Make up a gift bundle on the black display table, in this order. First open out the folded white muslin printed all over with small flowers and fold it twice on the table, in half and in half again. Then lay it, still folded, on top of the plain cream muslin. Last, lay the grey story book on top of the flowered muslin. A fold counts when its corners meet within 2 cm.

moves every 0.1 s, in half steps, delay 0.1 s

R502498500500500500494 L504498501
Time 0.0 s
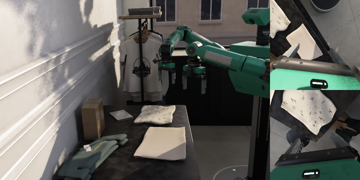C517 R549629712500600500437500578110e591556794 L572612602500600500563501422110e650578556

R479508494500502502500
R444526485497506506487
R420538480495508507500
R414540481495508507494e450538472
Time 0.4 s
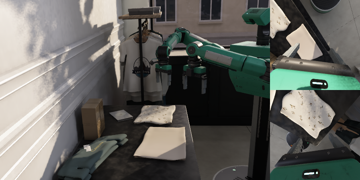C517 R540632710497600498440500580097e586560793 L572612602500600500563500422110e650578556

R414540481496508507500e453510460 L502498498
R416538480496508509494e456488453
R417536478494508509500
R415536477494506509494
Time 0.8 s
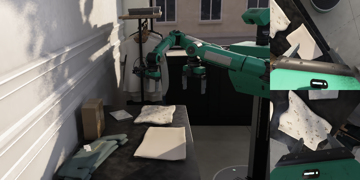C517 R521642706493600496445499583085e576564785 L572612602500600500563500422110e650578556

R413538477494506509500
R412538479494508511494
R414538479494508511500
R415536477496508509493
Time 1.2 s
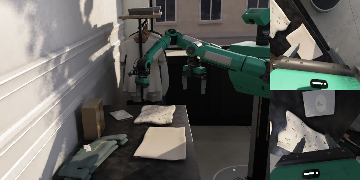C517 R501651702486599493450500586073e567561772 L572612602500600500563500422110e650578556

R413536477496508509500 L504498501
R413536477494508509494
R415536477494506509500
R415536477494506509500
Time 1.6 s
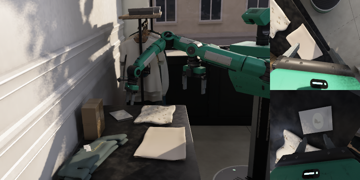C517 R482660697481598491455500589060e558563758 L572612602500600500563500422110e650578556

R438526482496506507500
R473510491
hold
hold
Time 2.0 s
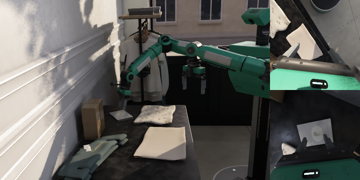C517 R471665694477597490458500591060e553569748 L572612602500600500563500422110e650578556

hold
R502498498500500502500
E497500
E479499
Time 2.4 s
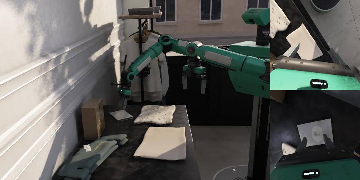C517 R471665694476597489458500591060e553569748 L572612602500600500563500422110e650578556

E449497
E419495
E403494
E409495
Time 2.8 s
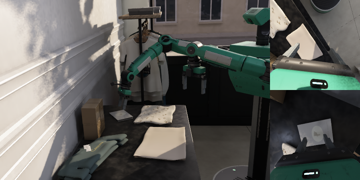C517 R471665694476597489458500591060e553569748 L572612602500600500563500422110e650578556

L504498500 E435496
hold
hold
hold
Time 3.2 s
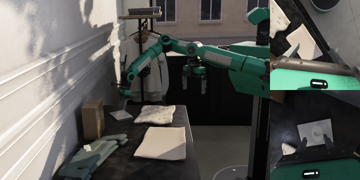C517 R471665694476597489458500591060e553569748 L572612602500600500563500422110e650578556

hold
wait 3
R503494501 L504500499
Re498508494 L504506499e497510503
Re499512496 L503512501e497518503
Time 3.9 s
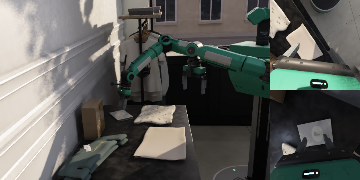C517 R471664694476597489458500591060e553569748 L572613602500600500563500422110e650578556

R504496499e501516497 L503518501e495522504
Re502520499 L503522501e497526503
Re502524499 L504528499e497534503
Re504524499 L504532499e497536503
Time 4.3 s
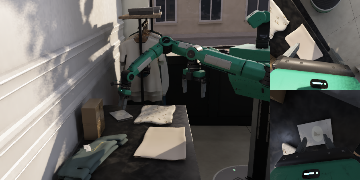C517 R471665694476597489458500591060e553571749 L572618602500600500563500422110e650583556

Re504528501 L504536499e497540503
Re504530501 L504538499e497542503
Re504530499 L503538501e497542503
Re502528499 L503538501e497542503
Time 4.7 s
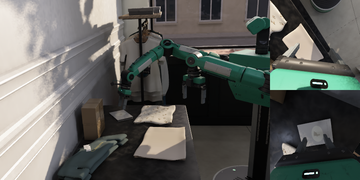C517 R471664694476597489458500591060e555576751 L572626602500600500563500422110e650591556

Re501528497 L504538501e497540503
Re501528497 L504536499e497540503
Re501526496 L504530499e497536503
R502496499e501522496 L502526499e497530503
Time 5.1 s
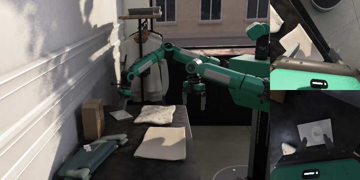C517 R471664694476597489458500591060e557582752 L572635602500600500563500422110e650600556

Re500520494 L503522501e497526503
L504516501e497520503
R504498499 L504508499
L504502499
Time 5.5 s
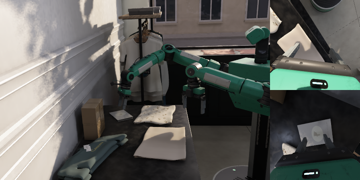C517 R471664694476597489458500591060e558585752 L572639602500600500563500422110e650605556

hold
R503500501
hold
hold
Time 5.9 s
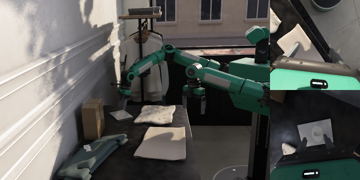C517 R471665694476597489458500591060e557585752 L572640602500600500563500422110e650605556

R495520497497498505500
R486542496495498510500
R486546496495498510500
R490536495496498508500
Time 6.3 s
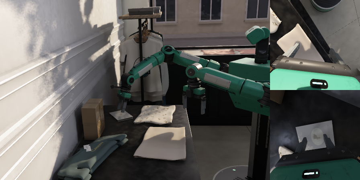C517 R468671694472595487457500590060e557588752 L572640602500600500563500422110e650606556

R497526497497498505500
R502516499
R504506501
R504506501
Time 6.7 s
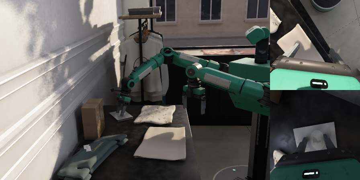C517 R467676693469594485456500590060e556590752 L572639602500600500563500422110e650605556

L500500500
hold
R499506504500504500500
R478504528499516504500
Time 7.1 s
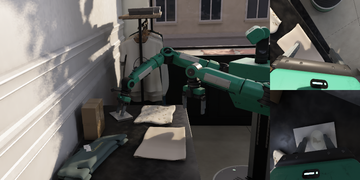C517 R467676693469594485456500590060e556591752 L572640602500600500563500422110e650606556

R454504553500530506500
R444504565499536509500
R442504566499538509500
R440504568501538508500
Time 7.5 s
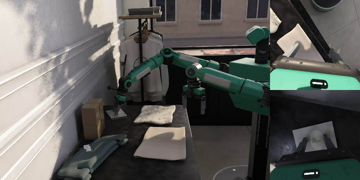C517 R457676704462592491477500597060e555592751 L572640602500600500563500422110e650606556

R442504568501538510500
R442504568501538510500
R449498563501534508500
R480470534502522506500
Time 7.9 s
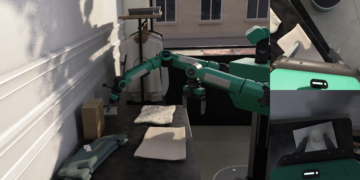C517 R444675718455589501504500600060e553595747 L572640602500600500563500422110e650606556

R512442504503506501497
R532442487503486497500
R539466485504472492496
R538486481505468490500
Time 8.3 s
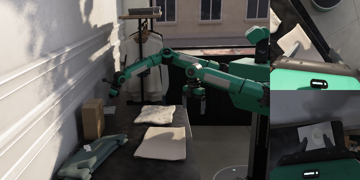C517 R446667719455589502502499600055e554591749 L572639602500600500563500422110e650606556

R540494480504466488500
R546496479504466488500
R547492478504466488495
R547492478504466488500
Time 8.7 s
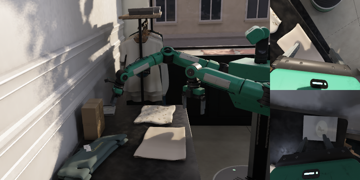C517 R455666714464593495476496597050e557590755 L572640602500600500563500422110e650606556

R546492479504466488500
R546494480504466488500
R546492480504466488495
R546492480504466488500
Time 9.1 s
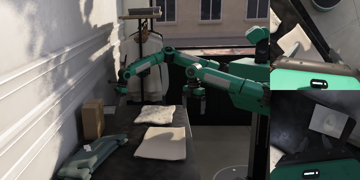C517 R465665710474596490452496587045e559590759 L572640602500600500563500422110e650606556

R546492480504466488500
R546494480504466488500
R545494483505468490495
R547492482505468490500
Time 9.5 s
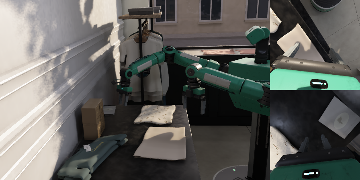C517 R474664705485598489430498572040e560590761 L572640602500600500563500422110e650606556

R546490480504466488500
R546492480504466488500
R547494482504466488495
R547492482504466488500
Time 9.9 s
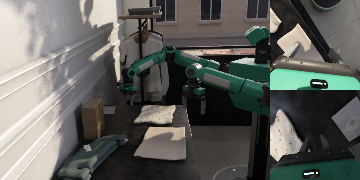C517 R484663701496599490414502552035e560589761 L572640602500600500563500422110e650606556

R545492483504466488500
R545492483504466488500
R547492482504468488495
R547492482505468490500
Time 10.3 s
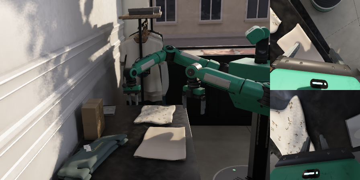C517 R493662697507600494404509528030e560588760 L572640602500600500563500422110e650606556

R544492486505468490500
R527494491504480492500
hold
hold
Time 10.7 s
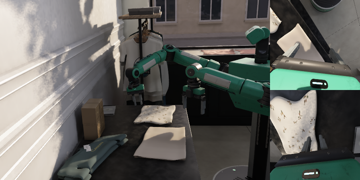C517 R500661695514599499402514510030e559587758 L572640602500600500563500422110e650606556

hold
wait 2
R504496501
R506494500
hold
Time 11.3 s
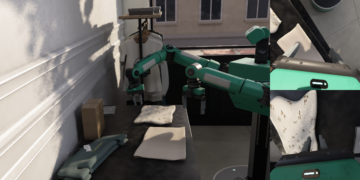C517 R500661695514599499402514511030e559587758 L572640602500600500563500422110e650606556

hold
hold
R514528498
R525556498
R525562498
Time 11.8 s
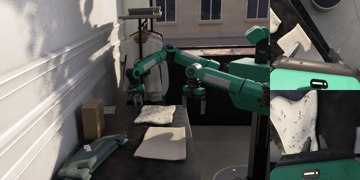C517 R501663695514599499402514511030e559587758 L572640602500600500563500422110e650606556

R520554498
R515540499
R506524500
hold
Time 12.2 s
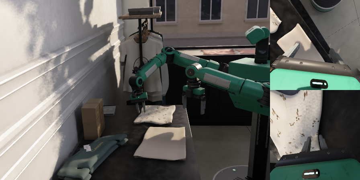C517 R505675694514599499402514511030e558591759 L572640602500600500563500422110e650606556

R502500499
hold
hold
R503496501500500500496
hold
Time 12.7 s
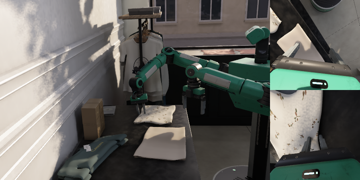C517 R505677694514599499402514511030e558591759 L572640602500600500563500422110e650606556

R504498499498500501496
R504498499
R503496501501500502496
hold
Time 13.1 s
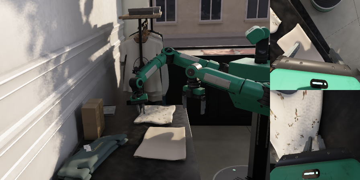C517 R505677694514599498402514510021e558592759 L572640602500600500563500422110e650606556

R504498499500500500496
hold
R502498499500500500496
hold
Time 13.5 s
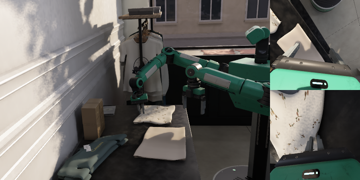C517 R505677694514599498402514511014e558592759 L572640602500600500563500422110e650606556

R503498501500500500497
hold
R502500499500500500497
R502500499
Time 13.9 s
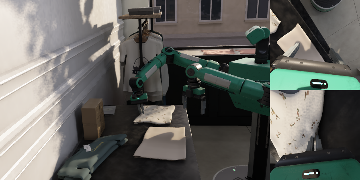C517 R505677694514599498402514510007e558592759 L572640602500600500563500422110e650606556

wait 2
R503500501
R496498501501500504505
R476490504502500518500
R451482506504500530500
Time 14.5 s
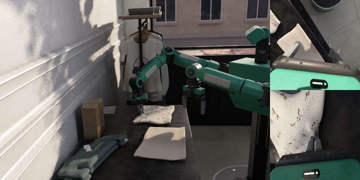C517 R504676694514599498401514510006e558591759 L572640602500600500563500422110e650606556

R435482509504500532500
R423486509504500530500
R410490509502500527500
R404490509502500525500
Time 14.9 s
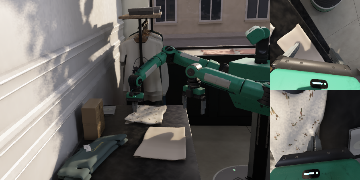C517 R491673696492600501401492511005e558589758 L572640602500600500563500422110e650606556

R400490510502500525500
R412478508503500522500
R455442504
R500408500500500500500
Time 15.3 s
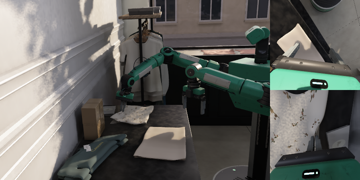C517 R469671698476597503404476511005e555590750 L572640602500600500563500422110e650606556

R531396498499500496500
R549402494498500494500
R561412494500500494500
R573420493
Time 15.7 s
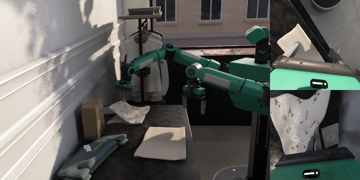C517 R473651698477597502403477511005e559583754 L572640602500600500563500422110e650606556

R584430491501500497500
R594440490
R600452490501500496500
R604464491
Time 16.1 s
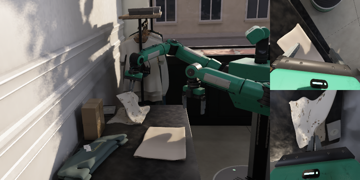C517 R490636696478598502403478511005e566577763 L572640602500600500563500422110e650606556

R606478490500500500500
R608488489
R608500489500500500500
R608512489501500502500
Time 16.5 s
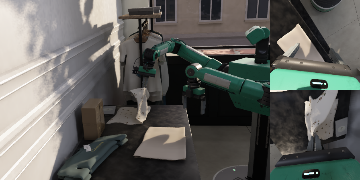C517 R513631694478597502403478511005e573577773 L572640602500600500563500422110e650606556

R608526488501500504500
R604536489501500504500
R598546491501500504500
R590556491501498504500
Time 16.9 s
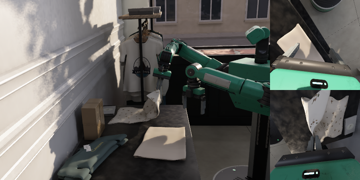C517 R535636691474597502404474511005e576579779 L572640602500600500563500422110e650606556

R582566492501498504500
R574574494501500504500
R563580494499500504500
R551582496499500504500
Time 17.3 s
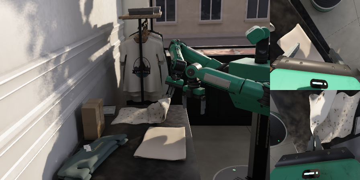C517 R552650689471596503405470510005e575580778 L572640602500600500563500422110e650606556

R537574496499500504500
R525566498e477508468
R518562498501500504500e472512467
R515554499e475510468
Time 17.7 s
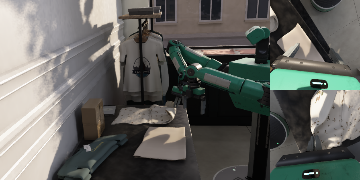C517 R560667688468595503406468510005e570581772 L572640602500600500563500422110e650606556

R508530499e485504482
Re494502496
hold
hold
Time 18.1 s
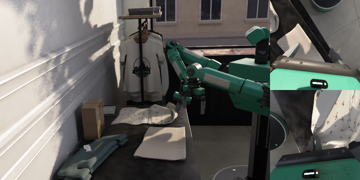C517 R562675688467594504406466510005e567582768 L572640602500600500563500422110e650606556

hold
R504498499499500498511 L497500509500484500494e495480510
R508498499499500496520 L492502521500468500488e494472515
R511498501499500492500 L492500526500464500500e489482518
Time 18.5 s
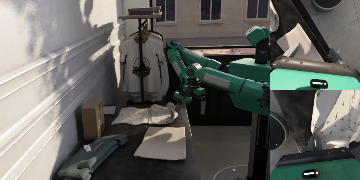C517 R562675688467594504406467510016e567582769 L571640603500600500566500425106e649604557

R515498499498500488500 L491502524500462500494
R518494496498500482500 L490502522500462500500
R520490498497500478500 L490502522501462502494
R519482500498500480500 L489502525501464502500
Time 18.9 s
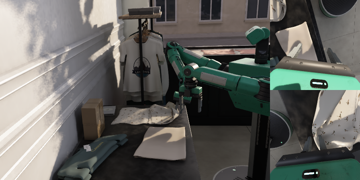C517 R565675688477597503403476511025e568584771 L569641608500600500585500447092e647601561

R515472506498500482504 L490502527498464501494
R508462510499500484500 L489502525498462501500
R501456515499500484500 L487504525500462500494
R493448517499500485500 L485504526500464500500
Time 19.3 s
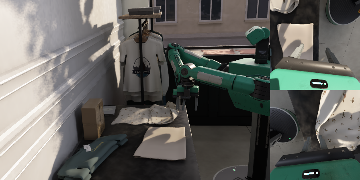C517 R567669689491600501401491511029e571587777 L566642614500600500596500473080e643601565

R487448519500502487500 L484506528501464502495
R479462520497510492500 L482508529503464503500
R473480521497518499503 L481510532506466504496
R470490523499522503500 L478510535513468506500
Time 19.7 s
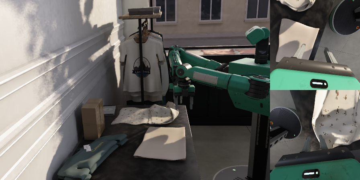C517 R564659693500600499401500514029e575593785 L561643620499600501600501501069e640601571

R468494523499522503500 L474510536518470511497
R466496524499522503500 L471512535520472515500
R462500525499524503500 L471514539521472514496
R462500525499524503500 L468514542521472514500
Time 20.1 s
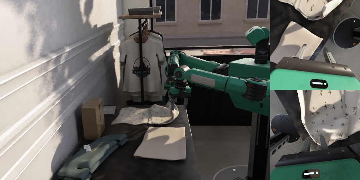C517 R556658698499600497405500530032e577604790 L555646628491599511597506525062e638605573

R462500525499522503500 L465514541521472514496
R463500527498522501500 L465514541521472514500
R461500528498522501500 L465516541521472512497
R460500526499522503500 L464516539519472513500
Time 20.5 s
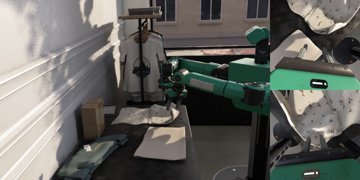C517 R547659704498600496411500546032e579616793 L547650637478595524588509547054e636611574

R463500527501524502500 L464516539520470515496
R463498527501524502500 L464514539521470514500
R462498525499522503503 L464514539521472514497
R462500525499522503500e503516501 L463514540520472515500
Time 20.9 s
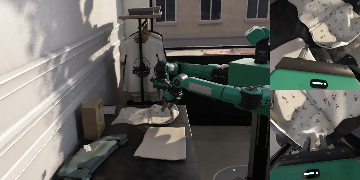C517 R538659710496600496421500561032e580625794 L538654646463587531574508566047e635617576

R461500528499522503500e503510501 L464514537520472515496
R461500528499522503500e503506501 L464514537521472514500
R464498525499522503500e503506501 L467510534519474513500
R480498515499514503500 L482506521511484507500
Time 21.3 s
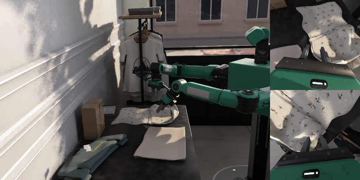C517 R529660716495600495433500574035e580629794 L530657655448578535558503581040e633622580

L496500508505494503500
hold
hold
hold
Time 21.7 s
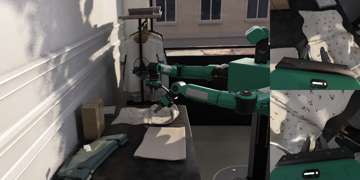C517 R526660718493600494437500578035e581631794 L527658657443574535552499586040e632623582

hold
L504498501
hold
L504496499
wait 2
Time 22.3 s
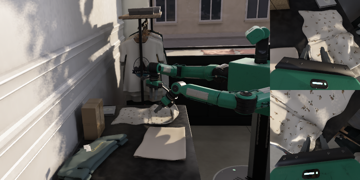C517 R526660718493600495437500578035e581631794 L527658657443574535552500586040e632623582

hold
R496516501498500494500 L501506508497512499503
R490532501499500490500 L497514516494526496500
R486538502501500489500 L493516517494532494500
R488536502499498490500 L492516515494532496500
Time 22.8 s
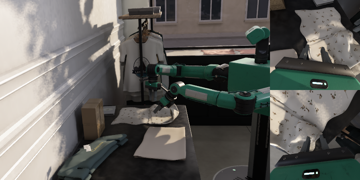C517 R524663718497600494437503578035e580629794 L526660659448576538560500580043e631625585

R492532501497500491500 L494514515494530496500
R494530502499500492500 L497518516496530495503
R499522503e494456494 L498528513496522495500
R503514501e497494497 L500540506497514497500
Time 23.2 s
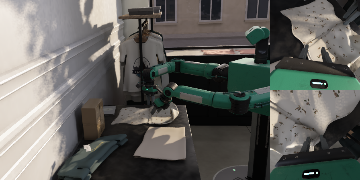C517 R521672718505600494437508578035e579616793 L524664662461580546577500564046e628628594

R504514501498500501500 L501544504
R503512501 L503540501
R504514501 L503530497
R504512501 L503520497
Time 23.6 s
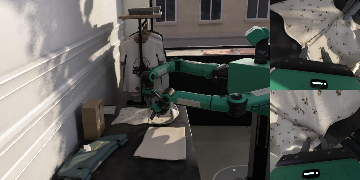C517 R521675718506600493437509577035e579617793 L524674664466581548581500559046e628632598

L502510499
hold
hold
R503502501
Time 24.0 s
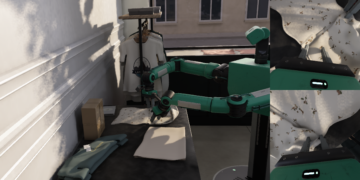C517 R521677718505600493437509577035e578616793 L524677663465581548581500559046e628634599

hold
L503502501
R503500501500500500496 L503502501500500500496
hold
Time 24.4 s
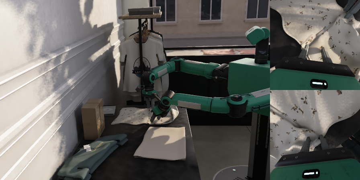C517 R521677718505600493437509577035e578616793 L524677663465581548581500559046e628634599

L502502499500500500496
R503500503500500500496
L502502499498500501496
R503500501502500499496
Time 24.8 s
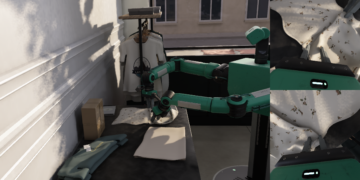C517 R521677718506600493437509577027e578616793 L524677663465581548581500559038e628634599

L502502499500500500496
R503500501501500502496
L502502499500500500496
R503500503500500500496
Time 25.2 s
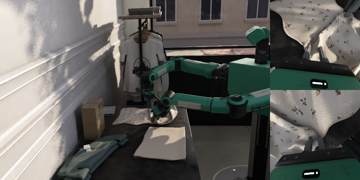C517 R521677718506600493437509577019e578615793 L524677663465581548581500559031e628634599

L504502499498500501496
R504500501500500500496
L502502499500500500496
R503500503500500500497
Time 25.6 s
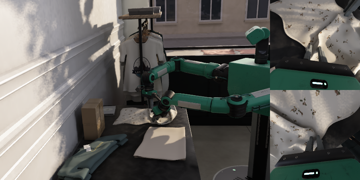C517 R521677718506600493437509577013e578616793 L524677663465581548581500559023e628634599

L502502499500500500496
R503500501502502499497
L502502499498500501496
R503500503501500502497
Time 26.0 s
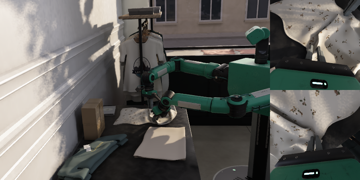C517 R521677718506600493437509577006e578615792 L524677663465580548581500559016e628634599

R503502503 L504502499499500498497
hold
L502502499500500500497
hold
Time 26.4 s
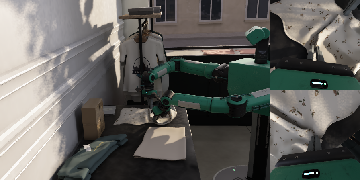C517 R521677718505600493437509577003e578616793 L524677664466581548581500558009e628634599

R505502503500500500505
hold
L501502497498498501497
hold
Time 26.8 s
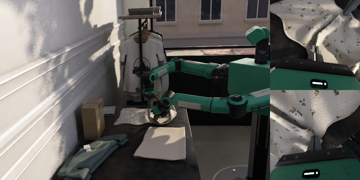C517 R521677718505600493437509577003e579617793 L524677664466580548581500558006e628634599

hold
hold
hold
R506480504508500504500 L503484497500498500505
R507460508511500507500 L504466494
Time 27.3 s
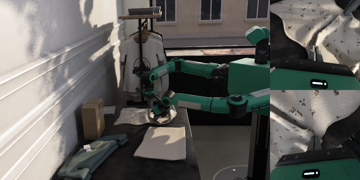C517 R521677718505600493437508578003e579617793 L524676664465581548581500559005e628634599

R511446507509500508500 L506452494503498501500
R515442508506500506500 L507444496503496503500
R520432508 L507436496503492503500
R522426510 L508428493504490505500
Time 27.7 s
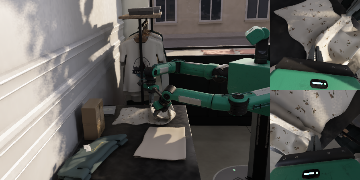C517 R523665719500600499437501578003e579620793 L524666663463579548579500561005e628630595

R522422510 L510426491504490505500
R522426510 L508430491505490503500
R515454508 L506456492
L503484495501498502500
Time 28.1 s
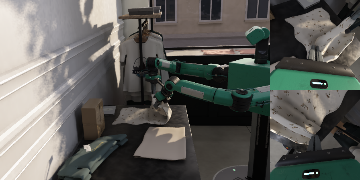C517 R527649721499600499437501578003e579623793 L526651662457577548575500566005e629623590

hold
hold
hold
hold
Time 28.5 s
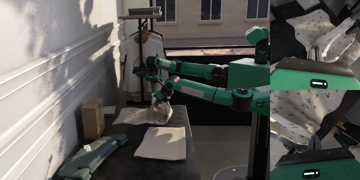C517 R527649721500600499437501578003e579622793 L525651662457576548575500566005e629622589

hold
hold
hold
hold
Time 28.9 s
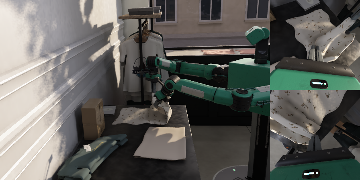C517 R527649721500600499437501578003e579622793 L525651662457576548575500566005e629622589

hold
hold
hold
hold
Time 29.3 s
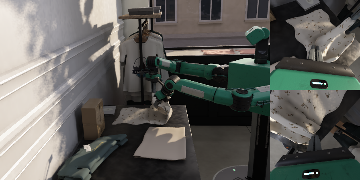C517 R527649721500600499437501578003e579622793 L526651662457576548575500566005e629622589

hold
hold
hold
hold
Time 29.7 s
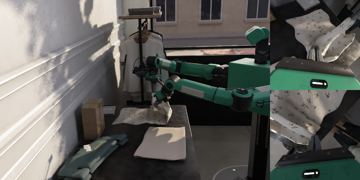C517 R527649721500600499437501578003e579622793 L526651662457576548575500566005e629622589

hold
hold
R501458504504500505500 L501458496503496503500
R500418506504500511500 L498418494507492508500
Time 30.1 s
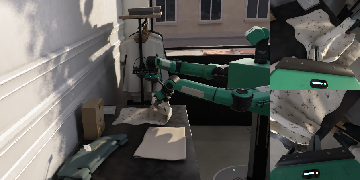C517 R527648721500600499437501578003e579622793 L525650662457576549575500567005e629622589

R502400506502498514500 L499400492509490510500
R502402506502498514500e506432498 L497400492509490510500
R500402506504500513500e508432497 L496402493509490510500
R500404506504500513500e509430495 L496402493508490510500
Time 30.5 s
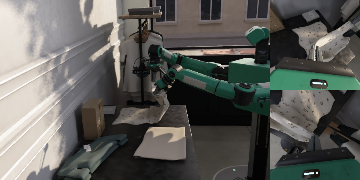C517 R527627722489599500438493578003e580609794 L525629662449569551571500571005e630614587

R499402504504500513500e522410497 L496402493508490510500
R502400506503500514500e536390494 L497400492508492510500
R502400506502498514500e550380492 L499400492508492510500
R500400506502498512500e556380486 L499400492507492508500
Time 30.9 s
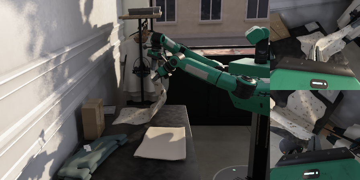C517 R526606722479598501439486578003e585591793 L524608661442562552567500574005e631605587

R500400506504500511500e546404480 L497400492507492508500
R500402506504500513500e530430477 L497402492507492508500
R499402504504500513500 L497402492505492509500
R501408504504500511500 L497408491505492509500
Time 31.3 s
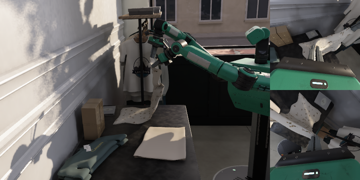C517 R526585723470596502440480578003e595570790 L523587662436556553564500577005e632595590

R503442503503500508500 L501442491
L501478491
R499498503
hold
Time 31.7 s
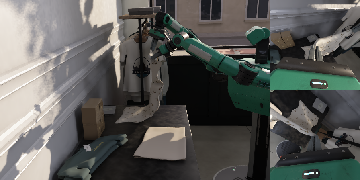C517 R526575723466594503441477578003e598564787 L523577661433553552562500578005e633589593

hold
hold
hold
R503498501
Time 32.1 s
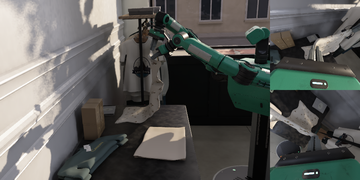C517 R526575723466594503441477578003e598564787 L523577661433553553562500578005e633589593

hold
hold
hold
hold
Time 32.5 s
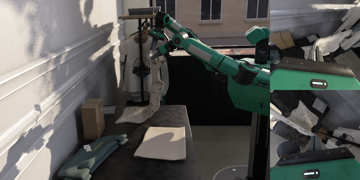C517 R526575723466594503441477578003e598564787 L523577661433553553562500578005e633589593

hold
hold
hold
hold
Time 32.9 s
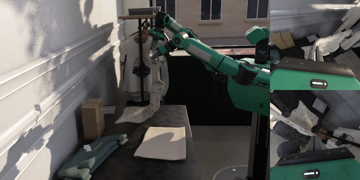C517 R526575723466594503441477578003e598564787 L523577661433553553562500578005e633589593

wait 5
R541518497501500485500e521482499 L541520491499498498500
R582538494498500469500e547466501 L580542486
R602540489498500463500e554464503 L599550480497500497500
R601542492498500461500e534484506 L597554482496500495500
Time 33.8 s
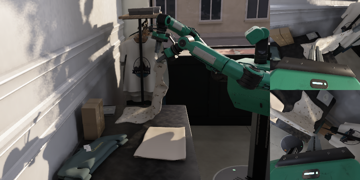C517 R537581722480598501438486578003e603560787 L533583660433554552562500579005e636591582

R594548496498500461500e511508513 L590560487497500492500
R589554496496500461500e500522519 L585564489497500492500
R589558494497502459500 L582568488496500493500e533532441
R590562493497502459500 L582570488496498495500
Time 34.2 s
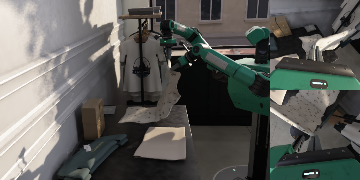C517 R557592720508600498437506578003e608561791 L552596658436557551562500578005e644596566

R589568494498500461500 L580574486496498495500
R584572493498500461500 L578576487496500493500
R582574494498500461500 L576580488496500493500
R580574494498500461500e490542520 L574580488496498493500
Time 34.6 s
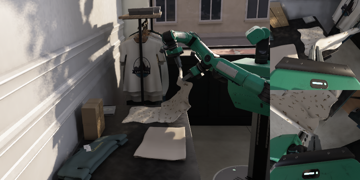C517 R575607719536593496442526577003e606570796 L569612656438561549562500578005e651603555

R580574494496500461500e493538517 L574580488496498495500
R578576493496500463500e492534513 L572580489494500496500
R574580494498500467500e489534512 L568584490496500495500
R572584495499500471500e485540511 L566584489
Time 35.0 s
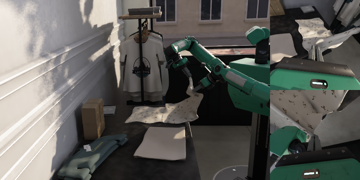C517 R591624717560580493452543576003e605578801 L584630654440564547562500578005e658610547

R570584494499500471500 L565586491497498497500
R566584495497500472500 L563586492496498495500
R559578495498500475500 L554578491
R554572497498500482500 L548570493
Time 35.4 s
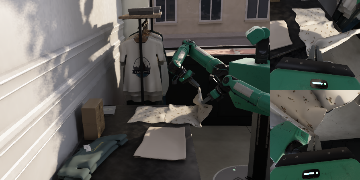C517 R605643715576565492462554575003e602585802 L598649652441566546562500579005e663621542

R547568497499500485500 L544566492e523544488
R544564498500500487500 L540564495
R541564497500500487500 L538564494
R539560498498500488500 L536560494
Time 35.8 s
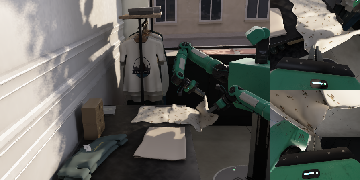C517 R615658714583555491468559574003e597590801 L606663652441566546562500578005e668632539

R525538500499500492500 L526538496
hold
hold
hold
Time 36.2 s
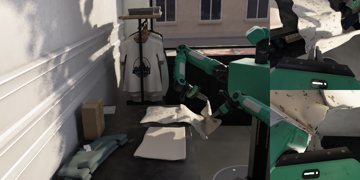C517 R618664714585551491471561574003e592594800 L610669651442567546562500579005e672639538

R504500501
hold
hold
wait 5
R489460504502500506500 L489462499e487466500
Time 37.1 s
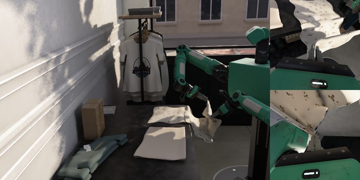C517 R618664714585551491471561574003e592594799 L610670651442567546562500579005e672639538

R474420504502500514500 L477424499501500502500e480438502
R472406505501500516500 L473408501e478428503
R472404505502500514500 L473406501501498502500e480432504
R468404504502500514500 L469406502501498504500e483434506
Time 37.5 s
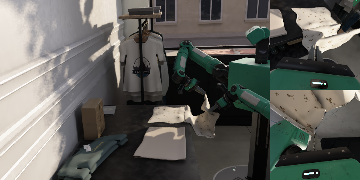C517 R614651715580559491466558574003e600587801 L606657651441566547562500578005e669629539

R465406503503500516500 L466408501
R463408504502500520500 L466410501503498501500
R461408504504500524500 L465410501503498503500
R460410505503500528500 L461412502502500506500e486452515
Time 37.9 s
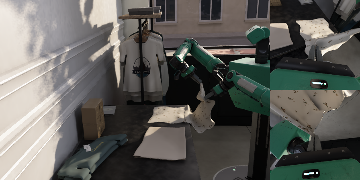C517 R606630715572569492459551575003e606582803 L599637652440564548562500579005e665615541

R456412506504498530500e509474489 L456412502502500506500e485450518
R451410506504498530500e507462483 L456412502503498503500
R451410504504500530500e508454479 L456412502504498505500
R449412504504500532500 L453414503504498505500
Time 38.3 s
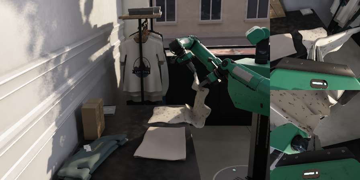C517 R595611717554584494448539576003e609576801 L590618653438562549562500578005e662605544

R445416506504500532500 L451414504504498505500
R443424506504500532500 L449418504504498505500
R443434506503500535500 L444420504504498507500
R442442504504500537500 L439424506507498508500
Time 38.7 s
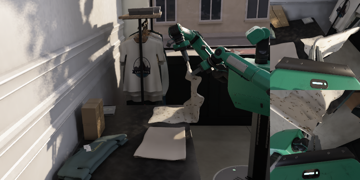C517 R583593718533594496441523577003e611566796 L579600654436558550562500579005e657597550

R441446505506500536500 L435428507508498510500
R437452506506500536500 L428434505508496512500
R433458507504500537500 L422444505508496512500
R425466508503500535500 L418456508508496512500
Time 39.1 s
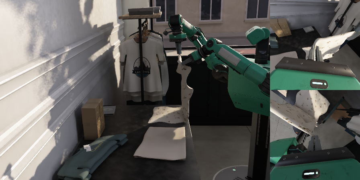C517 R570582719507600499437505578003e613560792 L564585656432551552561500579005e651593558

R416472509504500530500e492482482 L416466509508496512500
R408480509504500526500 L414478507508496510500
R404488509504500524500 L413486505509496510500
R402494509501500523500 L413492506510496511500
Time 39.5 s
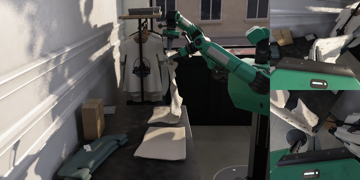C517 R552576721485599502438489578003e611557789 L546578658428543554560500580005e643594568

R403496511501500523500 L414496507508496512500
R403498511503500522500 L414496507506496511500
R403498511503500522500 L414496507508496510500
R403496511502500520490 L416496507508496510500
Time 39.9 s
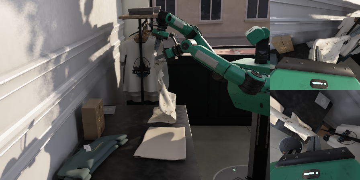C517 R530575723470595503440479577000e605557785 L526577660424535555559500581005e636597580

R412496508502500520500 L423498509508498510500
R451498504 L455498504
R488498502
hold
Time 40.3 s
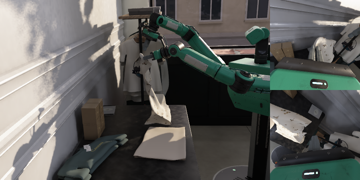C517 R512575725460591504443471577000e600557782 L510577662422528556558500581005e630599594

R504496499
hold
hold
hold
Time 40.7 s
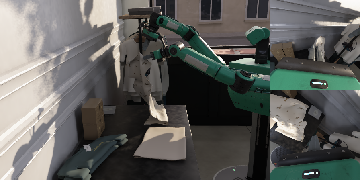C517 R513575725459591504443471577000e600557782 L511576661422528555558500582005e630599593

hold
hold
hold
hold
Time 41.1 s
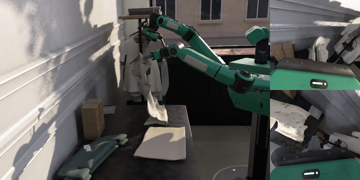C517 R512575725459591504443471577000e600557782 L511576661422528555558500582005e630599593

hold
hold
hold
hold
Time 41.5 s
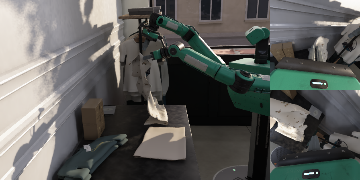C517 R512575725459591504443471577000e600557782 L511577661422528555558500582005e630599594

hold
hold
hold
hold
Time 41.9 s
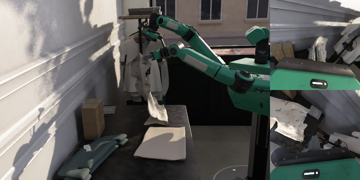C517 R512575725459591504443471577000e600557782 L511577661422528555558500582005e630599594

hold
hold
hold
hold
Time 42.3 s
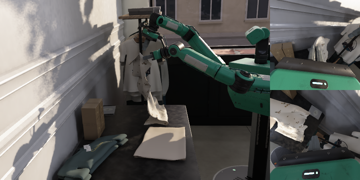C517 R512575725459591504443471577000e600557782 L511577661422528555558500582005e630599594

hold
hold
hold
hold
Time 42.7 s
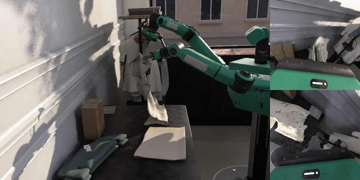C517 R512575725459591504443471577000e600557782 L511577661422528555558500582005e630599594

hold
hold
hold
hold
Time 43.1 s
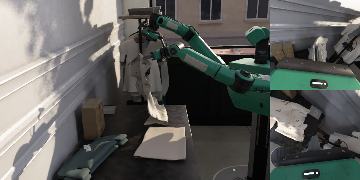C517 R512575725459591504443471577000e600557782 L511577661422528555558500582005e630599594

hold
hold
hold
hold
hold
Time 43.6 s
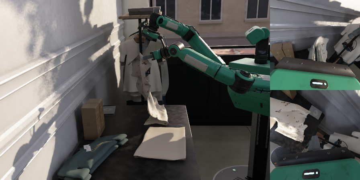C517 R512575725459591504443471577000e600557782 L511577661422528555558500582005e630599594

hold
hold
hold
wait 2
R492510507491492492500 L538500500497500497500
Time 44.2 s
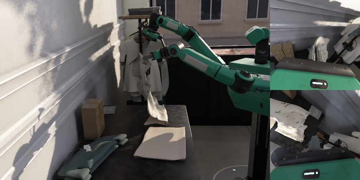C517 R512575725459591504443471577000e600557782 L511577661422528555558500582005e630599594

R480522515482486485500 L570502502493502492500
R475528519479482482500 L582504500492502488500
R476528516479482482500 L583504502492502488500
R476536510482482483500 L583504502492502488500
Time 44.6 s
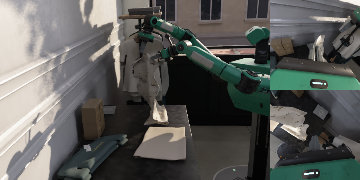C517 R507580728470595489433487573000e595563784 L524578662424535555558500581005e634597584

R476548504487482485500 L583502502492504488500
R473566494498480488500 L582504500492504488500
R470580487506480492500 L582504500492502488500
R472586480508480493500 L582504500492502488500
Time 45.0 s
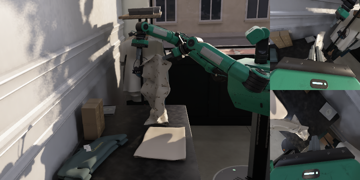C517 R501593728483596479422500563000e587571784 L541579662428545553560500580005e640593574

R475586477511480494500 L583504502492502488500
R482586470511480494500 L583502502492502488500
R488584464509478495500 L578502501492502490500
R494582458509476495500 L549502501496502493500
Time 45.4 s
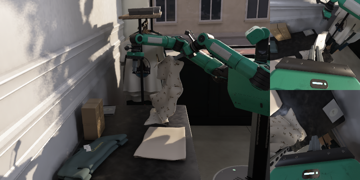C517 R495613722491598485413500550000e580574779 L559580663433553551561500579005e646589567

R501580451509476497500 L519500500
R506580448510476499500 L504498501
R510576446510476499500
R511574444509476497500e471494451
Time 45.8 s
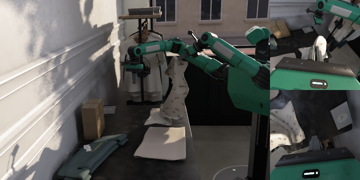C517 R495631711496600491405499533000e573576772 L562580663434556551561500579005e648587566

R511576444509476497500
R511576444509476497500
R510570448508478497500
R506540468504486499500
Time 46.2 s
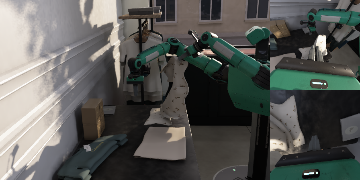C517 R496649699500600499401500515000e567575761 L562580663434556551561500579005e648587566

R505510490
hold
hold
hold
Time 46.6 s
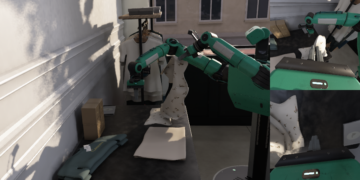C517 R497652696500600500401500510000e564576758 L563580663434556551561500579005e647587566

R502498499
hold
L504498499
R502496499
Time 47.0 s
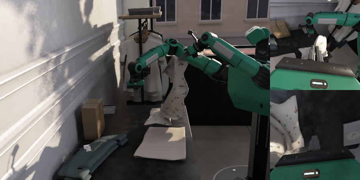C517 R497652696500600500401500511000e564576757 L562580663434556551561500579005e648587566

L504498499
R502498499
hold
hold
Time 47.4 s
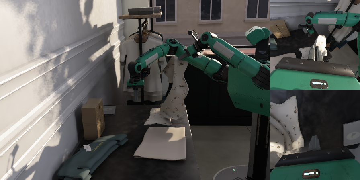C517 R496652696500600500401500511000e564576757 L562580663434556551561500579005e648587566

hold
hold
hold
hold
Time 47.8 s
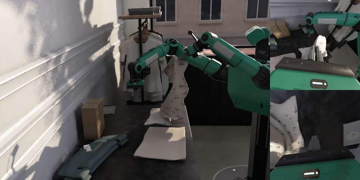C517 R496652696500600500401500511000e564576757 L562580663434556551561500579005e648587566

hold
hold
hold
R541518489
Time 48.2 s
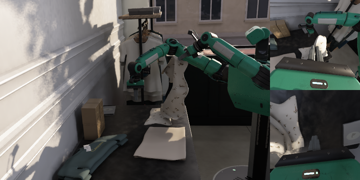C517 R496652696500600500401500511000e564576757 L562580663434556551561500579005e648587566

R578540476
R592546472
R590546472
R582550475500500500500
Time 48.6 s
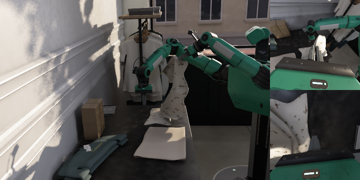C517 R512661691500600500401500511000e566576761 L562580663434556551561500579005e648587566

R572556481
R542560494
R513558506
R501544508e487512487
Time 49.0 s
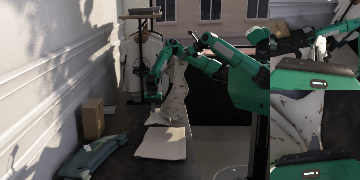C517 R523674688500600500401500511000e565577761 L562580663434556551561500579005e648587566

R499526504
R502510499
hold
hold
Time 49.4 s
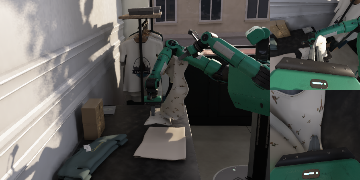C517 R523679689500600500401500511000e564579760 L563580663434555551561500579005e648587566

hold
hold
hold
hold
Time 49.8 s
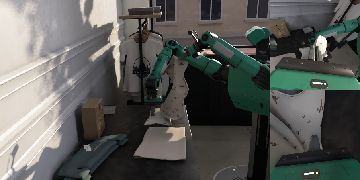C517 R523679689500600500401500511000e564579760 L563580663434556551561500579005e647587566

hold
R470504506501500504500 L480496498
R440504509501500508500 L459494497501500502500
R426504512501500510500 L449496498
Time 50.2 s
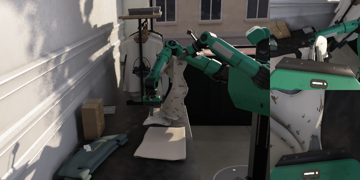C517 R519679690498600500401498511000e563579759 L560580662434555551561500579005e647587566

R426504512501500510500 L449496498503500503500
R426504512501500510500 L451494497
R427502514502500512500 L453494497501500504500
R427504514502500512500 L453496497
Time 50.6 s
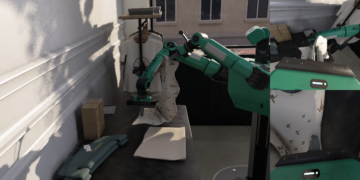C517 R502679692491600501401491510000e561581756 L548579662434554552562500579005e642589572

R427504514502500512500 L451496497503500503500
R427502514501500510500 L451494497
R426502512499500511500 L451494497
R426504512500500513500 L453494497501500504500
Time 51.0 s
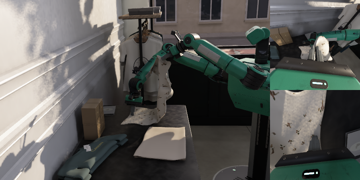C517 R486678695484599502402484511000e558584751 L536579661433552553562500579005e638591579

R427502514502500512500 L453494497
R427502514502500512500 L452494495501498504500
R432504510501500510500 L455494498
R458502507 L475496500503500501500
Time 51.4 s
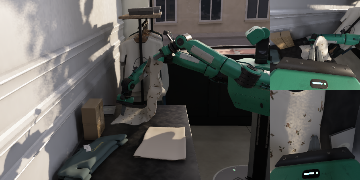C517 R470678697476597502403476510000e554588745 L525578661432551553562500579005e634591587

R487502504501500504500 L494498500
hold
hold
R503504501
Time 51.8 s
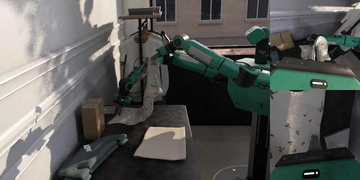C517 R466678698474597503404474510000e553589743 L523578661432550554562500579005e633591591

hold
L503498501
hold
hold
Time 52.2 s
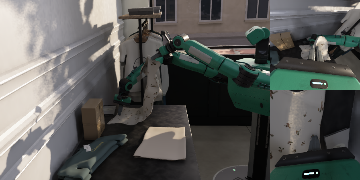C517 R466678698474597503404474510000e553589743 L522578661432550554562500579005e633591591

hold
hold
hold
hold
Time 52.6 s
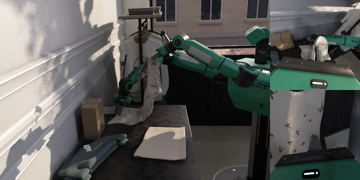C517 R466678698474597503404474510000e553589743 L522578661432550554562500579005e633591591

hold
hold
hold
hold
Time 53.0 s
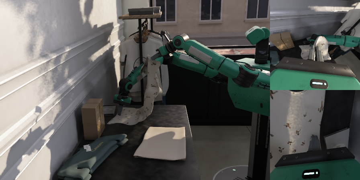C517 R466678698474597503404474510000e553589743 L522578661432550554562500579005e633591591

hold
hold
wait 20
R504476505
R506450511500500500510
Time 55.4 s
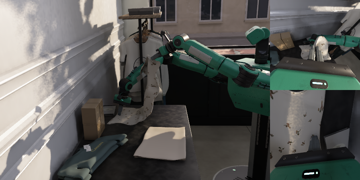C517 R466678698474597503404474510000e553589743 L522578661432550554562500579005e633591591

R511430526500500500507
R521426544500500500504
R529426556e531474557
R532430565500500500505e535478562
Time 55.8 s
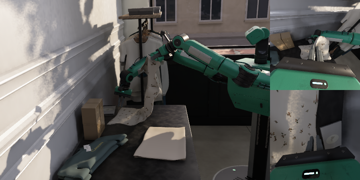C517 R469664705474597503404474510010e558584751 L522578661432550554562500579005e633591591

R533428567
R535428566500500500505 L504498501
R537424560
R539420554502500499507
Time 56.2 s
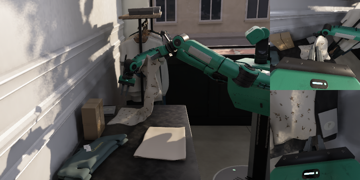C517 R476649719473596502404473510020e567581767 L522578661432550554562500579005e633591591

R543416547501500497500
R545414540501500496506
R547412533502502493500 L504498499
R551412525502502493506
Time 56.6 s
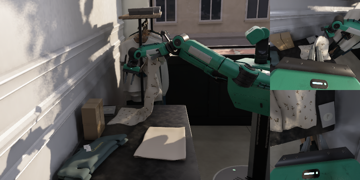C517 R485631729475597502404475510033e576581779 L522578661432550554562500579005e633591591

R552410523500500494500
R551408521501500496506
R552408518501500496500e527468506
R556410515500500494505
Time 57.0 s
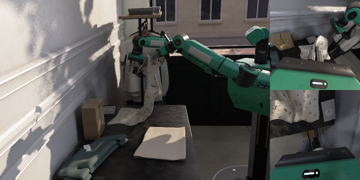C517 R495612734479598502403479510045e582578784 L522578661432550554562500579005e633591591

R559412506500500494500
R563416494500500494500
R570428475499500492500
R575438458501500489500
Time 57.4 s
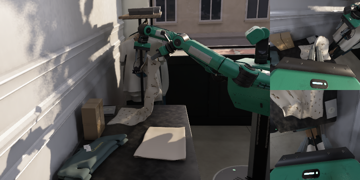C517 R508594734483599501402483510050e588571785 L522578661432550554562500579005e633591591

R578446449500500487500e529440474
R571454447499500490500e531440473
R546472466
R518490490
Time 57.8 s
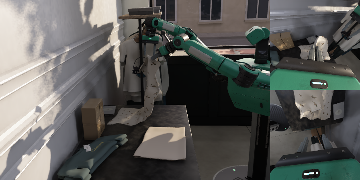C517 R523584724490599501401490510050e595560781 L523578661432550554562500579005e633591591

R503500501499500498500
hold
hold
hold
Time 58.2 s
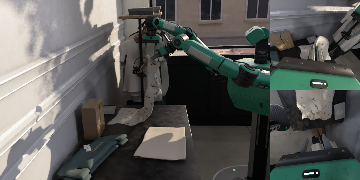C517 R523584724491600501401491510050e595559781 L522578661432550554562500579005e633591591

hold
hold
hold
hold
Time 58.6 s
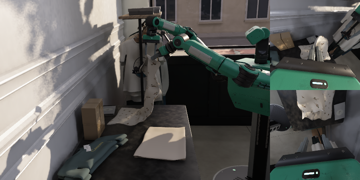C517 R523584724491600501401491510050e595559781 L522578661432550554562500579005e633591591

hold
hold
hold
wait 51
R497504497491508490500
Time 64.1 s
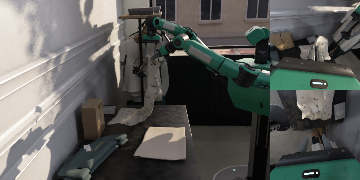C517 R523584724491600501401491510050e595559781 L522578661432550554562500579005e633591591

R489510497479514482503
R482514497476514478500
R484514497476514478500
R486512496476516478500
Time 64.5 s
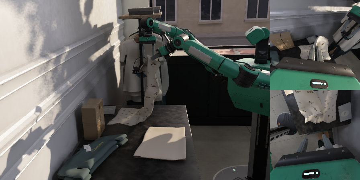C517 R520586723504599487402506519053e591562780 L522578661432550554562500579005e633591591

R486510496476516478504
R485510494476514478500
R485510494476516478500
R485510494476516478500
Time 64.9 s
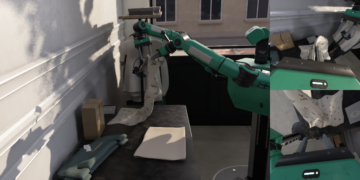C517 R516589722518593468408527527057e586567780 L522578661432550554562500579005e633591591

R485510494476514478503
R487510494476514478500
R487510492476516478500
R488510489476516478500
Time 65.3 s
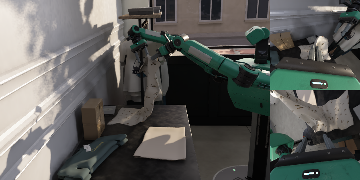C517 R512592721528581449417547531060e581573780 L522578661432550554562500579005e633591591

R490510489476516478500
R490510489476516478500
R491510486476516478500e482546508
R492512484476514478500e482556510
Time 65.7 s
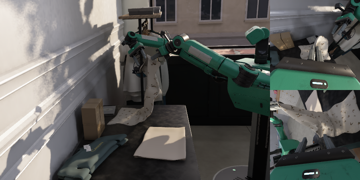C517 R509595718533565432431566530060e578581781 L522578661432550554562500579005e633591591

R491512486476514478500e487556511
R491510486476516478500e489554512
R492510484477516480500e489558512
R492510484474514479500e489568510
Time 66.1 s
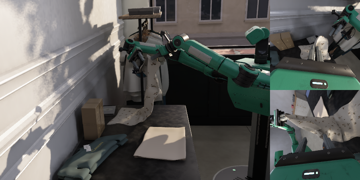C517 R506598715534546418446581523060e575593785 L522578661432550554562500579005e633591591

R491510486477514480500e492566509
R496506493485510488500e496540506
Re498512501
hold
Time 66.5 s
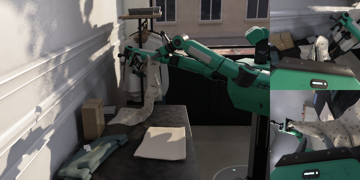C517 R504600713531530410458589515060e574606787 L522578661432550554562500579005e633591591

hold
hold
hold
R504496501
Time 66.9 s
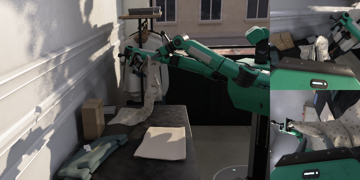C517 R504600713531530410458589515060e574606787 L522578661432550554562500579005e633591591

R504496501
hold
hold
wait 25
R510502491504504488504
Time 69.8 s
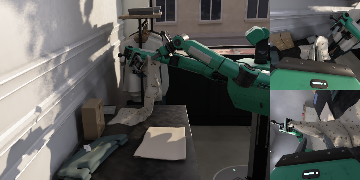C517 R504600713531530410457589515060e574606787 L522578661432550554562500579005e633591591

R515506482508508479506
R517508482509508476500
R518508479508508479500
R517510475504504488500
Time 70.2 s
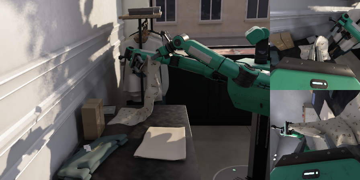C517 R506601710531530410470593521066e575607788 L522578661432550554562500579005e633591591

R518510471
R518510467
R517508467500500500500
R513504481
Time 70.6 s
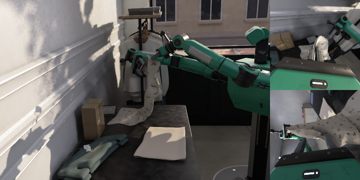C517 R509604704531531410476594523066e575609789 L522578661432550554562500579005e633591591

hold
hold
R504496499500500500496
hold
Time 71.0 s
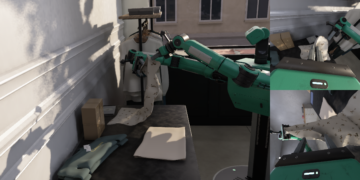C517 R510605701531530410476594524066e575609789 L522578661432550554562500579005e633591591

R504498499
hold
hold
R504496501500500500496
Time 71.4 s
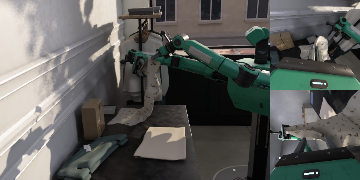C517 R510605701531530410476594524065e575609789 L522578661432550554562500579005e633591591

R504496501500500500496
R504498501500500500496
R504498499500500500496
R504498499500500500496
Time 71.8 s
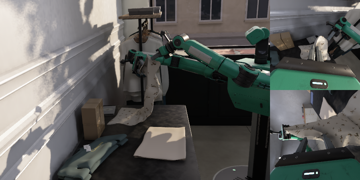C517 R510605701531530410476594523057e575609789 L522578661432550554562500579005e633591591

R504496501500500500496
R504496501500500500496
R504498499501500502496
R502498499501500502496
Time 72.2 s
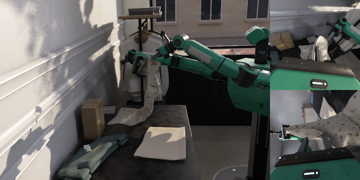C517 R510605701532530410477594523049e575609789 L522578661432550554562500579005e633591591

R504496501500500500496
R504496501500500500496
R504498501500500500496
R504498499500500500496
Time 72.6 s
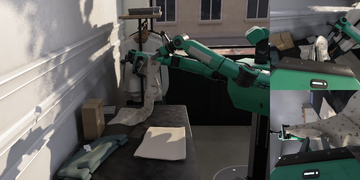C517 R510605701531531410476594524041e575609789 L522578661432550554562500579005e633591591

R504498499500500500496
R504498499500500500496
R504496501500500500496
R504496501500500500496
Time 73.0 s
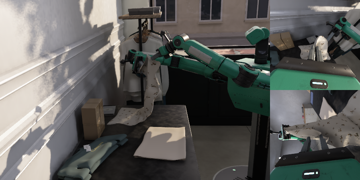C517 R510605701531530410476594524033e575609789 L522578661432550554562500579005e633591591

R504498501500500500496
R504498499500500500496
R504498499500500500496
R504496499501500502496
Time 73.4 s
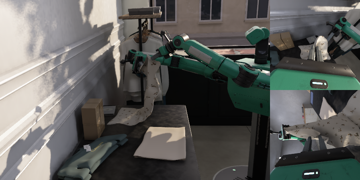C517 R510605701532530410477594524025e575609789 L522578661432550554562500579005e633591591

R504496501501500502496
R504496501500500500496
R504498501500500500496
R502498499500500500496
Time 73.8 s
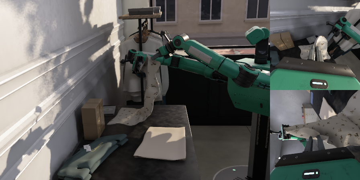C517 R510605701531531410476594524017e575609789 L522578661432550554562500579005e633591591

R504498499500500500496
R504498499500500500497
R504496501500500500497
hold
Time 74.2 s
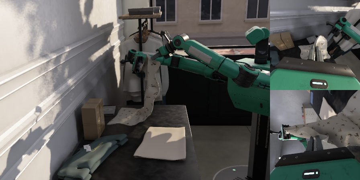C517 R510605701531531410476594524010e575609789 L522578661432550554562500579005e633591591

R504498501500500500497
hold
hold
hold
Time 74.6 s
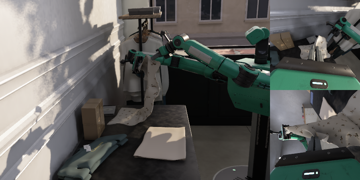C517 R510605701532530410477594524003e575609789 L522578661432550554562500579005e633591591

hold
R504496499501500502505
R504496501
R506496500
hold
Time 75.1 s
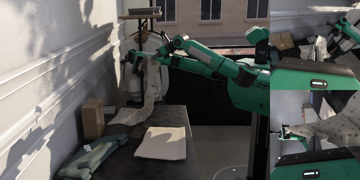C517 R510605701531531410476594524003e575609789 L522578661432550554562500579005e633591591

hold
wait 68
R521490512500494513500 L510508499
R537480523500488525500 L514518498497500499500
R545476527501484529500 L516520499497500497500
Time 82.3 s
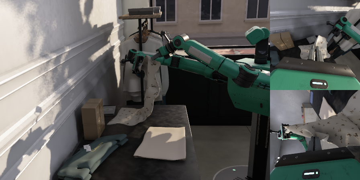C517 R512604702532532411472593523003e576610790 L523579661432550554562500579005e633592590

R547478527502482531500 L517520501
R545478527502482531500 L514520498499500496500
R542478526501484529500 L513520496499500496500
R542478526501484529500 L516520497497500497500
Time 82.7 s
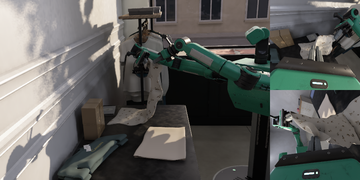C517 R521600708534540415449584519003e579615793 L525584661433552553562500579005e634593586

R543478528502482531500 L516522499
R546482525502482531500 L518524498497500499500
R549492522501484529500 L522528497497500497500
R556510517501488521500 L535538497498500494500
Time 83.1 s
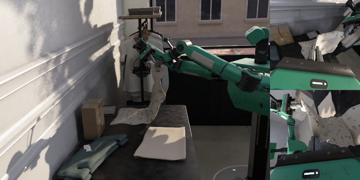C517 R530596714534549420429569513003e580619794 L528589660434554551561501579005e635596583

R561528513502492512500e521554514 L545550496498500494500
R567544505503494508500e525562513 L554560493497500497500
R574556501506494504500 L565568491496502495500
R578560500 L568572490496502495500
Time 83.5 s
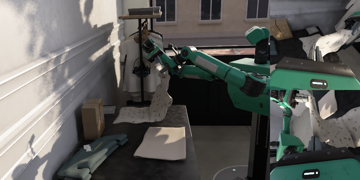C517 R542602717533554423421560509003e585632797 L537600659435557550561500579005e638600574

R576566500503496501500 L567574493496500495500
R574568501502496499500 L568572494496500495500
R573568499502498493500 L569574492496500495500
R572570495501500489500e555572501 L568574490
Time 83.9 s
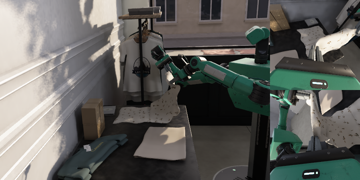C517 R558617717534556425420559508003e593651798 L551616658437561549561500579005e644606563

R571570493501498489500e559566501 L569572492499500496500
R570570496499498490500e566570497 L569572492
R570570496498500488500 L567572493497502497500
R570570494499500485500 L568574494497502497500
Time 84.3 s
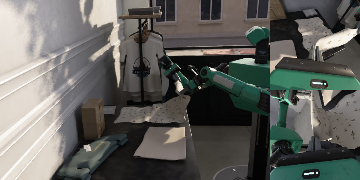C517 R574633715538553425425565508003e606667797 L566633656438563548561500579005e651614554

R568568494499498485500e580550494 L568574494497500497500
R568566494499498485500e590524512 L567574493499500496500
R568564494499500484500e595516513 L567572493499500496500
R566560495498500482500e590522500 L565570493497500497500
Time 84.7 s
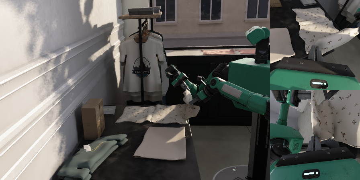C517 R588649714544548424432573507003e625678797 L580650654440565547562500579005e657623548

R561556494499500484500e588508505 L563566492497500497500
R557550494499500485500e581486515 L559558493
R556544496500500487500e572492508 L555552494
R554540497499500490500e568504494 L553548495
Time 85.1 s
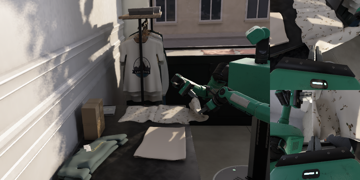C517 R602662712550541423442582506003e645680798 L593665653441567546562500579005e663633543

R547536495499500490500 L549544494
R530520496 L530526496
R511506501
L502500499
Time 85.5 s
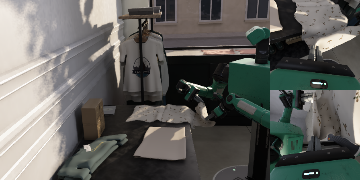C517 R611669711552537423448585506003e658681797 L603674652441567546562500579005e669641541

hold
hold
hold
R502498499
hold
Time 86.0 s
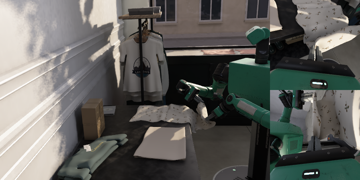C517 R611669711552537423448585506003e658681797 L603674652442567546562500579005e669641541

R502500499499500498500
hold
R503498501
hold
hold
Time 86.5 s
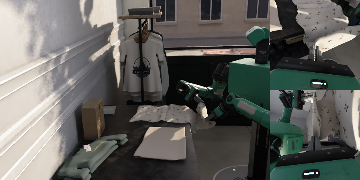C517 R611669711552536423449586506003e658681797 L603674652441567546562500579005e669641541

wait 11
R496458501502498506500 L497456499
R490418501501498510500 L494414500
R488406502502500512500 L490400501e481424500
R486408502499500511500 L490400501e484424501
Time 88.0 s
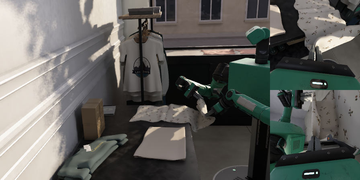C517 R609661711551539424445583506003e652679799 L602665652441567546562500579005e667634541

R485408501500500513500e422470518 L488402502e487428504
R483410499501500515500 L484406501
R479414501502498518500 L479408501501500504500
R475418502502496520500 L478414503503500503500
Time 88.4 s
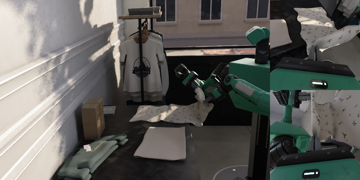C517 R605641712547546424437577507003e635672803 L598643652442567546562500579005e664618542

R473418502503496522500 L475414502503500503500e491452511
R472420503506498523500 L473416502503500503500e493450511
R472420503506498523500 L473414502504500505500
R472420503503498522500 L473416502
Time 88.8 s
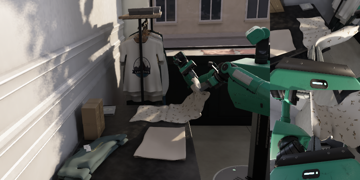C517 R599624713540555427425565509003e614660805 L592625653440565547562500579005e662608544

R473420502503498522500e434428497 L473416502501500504500
R475426502503498522500 L475422502504498505500
R485454501502498514500 L487450500
L497482499501500502500
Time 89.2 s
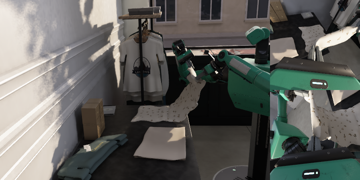C517 R592607713531564429415552509003e599645804 L586607654438562549562500579005e660599548

hold
R504498501
hold
hold
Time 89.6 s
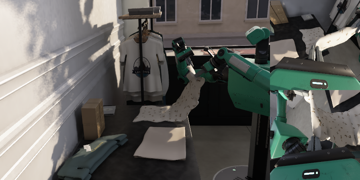C517 R592605713530564430414550509003e598643803 L585605654438561549562500579005e659598548

hold
hold
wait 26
R502480499502500506500 L504480501501500502500
R502462499506498511500 L504462501503500503500
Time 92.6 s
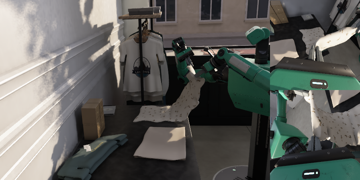C517 R592605713530564430414550509003e598643803 L585605654438561549562500579005e659599548

R504456499506498513500 L504456499503500503500
R506460498504498511500 L504460499503500503500
R504474501 L504474499
L502490499
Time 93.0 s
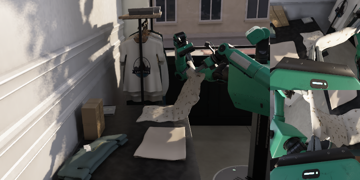C517 R592597713525569432410543510003e591635801 L585597654437559550562500579005e660595549

hold
hold
hold
hold
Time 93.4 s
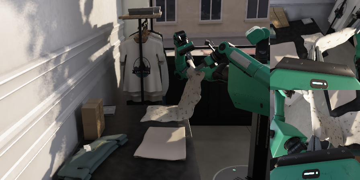C517 R592596713525569432410542509003e591634801 L585595654436559550562500579005e660595549

hold
hold
hold
hold
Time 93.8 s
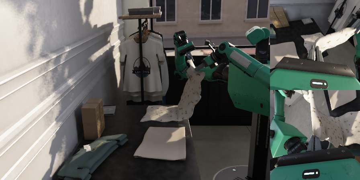C517 R592596713525569432410542509003e591634801 L585596654436559550562500579005e660595549

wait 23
R501534502503500495500 L501536504497500499500
R497570505503498489500 L496574508497500497500
R494582506501498485500e552558517 L491588511496500495500
R490578508502498487500e551546515 L487582513496500495500
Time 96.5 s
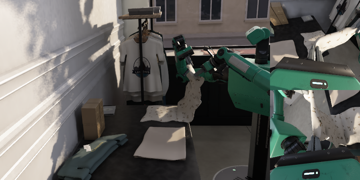C517 R591606714530568433412548509003e595640802 L584606655438561549562500579005e659599549

R482568510503498491500 L479570513496498495500
R472556511504498494500 L466560513
R454542513506498498500 L446546516500498500500
R441532518507498502500 L433534520501498502500
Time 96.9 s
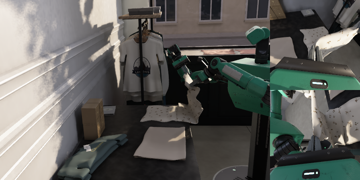C517 R585620716536567435416553509003e604649805 L577622658439564547561500579005e654606551

R435526519508496504500 L425524521501498502500e463512540
R432522518506496504500 L421520522501496504500
R430520519506498504500 L421520522501496504500
R436518517506498504500 L427518520503496503500
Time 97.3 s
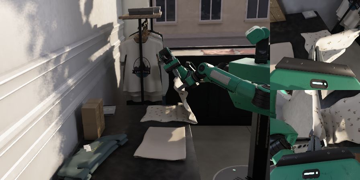C517 R570626720537570439415552508003e602646804 L560628663437563546560500580005e646610560

R461510511506498504500e487478500 L455508511
R491500503503500503500 L486500502
hold
hold
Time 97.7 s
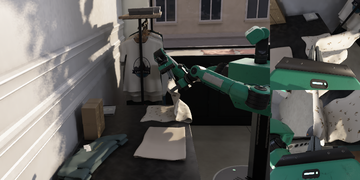C517 R562629722536573442414550509003e599643804 L551630665436562546559500581005e641612566

hold
hold
R502498499
R502498499 L502496499
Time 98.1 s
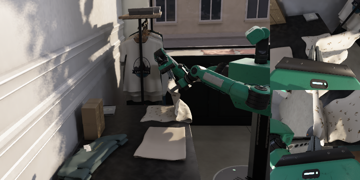C517 R562629722536573442414550509003e599643804 L551630665436562546559500581005e641612566

hold
hold
hold
hold
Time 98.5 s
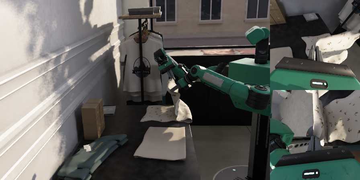C517 R562629722536573442414550509003e599643804 L551630665436562546559500581005e641612566

hold
hold
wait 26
R473520509502498499500 L471520508501498504500
R444540514506496500500 L440540516504498507500
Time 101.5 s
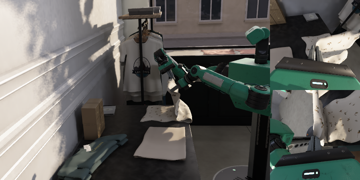C517 R562629722536573442414550509003e599643804 L551630665436562546559500581005e641612566

R432550516508496499500 L424550519506498506500
R434550518508496499500 L427548516505496509500
R441550518506496500500 L434546516505496509500
R444550514506496500500 L437546514505496509500
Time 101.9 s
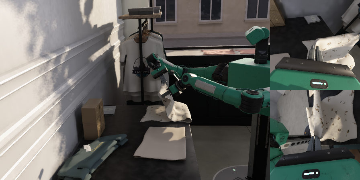C517 R548639726539575446414551509003e596639803 L536640668433557547557500582005e635621575

R447554513506498500500 L443552513504498507500
R451558512506498498500e481466494 L447556513504498507500
R458558512505498496500 L451554512504498507500
R461558511505498496500 L455554511504498507500
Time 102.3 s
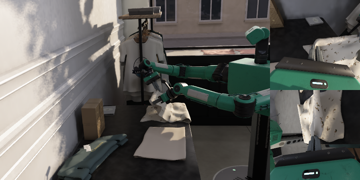C517 R536651729541576450415552509003e591633802 L522652671430552548556500583005e632629585

R465556509503498497500 L460552507
R470552510503498497500 L468548506502500506500
R477546508501500497500 L477542506
R483540506501502497500 L482540502
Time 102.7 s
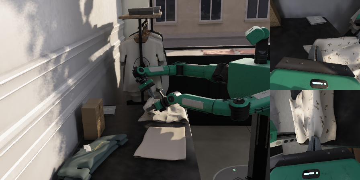C517 R527664731545576453417555508003e586627799 L513664674428549549556500583005e630637594

R487538504499500498500 L486538503503498501500
R489534504499500498500 L488534502
R494520502 L494520502501500502500
hold
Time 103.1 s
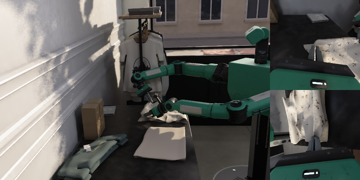C517 R523673732547575453418557508003e583624797 L509673674427547549556500583005e629643600

R504498499500500500500
hold
hold
hold
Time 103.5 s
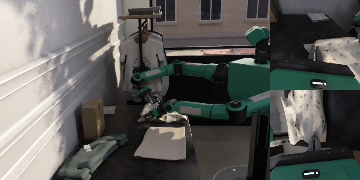C517 R523674732547575452418557509003e582623796 L508674674427547549556500583005e629643600

hold
R504496501
R506494500
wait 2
R502498499
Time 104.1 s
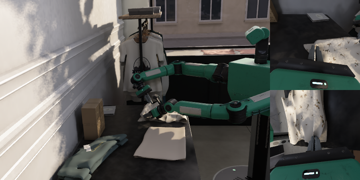C517 R523674732547575452418557509003e583624797 L508674674427547550556500583005e629643600

hold
R504498501504506494500
R504496501511516488500
R504496501514522485500
R504498501516524484500
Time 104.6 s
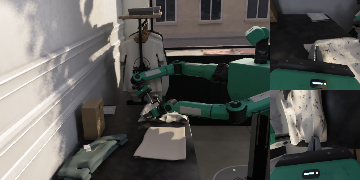C517 R523674732547574452422560516003e583624796 L508674674427547550556500583005e629643600

R504498501518526484500
R503498501518526484500
R503498501516526484500
R504496501516526484500
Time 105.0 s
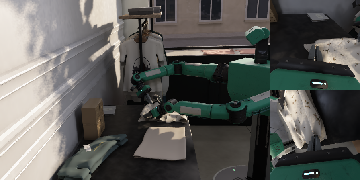C517 R524674732547574453435566537003e583624796 L508674674427547550556500583005e629643600

R504496501516524484500
R504498501518524484500
R504498501518526484500
R504498501516526484500
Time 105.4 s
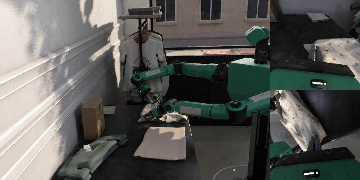C517 R524674733547574453452567557003e583624796 L508674674427547550556500583005e629643600

R503496501516526484500
R503496501516526484500
R504496501516524484500
R504498501518524484500
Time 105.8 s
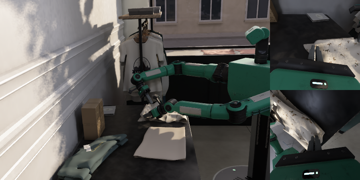C517 R524674733547574452473564572003e583624797 L508674674427547550556500583005e629643600

R504498499518526484500
R504498501516526484500
R504496501513520487500
R503496501
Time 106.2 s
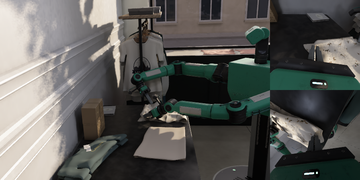C517 R524674733547574452496556583003e583625797 L508674674427547550556500583005e629643600

hold
hold
hold
R515500501 L504500499
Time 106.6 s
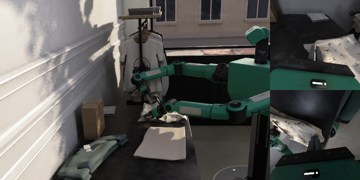C517 R524674733547574452501554584003e583624797 L508674674427547550556500583005e629643601

R526502502 L504502499
R528502503e518526511 L506502498
R526502502 L506502498
R517500501
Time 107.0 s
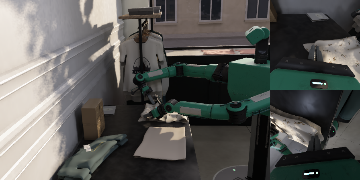C517 R528675733547574452501554584003e587629799 L509674674427547550556500583005e629643600

R509500501
hold
R503498503
hold
hold
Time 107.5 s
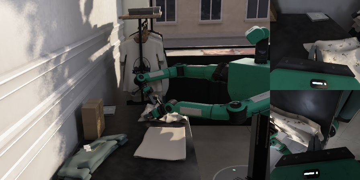C517 R530675733547574452501554584003e588631800 L509675675427547550556500583005e629644600

hold
hold
R504498501501500502513 L501500497500498500515
hold
hold
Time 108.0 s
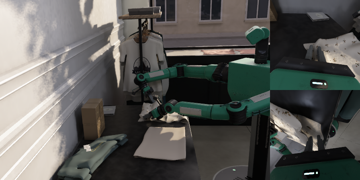C517 R530676733547574452501554584016e588631800 L508675674427547549556500583020e629644600

L504496501
R502496499500500500514 L504496501500500500518
hold
R503502501
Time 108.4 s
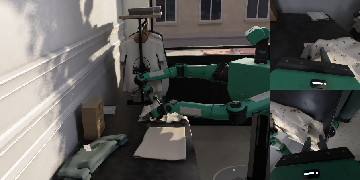C517 R530675733547574452500554584030e588631800 L509675674427547549556500583038e629644600

hold
R501498502 L504494499
R496488508 L509484495
R492474513 L514472491
R485456518 L522454489
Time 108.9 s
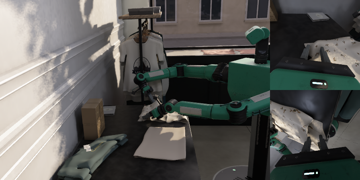C517 R529674734547574452501554584030e588631800 L509674674427547549556500583038e629643599

R480440521 L527438485
R478424524 L530428482
R478416524 L532422481e507456458
R482414521 L528422484
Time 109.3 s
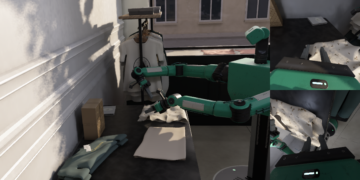C517 R524662739547574452501554584030e586629798 L514662671427547549556500583038e631637590

R488426515 L523436486
R496458508 L513466494
L506488498
R502498499
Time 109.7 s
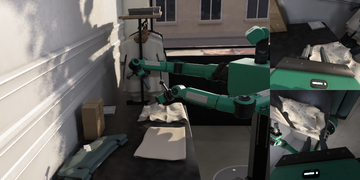C517 R521648742546574452501554584030e583625797 L518649668427547549556500583038e632630584

L503498501
hold
hold
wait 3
L504498501501500502540
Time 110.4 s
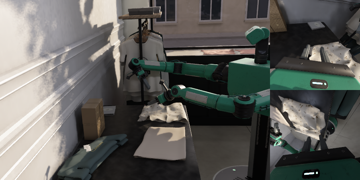C517 R521648742547574452501554584030e583624796 L518649668427547549556500583038e632630584

L504498501501500502540
L504498499500500500540
L504496499500500500526
hold
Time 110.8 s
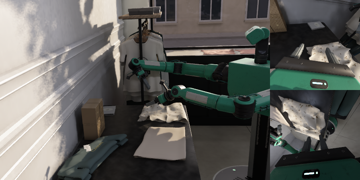C517 R521648742547574452501554584030e583624796 L518649668427547550556500583088e632630584

hold
hold
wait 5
R499514490510496511495
R493530479520492523489
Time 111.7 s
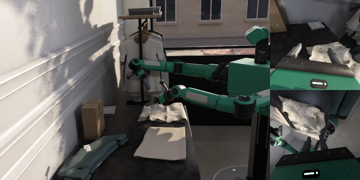C517 R521648742546575453500553585027e583624796 L518649668427547550556500583096e632630584

R492534475523490526500
R490532476521492527495
R490532476522492529500
R490532476522492529495
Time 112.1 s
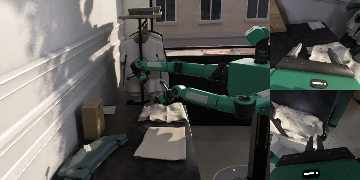C517 R518656737532590470485536592014e582623796 L518649668427547550556500583096e632630584

R490532476521490527500
R490532476521490527500
R490530476522492529500
R491530478520492527492
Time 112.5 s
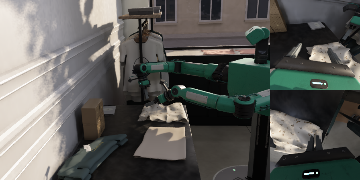C517 R515664731514598488473515595008e581621795 L518649668427547550556500583096e632630584

R492534484516494522500
R497540491511496515500
R500540500507498508500
R504534505
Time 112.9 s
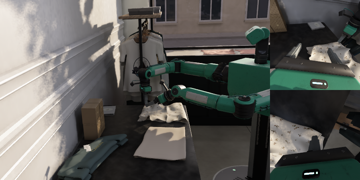C517 R513673728500600500468500595000e579620794 L518649668427547550556500583096e632630584

R506528506
R506520506
hold
R505502503
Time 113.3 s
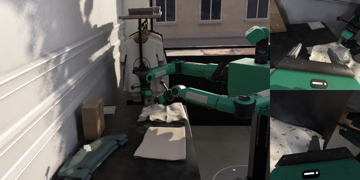C517 R514678729500600500468500595000e580621795 L518649668427546550556500583096e632630584

hold
R504502501
R505502503
R509502508
R513502515
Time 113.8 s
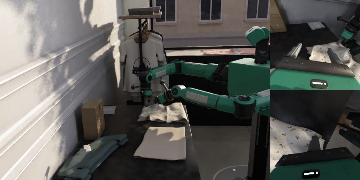C517 R514678729499600500468500595000e581622795 L518649668427546550556500583096e632630584

R515502520
R513500521e512510511
R511500513
hold
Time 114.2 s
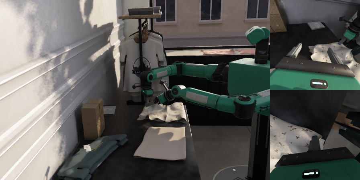C517 R516678733499600500468500595000e584626797 L518649668427546550556500583096e632630584

L504498499
hold
R502502499 L508496499499498498500
R496502489 L528496501494490489500
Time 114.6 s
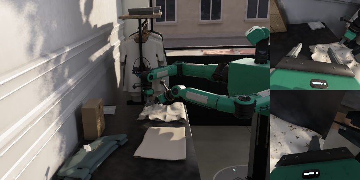C517 R516678733500600500468500595000e584626797 L518649668427547549556500583096e632630584

R491500478 L549498501489480480496
R489500474 L559498499489476478500
R489496474 L563500498488476477500
R490468476 L563504500488476477500
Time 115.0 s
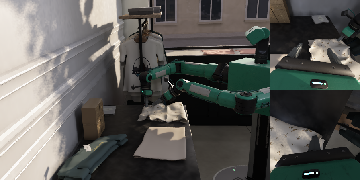C517 R514678729500600500468500595000e581621795 L528649668428560535543499590092e632624582

R491440478500502500510 L565510504488476477495
R491438467498512501508 L568518509489478474500
R493452452500524500505 L572526514492480471497
R491462442500530500500 L573538516494482468500
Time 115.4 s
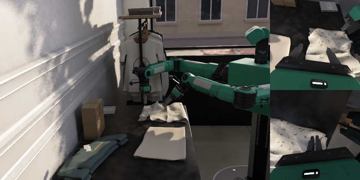C517 R511668722500600500474500597006e576615791 L542652669436574518527500596084e632617583

R491470435500532500505 L573544518494482468496
R493474435500532500500e465458451 L573544518492482469500
R493476435501532502506 L570540519492484471500
R494482432499534503500 L544524513496490482500
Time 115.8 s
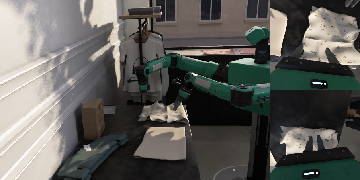C517 R509662708500600501498499600022e569605781 L558662673453588507513500599080e630617588

R496486430498534501506
R497494427500532500500 L504500499499500498500
R499500427500532500506e474454433
R501504426498532501500
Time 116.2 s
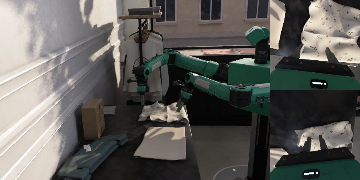C517 R507660693500600500523499597034e562596769 L561664674458591504510500599080e629617591

R501504426499532503506
R502506423501532502500
R501506428500530500500e481468424
R503504457498520501500e492472450
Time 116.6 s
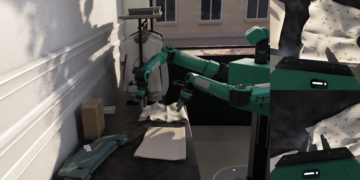C517 R507662676500600501547499588040e557588754 L561664674458591504510500599080e629617591

hold
hold
hold
R502502493513498494497 L499510503
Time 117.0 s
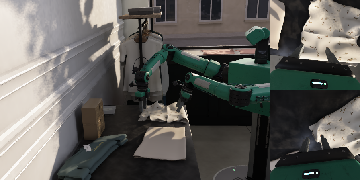C517 R507662673500600500552500585040e557584749 L561664675458591504511500599080e629617591

R504508486527500485496 L498522507
R504510482532500481500 L496526508501500497500
R504510486530500482500 L497526509
R505508490530500484500 L497526511
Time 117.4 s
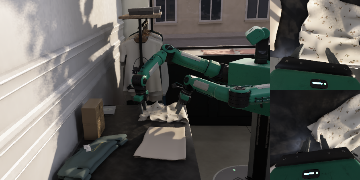C517 R507664670511598518551479584036e554583735 L560669676459591505510500599080e628620593

R506510492528500484497 L497524511
R509518495521500487500 L500518506500500500500
R511526501514500491500 L501514502
R511532509 L503512501
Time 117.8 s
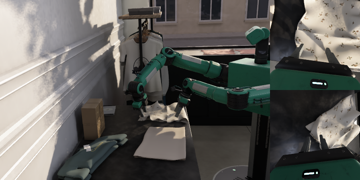C517 R508668668522591535547459578033e551586719 L559674678459591505510500599080e628622595

R511534515502500499500 L503510501
R511528515 L503510501
R509520510 L502510499
R506510504
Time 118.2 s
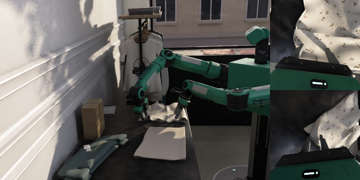C517 R510675671523590537547456577033e550589718 L559677678459591505510500599080e628624595

R503502501500500500497
hold
hold
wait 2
R502498499501500502496
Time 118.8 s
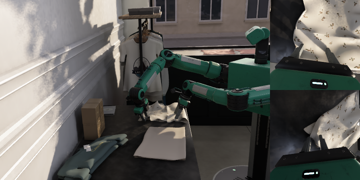C517 R510676672523590537547456577030e550589719 L559677678459591505510500599080e628624595

hold
R503496501500500500496
hold
R504498499500500500496
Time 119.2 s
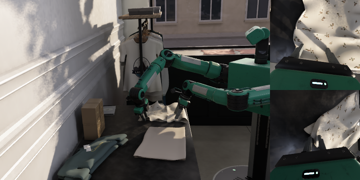C517 R510676672522590537547456577022e550589719 L559677678459591505510500599080e628624595

R504498499
R502498499500500500496
hold
R502498499500500500496
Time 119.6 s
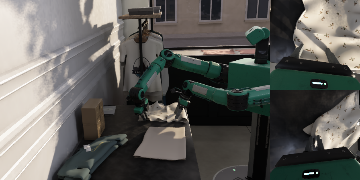C517 R510676672523590537547456577014e550589719 L559677678459591505510500599080e628624595

hold
R503498501500500500497
R503498501
R502498499500500500497
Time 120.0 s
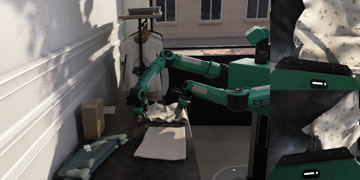C517 R510676672523590537547456577007e550589718 L559677678459591505510500599080e628624595

hold
hold
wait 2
R503500501501498502505
hold
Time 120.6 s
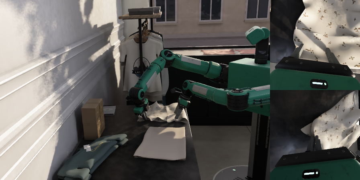C517 R510676671523590538547456577005e550589718 L559677678459591505510500599080e628624595

R502498499
hold
hold
hold
R492496501496514501500
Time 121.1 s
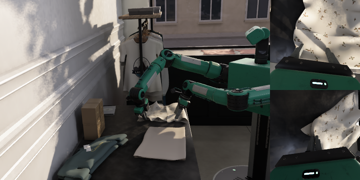C517 R510676672522590538546456577005e550589718 L559677678459591505510500599080e628624595

R482492502493526504500
R478492503492530507500
R479492501492530507500
R479496501492530509500
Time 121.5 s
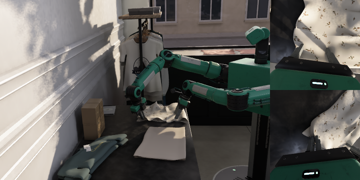C517 R506675672526592529561461569005e550590720 L559677678459591505510500599080e628624595

R479500501494528508500
R479502501494526508500
R479504501494524508500
R488502502497514505500
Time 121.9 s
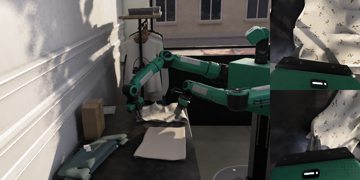C517 R501676672527594519576467556005e550591723 L559677678459591505510500599080e628624595

hold
L504502501499500498500
hold
hold
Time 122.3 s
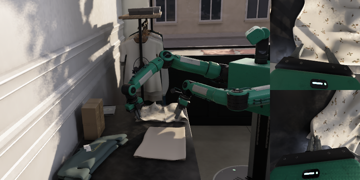C517 R500676672527595518579468553005e549592723 L559677678459591504510500599080e628624595

L504504501
R498500501499500503500 L504506501
R494502500
R489502499499502504500e498504488 L504506501
R487504500499504504500e498500482
R487504500497504505500e499498484
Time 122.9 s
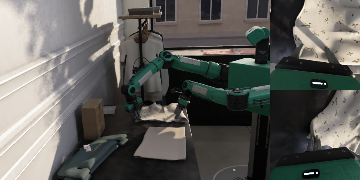C517 R499676672526595517580469552005e549592722 L558677678459591504510500599080e628624596

R491504499 L506506500
R494504500
hold
hold
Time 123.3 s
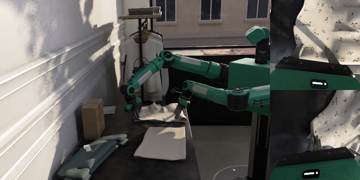C517 R498676672526595515581470550005e550591721 L558677678458591504510500599080e628624595

R496504501499498504505
R496504501499498504515
hold
R502500499500498500524
R504492499
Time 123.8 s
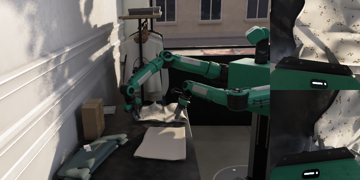C517 R497677672525596515582471550021e549591721 L559677678459591504510500599080e628624595

R504488499499498503508
R502478499495496510500
R499464498487494519500
R499446503482488523500
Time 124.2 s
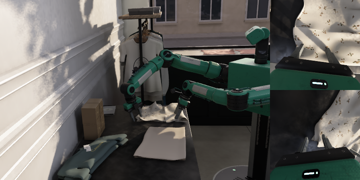C517 R497675672522596514581474552050e550589723 L559677678459591504510500599080e628624595

R498436513484482522500
R500452513489484516500
R501480504
hold
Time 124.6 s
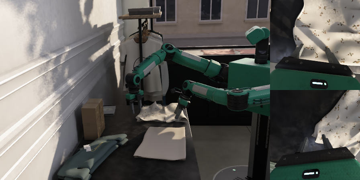C517 R496664674505600505578493562050e555581736 L559677678459591504510500599080e628624595

hold
hold
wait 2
R501498502
hold
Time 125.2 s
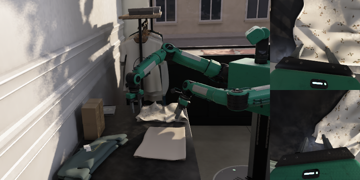C517 R496664674505600504578493563050e555581736 L559677678459591504510500599080e628624595

R503498501
hold
hold
R504494518498484501497
R507490534494470502496
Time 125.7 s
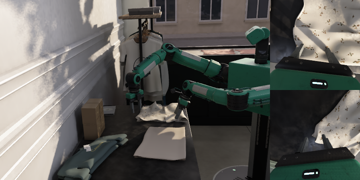C517 R496664674505600504576493564050e555582736 L559677678459591504510500599080e628624595

R507490542492464503500
R507490540495462504500
R508492537495464504500
R508490537494464502496
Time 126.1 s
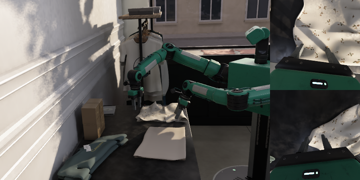C517 R497662683502600501556498583046e557583747 L559677678459591504510500599080e628624595

R507490540494464502500
R507490540494464502500
R509492539494464502500
R509492539495464504496
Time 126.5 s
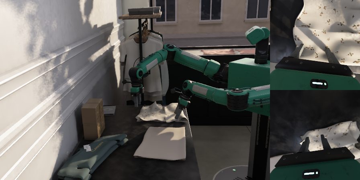C517 R498660692501600496531503595042e560586759 L559677678459591504510500599080e628624595

R508494537495464504500
R508496537494464502500
R509496539494462500500
R509498541496462499497
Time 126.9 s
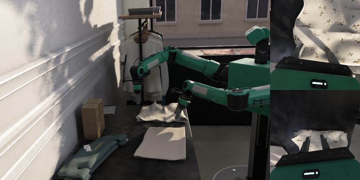C517 R500660700500600492503508600038e564591769 L559677678459591504510500599080e628624595

R509500541496464499500
R511502541495466497500
R511502541495464497500
R510504543495464497497
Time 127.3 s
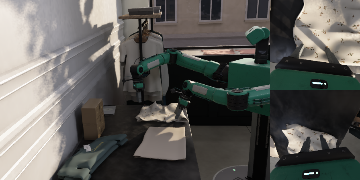C517 R501660710504599488476512596035e568597777 L559677678459591504510500599080e628624595

R510506543494464496500
R512506542494464496500
R512508542495464497500
R512508542495464497500
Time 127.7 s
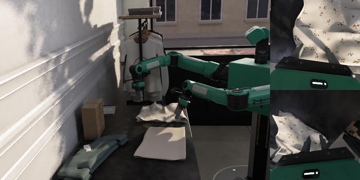C517 R503662719510598486450517585032e571603783 L559677678459591504510500599080e628624595

R512506542495464497500
R512506542495464497496
R513508544494464496500
R511506541494466496500
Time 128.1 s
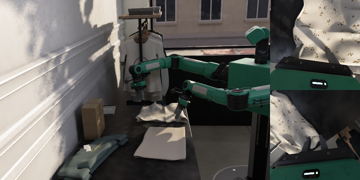C517 R505664729516598485429522567028e574609788 L559677678459591504510500599080e628624595

R506504525497478499500
R504500507
hold
hold
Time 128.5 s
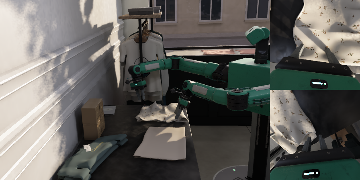C517 R506665733519597485421524557028e575612790 L559677678459591504510500599080e628624595

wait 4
R502498499
hold
hold
R507508496500516500505
R512518492500530500509
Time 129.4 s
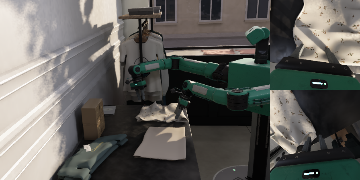C517 R506665733519597485422524558028e575612789 L559677678459591504510500599080e628624595

R514522491500534500500
R514520491500534500504
R512520492500534500500
R512520492500534500500
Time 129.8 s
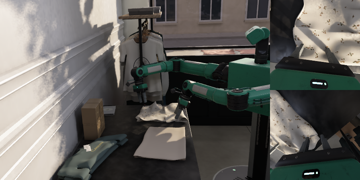C517 R509671731515597481440524576041e578617792 L559677678459591504510500599080e628624595

R510520492500524500500
R506520494500512500500
R503518495500506500500
R503516497
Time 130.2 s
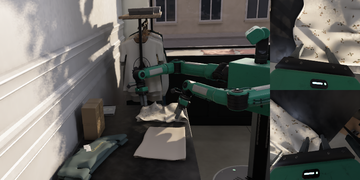C517 R510676729512597479453524585041e580621794 L559677678459591504510500599080e628624595

R504510499
hold
hold
hold
R502496499500500500496
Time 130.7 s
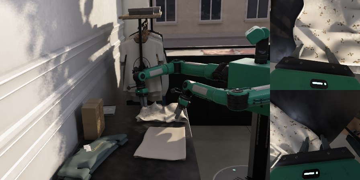C517 R510678729512597479453524585041e580621794 L559677678459591504510500599080e628624595

hold
R502498499501500502496
hold
R503498501500500500496
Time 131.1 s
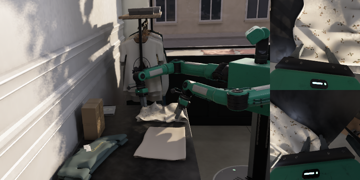C517 R510678729512597479453524585033e580621794 L559677678459591504510500599080e628624595

hold
R502498499500500500496
hold
R504496499500500500496
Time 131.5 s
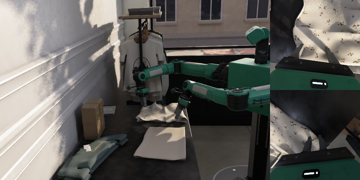C517 R510678729512597479453524585025e580621794 L559677678459591504510500599080e628624595

hold
R503498501500500500496
hold
R502498499500500500496
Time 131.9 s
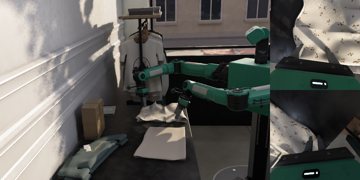C517 R510678729512597479453524585017e580621794 L559677678459591504510500599080e628624595

hold
R504498501500500500496
hold
R502498499500500500497
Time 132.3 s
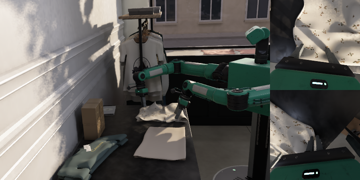C517 R510678729512597479453524585009e580621794 L559677678459591504510500599080e628624595

hold
R503500501500500500497
hold
hold
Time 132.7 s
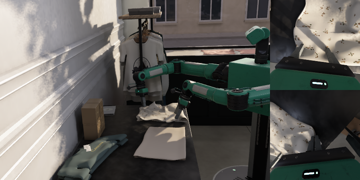C517 R510677729512597479453524585003e580621794 L559677678459591504510500599080e628624595

R502500499501500502505
hold
hold
hold
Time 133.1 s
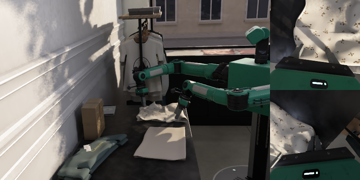C517 R510677729511597479453524585003e580621794 L559677678459591504510500599080e628624595

hold
R506498506494498496500
R510496511487494492500
R511494513484494490500
R511494515484494490500
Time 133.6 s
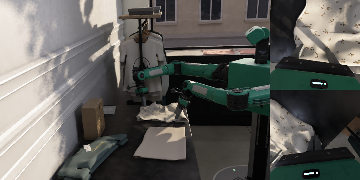C517 R511677730516595473452531582003e581623795 L559677678459591504510500599080e628624595

R513496513484492490500
R513498513486492490500
R511498513486490490500e497494499
R511500513484490490500e498488501
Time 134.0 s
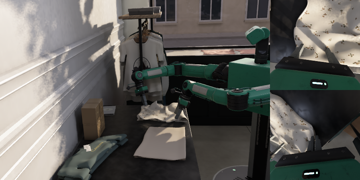C517 R513677733524590464450544575003e582627796 L559677678459591504510500599080e628624595

R509500508e497492499
R505498503
R502496499500500500500
hold
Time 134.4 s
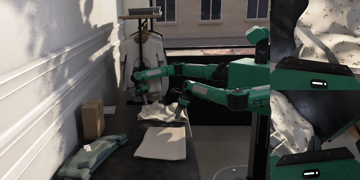C517 R514677735529587460449550570003e583626796 L559677678459591504510500599080e628624595

hold
R504480501
R504460501500502500500
R504452499500504500500
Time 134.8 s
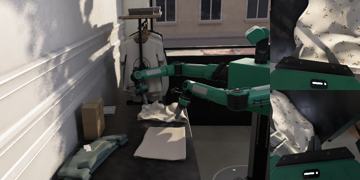C517 R514674735529587459449550570003e583626796 L559677678459591504510500599080e628624595

R505454496
R505454496500502500500
R504456499500502500500
R504472499
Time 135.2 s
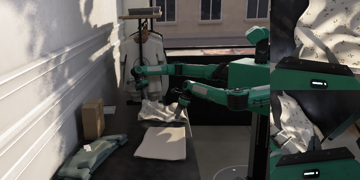C517 R514664734527587459451550572003e583627797 L559677678459591504510500599080e628624595

hold
hold
R503498501
R505498503500502500500
R513502508503506503500
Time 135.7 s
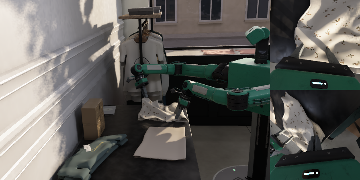C517 R515662734528587459451550572003e583627796 L559677678459591504510500599080e628624595

R522506516508508506500
R527512518510508505500
R524516515510508505500
R516522510510506505500
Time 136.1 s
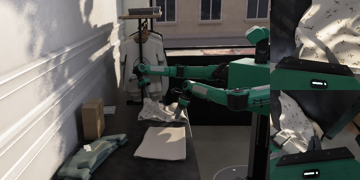C517 R518664737523590462454545577003e587635799 L559677678459591504510500599080e628624595

R508526504508504504500
R503530501508504504500
R502530499508502504500e503496503
R502530499506502504500e503496503
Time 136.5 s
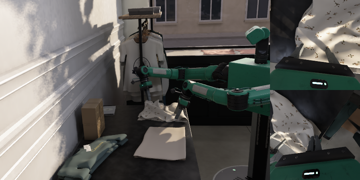C517 R520670738518592467455538581003e590639800 L559677678459591504510500599080e628624595

R504526499505502503500
R504516499503502501500
R502504499
hold
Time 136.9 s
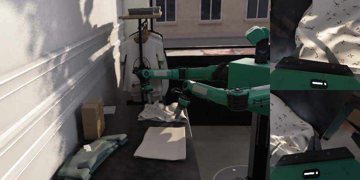C517 R520676738516594470456534583003e591639800 L559677678459591504510500599080e628624595

hold
R501498502501500502510
R499500504501500502521
R499502509
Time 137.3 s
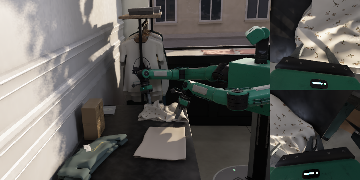C517 R520676738516594470456534583023e591639800 L559677678459591504510500599080e628624595

R497500511 L502500499
R496488512 L501468497
R496472512 L499434492500502500500
R496452514 L489418474503508508500
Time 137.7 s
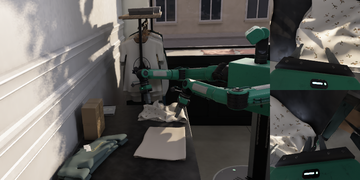C517 R518675741516594470456534583024e591639800 L559673678459591504511500599080e628623595

R493436517500500500506 L477420455503516516500
R494426513 L467428439504522520500
R497426509 L461434433506526523500
R500452506 L455440428506526525500
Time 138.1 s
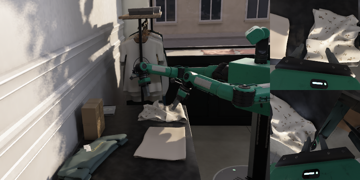C517 R517661744516594470456534583030e589637799 L552656667450586513524499597080e631616585

L451446428508526523506
L445458428509528520500
L438466428509528520510
L434472429511526520500
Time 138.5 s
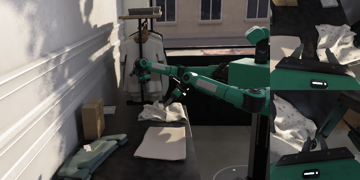C517 R516658745516594470456534583030e588635799 L541646651441575529543500590080e637618571

L440478433510524518500
L463488458506516513500
L489494487
hold
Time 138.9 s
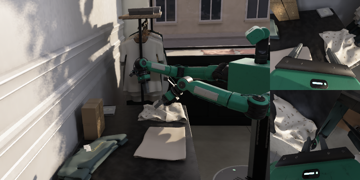C517 R516658745516594470456534583030e588635799 L530642640439567542556500583090e640624567

hold
hold
hold
R503502489496516499504
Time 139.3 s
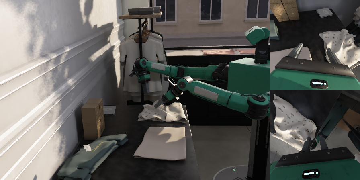C517 R516658745516594470456534583030e588635799 L530642640438567542556500583090e640624567

R504510480491532499509e513514506
R504512475489536499500
R504512475489536499513
R503512476489536499500
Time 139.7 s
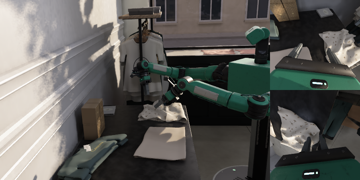C517 R517660740509592461475540588030e591639800 L530642640438567542556500583090e640624567

R503512476489536499518
R503512476489536499500
R503512476489536499504
R501512478489534499500
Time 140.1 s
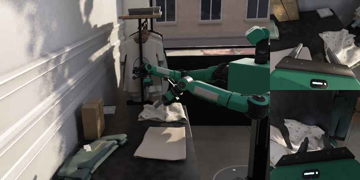C517 R516663735498588453500547588052e595646801 L530642640438567542556500583090e640624567

R502514480489534499500
R501524485492532501500
R501534491496526499500
R501534496498516501500e516512503
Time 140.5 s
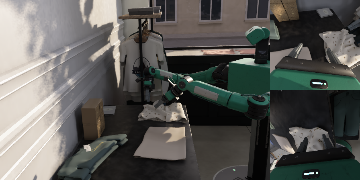C517 R516668731486585449522552582052e600653801 L530642640438567542556500583090e640624567

R499528498503508501504
R501518497513502496500
R501510496527500491504
R500510494534500489500
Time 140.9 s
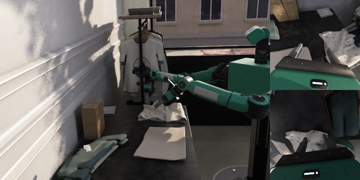C517 R516674731485589456528546584060e601653802 L530642640438567542556500583090e640624567

R499512492536500488508
R499510490534500489500
R499512490534500489510
R501512489533498491500
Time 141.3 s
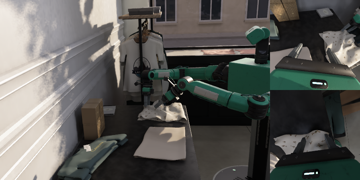C517 R515676729494598481531520593077e590637800 L530642640438567542556500583090e640624567

R501512489527498493514
R498508488517500494500
R498506488509500497500
R501504491504500499500
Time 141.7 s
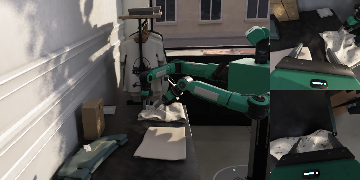C517 R514678726499600499531501595092e580621794 L530642640438567542556500583090e640624567

hold
hold
R503496501487500504497
R503490501473500509500
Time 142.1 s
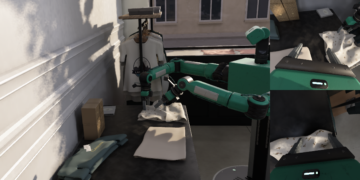C517 R514678725499600499531501595092e578618793 L530642640438567542556500583090e640624567

R504486505468500511500
R506484504466500511500
R505484503466498511500e547570520
R504484505466498511482
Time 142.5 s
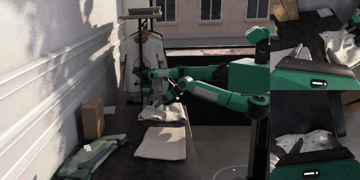C517 R514675726491597476530526592089e588635799 L530642640438567542556500583090e640624567

R506490511468500511500 L504498499
R508494518468500511483
R511496522470500510500
R511496520473500509497
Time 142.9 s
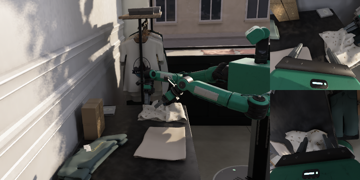C517 R515673729484587453527549583054e599650801 L530642640438567542556500583090e640624567

R506498511491500503500
R503504503509500497497
R502506499519500494500
R502506499519500494500
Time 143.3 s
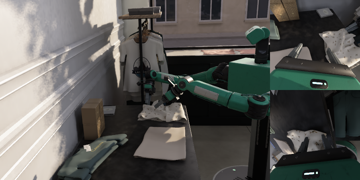C517 R516674731484586451526552581047e603656801 L530642640438567542556500583090e640624567

R502506499519500494500
R503506501519500494500
R502506499521500493500
R502506499521500493497
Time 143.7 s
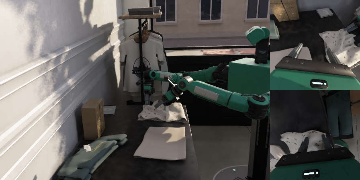C517 R516675731488593464529538588047e598649802 L530642640438567542556500583090e640624567

R504506499519500494500
R502504499519500494500
R502504499519500494500
R503506497519500494500
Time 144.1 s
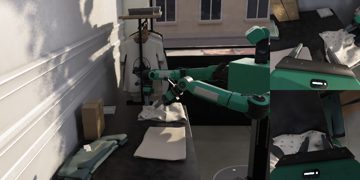C517 R516676731493597479530522593044e592640801 L530642640438567542556500583090e640624567

R503506497520500496500
R501506497520500496504
R501506497519500494500
R503506497517500494500
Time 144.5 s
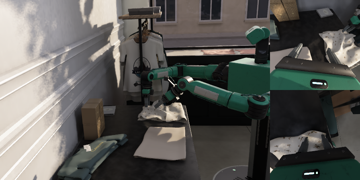C517 R516678731497600494531507595048e586631798 L530642640438567542556500583090e640624567

R504504499509500497500
hold
hold
L503498501
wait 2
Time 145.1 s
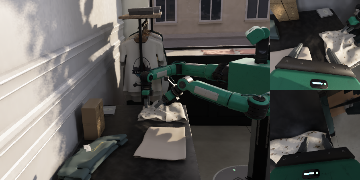C517 R516678730499600500531500595048e582625796 L530642640438567542556500583090e640624567

R502472499
R501444496500500500497
R491438473502504499500
R481446449504510499495 L504496499
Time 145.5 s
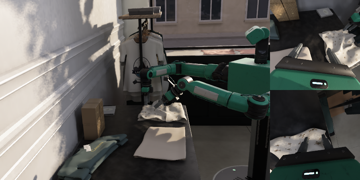C517 R515671729500600500532500595045e582624796 L530642640438567542556500583090e640624567

R470458430506512498500e444400439
R465470421506514498500
R466478416504514499500
R466480416504514499496
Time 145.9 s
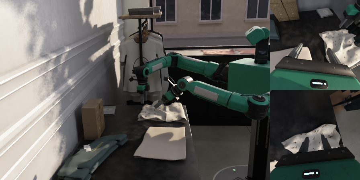C517 R508663714502600505541495591043e571604783 L530642640438567542556500583090e640624567

R468486416507514496500
R472492415511514494500
R476502413515514493500
R480508414516514491497
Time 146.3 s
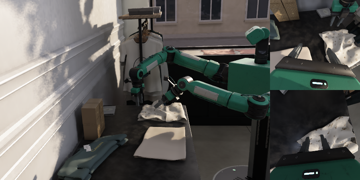C517 R500661695507599511550487586039e560590760 L530642640438567542556500583090e640624567

R480512414518514490500e461502363
R482512420516512491500
R492508450509508495500
hold
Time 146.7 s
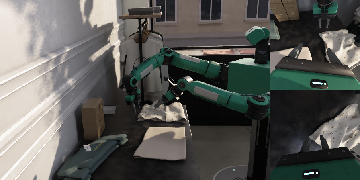C517 R496664677517596522556472578036e551588732 L530642640438567542556500583090e640624567

hold
hold
R511492534491486505493 L492510520503500503483
R519490570484474508487 L479522539505500509466
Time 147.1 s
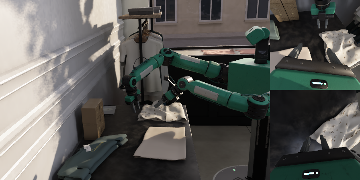C517 R496664677516596522556473579035e551588729 L529642640438566542556500583090e640624567

R525488589480470509500e533498626 L477524552506500511500
R527488588480470509494 L476524550505500509474
R527488582480470509500 L477528544507500508500
R528492579482470508494 L475528544507500508489
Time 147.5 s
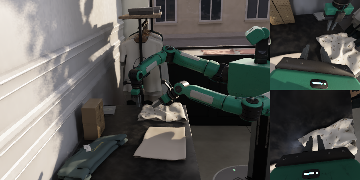C517 R501662696505599509538490592017e558588756 L524648651434561545556500583040e636629574

R532498584485470507500 L473532547505500509500
R537504593492470503497 L473532551505500509490
R543510597498470501500 L471534554504498507500
R547514596500470500494 L471534554504498507491
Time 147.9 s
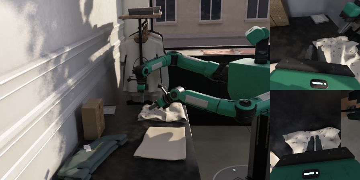C517 R508663716499600500515500599006e570602782 L517656662431555547556500583019e633635583

R547516596502470499500 L473536551504500507500
R543516591502472499500e555614545 L473532547504500507500
R528508558501484497500 L486518528
R513502521 L499502509
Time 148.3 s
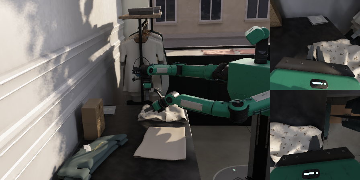C517 R517667735499600499494501600000e584628797 L510664673428550549556500583010e629640596

R504496501504500499500
R502496499 L504498499
hold
hold
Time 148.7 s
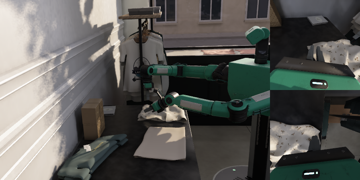C517 R517667736500600500493500600000e585630797 L510664673428550548556500583010e629640598

R503496501
L504498501
R503496501
hold
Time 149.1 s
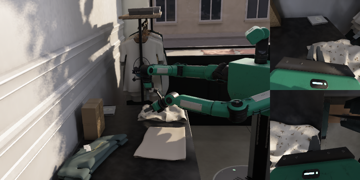C517 R517667736500600500493500600000e585630797 L510664673428550548556500583010e629640598

hold
hold
R504516501 L501514504
R506534500 L500530506
R507536502 L503536508
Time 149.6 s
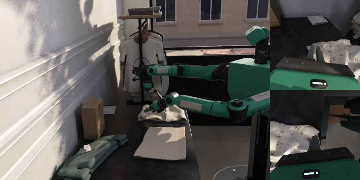C517 R517668736500600500494500600000e585631798 L510666674428550548556500583010e629641599

R505530503 L503530503
R504524501 L503524501
R504520499 L502518499
R504518501 L502516499e499502509
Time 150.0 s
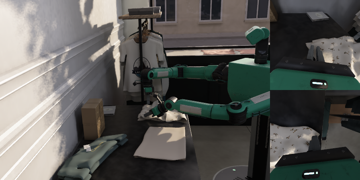C517 R518676737500600500494500600000e587633798 L510673675428550548556500583010e630645601

R504514501 L504514499e497496505
L504506499
hold
L502502499
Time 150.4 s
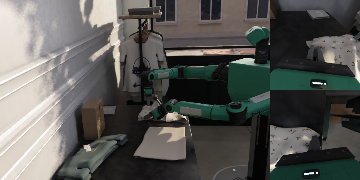C517 R518678737500600500493500600000e587634798 L510676674428550548556500583010e630645601

hold
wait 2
L499500492
L499500484
L498502480
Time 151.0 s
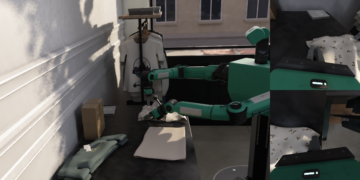C517 R518678737500600500493500600000e587634798 L509676674428550549556500583010e630645601

L498502480
L498502480
L499502477
L499500477500500500497
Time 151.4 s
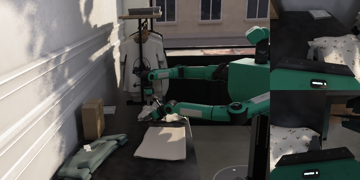C517 R518678737500600500493500600000e587634798 L508676670428550549556500583011e630645600

L499502479500500500509
L500500487
hold
hold
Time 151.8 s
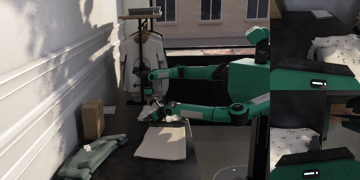C517 R518678737500600500493500600000e587634798 L508677667428549549556500583010e631646598

hold
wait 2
R506486504
R513470506
R525470506500510500500
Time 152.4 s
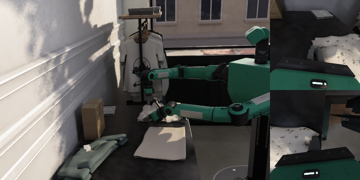C517 R518676737500600500493500600000e587634799 L507677666428549549556500583010e630646598

R538480506500520500500
R542492507501522502500
R537502505500520500500
R523514501500512500500
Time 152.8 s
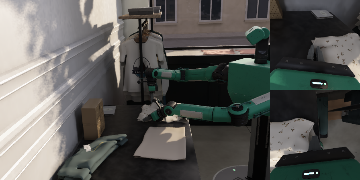C517 R526674739499600500507500600000e591641800 L508677666428549549556500583010e631646598

R508520499e505500503
R503522497e501492502
R501520497
R502512499
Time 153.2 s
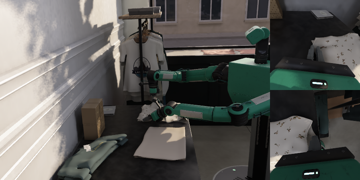C517 R527678738500600500510500599000e594643801 L507677666428549549556500583010e631646598

hold
hold
L507500496
L509500489
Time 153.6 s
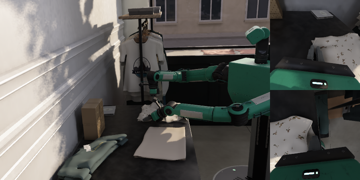C517 R527679738499600500510500599000e594643801 L508677666428549549556500583010e631646598

L510500486
L510500486
L508500491
hold
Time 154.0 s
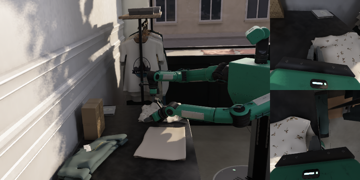C517 R527679738499600500510500599000e594643801 L509677664428549549556500583010e632646595

hold
R501484502
R494468502
R483460499
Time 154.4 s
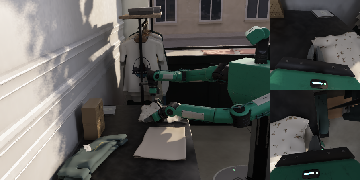C517 R527677739500600500510500599000e594643801 L509677664428549549556500583010e632646594

R472464499 L503500497
R461470498
R456474495
R454476496
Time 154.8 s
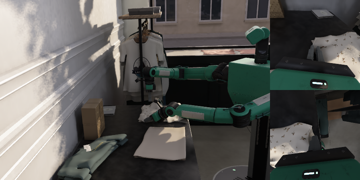C517 R520670738500600500510500599000e589637799 L509677664428549549556500583010e632646594

R459476497
R476484497
hold
hold
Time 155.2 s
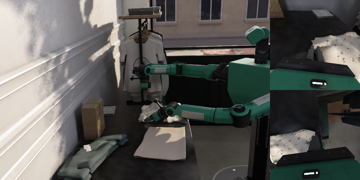C517 R512667738500600500510500599000e583627796 L509677664428549549556500583010e632646594

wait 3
R504498499
hold
hold
R518510498
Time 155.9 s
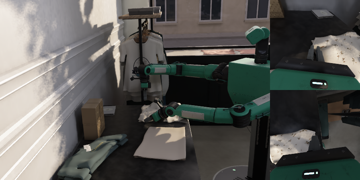C517 R512667737499600500510500599000e583627796 L509677664428549549556500583010e632646594

R537520498
R544524498
R539524498
R528524497
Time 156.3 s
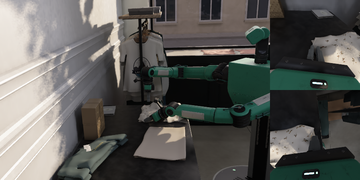C517 R519671737499600500510500599000e587634798 L509677664428549549556500583010e632646594

R516522497
R508520497
R505520496
R505520496e498490501
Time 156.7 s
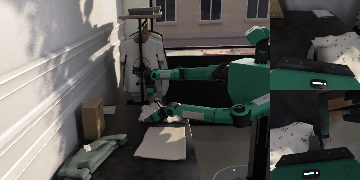C517 R522677736499600500510500599000e589638799 L509677664428549549556500583010e632646594

R505518496
R503508497
hold
hold
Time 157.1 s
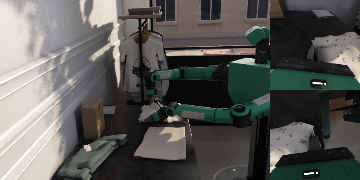C517 R522679736499600500510500599000e589637800 L509677664428549549556500583010e632646594

L500500494
L501500489
L500500487
L500500487
L500500487
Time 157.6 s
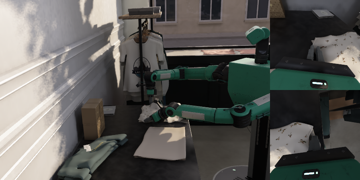C517 R522679736499600500510500599000e589637799 L509677662428549549556500583010e632647594

L502500487
hold
hold
hold
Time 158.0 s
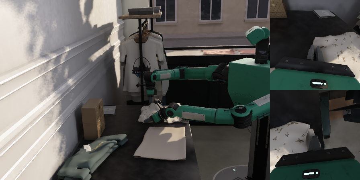C517 R522679736499600500510500599000e589637799 L509677660428549549556500583010e632647593

R503496501 L502476499
R501486504 L505454496497500499524
R495474504 L514444491497500499500
R488464502 L523444486497500497535
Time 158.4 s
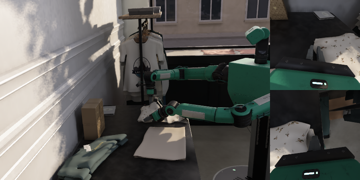C517 R522678736500600500510500599000e589637799 L509673660428550548556500583024e632644591

R477460499 L528444482496500495500
R465460501 L528446482496500495530
R461458502 L528448482498500494500
R463460502 L528452482498500494500
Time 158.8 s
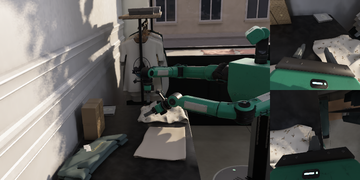C517 R516670736500600500510500599000e585631798 L514661656430554547556501583080e633636584

R479474501 L520470489
hold
L503498501
hold
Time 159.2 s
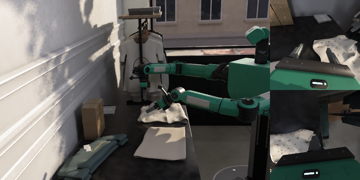C517 R511665737500600500510500599000e582625796 L517655654431556546556500583085e634632580

hold
hold
L504498499
L503498497
hold
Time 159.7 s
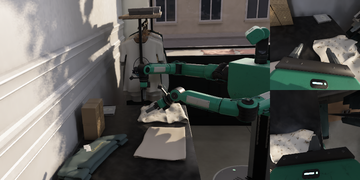C517 R511665737499600500510500599000e582625796 L517655654431556546556500583085e634632580

hold
hold
R502498499500486500510 L499504504501500502492
R504498499500470500511 L497510509501500502484
R504498499501464502500 L495512510501500502500
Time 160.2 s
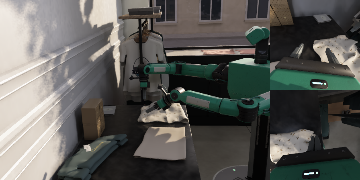C517 R511665737500600500506500600010e582625796 L517655654431555547556500583077e634633580

R506498498503464501505 L494512508501500502491
R506498498502464499500 L495510510501500502500
R504498499500464500506 L495510510501500502492
R504498499501464502500 L495510510501500502500
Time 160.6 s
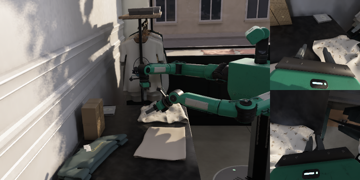C517 R511665736499600501478499598016e582625796 L515658656430554547556500583060e633635583

R506498498501464502505 L495512510503500501492
R506498498500464500500 L494512508503500503500
R504498499500464500506 L494510508501500504492
R504498499501464502500 L495510510
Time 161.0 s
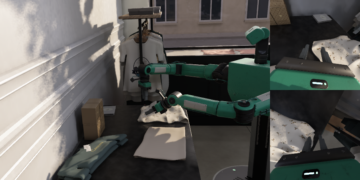C517 R512666736498600501452499588027e582626796 L513661658430553548556500583044e632637585

R506498498501464502505 L493510511501500502491
R506498498501464502500 L495510510
R504498499503464501506 L495510510503500501492
R504498499502464499500 L495512510
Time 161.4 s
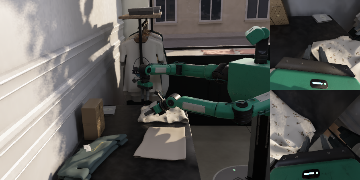C517 R512666736497600501430498571038e583627796 L511664661429552548556500583027e632639589

R505498496500464500505 L495512510501500502497
R506498498501464502500 L496510508
R504498499501464502506 L499510509501500502496
R504498499500466500500e501492502 L499510509
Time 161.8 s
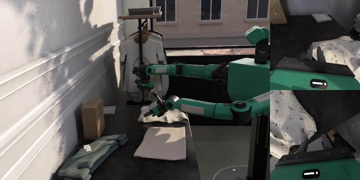C517 R513666735496600501413496549049e583628796 L509667663429551549556500583016e631641592

R504500499500466500505 L499512509
R503498497501464502500 L499512509501500502500
R503498497501464502505 L501510508
R506498498501464502500 L502508506
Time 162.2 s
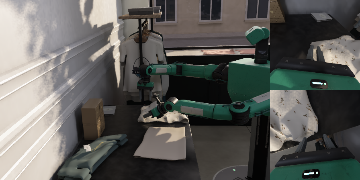C517 R513666735496600500403496524060e583627796 L508671665429550549556500583012e630642595

R506498498501464502506 L502508506500498500503
R504500499501464502500 L502510506
R504502499502466499503 L502508506500500500495
R506512498502470499500 L503508503
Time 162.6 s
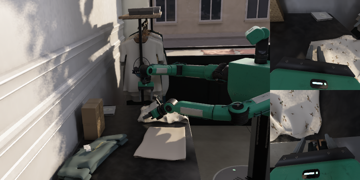C517 R513667734495600499400495496071e584629797 L508673666428550548556500583015e630644597

R506522498501478502500 L503506501
R506538498501488502500 L502506499
R504550499 L504504501
R503542501e503496503 L504504501
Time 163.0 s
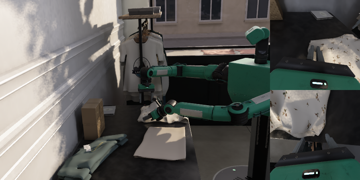C517 R513672734494600499402494479074e584630797 L508675667428550548556500583010e630645598

R503526501 L502504499
R504510499
R504504499 L504500499
hold
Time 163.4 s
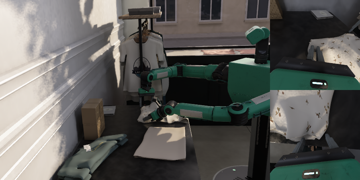C517 R514678734495600500402495479074e585630797 L508676667428550549556500583010e630645598

hold
R505504503498502501492
R509504501498502501484
R511504503
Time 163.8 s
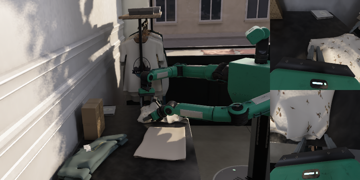C517 R514679734496600499402496479058e585630797 L508676666428550549556500583010e630645598

R511504503501500502494
R511504503
R509504501501500502496
R509504501
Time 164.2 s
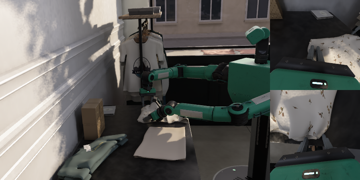C517 R516679734495600499402495479048e586632798 L508676666428550549556500583010e630645598

R509504501
hold
hold
hold
R500504500500500500509
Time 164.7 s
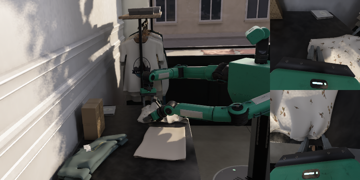C517 R517679734495600499402495479047e587633798 L508676666428550549556500583010e630645598

R496504499500500500519
R491504499
R491502499
R496502499
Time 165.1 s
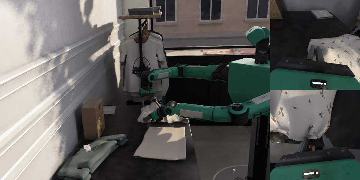C517 R515679734495600499402495479064e586632798 L508676666428550549556500583010e630645598

R500504500
hold
L503500501
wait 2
R506504500499500503489
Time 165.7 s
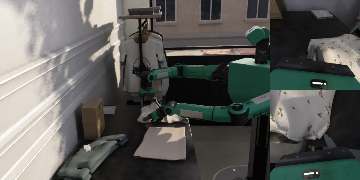C517 R515679734496600499402496479067e585631798 L508676667428550549556500583010e630645598

R509504501499500503481
R509504501
hold
R503504501
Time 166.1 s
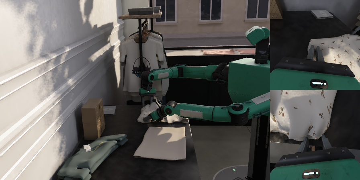C517 R516679734495600499402495479047e586632798 L508676667428550548556500583010e630645598

R503504501501500502493
R501504502
R498504501500500500494
R496504499
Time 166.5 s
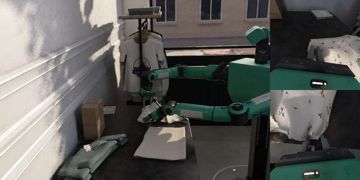C517 R516679734495600499402495479041e586632798 L508676667428550548556500583010e630645598

R496504499501502502500
hold
R498504501501500502511
R496504499
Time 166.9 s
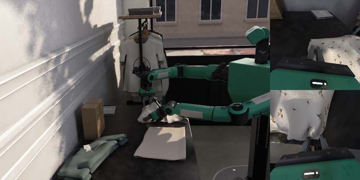C517 R515679734495600499402495480035e585631798 L508676667428550548556500583010e630645598

R491504499500500500515
R491504497
R491502499
R494496500
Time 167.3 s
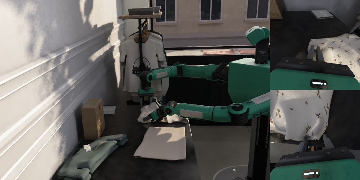C517 R513679734496600499402496479056e584629797 L508676667428550548556500583010e630645598

R497486499
R500468500
R502452499501500502503
R504444499
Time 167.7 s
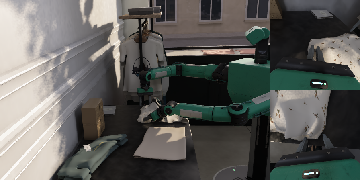C517 R512676734495600499402495479056e583628796 L507676667428550549556500583010e630645598

R502446499
R502466499
R502486499
hold
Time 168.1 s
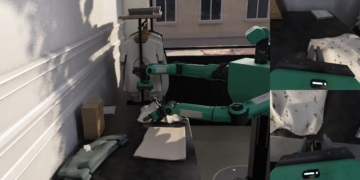C517 R512666733495600499402495479059e582626796 L508676667428550549556500583010e630645598

R503498501
hold
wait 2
R504496499 L504496499
R502486499e500484500 L504488499e498490507
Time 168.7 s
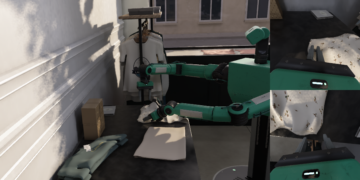C517 R512666734495600499402495479059e582626796 L508676667428550549556500583010e630645598

R502474499e500470500 L504476501e498476507
R504462501e500458500 L504462501e498464507
R504454501e497454499 L504452501e498460507
R504446499e497452497 L504444499e497454505
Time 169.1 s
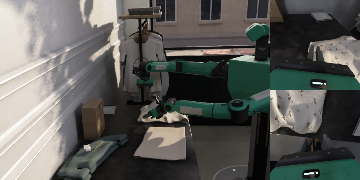C517 R512659734495600499402495479059e582621796 L507671667428550548556500583010e630640598

R502448499e497452499 L504446499e497454505
R502454499e497452499 L504454499e498458507
R504458501e500454500 L504458501e499462509
R504454501e500452500 L503454501e499458509
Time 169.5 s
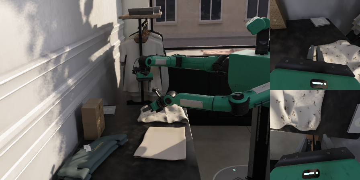C517 R511649733495600499402495479059e582612796 L508660666428550548556500583010e630630597

R503456501e497454499 L504456501e498460507
R502456499e497456499 L504456501e498462507
R504460499e497458499 L504460499e498464507
R504462499e499458498 L504462499e499464509
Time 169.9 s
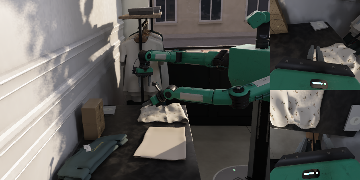C517 R511640734495600499402495479059e582603796 L507651667428550548556500583010e630621598

R502460499e499456498 L504460499e499462509
R503454501e497452499 L504456501e499460509
R504454501e500452500 L504454501e498458507
R504456499e497454499 L504454501e498460507
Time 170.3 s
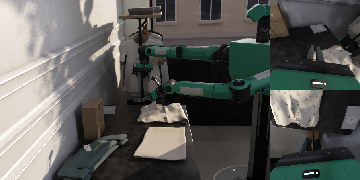C517 R511631734495600499402495479059e582594796 L507642667428550549556500583010e630613598

R504460499e497456499 L504460499e498464507
R502464499e499460498 L504464499e499468509
R504472501e500460500 L504470501e499470511
R504482501e500470500 L504482501e499480511
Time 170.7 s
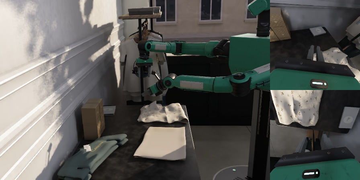C517 R511623733495600499402495479059e582585796 L507634666428550548556500583010e630604598

R504494501
hold
hold
hold
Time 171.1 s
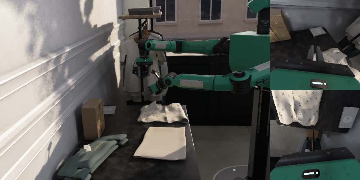C517 R511622734495600499402495479059e582582796 L507633666428550548556500583010e630602598

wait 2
R504498499
R507504496500502500500
R510510492503504501500
R514514491503504501500
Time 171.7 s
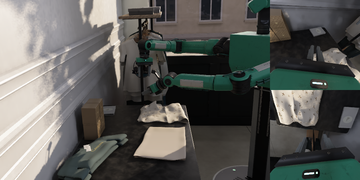C517 R512623733495600499402495480059e582582796 L507633666428550548556500583010e630602598

R517518488503504501500e496504495
R518524485504506501500e497506497
R521528480504506501500e494506494
R526532477504506501500e494508494
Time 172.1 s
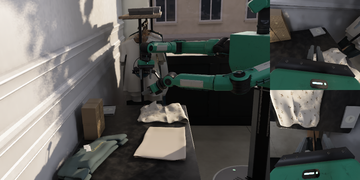C517 R514627730494600502402495483059e582584796 L507633667428550548556500583010e630602598

R529534474503506503500e497506497
R533538472503506503500e497506497
R538538468503506503500e494506494
R541538465503508503500e491508490
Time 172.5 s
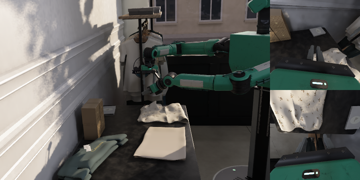C517 R520636725493600506401494488059e582587795 L507633666428550548556500583010e630601598

R544540462503506503500e491510490
R548538459501506504500e490512489
R551538458499506504500e489516487
R555536456499504504500e490518489
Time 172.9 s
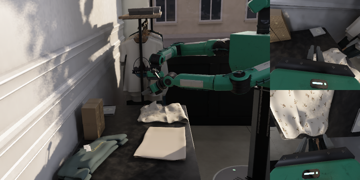C517 R529645716491599509401491493059e580588793 L507633666428550548556500583010e630601598

R558534458499502504500e489520485
R558530458497502505500e488518483
R560528457497504505500e484508484
R560524459497502503500e484508482
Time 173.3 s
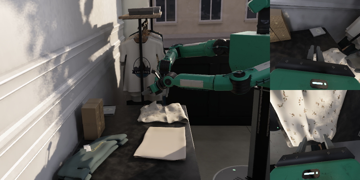C517 R540653707487599508401487496059e577591790 L507633666428550548556500583010e630601598

R560520463497502503500e486510484
R559518468494502502500e487502485
R558514470494500502500e487500487
R555512475496500501500e487502485
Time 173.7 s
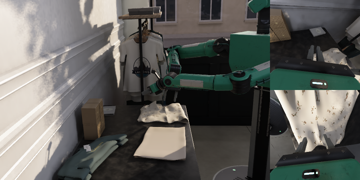C517 R553658698484599506401485498059e574592786 L507633666428550548556500583010e630601598

R552510479496502501500e487500487
R547508482496502501500e489502487
R544506486496500501500e491498490
R538504487496500501500e491498492
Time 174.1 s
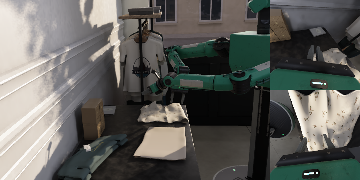C517 R564661693483598503401483499059e571593783 L507633666428550548556500583010e630601598

R530500490496500499500e494496494
R527500493497500499500e494496496
R522500495e494498496
R516498497498500501500e497496499
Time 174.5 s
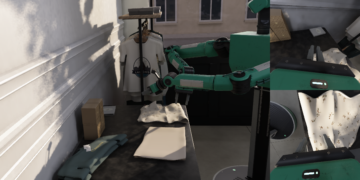C517 R570662691483599501401483500059e570592782 L507633667428550548556500583010e630601598

R508498499
hold
L504496501
hold
hold
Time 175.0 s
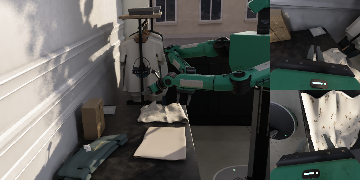C517 R572662691483598500402483500059e569592781 L507633667428550548556500583010e630601598

R502524499500500500492 L511506475499502498519
R502548499500500500487 L518514452497502499538
R504554499 L518518441497502497500
R504548499 L517518444497502497529
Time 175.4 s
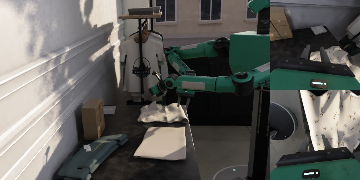C517 R572669691483599500401483500046e569594781 L509635660429551548557500582047e632603594

R504536501 L518518446497502497500
R504524501 L518518446499502496519
R503518501 L517518444499504496500
R503518501 L516518446497504497500
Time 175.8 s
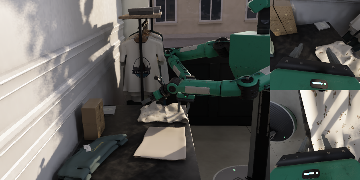C517 R572677691483599500401483500046e569597779 L512640648432554549558500581086e635605586

R502510499 L512508467
R502502499
hold
hold
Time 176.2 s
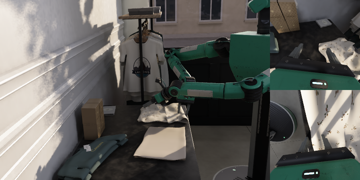C517 R572679691483599500401483500046e569598779 L514642642433555549559500581086e638607582

R502502499501502502494
hold
R502502499500500500494
R502502499500500500500
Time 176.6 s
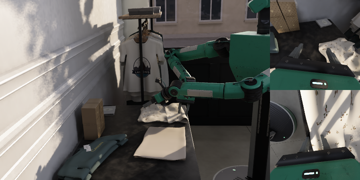C517 R572679691483598500402483500034e569598779 L514642642433556549559500581086e638607582

R502500499500500500494
hold
R502500499500500500494
hold
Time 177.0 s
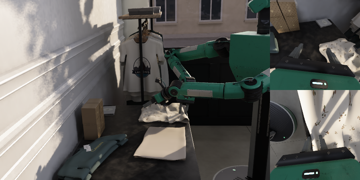C517 R572679691483599500401483500023e569598779 L514642642433556549559500581086e638607582

R503500501500500500494
hold
R503502501500500500494
hold
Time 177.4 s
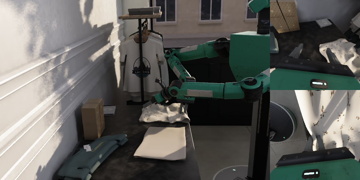C517 R572679691483598500402483500013e569598779 L514642642433556549559500581086e638607582

R504502501500500500496
hold
R503502501502500499497
hold
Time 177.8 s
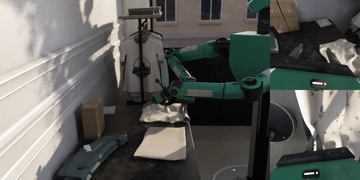C517 R572679691482598500402482500007e569598779 L514642642433556549559500581086e638607582

hold
hold
R494458502500504506497
R482414504500506513500
R470398504499506511500
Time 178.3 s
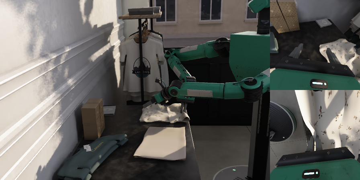C517 R571675691480598501402480501005e569597779 L514642642433556549559500581086e638607582

R458404506501506502500
R441418507499504492500 L504498499
R427432509499504484504
R420446512499506477500
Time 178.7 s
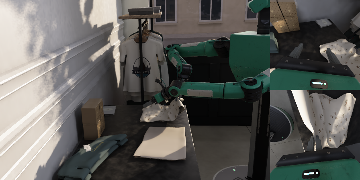C517 R562655692479598501402479505005e570588784 L514642642433555549559500581086e638607582

R413458512498506473500
R410472513497506472500
R410486513498506467500
R416498513497506465500
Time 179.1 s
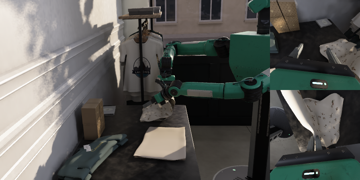C517 R542646695499600500400499509005e570585784 L514642642433556549559500581086e638607582

R422510511497506465500e468520456
R430520511498506467500e466526448
R434528509496504468500
R440540509495504466500
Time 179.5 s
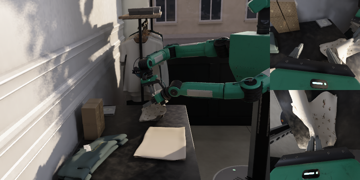C517 R524648698526597497404526513005e564589776 L514642642433556549559500581086e638607582

R448548509497506465500
R458554507498506467500
R468558506496504468500
R480558504494504470500
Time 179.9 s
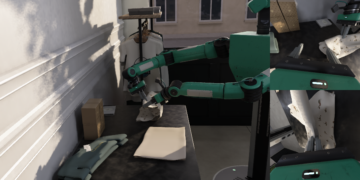C517 R511658700550586491415551515005e558598761 L514642642433556549559500581086e638607581

R488554502496504474500
R496532501499502484500
hold
hold
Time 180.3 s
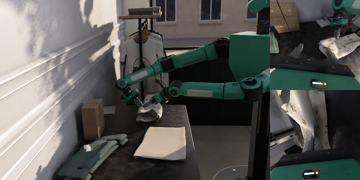C517 R507669700566574487427567514005e554606746 L513642642433556549559500581086e638607581

hold
hold
hold
R504498499
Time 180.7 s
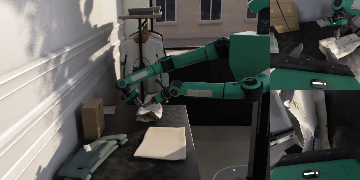C517 R508669701566574487427567514005e554606746 L514642642433556549559500581086e638607581

hold
hold
R501506502499500498500
R495514504499500496500
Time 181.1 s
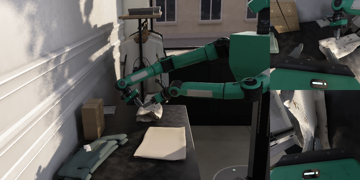C517 R508670701566574487427567514005e554606746 L514642642433556549559500581086e638607581

R492516503501500496500
R494514502501500496500
R501508502
hold
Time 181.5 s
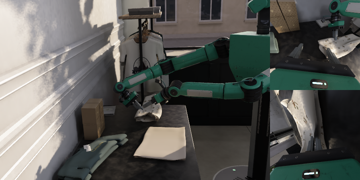C517 R505674701568572487430570514005e553608739 L514642642433556549559500581086e638607581

hold
hold
hold
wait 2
R506496498
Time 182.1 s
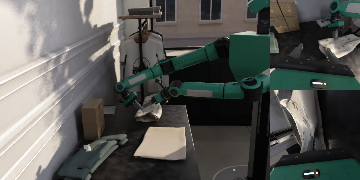C517 R505674701568572487430570514005e553608739 L514642642433556549559500581086e638607581

hold
hold
hold
R506494500500500500510
R508492499500500500521
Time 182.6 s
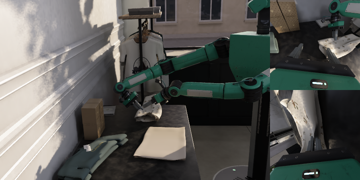C517 R506674701568572487430569514005e553608739 L514642642433556549559500581086e638607581

R510492499
R510490499
R499484503499500504500
R485476505501500510504
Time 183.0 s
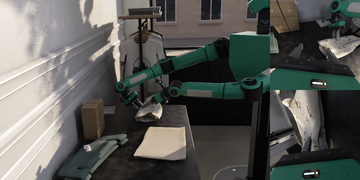C517 R507672701568572487429569514026e554608741 L514642642433556549559500581086e638607581

R470468506504500518500
R465464508505500528505
R470462510507500534500e499464536
R480462515507500534505
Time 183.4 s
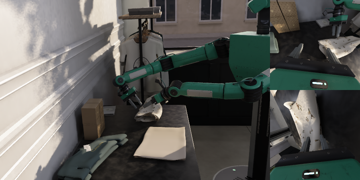C517 R499666703555583489419556516035e553604745 L513642642433556549559500581086e638607581

R489462518507500534500
R498460526506500536510
R516452541505500534500
R534444558506500532510
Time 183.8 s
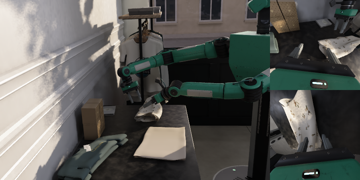C517 R497658708532595494407532518050e557596760 L514642642433556549559500581086e638607581

R543440568506500530500
R545446565504500526500
R530466539502500514500
R512488511501500504500
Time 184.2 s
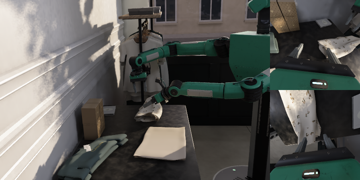C517 R506646721511599498402511519060e569584782 L514642642433555549559500581086e638607581

hold
hold
hold
hold
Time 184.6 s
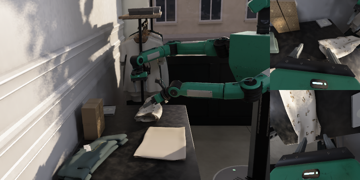C517 R506646721511599498402511519060e570583784 L513642642433556549559500581086e638607582

R503496503
R502496506
hold
hold
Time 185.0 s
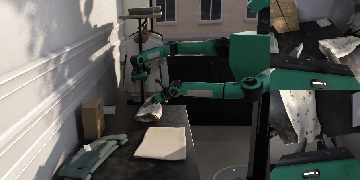C517 R506646722511599498402511519060e571583784 L514642642433556549559500581086e638607581

hold
R522506510498500486500
R542516520493500473500
R548518524492500469500
R548516524493500466500
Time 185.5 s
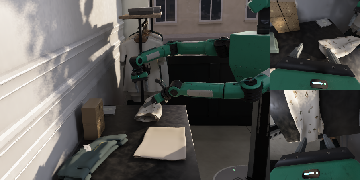C517 R510648724521598496404521519060e571583785 L514642642433556549559500581086e638607581

R547518522495500466500
R545520521494500468500
R533526517496500476500
R520534510498500486500
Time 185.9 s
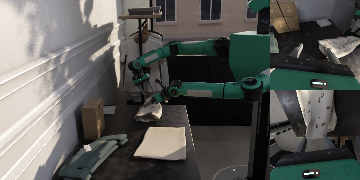C517 R520653729544589491412545517060e572584786 L514642642433556549559500581086e638607582

R509540503499500492500
R504542501501500496500
R502540499499500498500
R503536501499500498500
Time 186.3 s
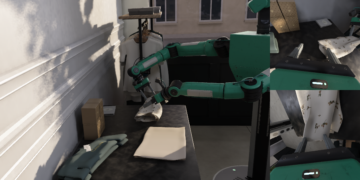C517 R522661731551585490416552516060e570587783 L514642642433556549559500581086e638607581

R503530501
R504522499
R504520499
R503520501501500504500
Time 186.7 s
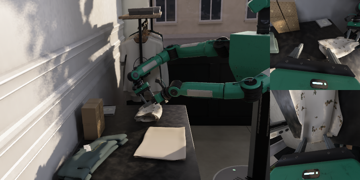C517 R522669731552585490417553516060e569590782 L514642642433556549559500581086e638607581

R504516501503500516500
R506510500506500530497
R506508500508500535500
R506510498507500534500
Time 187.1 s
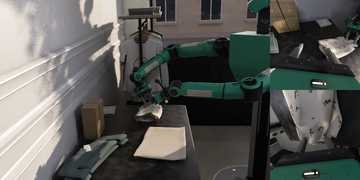C517 R522673731542590492411543517057e571588784 L513642642433556549559500581086e638607581

R504506499502500520500
hold
hold
R502498499
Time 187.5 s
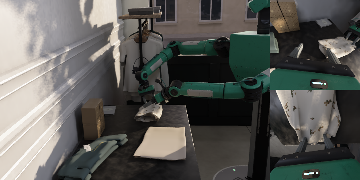C517 R522674731527596495406528518057e574585788 L514642642433556549559500581086e638607582

R502498499501500504503
R503494501502500514500
R503492501503500522514
R496496501503500516500
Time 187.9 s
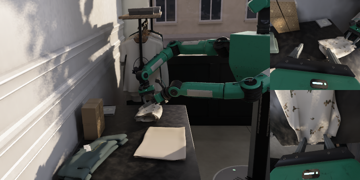C517 R522674731523597496405524519060e575583789 L514642642433556549559500581086e638607582

R492500503501500502503
R492506501498500488500
R496508499495500478489
R496504499496500482500
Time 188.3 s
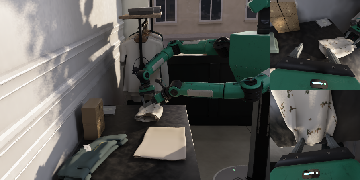C517 R521674731521598496404521519077e575584789 L514642642433556549559500581086e638607582

R494500502499500492490
R492500503499500496490
R491500503499500496490
R488500502500500494490e488510483
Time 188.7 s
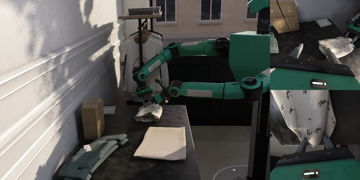C517 R519676732530595494406530518056e573587786 L514642642433556549559500581086e638607581

R492500501500500494495
R496498499499500496500
hold
hold
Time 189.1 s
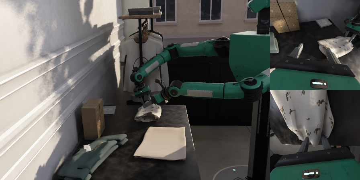C517 R516676732534594494408534518044e571588784 L514642642433556549559500581086e638607582

hold
R501476502503500509503
R501454502504500520490
R504450505504500526490
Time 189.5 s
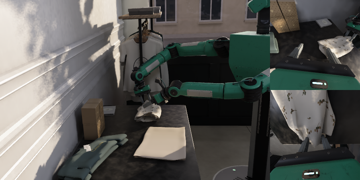C517 R516673732529596495406529518044e571587785 L513642642433556549559500581086e638607582

R509460508505500528490
R509476508504500526490
R504492507504500520490
R499512504501500510490
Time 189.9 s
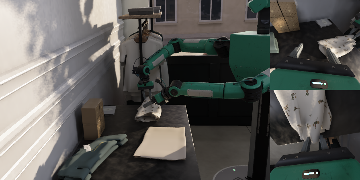C517 R517666734510600498402510519024e578579792 L514642642433555549559500581086e638607581

R497526503499500503490
R496528501500500500490
R496522501
R498518501501500502497
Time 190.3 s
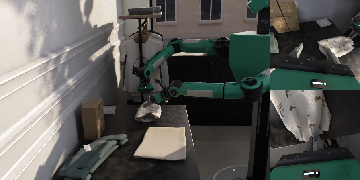C517 R516671734507600499402507519013e577580792 L514642642433556549559500581086e638607582

R496518501
R496518501
R497518499
R500512500
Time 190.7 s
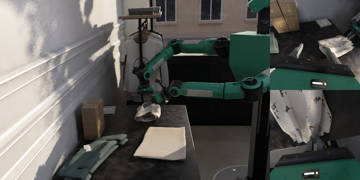C517 R515675735507600499402507519010e576581791 L514642642433556549559500581086e638607582

hold
R503504501
hold
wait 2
R502484499
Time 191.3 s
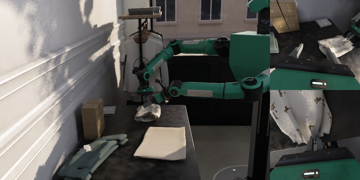C517 R514676734507600498402507519010e576582790 L514642642433555549559500581086e638607582

R502464499502500499514
R501454496
R501452491500500500537
R500452487
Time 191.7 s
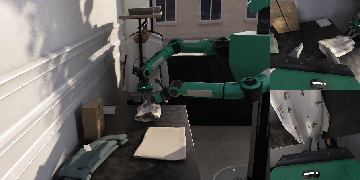C517 R514669734507600499402507519035e577581791 L513642642433556549559500581086e638607582

R499456484500500500524
R498458482
R498460482
R501476489
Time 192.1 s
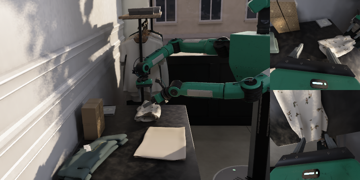C517 R513660730507600499402507519070e577580791 L514642642433556549559500581086e638607581

hold
R503496501
hold
hold
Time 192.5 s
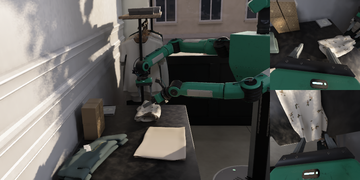C517 R513658730507600499402507519070e576580791 L514642642433556549559500581086e638607582

hold
R501498497
R501500496
hold
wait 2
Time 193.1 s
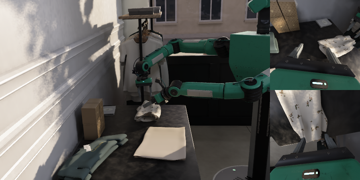C517 R513659729507600499402507519070e576580791 L514642642433556549559500581086e638607582

R490508508501486502500
R478522516499472503497
R473528520499466503500
R473528520501466504500
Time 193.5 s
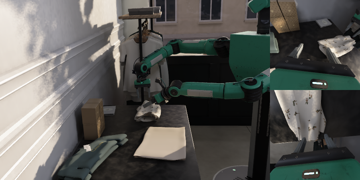C517 R509662731506600499400506506067e575581790 L514642642433556549559500581086e638607582

R480528515501472504500
R487528511501480502500
R494530506501490502500
R501532502
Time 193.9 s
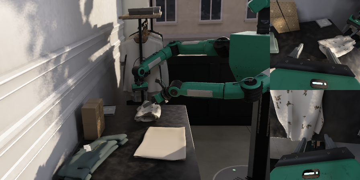C517 R504669734505600501401505487067e573584787 L514642642433556549559500581086e638607581

R503532501
R504528499
R504524499
R503520501
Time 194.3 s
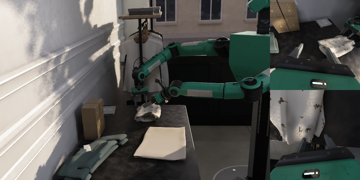C517 R504676734505600501401505486067e572587786 L514642642433556549559500581086e638607581

R503510501
R502506499
hold
hold
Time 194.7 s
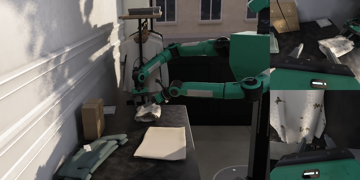C517 R505678735505600501401505487067e572588785 L514642642433555549559500581086e638607582

hold
R504502501499500503487
R506502500499500503477
R503502501
R497504499501500502490
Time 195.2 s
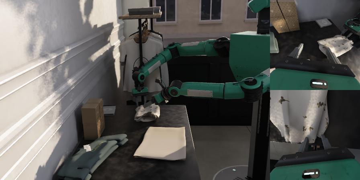C517 R505678735505600500401505487044e572587786 L514642642433555549559500581086e638607582

R497504499
R497502499501500502495
R495502497
R495504497501500502497
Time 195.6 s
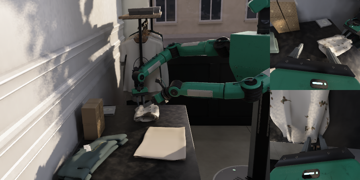C517 R504678735505600501401505487030e572588785 L514642642433555549559500581086e638607582

hold
hold
hold
R502504499501500502497
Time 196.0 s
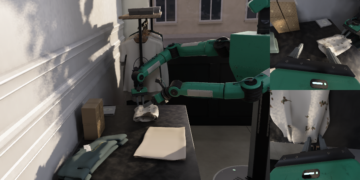C517 R504678735505600501401505487027e572588785 L514642642433555549559500581086e638607582

hold
R500504500501500502511
R496504499
R493504498500500500510e492502490
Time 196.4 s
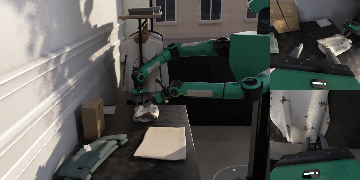C517 R503678734505600501401505486036e572588785 L514642642433556549559500581086e638607582

R491498497
R491492497501500502504
R491476499
R496454499501500502512
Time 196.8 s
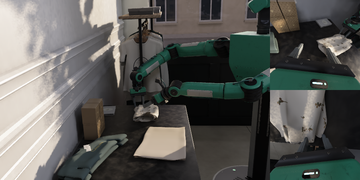C517 R501677734505600501401505486050e570588783 L514642642433556549559500581086e638607582

R500442500
R504440499500500500512
R503444491
R503450484
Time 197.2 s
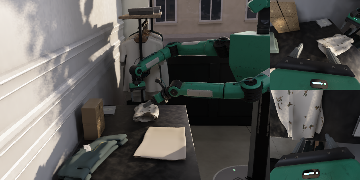C517 R500665734505600501401505486074e571585785 L514642642433556549559500581086e638607581

R504468486
hold
hold
hold
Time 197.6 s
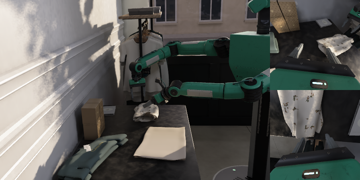C517 R500660732505600501401505486074e571584785 L514642642433556549559500581086e638607581

R510496465500514500484
R517494429500528500469
R519496416500532500500
R519504418500530500500
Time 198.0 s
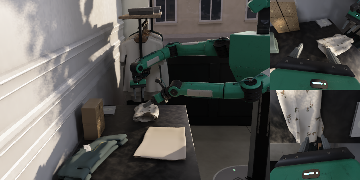C517 R502659722505600500400505500043e570586783 L514642642433556549559500581086e638607581

R519522418500518500500
R520536420500504500497
R517546437500500500500
R512548460e482522466
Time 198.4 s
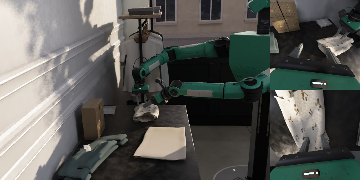C517 R506665704505600500401505511040e564592775 L514642642433556549559500581086e638607581

R508542480
R504534492
R504530499
R503522501
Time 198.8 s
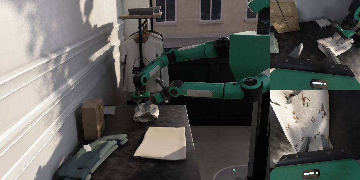C517 R507675700505600500401505511040e562596770 L514642642433556549559500581086e638607581

R503510501
hold
hold
hold
R521506493
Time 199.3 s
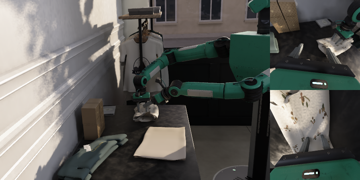C517 R506676700505600500401505511040e562597770 L514642642433555549559500581086e638607582

R539506483
R552506479
R558506477
R560506476
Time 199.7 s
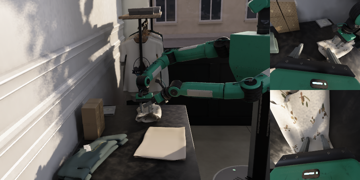C517 R512676697504600500401504511040e563597771 L514642642433556549559500581086e638607582

R557506475
R558506477
R560506476
R560506476
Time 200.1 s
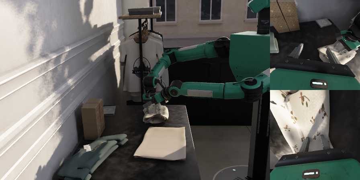C517 R523676692504600500401504511040e564597772 L514642642433556549559500581086e638607582

R560506476
R560506476
R554502478
R534480489
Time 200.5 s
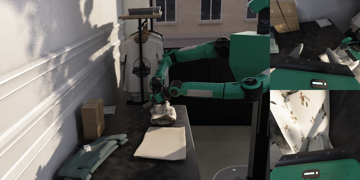C517 R535676687504600500401504511040e564598772 L514642642433556549559500581086e638607582

R511454503499500498497
R491444524498500494496
R483450545499500492500
R479468564501500489500
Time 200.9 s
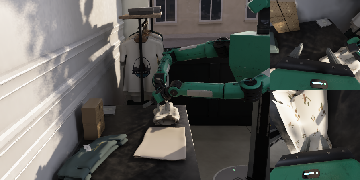C517 R538669687506600499401506511036e565595774 L514642642433556549559500581086e638607582

R474482574500500487500
R473490578498500486500
R474490580498500486500
R474488580499500485500
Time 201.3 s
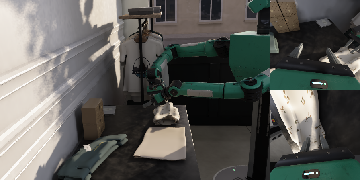C517 R532664703515599498402516511036e569588782 L514642642433556549559500581086e638607582

R476490573500500487500
R485494545500500494500
R496496514
hold
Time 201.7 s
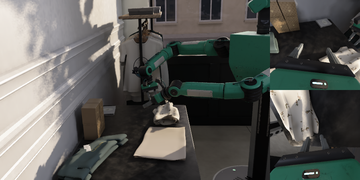C517 R527663718524597497404524511036e573584787 L514642642433556549559500581086e638607581

hold
R504508499501504502497 L535504524496488493503e503498491
R506518498501510504494 L565508550493478485505e508488479
R508522497500512506500 L577508561492474484500e503488489
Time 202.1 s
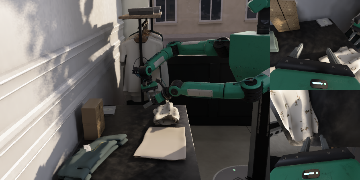C517 R526664717524597497404524512033e573585787 L516643644433558546556500583087e638606580

R506522498501512508500 L577510561492474484503
R506524498503512508500 L576514559492474484500
R505522496502512506496 L573516560492474484500
R503520497502510506500 L568522564494478487500
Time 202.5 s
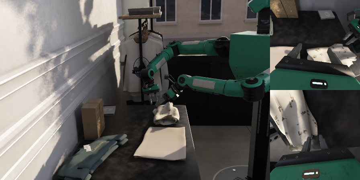C517 R527669717519598496404519521030e573585787 L532645657433568529539499592094e639606579

R504520499500510506500 L562530568495484491500
R506518498499508504500 L553542571496492495500
R504514499501506504500 L543550572499498496497
R504512499 L538554572
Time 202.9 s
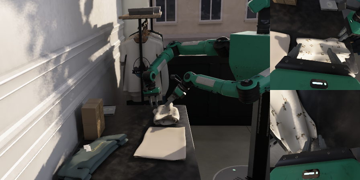C517 R528674717515599496405515528026e573585787 L545653672435574518527500596094e637611587

R504510499501502502497 L534554565
R502508499 L524552547
R502508499 L514546525e502520525
R504508499 L508538510
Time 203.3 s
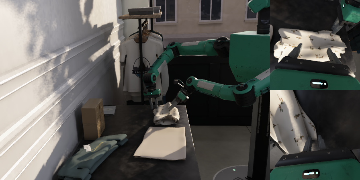C517 R528677717513599496406514530023e573586787 L552665685436574518527500596091e637619597

R504508499 L503530501
R502506499 L502526499
R503506501 L504522501
R503504501 L504512499
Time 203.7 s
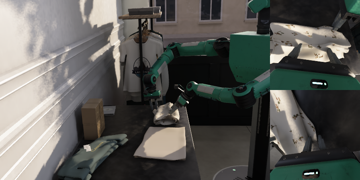C517 R528679716513599496406514530023e573587786 L552673687436574518527500596090e638622599

hold
L502500499
hold
L502500499
L502502499
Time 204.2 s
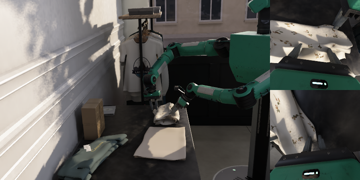C517 R528679716513599496406514530023e573587786 L552674687436574519527500596090e639623600

L502504499
L502504499
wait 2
R503502501500500500496
hold
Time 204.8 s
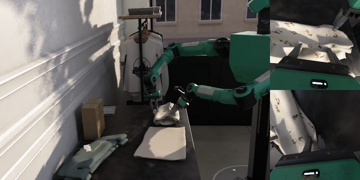C517 R528679716513599496406514530023e573587786 L552675687436574519527500596090e639623600

hold
R503502501502500499496
hold
R503502501501500502496
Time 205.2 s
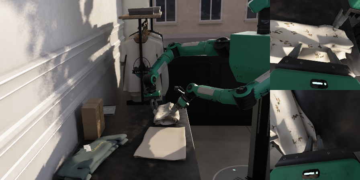C517 R528679716514599496406514530016e573588786 L552675687436574519527500596090e639623600

hold
R503502501500500500496
hold
R502504499501500502497
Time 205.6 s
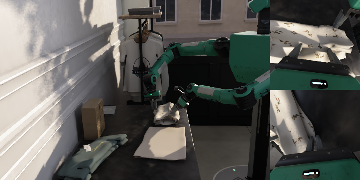C517 R528679716514599495406514530010e573587786 L552675687436574519527500596090e639623600

hold
hold
hold
R503504501502500499500
hold
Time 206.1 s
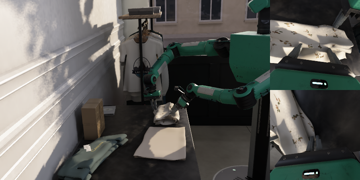C517 R528679716513599496406514530008e573587787 L552675687436574519527500596090e639623600

hold
R503498501496500487500e493502492
R505492503491500473500
R506488500492500469497
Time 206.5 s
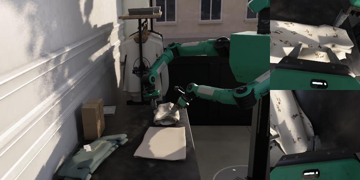C517 R528679717520598493407521530005e572587786 L552675687436574519527500596090e639623600

R511486501492500469500
R517488501490500470500
R524492503490500470500
R526494502490500470500
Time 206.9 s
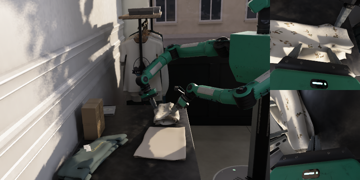C517 R530677717543589487415545527003e570590783 L552675687436574519527500596090e639623600

R528494501490500470505
R528494501492500475500
R530496501496500482490
R532496500498500488500
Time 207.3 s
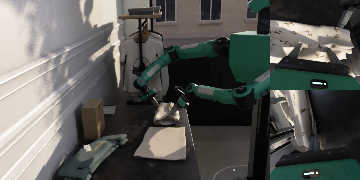C517 R536676717560578481426563523000e569593781 L552675687436574519527500596090e639623600

R532496500497500491500
R520496502
hold
R504498499
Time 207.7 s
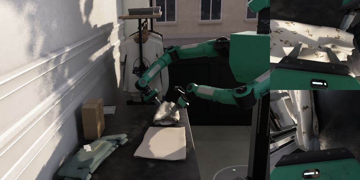C517 R541676717564574480429567522000e570593782 L552675687436574519528500596090e639623600

hold
hold
hold
R487488500503500508500
R475480500505500515510
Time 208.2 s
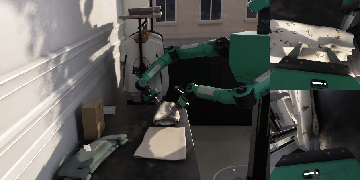C517 R541676717564574480429567523000e570593782 L552675687436574519528500596090e639623600

R473474501505496522500
R475474500506494523525
R477472499506490525500
R479472501505486528517
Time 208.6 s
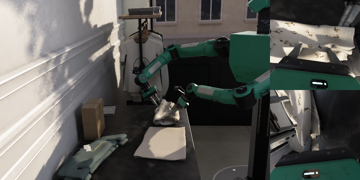C517 R535671717553583484420555523027e571590783 L552675687436574519528500596090e639623600

R479472501505486528500
R479470501505486528516
R479470501507484527500
R479474501506486525500
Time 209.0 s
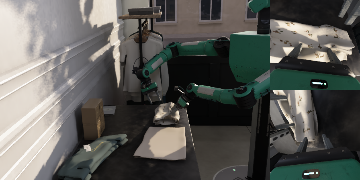C517 R530665718535593493408536516060e572586786 L552675687436574519527500596090e639623600

R487484498503492516500
R497492499
hold
hold
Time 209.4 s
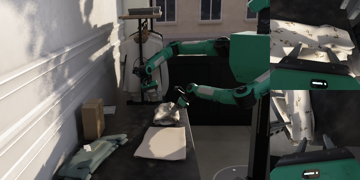C517 R526662718524597498404524511060e573584787 L552675687436574519528500596090e639623600

R502506499498502488500
R501512497496504474500
R499516496494506470500
R497514497496506470500
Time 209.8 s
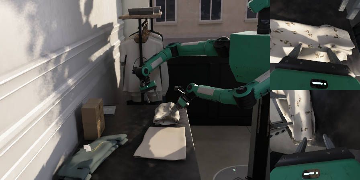C517 R526664717536593495408536512060e571587784 L552675687436574519528500596090e639623600

R499514498496506470500e475528462
R499514496494506470500
R497512497494504470500
R497512497496504470500
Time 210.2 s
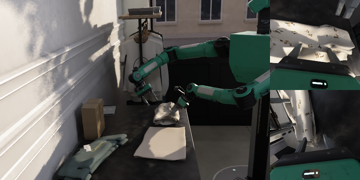C517 R525667717556582489419557514060e566593777 L552675687436574519528500596090e639623600

R497512497496506470500
R497512497495506472500
R499506498497502484500
R502500499501500496500
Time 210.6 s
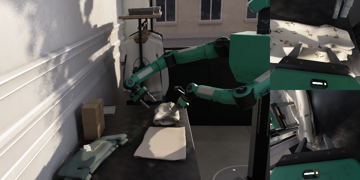C517 R524670716572567484434574514060e562600768 L552675687436574519528500596090e639623600

hold
hold
R516486510503498516486
R532472519506496530471
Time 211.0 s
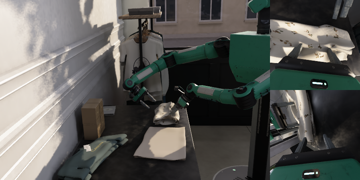C517 R524670716572568485434574514060e562601766 L552675687436574519528500596090e639623600

R538464525505494534500
R537466523505494534486
R534472520505496534500
R536474520507496534492
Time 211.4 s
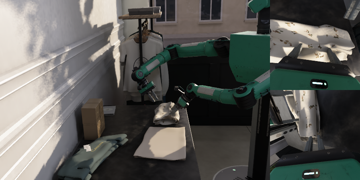C517 R532663721552585491416553514017e569589782 L552675687436574519527500596090e639623600

R547480516506494532500
R561486513504496532500
R575498509503496535500
R583508504503496535493
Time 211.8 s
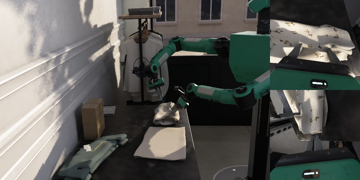C517 R543660725529596496405529513007e580577794 L552675687436574519528500596090e639623600

R590514500504496532500
R585516497504498530500
R566526497502498525500
R543536496501498515500
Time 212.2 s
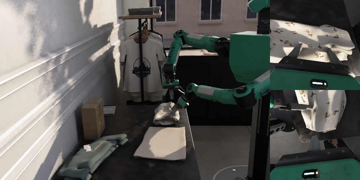C517 R561664725505600500401505511000e589566800 L552675687436574519528500596090e639623600

R522544495500500506500
R509546495
R503540497
R502530499
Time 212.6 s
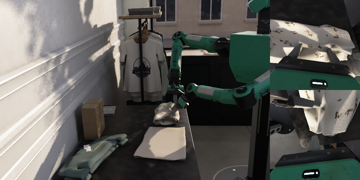C517 R565674724500600500401500511000e586568799 L552675687436574519528500596090e639623600

R503522497
R502518499
R502510499
hold
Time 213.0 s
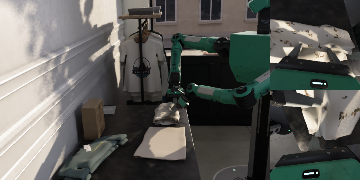C517 R565679723500600500401500511000e584571798 L552675687436574519528500596090e639623600

hold
R497490499
R492482496
R491488490
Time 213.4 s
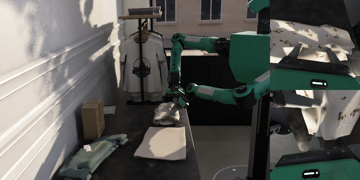C517 R564678723500600500401500511000e584571798 L552675687436574519528500596090e639623600

R491500486
R494510489
R499514496
R503508501
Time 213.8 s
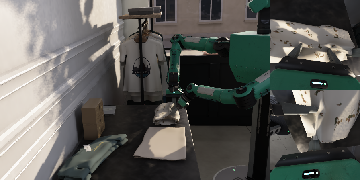C517 R562679721500600500401500511000e583573797 L552675687436574519528500596090e639623600

hold
hold
hold
R492504503
R480504504
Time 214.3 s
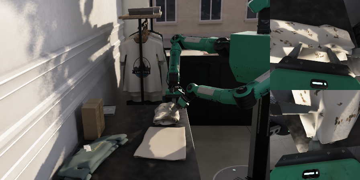C517 R562679721500600500401500511000e583574797 L552675687436574519528500596090e639623600

R476504504
R476504504
R476504504
R475504506
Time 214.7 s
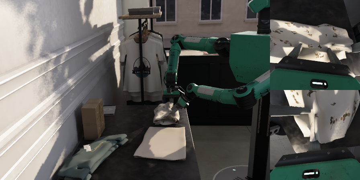C517 R557679722500600500401500511000e582574796 L552675687436574519527500596090e639623600

R475504506
R477504506
R486504502
hold
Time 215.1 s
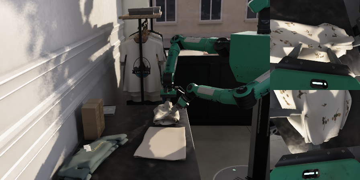C517 R552679722500600500401501511000e582575796 L552675687436574519527500596090e639623600

R499504503
hold
R501502504
R503492509
R506476517
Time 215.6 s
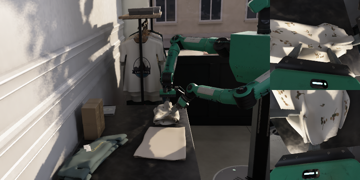C517 R551679723500600500401500511000e582575796 L552675687436574519527500596090e639623600

R504452518
R496436514500500500512e525476517
R476436504500500494500
R454446494500500487532
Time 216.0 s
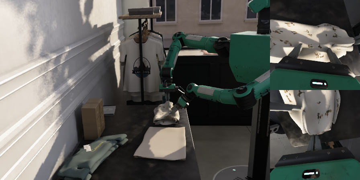C517 R550668726501600500401501511012e586569799 L552675687436574519527500596090e639623600

R432470480499500479500
R418488468498500473527
R410494464497500472500
R417494466498500473500
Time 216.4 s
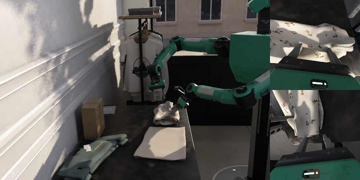C517 R534663721518598498402518511060e580577794 L552675687436574519527500596090e639623600

R453496478497500484500
R487498492
hold
hold
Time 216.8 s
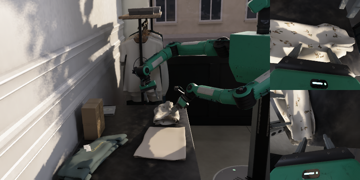C517 R525662718528596497405528510060e572585785 L552675687436574519528500596090e639623600

R503498501
R518500504502500506478
R552500517503500516500
R580500526504500524460
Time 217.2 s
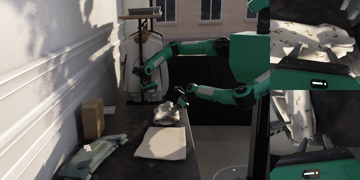C517 R528663718525597498404525511045e573584787 L552675687436574519528500596090e639623600

R590500529502500527500
R582504525502500525483
R572512520501500523500
R555522513501500516500
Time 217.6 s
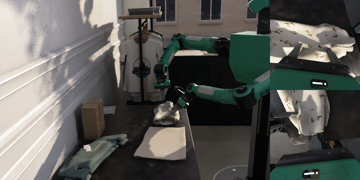C517 R546664724505600500401505511000e584572797 L552675687436574518527500596090e639623600

R534534506
R515542501
R508546497
R506540492
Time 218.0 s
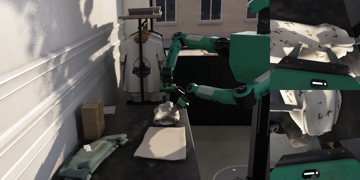C517 R552672726500600500401500511000e586569799 L552675687436574519528500596090e639623600

R502526487
R498518486
R499516492
R499512496
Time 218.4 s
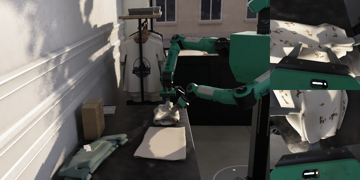C517 R552678723500600500401500511000e582574796 L552675687436574519527500596090e639623600

R491506497
R485504494
R482504496
R486504496
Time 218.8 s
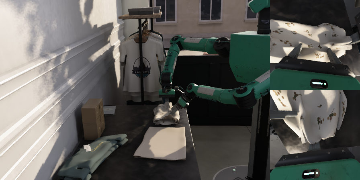C517 R549679722500600500401500511000e581576795 L552675687436574518527500596090e639623600

R493504498
hold
hold
R504496507 L502474499
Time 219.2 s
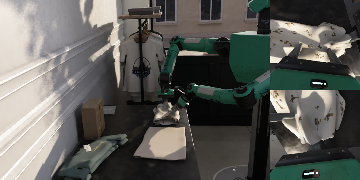C517 R548679722500600500401500511000e581577795 L552675687435574518527500596090e639623600

R506486513 L502448499
R506474513 L497436492
R504462513 L492434484
R502456512 L476440459501504502500
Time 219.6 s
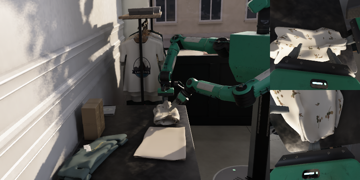C517 R548675724500600500401500511000e582574796 L551665686436574518527500596091e637619598

R494454508499500498510 L459446440501506502500
R487456504499500496508 L449452428500506500500e492456465
R480460504500500494510 L446458427e494456468
R467474496499500485500 L448462425500506500500
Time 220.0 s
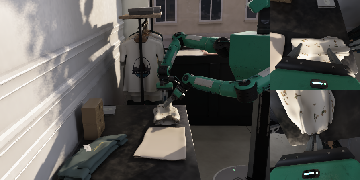C517 R546666726502600500401502511010e586569799 L542653672436574521531500595091e636611590

R457490485497500478525 L448466425500506500503
R451498478498500475500 L445478421501506504500
R448498477498500475539 L444492420503508508506
R448498477498500475500 L446504419503510509500
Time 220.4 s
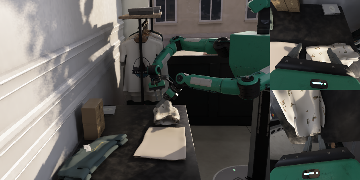C517 R536664723519598498402519511033e580576794 L529648655436573524536500593097e636604584

R449498479498500475520e454546450 L446512421503510509504
R449500479496500476500e454544444 L447516423503510509500
R451498480498500480500 L451516428503508509500
R473500488500500487500 L472510454502504506500
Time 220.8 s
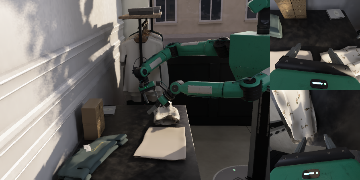C517 R524664718537593496408538510064e570586784 L517651638434568531543500590101e637606581

L496500487501502504500
hold
hold
R504498499500500500500 L502498499
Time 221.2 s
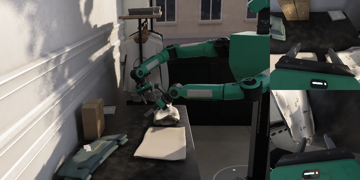C517 R522664717540591496409541510064e567590779 L514652634433566533544500590101e638607582

R502500499
L507502502507498496495
L515504508520494489500
L520506508528490484495
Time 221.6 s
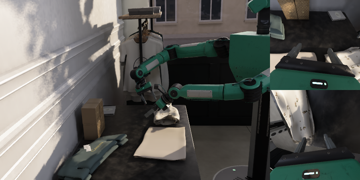C517 R521664717541591496409541510064e567590779 L515653634434567534543496590096e638607582

L522506510530490484500
L520506508530490484495
L520508508530490484500
L520508508530490484495
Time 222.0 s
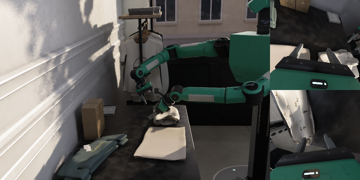C517 R522664717541591496409541510064e567590779 L518654637439566545533470589086e640612582

L520508510532492483500
L520506508532492483495
L520506510530490484500
L520504510530490484495
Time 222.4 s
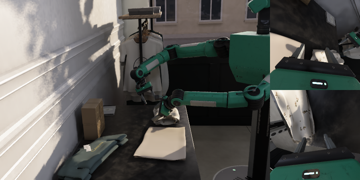C517 R521664717541591496409541510064e567590779 L522657638444561556522445581076e642617582

L520504510530490484500
L518504509530490484495
L518506509530492484500
L517506507531492486495
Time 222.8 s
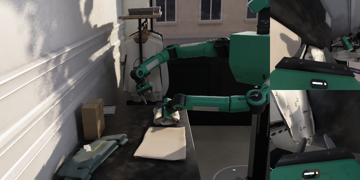C517 R522664717541591496409541510064e567590779 L525658641447554566508426567066e645623582

L520506508530490484500
L519504506530490484495
L517504507530490484500
L518504509530490484495
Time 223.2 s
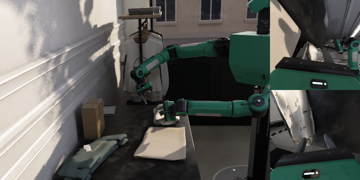C517 R522664717541591496409541510064e567590779 L529660642448544573493412547056e648629583

L518504509530490484500
L515502506525494487500
hold
L504498501
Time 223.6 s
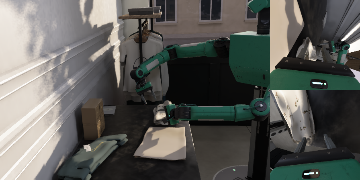C517 R522664717541591496409541510064e567590779 L531661644448534578481406528051e652635585

hold
hold
R525484481502500512503 L541488476503488501500
R551472462503500522506 L578480455503480503500
R564468451502500527500 L601480450504478505500
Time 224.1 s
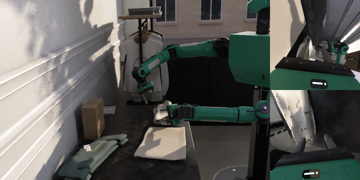C517 R524663715535593497407536510070e568589781 L536661641443534575480406527051e656637581

R561478448502500527500 L603484460506478504500
R557492450501500523500 L602498471505480503500e603524436
R555500448501500523504 L601504475503482503500
R556504446501500523500 L604504478503484503500
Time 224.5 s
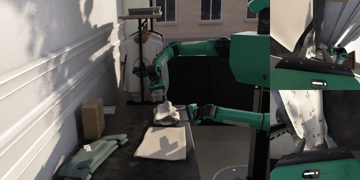C517 R538659703517599498402517511074e571585785 L559659632431530566479405521051e680643562

R559504443503500522500 L607504479504484505500
R560506444502500520500 L605504480504484505500
R558508445501500521504 L605504480503484503500
R558508445501500523500 L605504480503482503500
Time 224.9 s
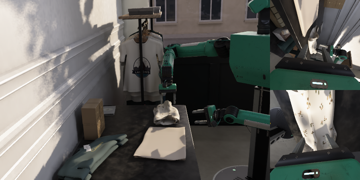C517 R550661691500600500401500511078e569589781 L581660627422526557479404516051e704648555

R553506449502500520500 L597504483503484503500
R534502468502500512500 L559502489503490503500
L520502496
hold
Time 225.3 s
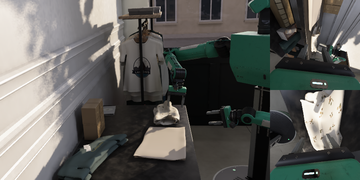C517 R558662682487599502401487511078e565596774 L598661624417524550480403512051e728655561

L501500502
hold
hold
L503498501
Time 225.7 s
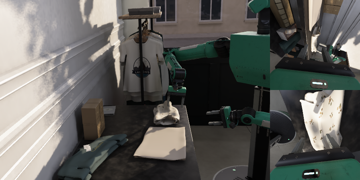C517 R558662682488599502401488511078e564596774 L597661624417524550480403512051e729656561

hold
hold
hold
R502530499
R502558499
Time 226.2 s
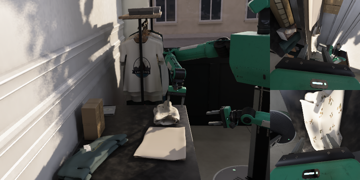C517 R558662682488599501401488511078e564596774 L597661624417524550480403512051e729656561

R501564502
R501552502e499514492 L503498501
R503538501e497508492
R502522499
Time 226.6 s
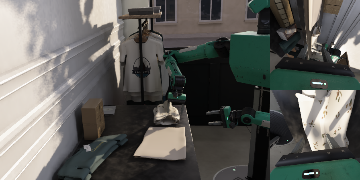C517 R558675683488599502401488511078e565600772 L597661624417524550480403512051e729656561

R502510499
hold
hold
R502504499499498498493
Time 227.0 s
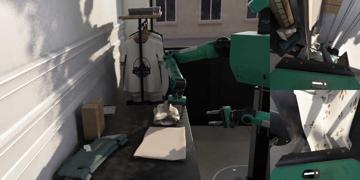C517 R558678682487599502401487511078e565601772 L598661625417524550480403512051e729656561

hold
R503504501501500497493
R504504501501500497493
R504504501499500498493
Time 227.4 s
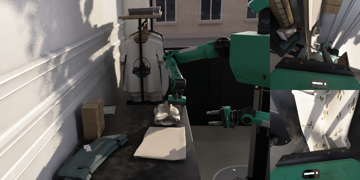C517 R557678682487599502401487511068e564601772 L598661624417524550480403512051e729656561

R504504501499500496493
R504504501501500496493
R504504501501500497493
R504506501499500498493
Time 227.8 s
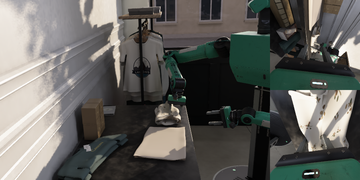C517 R557678682487599501401487511055e564601772 L598661624417524550480403512051e729656561

R506506500499500496493
R507506502501500496493
R505506503501498497493
R504506501501498497493
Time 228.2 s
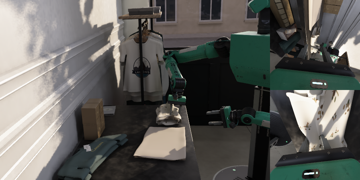C517 R557678682487599501402487511042e565601772 L598661624417524550480403512051e729656561

R504506501501500496493
R504508501499500496493
R505508503499500498493
hold
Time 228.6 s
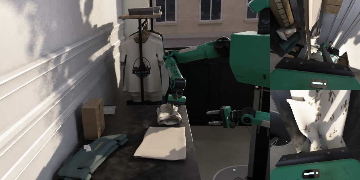C517 R557677682487599501401487511030e565601772 L598661624417524550480403512051e729656561

R507508502501500497493
hold
R505510503501500496493
hold
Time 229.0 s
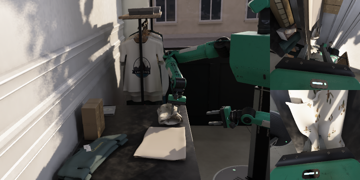C517 R557677682486599501402486511023e565601772 L598661624417524550480403512051e729656561

hold
hold
R505510503501500497493
R505510503501500497504
R505510503501500497504
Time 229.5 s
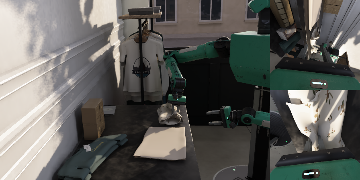C517 R557677682486599501402486511020e565601772 L598661624417524550480403512051e729656561

hold
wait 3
R498484501
R492460501
R485446499500500500504
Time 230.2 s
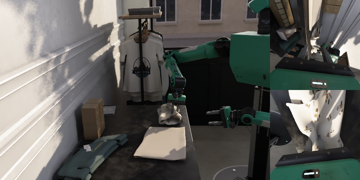C517 R557675682487599501401487511018e564600772 L597661624417524550480403512051e729656561

R485438499501500502500
R482436497501500504504
R480436496502500506500
R475436494501500508500
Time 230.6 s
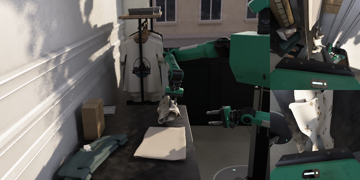C517 R553662682486599502402486511017e564596773 L597661625417524550480403512051e729656561

R472436492501500508500
R472438492501500508500
R472438492501500508500
R472436490503500508500
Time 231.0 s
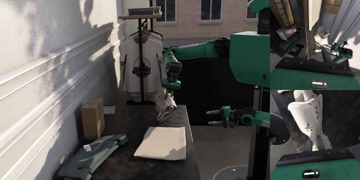C517 R546648680480598502403480511017e563593772 L597661624417524550480403512051e729656561

R472440492503500508500
R484462495
hold
hold
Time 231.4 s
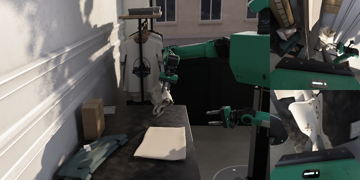C517 R541638679477597503403477511017e561591770 L597661624417524550480403512051e729656561

hold
hold
hold
R503498501499500503500
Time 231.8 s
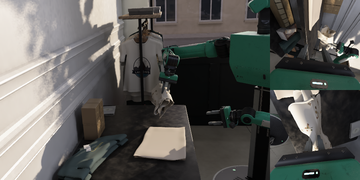C517 R541639679477597503403477511017e561591770 L597661624417524550480403512051e729656561

hold
R504496499501500502500
R504498499
hold
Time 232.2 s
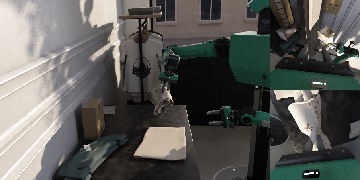C517 R541638679476597503404476511017e561591770 L597661625417524550480403512051e729656561

hold
hold
hold
hold
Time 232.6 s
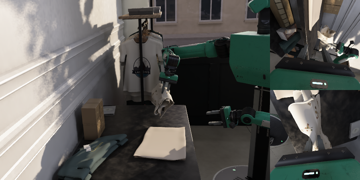C517 R541639679476597503404476511017e561591770 L597661624417524550480403512051e729656561

hold
hold
hold
hold
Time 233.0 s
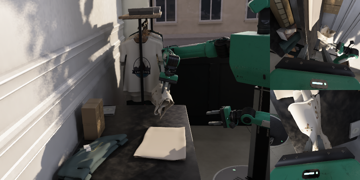C517 R541639679476597503404476511017e561591770 L597661624417524550480403512051e729656561

hold
hold
hold
hold
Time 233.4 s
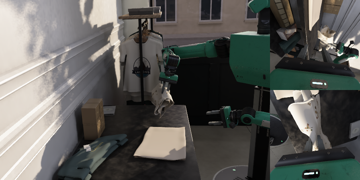C517 R541639679476597503404476511017e561591770 L597661624417524550480403512051e729656561

hold
hold
hold
hold
hold
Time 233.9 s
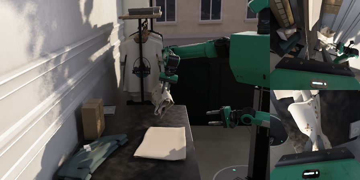C517 R541639679476597503404476511017e561591770 L597661624417524550480403512051e729656561

hold
hold
hold
R489492466501500508500e480504465 L503498501500496500500
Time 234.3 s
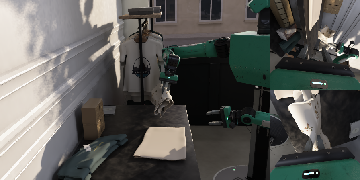C517 R541639679476597503404476511017e561591770 L597661624417524550480403512051e729656561

R477488430502500514500e463518426 L501498504500490500500
R472486415503500516500 L501498502500488500500
R472488416501498516500 L503498501500488500500
R474488420502498518500 L503498503500488500500
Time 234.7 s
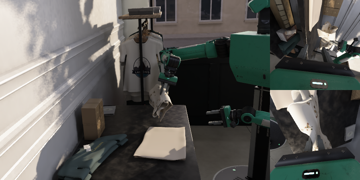C517 R537637667469595504406469510017e555594757 L597661625414524545479403511051e731660568

R474486420502500518500 L504498505500488500500
R473488418499500517500 L503498503500488500500
R473490418499500517500 L503498503501488502500
R476494420502500518500 L501498504501488502500
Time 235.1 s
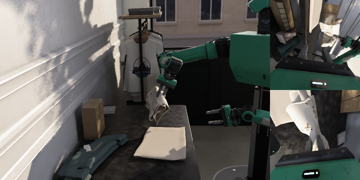C517 R530635649458591505410458510017e550597739 L597661626411524537478403509051e734666580

R478494421502500518500e491500416 L501498504500488500500
R479498425501498516500e496496423 L503498503500488500500e508520563
R481498428501498515500 L503498503500488500500e509520571
R484502432501500515500 L501498504498488501500e507518571
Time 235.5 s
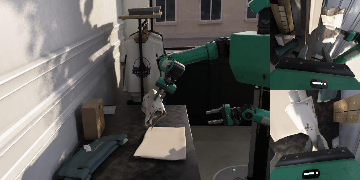C517 R524634632448585506415447509017e548598721 L597661626408524530477403507051e737670593

R484504432501500516500 L501498504500488500500e506514570
R483504430501498516500 L503498503500488500500e505512572
R485506429501498515500 L503498503500488500500e505508572
R485506429501500515500 L503498503500488500500e503506573
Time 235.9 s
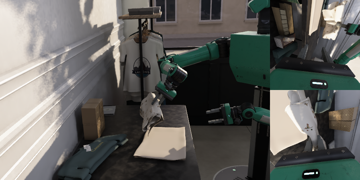C517 R520635616439579507422439508017e549598705 L598661627405524521477403505051e739674608

R484506432501500515500 L503498503500490500500e502502575
R484506432501498515500 L503498503501490502500e500500589
R485506435501498515500 L503498503501488502500e498496595
R493502460499500511500
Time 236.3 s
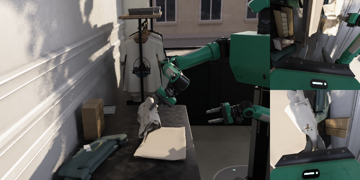C517 R516637601432572508428431507017e553598690 L598661628404524514477403503051e740674626

hold
hold
hold
hold
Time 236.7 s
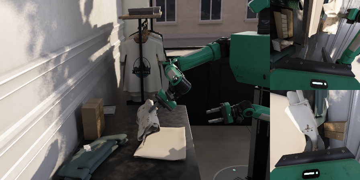C517 R515638595428569508431428508017e554598684 L598661628403523510477403502051e740674633

hold
R501498502 L501498502
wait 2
R503498501
hold
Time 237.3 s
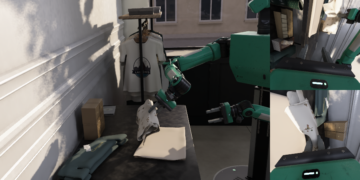C517 R514638596429570508431428508017e554598685 L598661628403523510477403502051e740674633

hold
hold
hold
R515518499
R527538498
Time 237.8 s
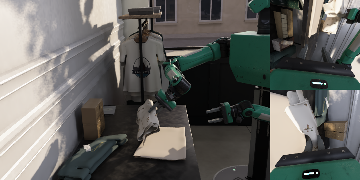C517 R514638596429570508431428508017e554598685 L598661628403523510477403502051e740674633

R533542498 L502500499
R535538497
R541536497502500499500
R543534496501500497500
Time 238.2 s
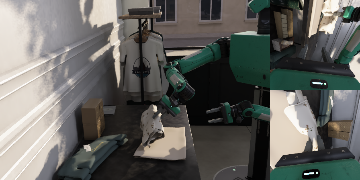C517 R521647595429569508431428508017e556604684 L598661628403523510477403502051e740674633

R543536496500500494500
R541536497499500492500
R541536497498500486500e508516497
R541538497498500480500
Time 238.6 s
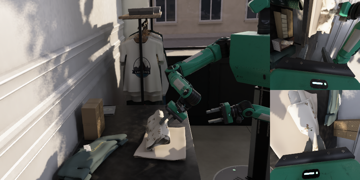C517 R530656594432573508428431508017e559609682 L598661628403523510477403502051e740674633

R537540498498500475500
R535540497497500472500
R530538496496500470500
R529536499496500468500
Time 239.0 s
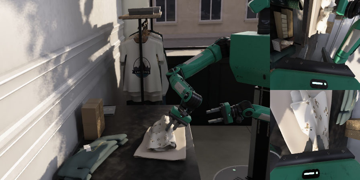C517 R537665593446584507417445509017e560613682 L598661628403523510477403502051e740674633

R525534498495500466500
R521532499495500466500
R515518499497500478500
hold
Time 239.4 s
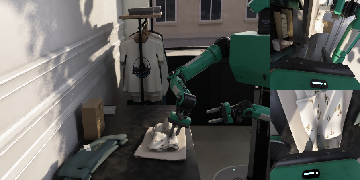C517 R542672593468595504406468511017e562618684 L598661628403523510477403502051e740674633

hold
hold
hold
R503502501501498496510
R503500501500498494531
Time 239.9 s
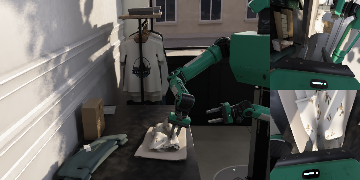C517 R543673593471596503405471511017e562618684 L598661628403523510477403502051e740674633

R503498501499500492500
R501496502499500492524
R501494502499500492500
R503488501499500492500
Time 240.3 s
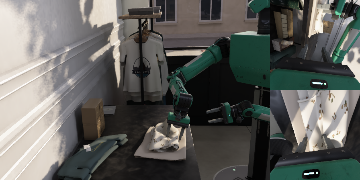C517 R543673593476597503403476510069e562618684 L598661628403523510477403502051e740674633

R501460502499500492500
R499430503499500492500
R491420511499500492500
R478426524499500490500e478464518
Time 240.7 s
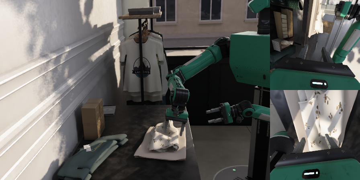C517 R543665593483598502402482510072e560615685 L598661628403523510477403502051e740674633

R459450543498500488497
R444470559499500485500
R434486568499502485500
R432492569498502486497
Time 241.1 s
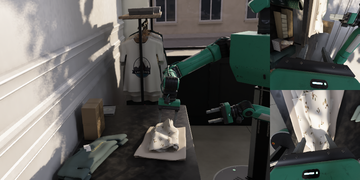C517 R534654602492600501401492510069e555610692 L598661628403523510477403502051e740674633

R434498568498500486500
R436502568499500485497
R438512567499500484500
R440522566498500482497
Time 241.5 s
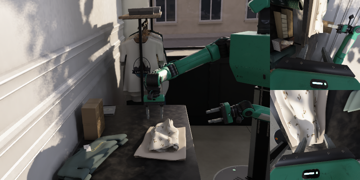C517 R519653617503600500401503511063e552608703 L598661628403523510477403502051e740674633

R441530564499500479500
R447530557499500479500
R470518535498500488500
R493504511499500496500
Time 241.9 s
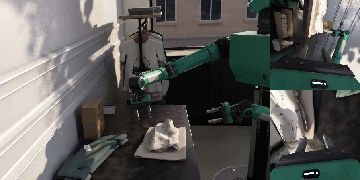C517 R506660631519598498402519511060e552608706 L598661628403524510477403502051e740674633

hold
R504496499
hold
hold
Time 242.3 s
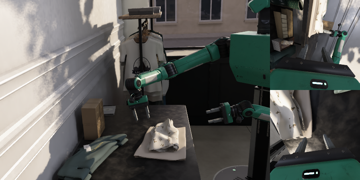C517 R505661632521598498403521510060e552608706 L598661628403523510477403502051e740674633

R501504502487500500494e498504520
R501510502474500498488
R501512504468498498500
R501512504468498498494
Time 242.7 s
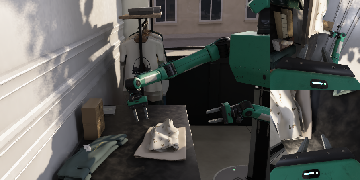C517 R504662633522597486403523507048e552610711 L598661628403523510477403502051e740674633

R501510502468498498500 L502498499
R500510500468498498494
R499510503468500498500
R501508504468500498494
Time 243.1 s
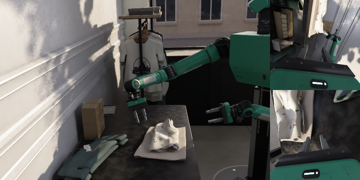C517 R504665633524590463403525500036e554616720 L598661628403523510477403502051e740674633

R499508504468498498500
R501508504472498499500
R501504502483500499500
hold
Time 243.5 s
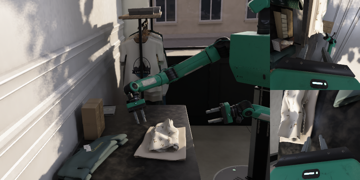C517 R503668634525580445404526493030e557622728 L597661628403524510477403502051e740674633

hold
hold
hold
R492482456488506508500
R479468412475514514500
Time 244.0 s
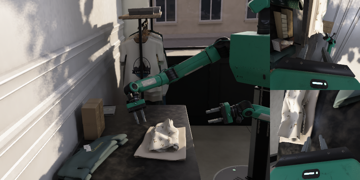C517 R502667633524579443403525494030e558623728 L597661628403524510477403503051e740674633

R476462394470516516500
R473462393470516518500e504508448
R476468396473514520500
R479472397474512523500
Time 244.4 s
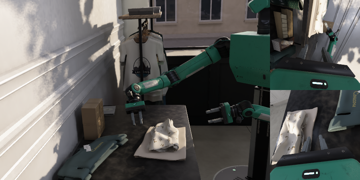C517 R496660610508566426401512500030e559625719 L598661628403524510477403502051e740674633

R479478397475510527500
R479482399477508531500
R482486401479506532500
R483486398479506532500
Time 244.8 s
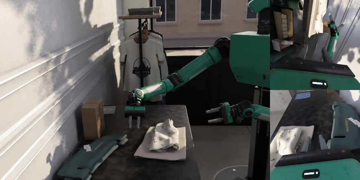C517 R491656588491552415400492506030e561627704 L597661628403524510477403502051e740674633

R483486396477506533500
R485488404480506530500
R493492439487506519500
hold
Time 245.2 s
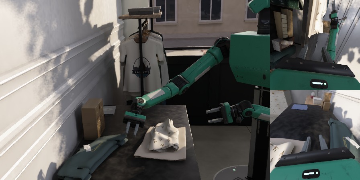C517 R487654567479535409405473512030e567626683 L597661628403523510477403502051e740674633

R503496501
hold
hold
hold
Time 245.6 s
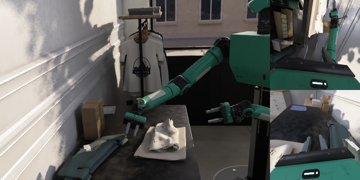C517 R487654567477534409405471513030e568626680 L598661628403523510477403502051e740674633

R504494499
R504494499
hold
hold
R515494512501488510500
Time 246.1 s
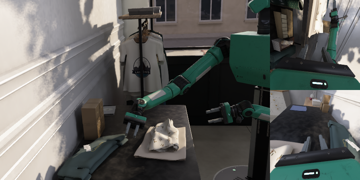C517 R487654566477534409405471513030e568625680 L598661628403523510477403502051e740674633

R523492526500476519500
R526492534499472522500
R527492531499472522500
R526490529498472520500
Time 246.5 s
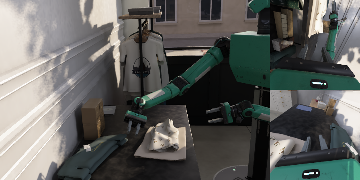C517 R491653571486532406408461500030e568628685 L598661628403523510477403502051e740674633

R526494529498472520500
R527492529499472522500
R526492529499470522500
R525494532499470522500e487488513
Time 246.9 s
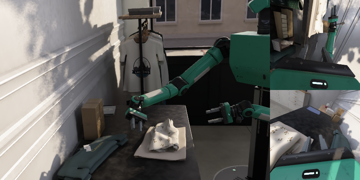C517 R496652577501530405417447482030e567630690 L598661628403523510477403502051e740674633

R525494530500474519500e488488515
R516494518499484511500
hold
hold
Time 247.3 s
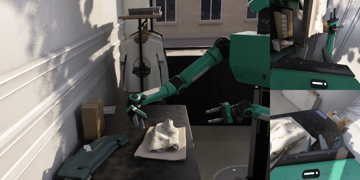C517 R500651583514531406429437468030e565629693 L597661628403523510477403503051e740674633

hold
R506500498510496511500
R508504497522490522500
R507504496525488525500
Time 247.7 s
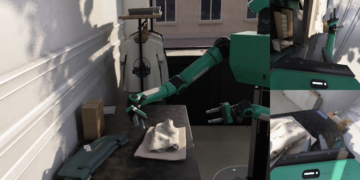C517 R500652582515534407432435465030e565628693 L597661628403524510477403502051e740674633

R507506496523488526500
R507506496523488526500
R505504496523488526500
R505504496523486526500
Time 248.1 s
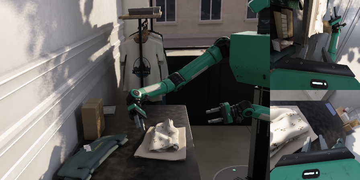C517 R501654581514553416449432448030e562622691 L598661628403523510477403502051e740674633

R506504498526486527500
R506504498525488525500
R503502497523488526500
R504504499523488526500
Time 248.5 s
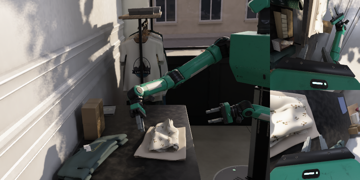C517 R501655581510570429469435431030e560617688 L598661628403523510477403502051e740674633

R504502499523488526500
R504504499525488525500
R503502497523488526497
R504502499523488526500
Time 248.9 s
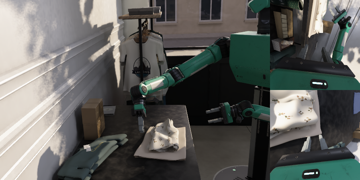C517 R501656580501583444488444418030e559612685 L598661628403523510477403502051e740674633

R502502499523488526500
R502502499523488526500
R502502499523488526500
R500500500523488526500e503478476
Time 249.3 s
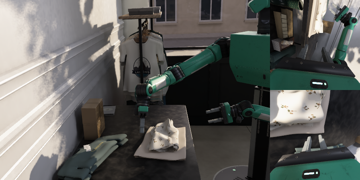C517 R501658580488590459506459409027e559609681 L598661628403523510477403502051e740674633

R500502500525488525500
R500500500523488526500
R503504501523488526500
R504510499520490523500
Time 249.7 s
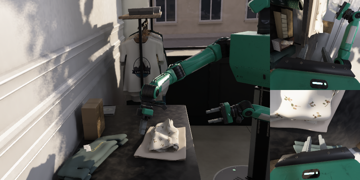C517 R501658580473593474521479404027e560605676 L598661628403523510477403502051e740674633

R508520493516492516500
R509540495509496510500
R510552499
R509536501
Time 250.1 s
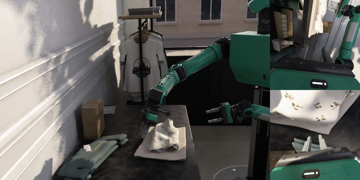C517 R502664579463591483528494404027e562606672 L598661628403523510477403502051e740674633

hold
hold
hold
hold
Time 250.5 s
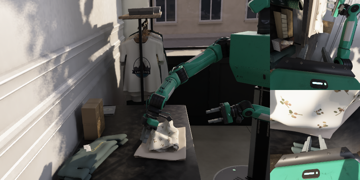C517 R502669579462591483528494404027e564608671 L598661628403523510477403502051e740674633

hold
R501498502
hold
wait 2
R505514503
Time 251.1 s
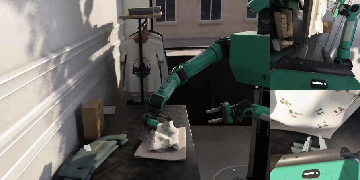C517 R502669579463591483528494404027e564608671 L598661628403523510477403502051e740674633

R509528503
R509528501
R507520502
R507516502
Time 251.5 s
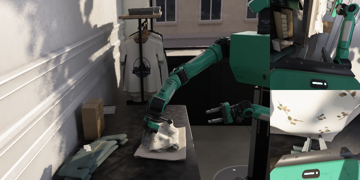C517 R503674579463591483528494404027e565610671 L598661628403523510477403502051e740674633

R507512502
R504508501
hold
hold
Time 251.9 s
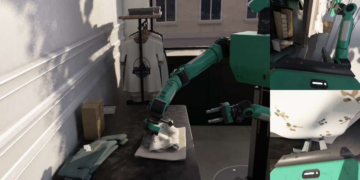C517 R504676579462591483528494404027e565611671 L598661628403523510477403502051e740674633

R504504499502500499507
R504504494502498499514
R506506492502498499500
R506504494503498501522
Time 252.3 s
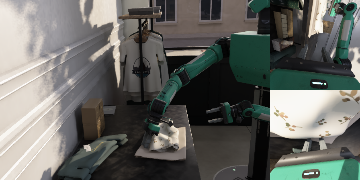C517 R504676578462591483528494404027e566611670 L598661628403523510477403502051e740674633

R506504494
R506506492502500499513
R506504492502500499500
R506504494
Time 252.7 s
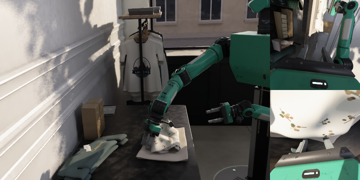C517 R505676576462591484529495404055e567610667 L598661628403523510477403502051e740674633

R505504496
hold
hold
hold
R503508501495500497500
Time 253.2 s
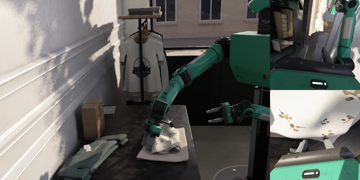C517 R505676575462591484529496404055e568610666 L598661628403523510477403502051e740674633

R503508501491500497500
R503508503493500498500
hold
hold
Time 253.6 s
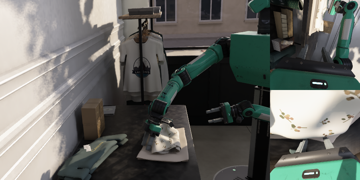C517 R505676575463591480529491405055e567611668 L598661628403523510477403502051e740674633

R503508501502500499500
R503508501504500499506
R502508506
R501510508503500501507
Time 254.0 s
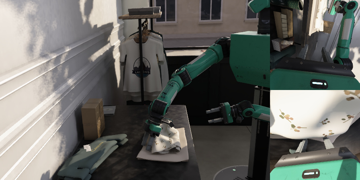C517 R505676575463591481530492405061e567611667 L598661628403523510477403502051e740674633

R499508511
R498508513502502499507
R498510513
R498508513502500499500
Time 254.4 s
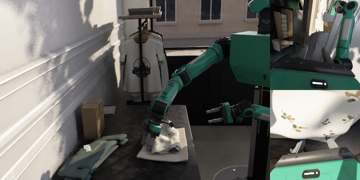C517 R505676576462591482529493405073e567611668 L598661628403523510477403502051e740674633

R499508511
hold
hold
L495498497485504499500e488502496
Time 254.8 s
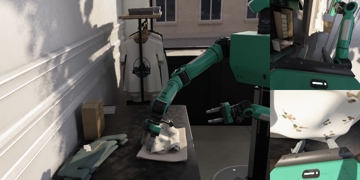C517 R505676577462591482530494405073e566611669 L598661628403523510477403502051e740674633

L487496494468508500497e479504486
L484496490465512501500e475506477
L484498490465512501500e476506472
L485496492465512501500e476504472
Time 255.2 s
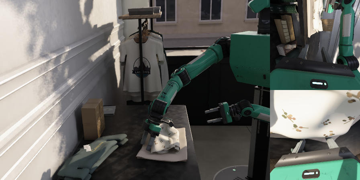C517 R505676577462591482530494405073e566611669 L595660627404525511477405521048e736674631

L485496492465512501500e477504476
L484496490465510501500e477504476
L485498492466510501497e478502478
L487496492466512501497e477502480
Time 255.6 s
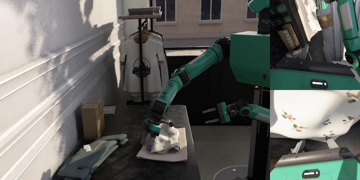C517 R505676577462591482530494405073e566611669 L592660625405528512481414548048e732675625

L486496490465512501500e477502482
L484496490465510501500e476502485
L485496492465510501500e477500487
L485496492465512501500e475500489
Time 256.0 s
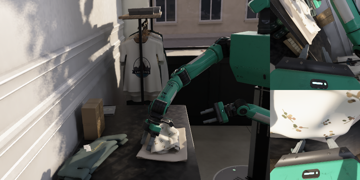C517 R505676577462591482530494405073e566611669 L588659623406530513487430570045e727676622

L484498490466512501500e477500493
L484498490466512501500e475500496
L484496490465512501497e475500500
L484496490465510501500e475500506
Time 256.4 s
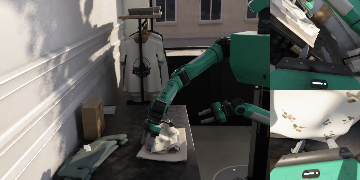C517 R505676577462591482530494405073e566611669 L585659620407533513495451587045e722676620

L482498491465510501500e474498511
L482498491465512503500e474498517
L482498491465512501500e472498524
L482498491466510501500e471496533
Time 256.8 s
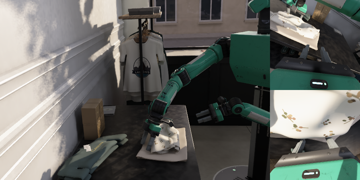C517 R505676577462591482530494405073e566611669 L581659618407535511503477597042e717675623

L477498489468510500500e466494537
L455500477478506499500e442492511
L425500466490502495500e418488476
L408502459496502493500e410482439
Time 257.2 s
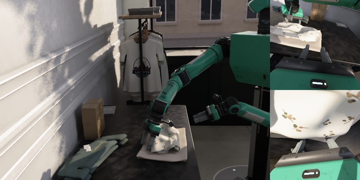C517 R505676577462591482530494405073e566611669 L574659615408538510510499599042e708674628

L406506457498500494500e413476421
L411512460500500494500e420472432
L421518465500500494500e432468430
L444530478e459476446
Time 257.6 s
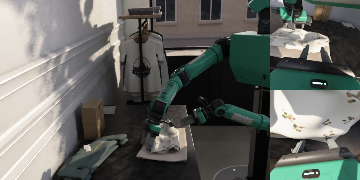C517 R505676577462591482530494405073e566611670 L553660606410542510511500599042e689669615

L469542489e483488474
L487538500
L496528499
L500524500500500500497
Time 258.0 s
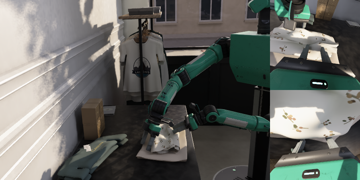C517 R505676577462591482530494405073e566611670 L545668603411544510511500599042e684666608

L502520499
L502514499500500500490
hold
L501504502499500498509
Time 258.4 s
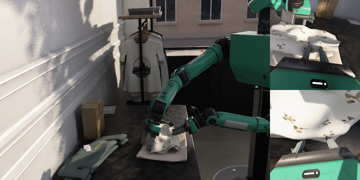C517 R505676577462591482530494405073e566611670 L544671603410543510511500599031e684666607

hold
L500504500
hold
hold
R499494504
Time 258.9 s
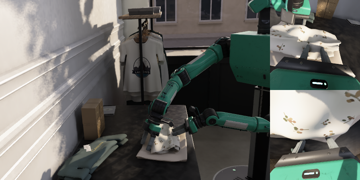C517 R505676577462591482530494405073e566611670 L544671603410543509511501599039e684666608

R501480504502500499483
R503482501499496498500
R505488496496494499471
R508494493496492499500
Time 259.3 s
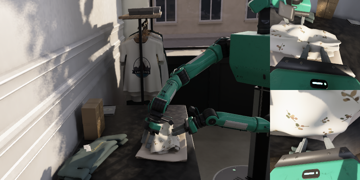C517 R505673577463591482531494405056e565610671 L544672603410543510511501599039e684666607

R510498492496492499500 L503504501
R507506496497494499500
R504514501
R506516500
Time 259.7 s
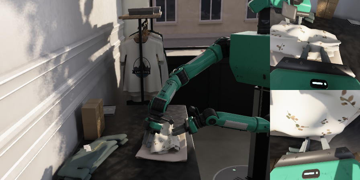C517 R506674576465591478535491407039e565611672 L544671603410543509511501599039e684666608

R506516500
hold
hold
R504510501
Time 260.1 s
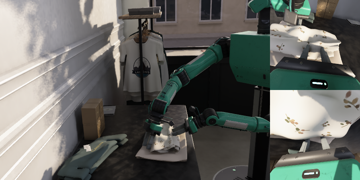C517 R506676576465591477536491407039e565612672 L544671603410543509511501599039e684666608

R504510501502500499506
R506510498502502499500
R507510496502502499507
R506510494502502499500
R504510494504502501508
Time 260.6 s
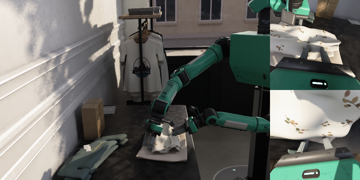C517 R507676575464591478535491407050e566612670 L544671603410543509511501599039e684666608

R506508494
R504508494502502499507
R504510494
R504508494502502499500
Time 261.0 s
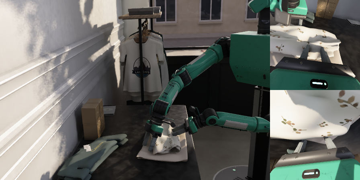C517 R507676573464591480534493406064e568611667 L544671603410543509511501599039e684666608

hold
hold
hold
R503510501503500501500
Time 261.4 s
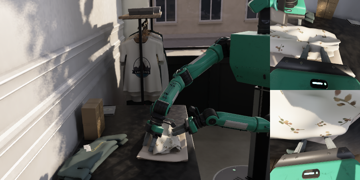C517 R507676573463591481533494406064e569611665 L544671603410543509511501599039e684666608

R503512501504500501505
R504510499504502501500
R503510497503504501506
R503510495502504499500
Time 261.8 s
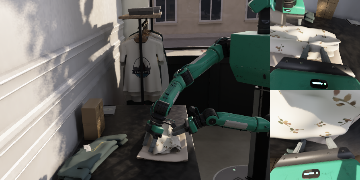C517 R507676572462591483532496405074e570610664 L544671603410543509511501599039e684666608

R504510494502504499506
R504510494
R503510497500504500505
R503510497500504500500
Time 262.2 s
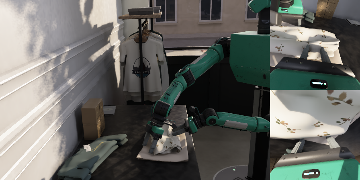C517 R507676571462591485530497405083e571609661 L544671603410543509511501599039e684666608

R504510494502504499500
hold
L502504499502500499500
hold
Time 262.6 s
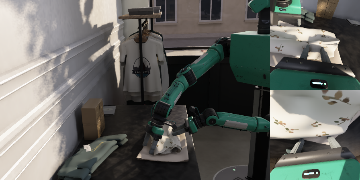C517 R507676570462591486528497404083e573608658 L544671603410543509511501599040e684666608

hold
R504510499501502502507
R503510495499502504512
R504510494499502504500
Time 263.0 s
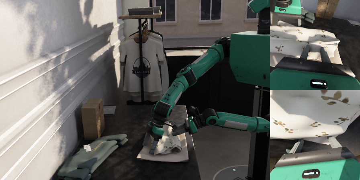C517 R508676570461591486528497404094e573608658 L544671603410543509510500599040e684666608

R503508497499504503506
R503508495499504503500
R503508497499502503500
R504508499
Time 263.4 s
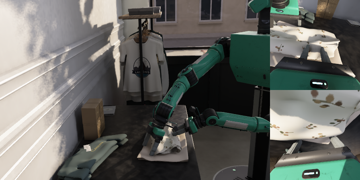C517 R508676568458590487526498404100e575608656 L544671603410543509511500599040e684666608

hold
hold
R500494500
R496478501500500500492
R495462504
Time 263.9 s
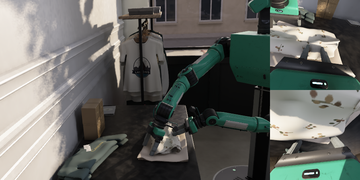C517 R508676568458590487526498404100e575608656 L544671603410543509510500599040e684666608

R494446506498500501475
R493432511e472472518
R494426508497502499489e473462515
R494446502492506494500e487476504
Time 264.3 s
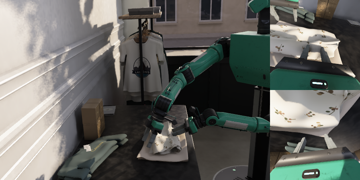C517 R506665569457589486526497404067e569604660 L544671603410543510511500599040e685666608

R496470493485510488500
R499488492479512482500
R503492491475514481500
R503496495475516481500
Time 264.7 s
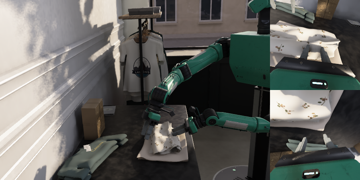C517 R504657568464591479519485403060e567601663 L544671603410543510511500599040e685666608

R502496493475516481497
R501494491473516482500
R501494491472516480500
R502496493474514479500
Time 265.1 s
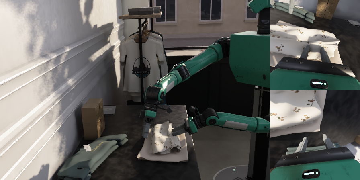C517 R504656566474590465504465407057e565604667 L544671603410543509511500599040e685666608

R501494491475514481500
R501494489473516482500
R501496491472516480500
R501494491475516481497
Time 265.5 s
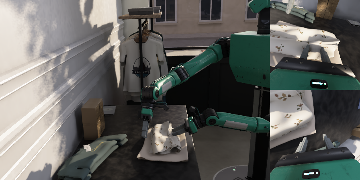C517 R504656564482585450486447416057e564608670 L544671603410543509511500599040e685666608

R501494489475516481500
R500494487473514482500
R499494490473514482500
R499494490474516479500
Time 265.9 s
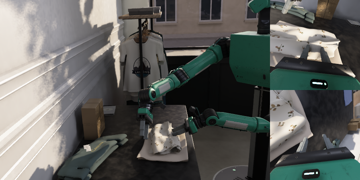C517 R503655561488575435468435431054e564612673 L544672603410543509511500599040e685666608

R497492491474516479500
R499494490473516482500
R499492490473516482497
R499492490475516481500
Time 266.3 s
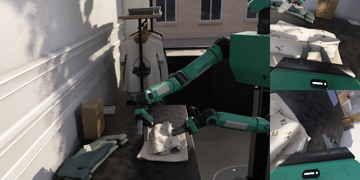C517 R502654559490563423451429449054e566617675 L544672603410543509511500599040e685666608

R499492490475514481500
R499494490473514482500
R497492491473516482500
R497492492474516479500
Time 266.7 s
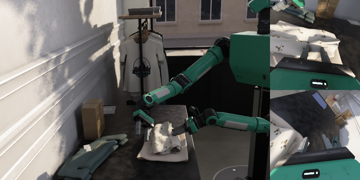C517 R501653556489548413435430470051e569622675 L544672603410543509511500599040e685666608

R496490493474516479500e514514491
R496492493473516482500e516514491
R496492493475516483500
R499494496486510490500
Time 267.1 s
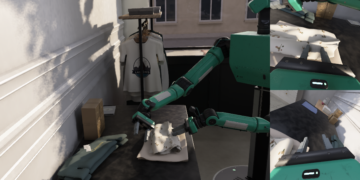C517 R500652554484531406423437492051e572627674 L544672603410543509511500599040e685666608

R502496499495502497500
R504496501
hold
R505498503503500501495
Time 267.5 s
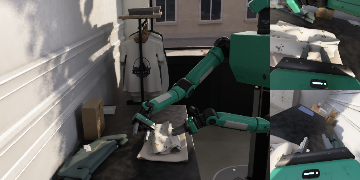C517 R499651553482526405420441499051e574628673 L544672603410543509511500599040e685666608

R506500504511494509500
R508502506520488515496
R511504507525486517500
R511506509525486519497
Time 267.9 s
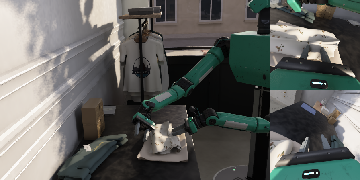C517 R500652554484532407423436491042e572627674 L544671603410543509511500599040e685666608

R509504510525484519500
R511506509525484519496
R509506510525486519500
R509506510527486518496
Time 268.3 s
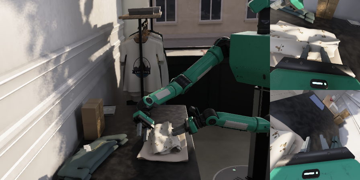C517 R502654556488548413435430470035e569622675 L544672603410543509511500599040e685666608

R508504510527484518500
R508504510525484517496
R509506510525486517500
R509506508525486519496
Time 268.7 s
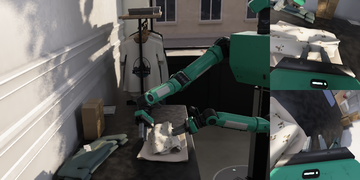C517 R503655558490563423450430450027e567617673 L544672603410543509511500599040e685666608

R507506508525486519500
R507506508525486519496
R507506508525484519500
R505508509525486517500
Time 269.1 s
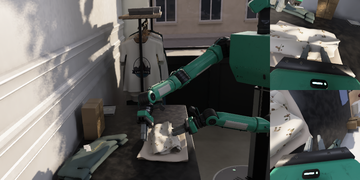C517 R504657559488575435466435432019e566612670 L544672603410543509511500599040e685666608

R507524508519490513500
R509540508511494507500
R506554506
R505558503501500502500
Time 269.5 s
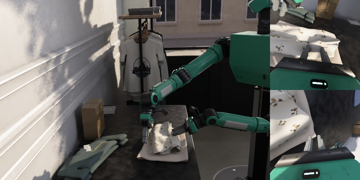C517 R505663561485582445478443421019e568610667 L544672603410543509511500599040e685666608

R505544503
R505526503
R503516503
R503514503
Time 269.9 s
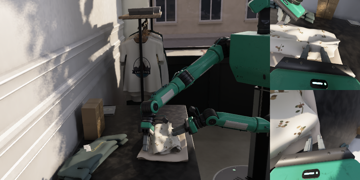C517 R505673561485582445479443421019e571612663 L544672603410543509511500599040e685666608

hold
hold
R503502503
R505498503
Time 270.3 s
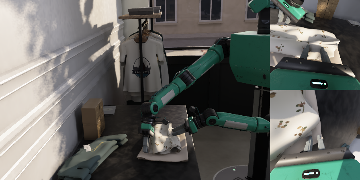C517 R505675561485582445479443421018e572612662 L544671603410543509511500599040e685666608

R510498499
R517500494
R520500491
R522498491
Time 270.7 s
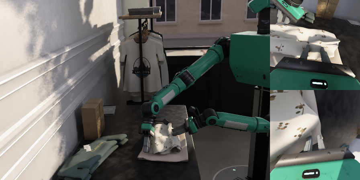C517 R506674560485582445478443421019e572613662 L544672603410543509511500599040e685666608

R522498491
R518500492
R513500496
hold
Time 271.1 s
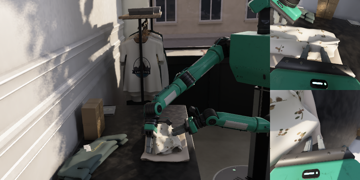C517 R509674558485582445478443421019e572614662 L544672603410543509511500599040e685666608

hold
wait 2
R505496503
R506494500
R510494499
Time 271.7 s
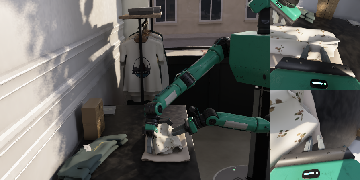C517 R509674557485582445479443421019e572614662 L544672603410543509510500599040e685666608

R516494497
R518498496
R517498494e502494493
R515498495
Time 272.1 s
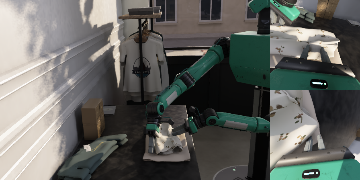C517 R512674556485582445478443421019e572615663 L544672603410543509510500599040e685666608

R511496496
R510498499
hold
hold
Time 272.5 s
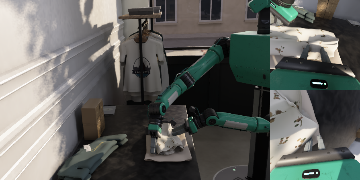C517 R514673555485582445478443421019e572615664 L544672603410543509510500599039e685666608

hold
R501486502
R499470503500500500504
R497454503
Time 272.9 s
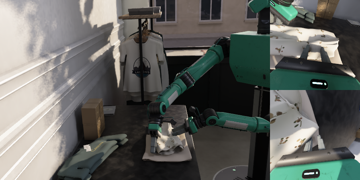C517 R514672555485582445478443421019e572615664 L544672603410543509510500599040e685666608

R494444502500500500510
R490436501497502497500
R487438500492504494500
R489458499484508489500
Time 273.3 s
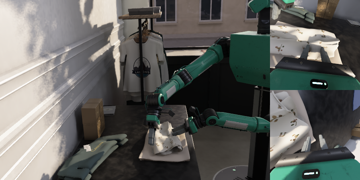C517 R511660555485581444477442422030e568611666 L544672603410543509511500599040e685666608

R495478497478512484503
R497488497475516481500
R499490496473516482500
R499490496473516482500
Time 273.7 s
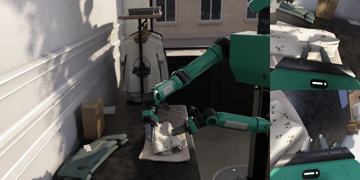C517 R509655554489572432462434436033e567613670 L544672603410543509511500599040e685666608

R497490497473514482503
R497488497473514482500
R495492497473516482500
R495490497473516482500
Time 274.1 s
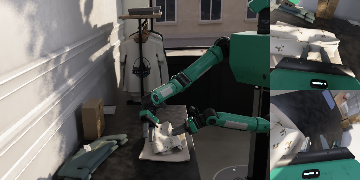C517 R508653553490559420446429455036e568619674 L544672603410543509511500599040e685666608

R495490497473516482500
R495490497473516482500
R495490497473514482504e511520501
R496490499475514481500
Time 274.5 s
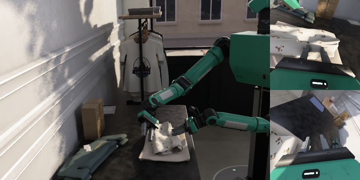C517 R507652552487543411431431477038e570626676 L544672603410543509511500599040e685666608

R494490500475514483500
R498494501484510489500
hold
hold
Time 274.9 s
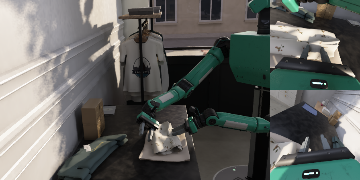C517 R505651552483531406423437493040e573630677 L544672603410543509511500599040e685667608

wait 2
R504496501
hold
R504498501
hold
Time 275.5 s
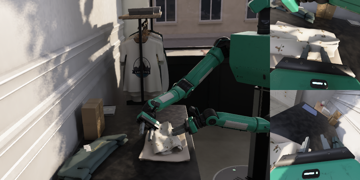C517 R505651552483531406423437493040e573630677 L544672603410543509511500599040e685666608

hold
hold
R505498503508490512500
R506500506516482522500
R505502509519480525500
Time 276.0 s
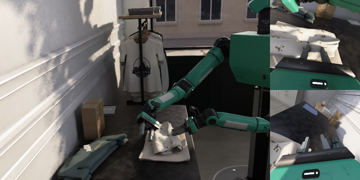C517 R506651552485533407426434489040e573630677 L544672603410543509511500599040e685667608

R505504509521480525497
R503502509521480525500
R503502509518480523500
R505504509518480523500
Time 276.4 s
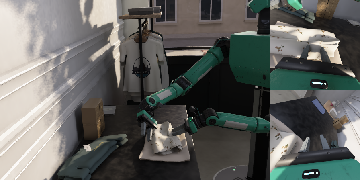C517 R506652554491544411443425468037e569625676 L544672603410543509511500599040e685667608

R505504509519480525500
R505502509519480525500
R506502511519480525500
R504502511519478525500
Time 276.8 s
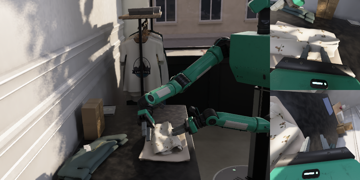C517 R507653556495555417463422450037e567620675 L544672603410543509511500599040e685667608

R503502509520480523497
R503502508520480523500
R505502509519480525500
R504502511519480525500
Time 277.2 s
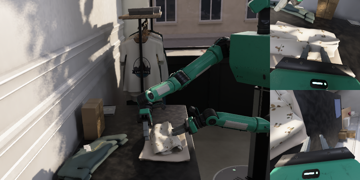C517 R507654558497566425487426435034e566615673 L544672603410543509511500599040e685667608

R502502512519480525500
R503502509519480525500
R503502509519480525500
R501502510518480523500
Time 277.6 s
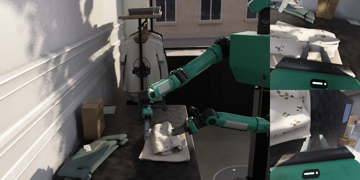C517 R507655560493576435512436424034e565612672 L544672603410543509511500599040e685667608

R501502510518480523497
R501502510519480525497
R501504508519480525500
R501504508521480525500
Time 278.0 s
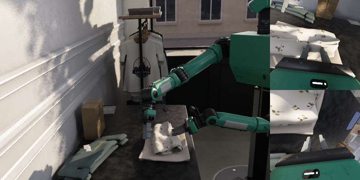C517 R506656562488582445534451420031e565609670 L544672603410543509511500599040e685667608

R501502508521478525500
R501500508519478525500e500482487
R501502508518480523500
R499502509518480523500
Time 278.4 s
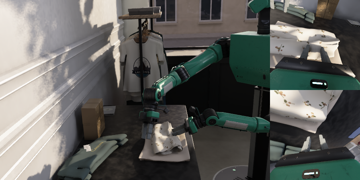C517 R506657563480587455555472421031e564606669 L544672603410543509511500599040e685667608

R501506508516482524500
R504526507512488517500
R505550509507494508500
R506562504
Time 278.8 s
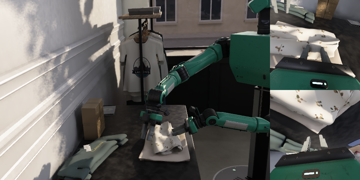C517 R505661565471588463568491427031e565606668 L544672603410543509511500599040e685667608

R506562500
R506538498
R504512501
hold
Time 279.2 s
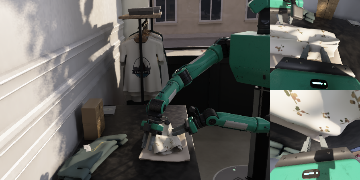C517 R506673565470588463568493427031e568610666 L544672603410543509511500599040e685667608

hold
hold
hold
R511498494
R519502487
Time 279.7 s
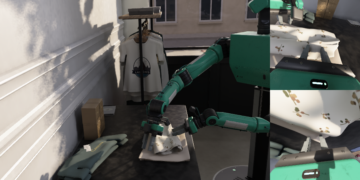C517 R506673565470588463568493427031e568610666 L544672603410543509511500599040e685667608

R519508487
R513512494
R508514497
R506514500
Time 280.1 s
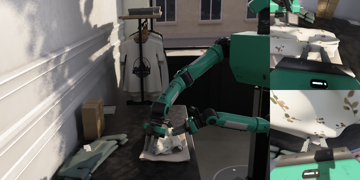C517 R509675562470588463568493427031e570611663 L544671603410543509511500599040e685667608

R506512500
hold
hold
hold
R504510501502500499504
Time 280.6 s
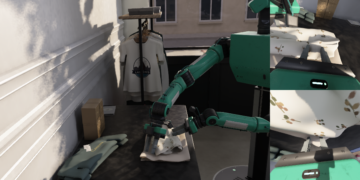C517 R509676562470588463568493427031e571611663 L544671603410543509510500599040e684666608

R504510501502500499508
hold
R503510503503500501506
hold
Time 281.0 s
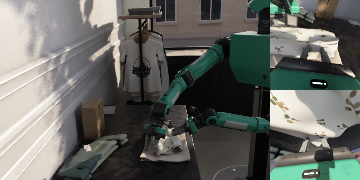C517 R509676562470588463568493427043e571611662 L544671603410543509510500599040e684666608

R504510501
hold
hold
R505498503 L503498501
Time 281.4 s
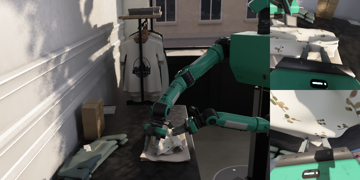C517 R509676562469588464568494427043e571611662 L544671603410543509510500599040e684666608

R503488503 L503492501
R493482511 L503490501
R487474519500500500493 L503486501
R486454521 L503484501
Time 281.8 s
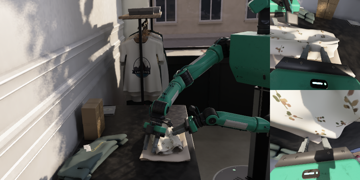C517 R508673563469588464568494427044e570611664 L544670603410543510511500599040e684667608

R489434516500500500492 L503482501
R494428506499502498500 L503484501
R497436497496506493500 L502484499
R502460493489512485500 L506486500
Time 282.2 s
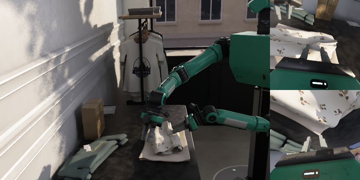C517 R506660565470588464567493426030e565607669 L544667603410543510511500599040e684666608

R504482494482518478500 L509486501
R507494496482520477500 L509486501
R504494494482520477503e503496495 L509484501
R506494494481520475500 L517488501
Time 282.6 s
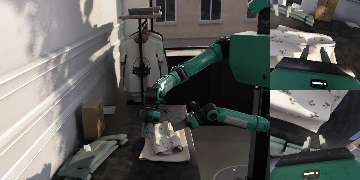C517 R506657564479587456554473420031e564606669 L546664603410543510511500599040e684666608

R504492494481520475500 L524490503501500502500
R506494494480520477500 L527492504
R506494494480520477500 L528492503499500504500
R504494494481520475500 L528494501
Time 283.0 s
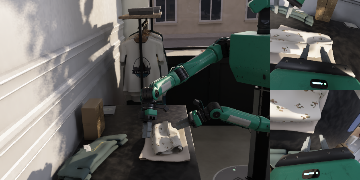C517 R506656562487583446535453419033e564607670 L550662603410542510511500599040e687668608

R504492492481520475500 L526494502501500502500
R506494492482520477500 L527494504501500502500
R504494494482520477503 L527494504501500502500
R504492492480520477500 L528494503501500502500
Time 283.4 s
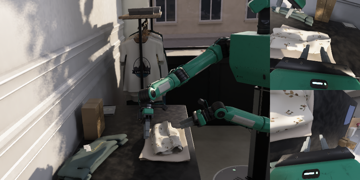C517 R507655560494577436512437423033e564610672 L556661604409541509510500599040e693670609

R504494492480520477500 L528494501501500502500
R506494492481520475500 L526494502501500504500
R503492491481520475500 L526494502
R503494491482520477500 L528494501499500503500
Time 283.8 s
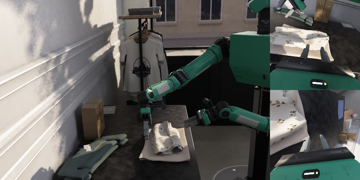C517 R507654558497567426488426434036e565614673 L561660605408539510510500599040e698671609

R504494492482520477500 L528494503499500503500
R504492492479522475500 L527494506
R502492493479522475503 L527494504501500502500
R500492494482520477500 L526494502501500504500
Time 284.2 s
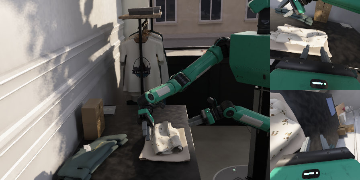C517 R507653556496556417464422449036e567619675 L567659605408538509510500599040e703673610

R501494491482520477500 L528494501
R501492491480520477500 L528492501
R502492493479520475500 L527494504501500502500
R501492496481520475500 L527494504
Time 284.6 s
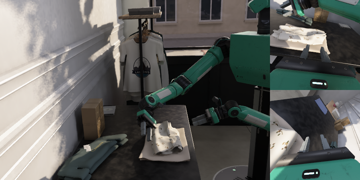C517 R506652554492545411443425467039e569624676 L573658605407536510510500599040e709674610

R501494496482520477500 L527496504499500503500
R500492494480520477500 L526494502499500504500
R500494494482520478500e512514498 L526494502
R501494497489512487500 L517496501
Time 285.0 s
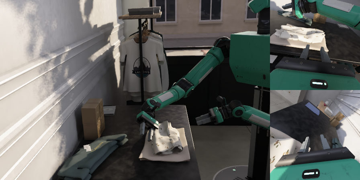C517 R506651553485533407426434488039e573629676 L578657606406534510510500599040e714675611

R503496501496504495500
L501498502
hold
R502496506501498502497
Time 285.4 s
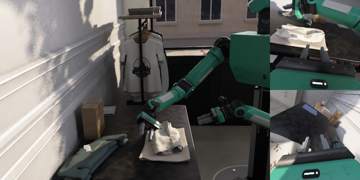C517 R505651552483531407423437493039e573630677 L579657606406534510510500599040e716675611

R499498536500488500500
R495500569500476500497
R492500585500472500500
R492498585498470501497
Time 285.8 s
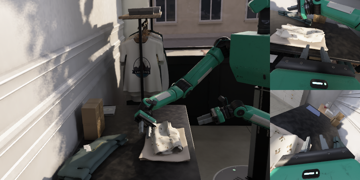C517 R504651562494532405424437484033e571632682 L579657606406534510510500599040e716675611

R494500584498470501500
R494498578500472500500
R497498549500482500500
R502496518
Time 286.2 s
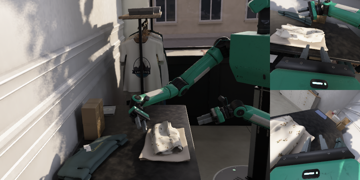C517 R502651579513531406429436469030e567631690 L579657606406534510510500599040e716675611

hold
hold
R499502523511502490500
R498506545521506480500
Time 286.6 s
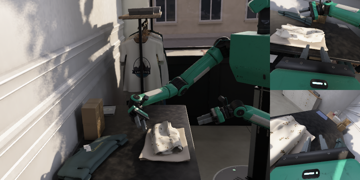C517 R503652580515532406429437468030e567631691 L579657606406534510510500599040e716675611

R497506554524510477500
R499508553524508477500
R497506554524508477500e480482536
R498506551523508475500
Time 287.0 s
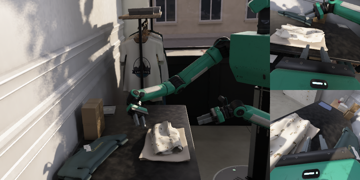C517 R501654592515546412417457463030e564630700 L579657606406534510510500599040e716675611

R498506551523508475500
R500506551524508477500
R500508551522508478500
R500512551522510478500
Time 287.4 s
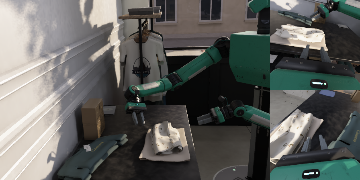C517 R500656603519557420409480464030e561627708 L579657606406534510510500599040e716675611

R502514550525512479500
R500514551523514482500
R500516551523516482500
R501520552523516482500
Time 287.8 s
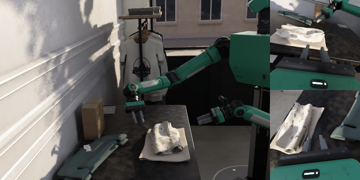C517 R499660614521567429404500472030e559625714 L579657606406534510510500599040e716675611

R502520550523516482500
R502520550523516482500
R503520547523516480500
R502518546522516482500
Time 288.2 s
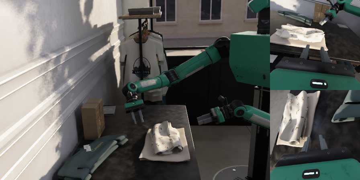C517 R499665625523576439403518486030e558624719 L579657606406534510510500599040e716675611

R502510527513510489500
R503502509
hold
R504496499
hold
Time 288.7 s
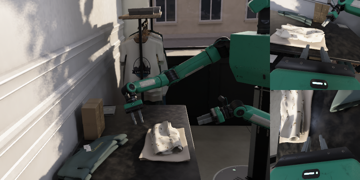C517 R499667630525579444404526493030e558623721 L579657606406534510510500599040e716675611

hold
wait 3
R524478490513504506491e495490510
R549464482525508513485e492484521
R559466482528508516500
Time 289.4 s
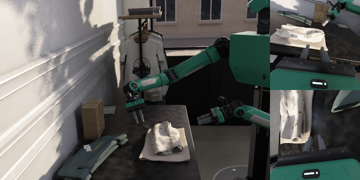C517 R502664629521583449403523497015e557622722 L579657606406534510510500599040e716675611

R559480482528508516495
R559492481528508516500 L502498499
R558500479530506515500
R560502478531504517500
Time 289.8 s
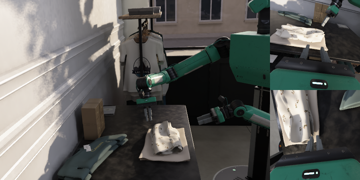C517 R515661625508594467401510507010e556620724 L579657606406534510510500599040e716675611

R557502481527504517500
R536498488516504510500
R514498498505502503503
R503498501
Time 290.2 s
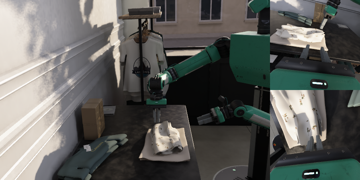C517 R524661621498598483401499511010e556619718 L579657606406534510510500599040e716675611

R503498501500500500495
hold
hold
hold
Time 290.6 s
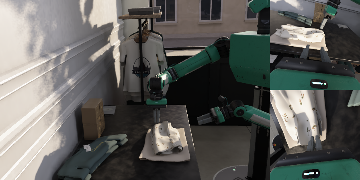C517 R524662621498598483401500511006e556619718 L579657606406534510510500599040e716675611

R501514502
R499528504
R499528504
R501520502
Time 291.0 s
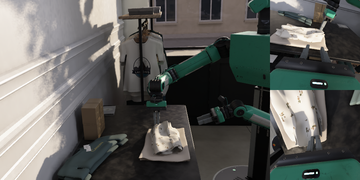C517 R524666622498598483401500511006e556621719 L579657606406534510510500599040e716675611

R502516499
R502516499
R500514500
R499514498
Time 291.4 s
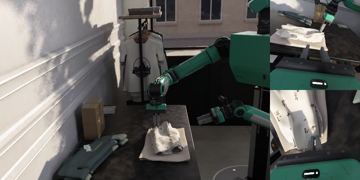C517 R523670622498598483401500511006e557622719 L579657606406534510510500599040e716675611

R501516497
R502516499
R502508499
hold
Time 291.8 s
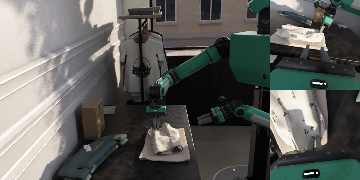C517 R523673622498598483401500511006e558623718 L579657606406534510510500599040e716675611

R502500499502500499500
hold
hold
R501504502
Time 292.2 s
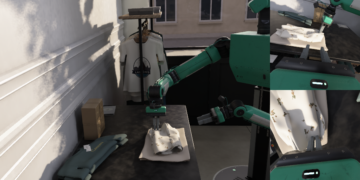C517 R523674622498599483401500511006e558623718 L579657606406534510510500599040e716675611

hold
R502488499
R502470499
R496460501
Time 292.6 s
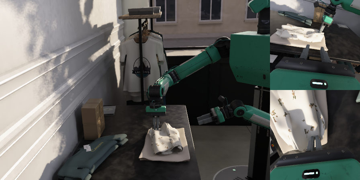C517 R523672622498599483401500511006e558623718 L579657606406534510510500599040e716675611

R491460503
R480474504
R470488504
R480496502
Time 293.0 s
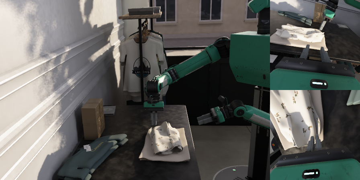C517 R519666622498599483401500511006e556620718 L579657606406534510510500599040e716675611

hold
R503498501
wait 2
R502498499
hold
R502498499
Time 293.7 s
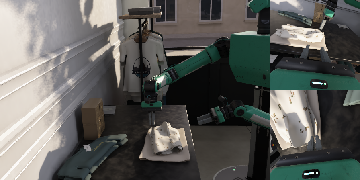C517 R517666623498599483401500511006e556620717 L579657606406534510510500599040e716675611

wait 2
R503508503500500500494
R504518507
R504522507
R505518503
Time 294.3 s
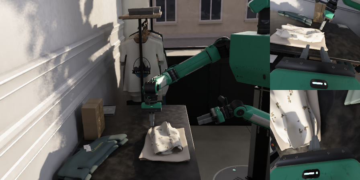C517 R517668623498599483401500511000e556621718 L579657606406534510510500599040e716675611

R506516500
R506516500
R506518500
R504516501
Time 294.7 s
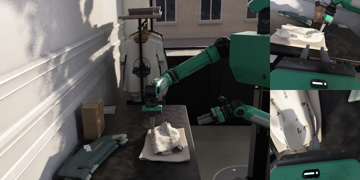C517 R518673624498599483401500511000e557622718 L579657606406534510510500599040e716675611

R504508499
hold
R503502501
hold
hold
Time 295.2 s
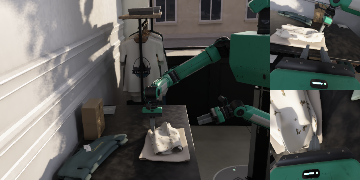C517 R518675624498599483401500511000e558623718 L579657606406534510510500599040e716675611

R503504501
R503508501
Re497496499
hold
hold
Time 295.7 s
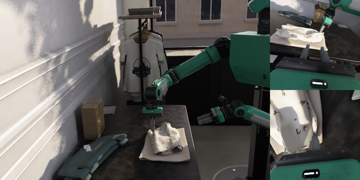C517 R518675624498599483401500511000e557623718 L579657606406534510510500599040e716675611

hold
hold
R503488501
R504470499
R508458497
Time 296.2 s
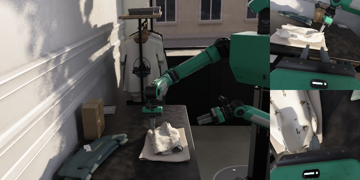C517 R518674624498599483401500511000e557622718 L579657606406534510510500599040e716675611

R515452495
R526452489
R534456487
R525472492
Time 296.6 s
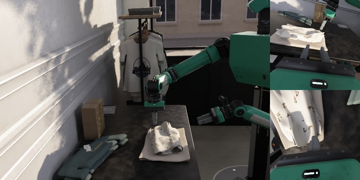C517 R522664622498599483401500511000e556620718 L579657606406534510510500599040e716675611

hold
hold
R502498499
R501492496496500501500 L502498499
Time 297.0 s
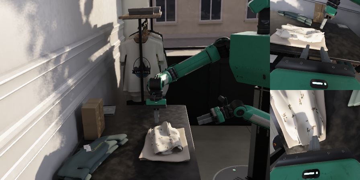C517 R524662621498599483401500511000e555619718 L579657606406534510510500599040e716675611

R487470481484500503500 L499496492499500498500
R474448466472500503500 L492494484
R468444456466498505500 L489496480501500496500
R470452453468494506500 L491496480501500496497
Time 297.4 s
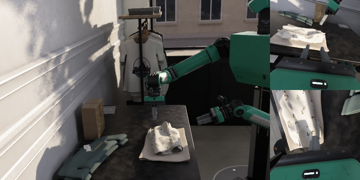C517 R519655616496595469401500511000e555619719 L578657604407535509510500599040e714675609

R480468465479486513500 L491494478501500496500
R491482478490478520500 L491496478499500496500
R496490487495474523500 L491494480499500496500
R496490487495472523500 L492494482501500496500
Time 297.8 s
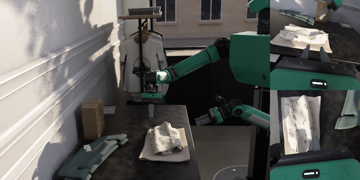C517 R515649609492589456401490499000e555618718 L575656599408538509510500599037e710673605

R494490487496472525500 L492494482501500496500
R494492487496472525500 L491494480499500496500
R495492485495472523500 L489494480499500496500
R497492484495472523500 L489494480499500496497
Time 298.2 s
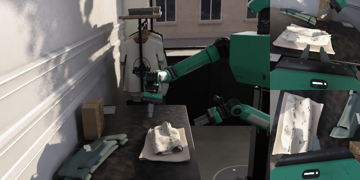C517 R513648606486586450407472478000e555618719 L572655595410542509510500599037e706672601

R497492484495474523500 L491496480501500496497
R495494485495474523500 L491494480501500496500
R494494483495472523500 L491494480499500496500
R496492482496472525500 L491494480499500496500
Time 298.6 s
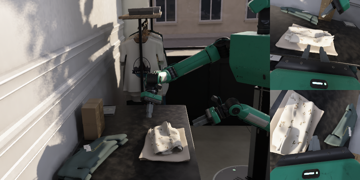C517 R512647603482581444419456461000e555618719 L570654591411545509510500599034e702670598

R496492482496474525500 L491496480499500496500
R497494484495474523500 L489496480499500496500
R497494484495472523500 L489498480501500496500
R499494484495472523500 L489496480501500496497
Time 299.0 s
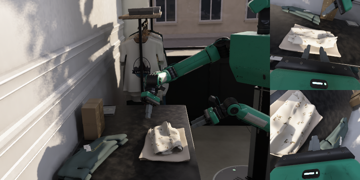C517 R510646599481576438438441448000e555618719 L567654586412548509511500599034e699668594

R498492482495472523500 L491498480499500496500
R496492482495474523500 L491496480499500496500
R497492484495474523500e498494494 L489496480499500496500
R499494484496472525500 L489498480499500496500
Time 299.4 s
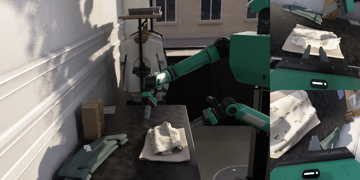C517 R509645595482570431461431439000e555618719 L564654582414550509511500599031e695666590

R499494484496472525500 L489498480501500496500
R499496484494474521500 L490500482501500496500
R501496491496484512500 L494498489
R503498497499496504500 Le493498504
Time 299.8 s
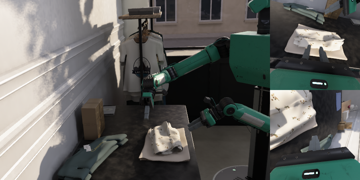C517 R508644592485565425486424437000e555617718 L561654578416553509511500599031e691664587

hold
R503496501
hold
hold
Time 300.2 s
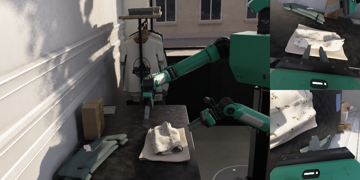C517 R508644592485565425487424436000e555617718 L561654578416553509511500599031e691664588

R502496493499488509500 L496498493499500498500
R501496485496476520500 L491500484499500496500
R501496483496472525500 L487502481501500496500
R501498483495472523500 L489502480501500496500
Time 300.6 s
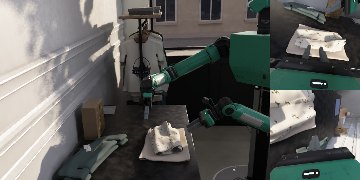C517 R507644590487562423502422437000e555617717 L559654576417555509511500599031e689663587

R501496483495472523500 L490500482498500494500
R501496485494476521500 L490500482498500494500
R500496481494488506500 L487500481499500496500
R499500477492500490500 L487502481499500496500
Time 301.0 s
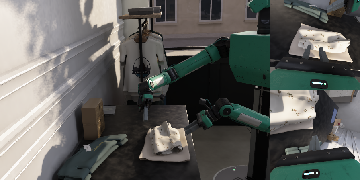C517 R507644586493558419525422443000e555618713 L556655572419558509511500599031e685660584

R498500475491510478500 L488502483501500496500
R498502475491516472500 L488504483501500496500
R498502475490516470500 L488502483499500496500
R500502475490516470500 L488504483499500496500
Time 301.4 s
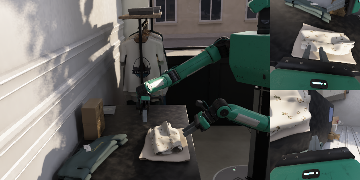C517 R506645581497553415506415447000e557620708 L553656567421561509511500599031e682657581

R500502475490516470500 L488502483499500496500
R500504475490516470500 L488502483500500494500
R498506475490518470500 L488504483
R498506475490516470500 L488504483499500496500
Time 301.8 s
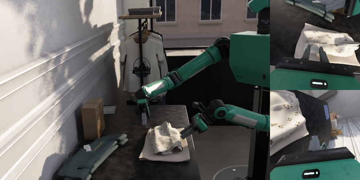C517 R505646575498547412480413455000e559623701 L549657564424564508511500599031e678653579

R500506475490516470500 L489504485499500496500e477486499
R500506475490516470500 L486502484499498496500
R500506475490516470500e510502467 L488504483498498494500
R498504475490516470500 L488504483500500494500
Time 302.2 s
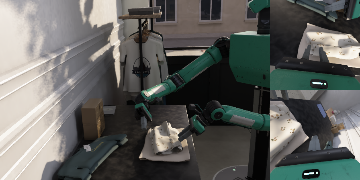C517 R504648569498540408454418465000e562625695 L546658560426566507510500599031e674651578

R498504475490516470500 L488504483501500496500
R499504477490518470500 L488504483499500496500
R501506477490516470500 L489502485499500496500
R499504479491514472500 L489502487499500496500
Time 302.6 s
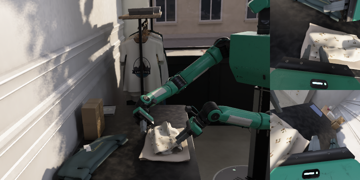C517 R503650564495534406433429479000e564626689 L543660556428569507510500599031e670647576

R500502487494510483500 L493500492
hold
L504498499
hold
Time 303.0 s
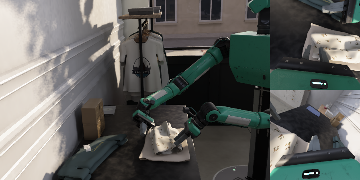C517 R503651561493531405424437485000e566627685 L541660555429570507511500599031e667644576

hold
hold
R504496501
R504494501
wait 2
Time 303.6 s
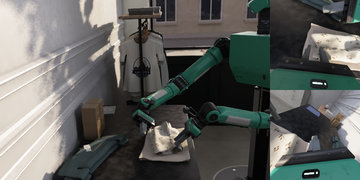C517 R503651561493531405424436485000e566627686 L541660554429570507510500599031e668644575

hold
L527500499501500510484
L549502496503500522469
L558510496504500526500
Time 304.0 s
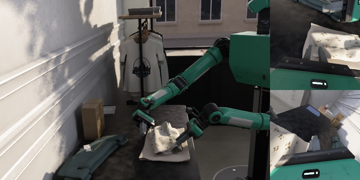C517 R502651561493531405424436485000e566627686 L545661554426567507510500599014e670646575

L551514496502500527500
L535526497502500525500
L519536500502500520500e533528525
L510540499502500518500
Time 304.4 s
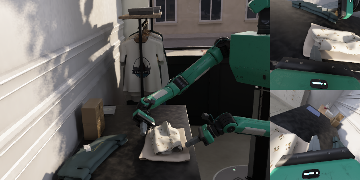C517 R503650561493531405424436485000e566627686 L554665553415552509510500599000e686657578

R503496503 L507536502501500516500
R503496503 L506522500
hold
hold
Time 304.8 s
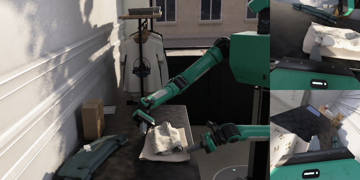C517 R503650561493531405424436485000e566627686 L555672553411544509510500599000e690661582

hold
L486498502
L473500507
L471500508
L477500508
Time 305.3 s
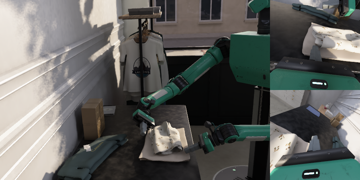C517 R503650561493531405424436485000e566627686 L552672553411544509510500599000e688660582

L483498506
L485498505
L485498505
L487498506
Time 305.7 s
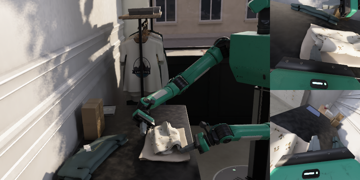C517 R503650561493531405424436485000e566627686 L547673555411544509510500599000e683658582

L493498504
hold
hold
L522488495
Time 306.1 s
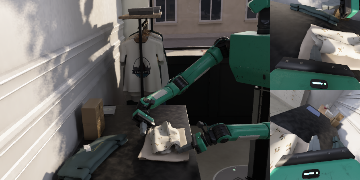C517 R503651561493531405424436485000e566627686 L545673555411544509510500599000e681657583

L537474490499500498500
R504496501 L526450489499500490500
L501432491498500482500
L470438493499500477500
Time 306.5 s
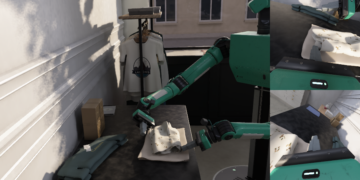C517 R503650561493531405424436485000e566627686 L550667554412547509510500599000e684658580

L448458494498500475500e416436481
L433482495496502476500e406428491
L427502495498502480500
L435518496499500485500
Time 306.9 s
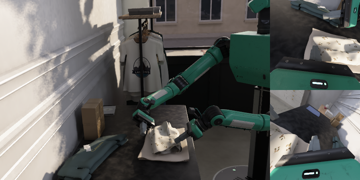C517 R503651561493531405424436485000e566627686 L539658552422562508511500599000e669645576

L447526499499498490500
L461532502
L472532503
L482526504498500501500
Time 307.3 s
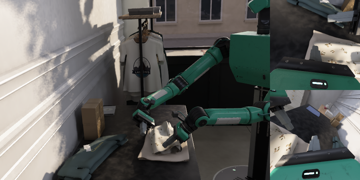C517 R503651561493531405424436485000e566627686 L526664551427568508510499599000e655633577

L487514506
L490508508
L490508508
L490508508
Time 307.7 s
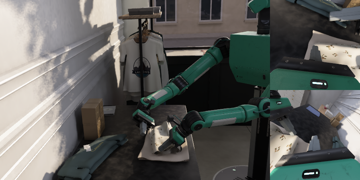C517 R503651561493531405424436485000e566627686 L522669553427568508511500599000e650629579

L488506508
L490508508
L492506507
L497502505
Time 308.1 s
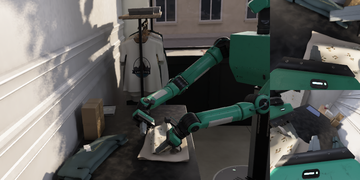C517 R503651561493531405424436485000e566627686 L518671554427568508511500599000e647624581

L503498503
hold
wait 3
L506496500
L509496501
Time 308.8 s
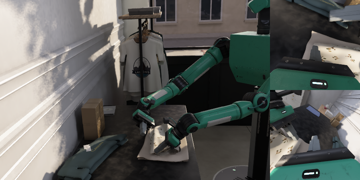C517 R503651561493531405424436485000e566627686 L517672555427568507510500599000e645623582

hold
hold
hold
L505484503
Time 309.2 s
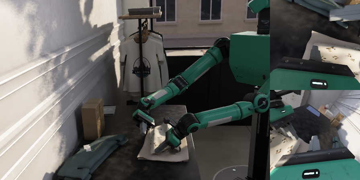C517 R503651561493531405424436485000e566627686 L518672554427568507510500599000e646624582

L505472503
L509468501
L517466501
L534462499
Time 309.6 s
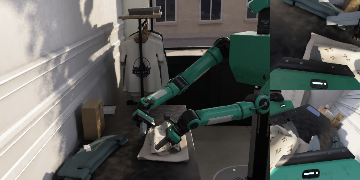C517 R503651561493531405424436485000e566627686 L519667555427568507510500599000e647625581

L550458498e540542487
L558458498e542542488
L554460497e537532486
L533476498
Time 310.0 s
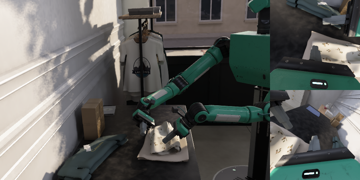C517 R503650561493531405424436485000e566627686 L529658554427568507510501599000e656634578

hold
L503496501
hold
hold
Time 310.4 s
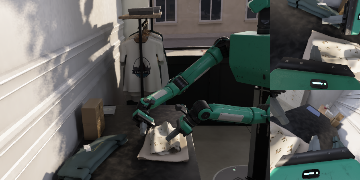C517 R503651561493531405424436485000e566627686 L531656554427568507510500599000e659637576

hold
hold
L500500500
L499500498
L500498500
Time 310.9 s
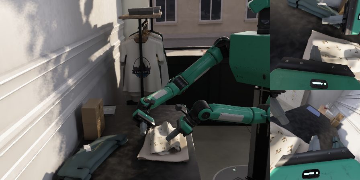C517 R503650561493531405424436485000e566627686 L531656554427568508510500599000e659637576

hold
hold
hold
R504494545502498499500 L542486513510492505510
R504490589503496497500 L584478525522484510518
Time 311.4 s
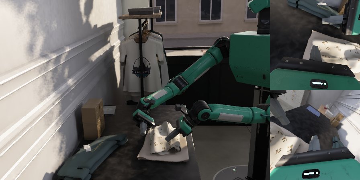C517 R503651561493531405424436485000e566627686 L531656554427568508511500599000e659637576

R503486611503494497500 L600478534525480513500e583584523
R504486608503492497500 L595478538525480513508e578576538
R502492607503494497500e488502592 L592488541527482512500e575568547
R501496605503494497500e493498589 L588496549529482511507e571562556
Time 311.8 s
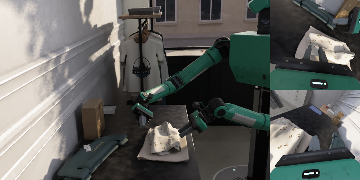C517 R503649582497533406424438481000e563631708 L550652561421560508498484599026e676654581

R501500605505492496500 L584502556530482509500e568558566
R499502606507492496500 L580506564530482509507e567552575
R499504606509492495500 L579508567531482511500e568546585
R499504597509492497500 L573506562528484510500e566538584
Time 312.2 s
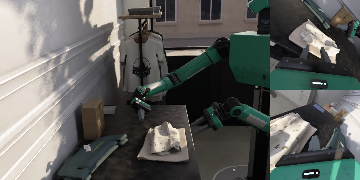C517 R502649605502537407423441475000e562630728 L568652573415552509486462591040e692667595

R501504561 L546504537516492505500e538520553
L516502511507498502500e510506518
R501500497 L504502499
hold
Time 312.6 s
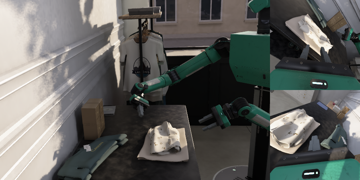C517 R502650619506541409423443470000e563628737 L578653581412547509482450584040e702672607

hold
hold
R505496503 L503498503
hold
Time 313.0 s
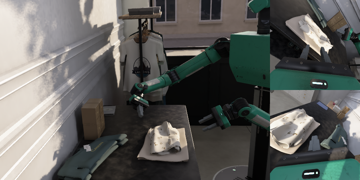C517 R502650619506541409423444470000e563628737 L578653581412547510482449584040e702672607

L503498501
hold
R503496501
hold
R496496518503506497510 L506500506505500503500
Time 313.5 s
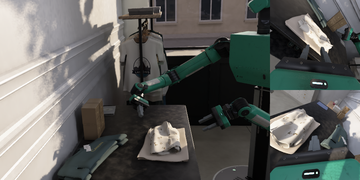C517 R502650619506541409423444470000e563628738 L578653582412547510482449584040e702672607

R483494550510518491509 L515504518514498504500
R476492573512526485509 L520506529519498506503
R474492580512530485500 L521506533521500506500
R473492578512530485513 L519506532523500505500
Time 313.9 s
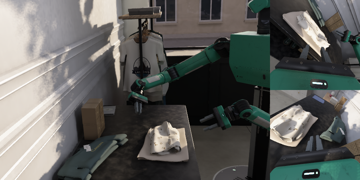C517 R498649631496547412415452478015e563625746 L580655586411543514483440578043e705673612

R473492578514528485500e500454557 L518508530521500508500
R471494579514528485507 L520510529521500508500
R471492579514530485500 L520508529523500505500
R473496578514528485508 L519508532523498505500
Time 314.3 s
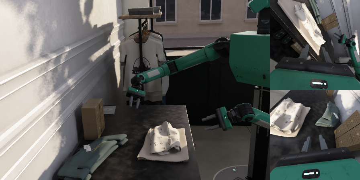C517 R491648648483557419407464494029e564615760 L584657593409536520486427567043e710675619

R469498578514528485500 L517508532521498506500
R466502575512530485504 L517510532521500506503
R461504574510530486500 L516510530521500506500
R457508575510530486504 L515510533521500506500
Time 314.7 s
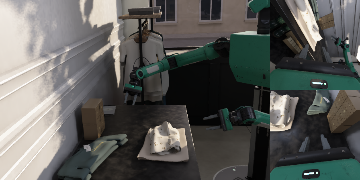C517 R483649665473566430404475513041e565607768 L588659600407528525489416554046e715675627

R454512576508530485500e499480509 L514514537523502505500
R452516573508530485500 L515516539522504503500
R450516571508532485500 L515516539522506503500
R449520569506532485506 L513518540522506503503e512498530
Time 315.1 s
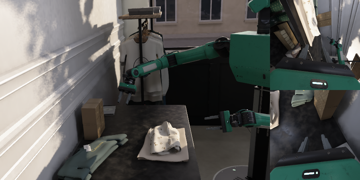C517 R472652682467574441407485533045e565603771 L590662608407521530492408539046e720674634

R447520570506532487500 L511518541522504501500
R448522572508532485500 L510518543522504501500
R448520572508532485500 L510520543522506501500
R447520570508530487506 L511520541522506503500
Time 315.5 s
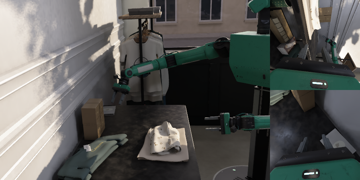C517 R460658698463580453417493555051e563604768 L592667618408514537494403524049e723674641

R447520570508530487500 L511518541522506503500
R449520569506532485503 L510520543522506501500e515498508
R447520570506532485500 L508520544522506501500
R461514555507524489500 L509516533518504503500
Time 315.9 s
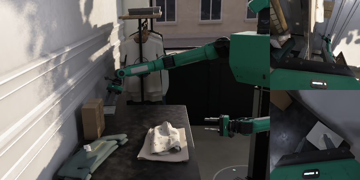C517 R448663714463586466431499573060e559605759 L594672627410506543496400507049e727673645

R485504524505512496500
hold
hold
hold
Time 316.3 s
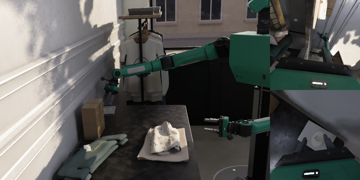C517 R444664719464588471437500578060e556604752 L595673630410503544498400501049e728672647

hold
hold
R503498495 L501500497
L501500497
L501500497
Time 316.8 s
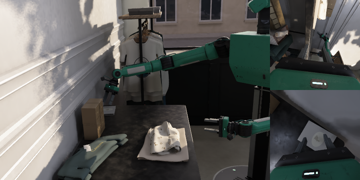C517 R444665718463588471437500578060e556604752 L594673630410503544497400502049e728672646

hold
hold
R502518499
R498540501
R498544501
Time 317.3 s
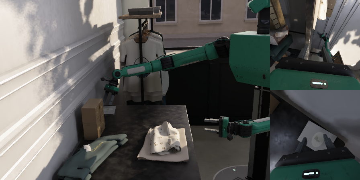C517 R444666718463588471437500578060e555605751 L594673630410503544497400502049e728672646

R498532501
R503522501
R504514501
R504506501
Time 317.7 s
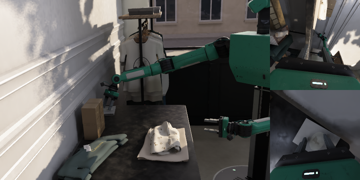C517 R443675719464588471437500578060e555608744 L594674629410503544497400502049e728672646

hold
hold
R527500491e514504542
R554500480500502500500e528504585
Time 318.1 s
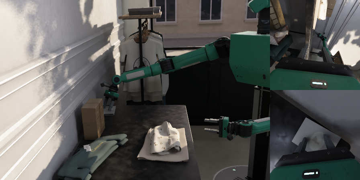C517 R443676719463588471437500578060e554608744 L595674629410503544497400502049e728672646

R577502472
R591502462
R597502455
R598502453501502497500
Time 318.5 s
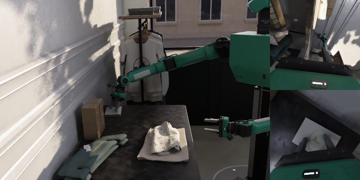C517 R457676713462588471438500579060e562607764 L595673630410503544498400502049e728672646

R598502453
R597502455
R599502457500500500500
R599502455
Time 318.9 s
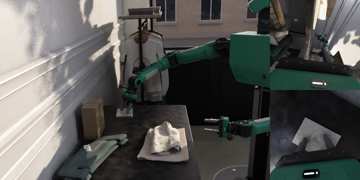C517 R477676703462588472439500580060e568603775 L594674629410503544497400502049e728672646

R599502455499502498500
R599502455
R599502455
R597502455502500499500
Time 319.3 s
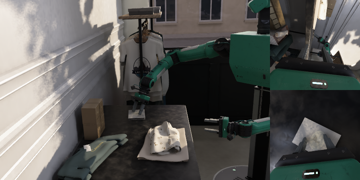C517 R498676693462588472441500580060e571599781 L594674630410503544497400502049e728672646

R597502457502502499500e500502500
R599502455
R597502455499502498500
R597502455
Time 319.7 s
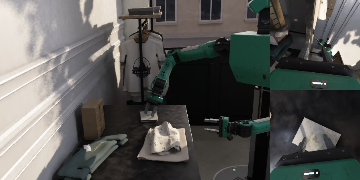C517 R518676684461588473441499581060e571600781 L594674630410503544497400502049e728673646

R599502455
R599502455502502499500
R597502455
R597502455
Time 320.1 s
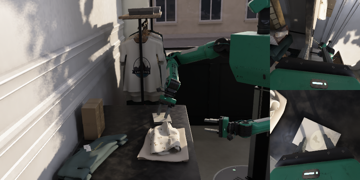C517 R538676674461588473443500582060e571606778 L594674630410503544497400502049e728673646

R597502457
R594502458500502500500e499552458
R573500467
R554500474
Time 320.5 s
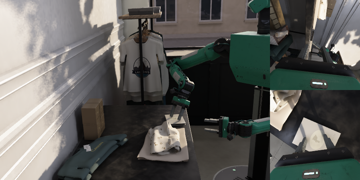C517 R558676665461588473444500583060e571617771 L594673630410503544497400502049e728672646

R546502479
R541500482
R526500489
hold
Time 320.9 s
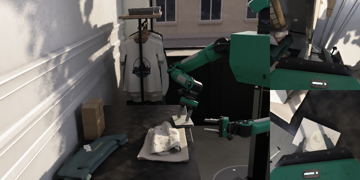C517 R568676660461588474444500583060e572624765 L594674630410503544497400502049e728672646

R504500499
hold
R506500498 L503498501
R512500498 L502502514e510502492
R518496498 L502506525501498502500e520502489
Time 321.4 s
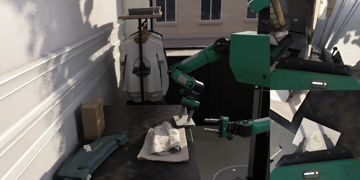C517 R569676659461588474444500583060e572625765 L594674630410503544498400502049e728672646

R515476499 L504508530501496502500e518500503
R501452504500500500497 L506508532501496502500
R480440517500494500500 L504508530501496502500
R465442533501486502495 L502508531501496502500
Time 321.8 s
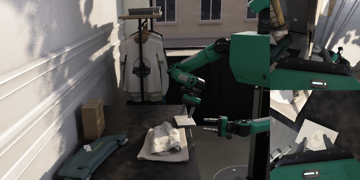C517 R570669660461588473443500582057e571624764 L595676637409502541499400501049e731672647

R451444544501480502500 L502508531501496502500e511496509
R445448552501478502496 L502506531501496502500e515500493
R444450554501478504500 L499506530501496502500e509498501
R444450552499476504496 L497508528503496501500e503496514
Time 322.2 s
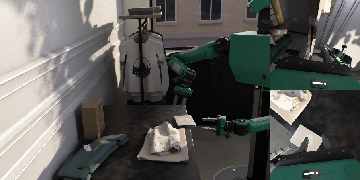C517 R559658670464588468432498573048e570605778 L594678644408501539500400501049e734671649

R442450553499476503500 L492506528501496502500e499500504
R442450555501478502496 L489504529500496500500e499504490
R444450554501478504500 L488502527500496500500e495500497
R447452549499478504500 L489502525500496500500
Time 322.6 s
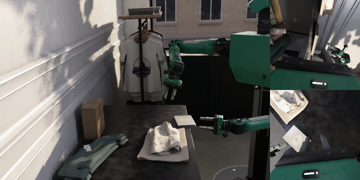C517 R546647682468587463420497560040e577582791 L592679650407500536500400500049e734671650

R468470532499486503500 L493502517
R491488511
hold
hold
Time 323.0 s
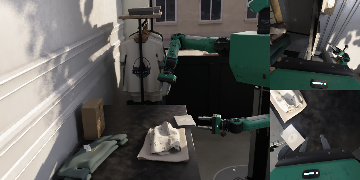C517 R540642688471587460415496553040e582571796 L590680653406500534500400500049e733671652

hold
hold
R504500501
R504500501 L504498501
hold
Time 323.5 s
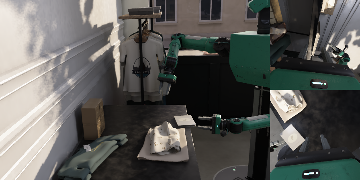C517 R540642688471587460415496553040e582571796 L590680653406500534500400500049e733671652

hold
hold
L481498506500500500497e482506485
L461498515500500500493e466512467
L457498516e462514460
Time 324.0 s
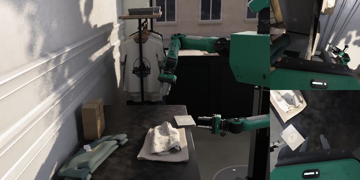C517 R540642688470587460415496553040e582571796 L589680653406500534500400500046e732671650

L462498513500500500494e465510463
L472498509e470506478
L480498509
R503498501
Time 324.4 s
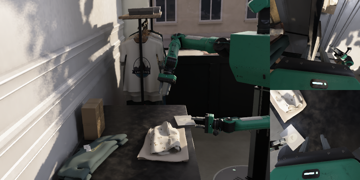C517 R540642688471587460415496553040e582571796 L580680656406500534500400500036e724673643

L499498503
hold
hold
L502498499501500502464
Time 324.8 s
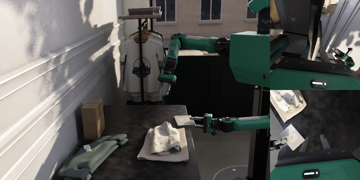C517 R540642688470587460415496553040e582571796 L578680657406500534500400500036e723673643

hold
L502498499500500500500
hold
hold
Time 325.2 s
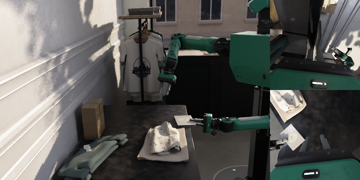C517 R540642688470587460415496553040e582571796 L578679657406499534501400500011e723673643

hold
R503486463496488506495 L506482498499500498500
R501476428489474510489 L508458497501500496500
R501472415487470511500 L503434491501502496500e497500499
R503472419487470513495 L497420484499502496500e487502485
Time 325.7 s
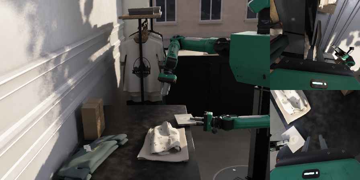C517 R540640680472584454411494545029e579576794 L579676657406501534499400500011e723673644

R501474420487470513500 L491414473499502496500e475504475
R497478421487470513495 L484416463500502494500e461506466
R489484423487470513500 L472432446500502494500e445504461
R482490426485472513497 L460448431500502494500e433500457
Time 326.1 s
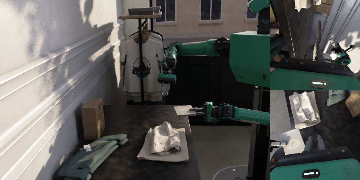C517 R539635663477577440403489524019e573589786 L576658652407506536494400501011e718674640

R472494429485472513500 L455466422500504494500
R467500433486474515497 L453478415500504494500
R460506435485474518500e479538454 L452486413499504492500
R453512440485474518496 L452488413499504492500
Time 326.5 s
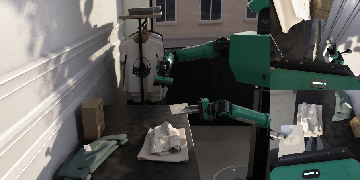C517 R533634647484568428402481504013e567600776 L566650635408511538488401502011e704673628

R448516444485474518500 L452490413500502494500
R448518444485474518500 L453494415500502494500
R448518445485474518500 L453498416499504492500
R447520448485474520500 L455500414499504492500
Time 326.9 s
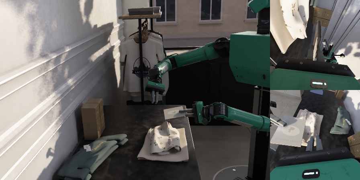C517 R521638634491558419406468487009e563609764 L555649616410517541482402502011e691669612

R446526452485476520500 L455502416500504494500
R446532457485476520491 L455504416500504494500
R446540463484476520500 L458508419499502492500
R452540470483478518500 L462514424499502492500
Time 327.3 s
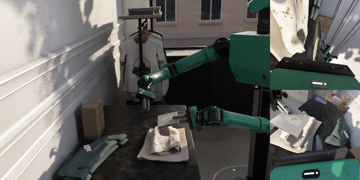C517 R508644623501548412416453474003e561621748 L544650597413522544477403503011e679661597

R473524482489488512500 L467524439499500492500
R494504494 L476528453500500494500
R503496503 L490518476499500496500
hold
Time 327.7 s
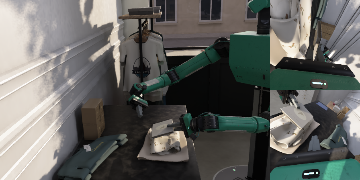C517 R501650618506540409423444470000e562627737 L536655583415528545470405503011e670653589

L504498501
hold
hold
hold
R502496499
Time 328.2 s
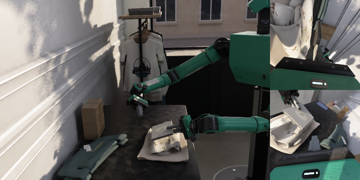C517 R501650619506541409423444470000e562627737 L536656582415529545470405504011e670653588

R502494499
hold
hold
hold
L508508499e497502509
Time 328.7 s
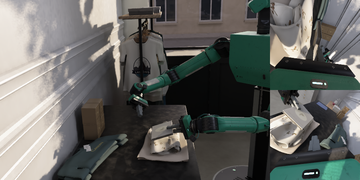C517 R501650619506541409423444470000e562627737 L536656582415529545470405504011e670653588

L513518500
L511522503
L508518499
L508516497
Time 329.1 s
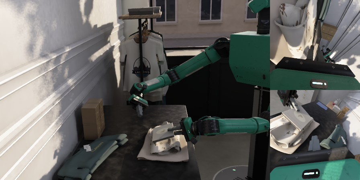C517 R501650619506541409423444470000e562627737 L537660582415529545470405504011e671654590

L506514498
hold
L503500501
hold
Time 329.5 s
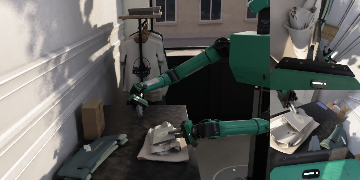C517 R501650619506541409423444470000e562627737 L537663582415529545470405504011e671655590

hold
L504498499500500500511
hold
hold
hold
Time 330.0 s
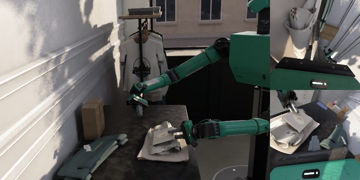C517 R501650619506541409423444470000e562627737 L537663582415529545469405504022e671655590

L503496501500500500511
hold
L504496501
L511496496
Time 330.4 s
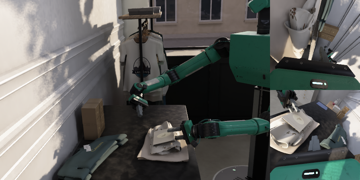C517 R501650619506541409423444470000e562627737 L537663582415529545469405504033e671655590

L516494492
L523490488
L529488486
L533488485
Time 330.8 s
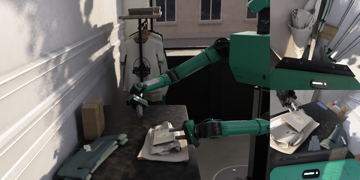C517 R501650619506541409423444470000e562627737 L540662581415529545469405504033e674656589

L536486482
L543484477
L550480473501500502505
L560466470e537512486
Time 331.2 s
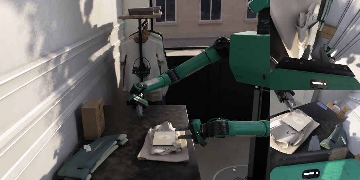C517 R501650619506541409423444470000e562627737 L548660576415529545469405504033e680658586

L565454468502500499506
L566442465
L565440468
L542460480
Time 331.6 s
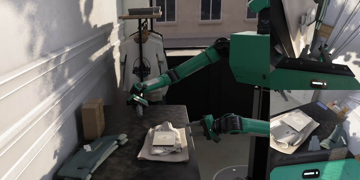C517 R501650619506541409423444470000e562627737 L561650569415529544469405503044e690661582

L515484493
hold
hold
R515474518506502498523 L518486496500500500511
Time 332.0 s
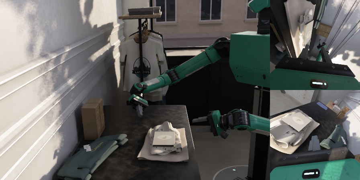C517 R501650619506541409423444470000e562627737 L566645567415529545469405503044e693661579

R524450534509506497540 L535474491500500500523
R527440544512506498535e490452558 L543468490
R528442541512506498536 L541472491501502502511
R526444540511506496500 L538472487e516500492
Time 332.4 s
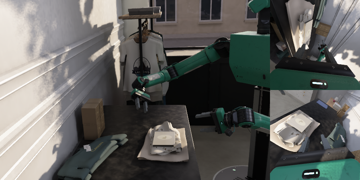C517 R505642625504546411421447469045e561621747 L572641565415529544469405503067e697661577

R526446540511506496524 L537472486500500500511e516500491
R526444542511506496500 L538472487e519500487
R526446540511506496500 L539472489e517498488
R516466522 L525482494
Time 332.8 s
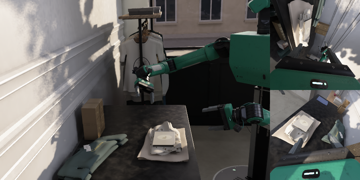C517 R510630634500554416418452469090e561610758 L580635563415529545469405503090e701661575

R506488506502500499500
hold
hold
hold
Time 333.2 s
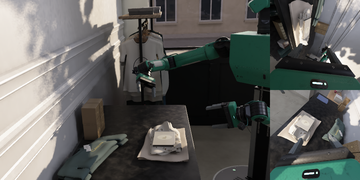C517 R511626637499556417417454469090e561607761 L582633562415529545469405503090e703661574

hold
hold
hold
hold
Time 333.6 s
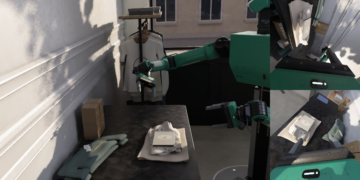C517 R511626637500556417417454469090e561607761 L583633562415529545470405503090e703661574

hold
hold
hold
hold
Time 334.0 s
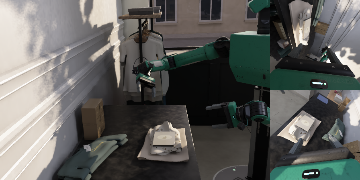C517 R511626637500556417417454469090e561607761 L582633562415529545470405503090e703661574

hold
hold
hold
hold
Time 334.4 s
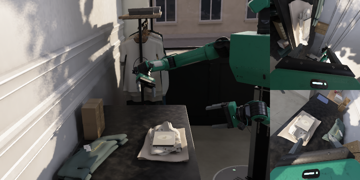C517 R511626637500556417417454469090e561607761 L582633562415529545470405503090e703661574

done
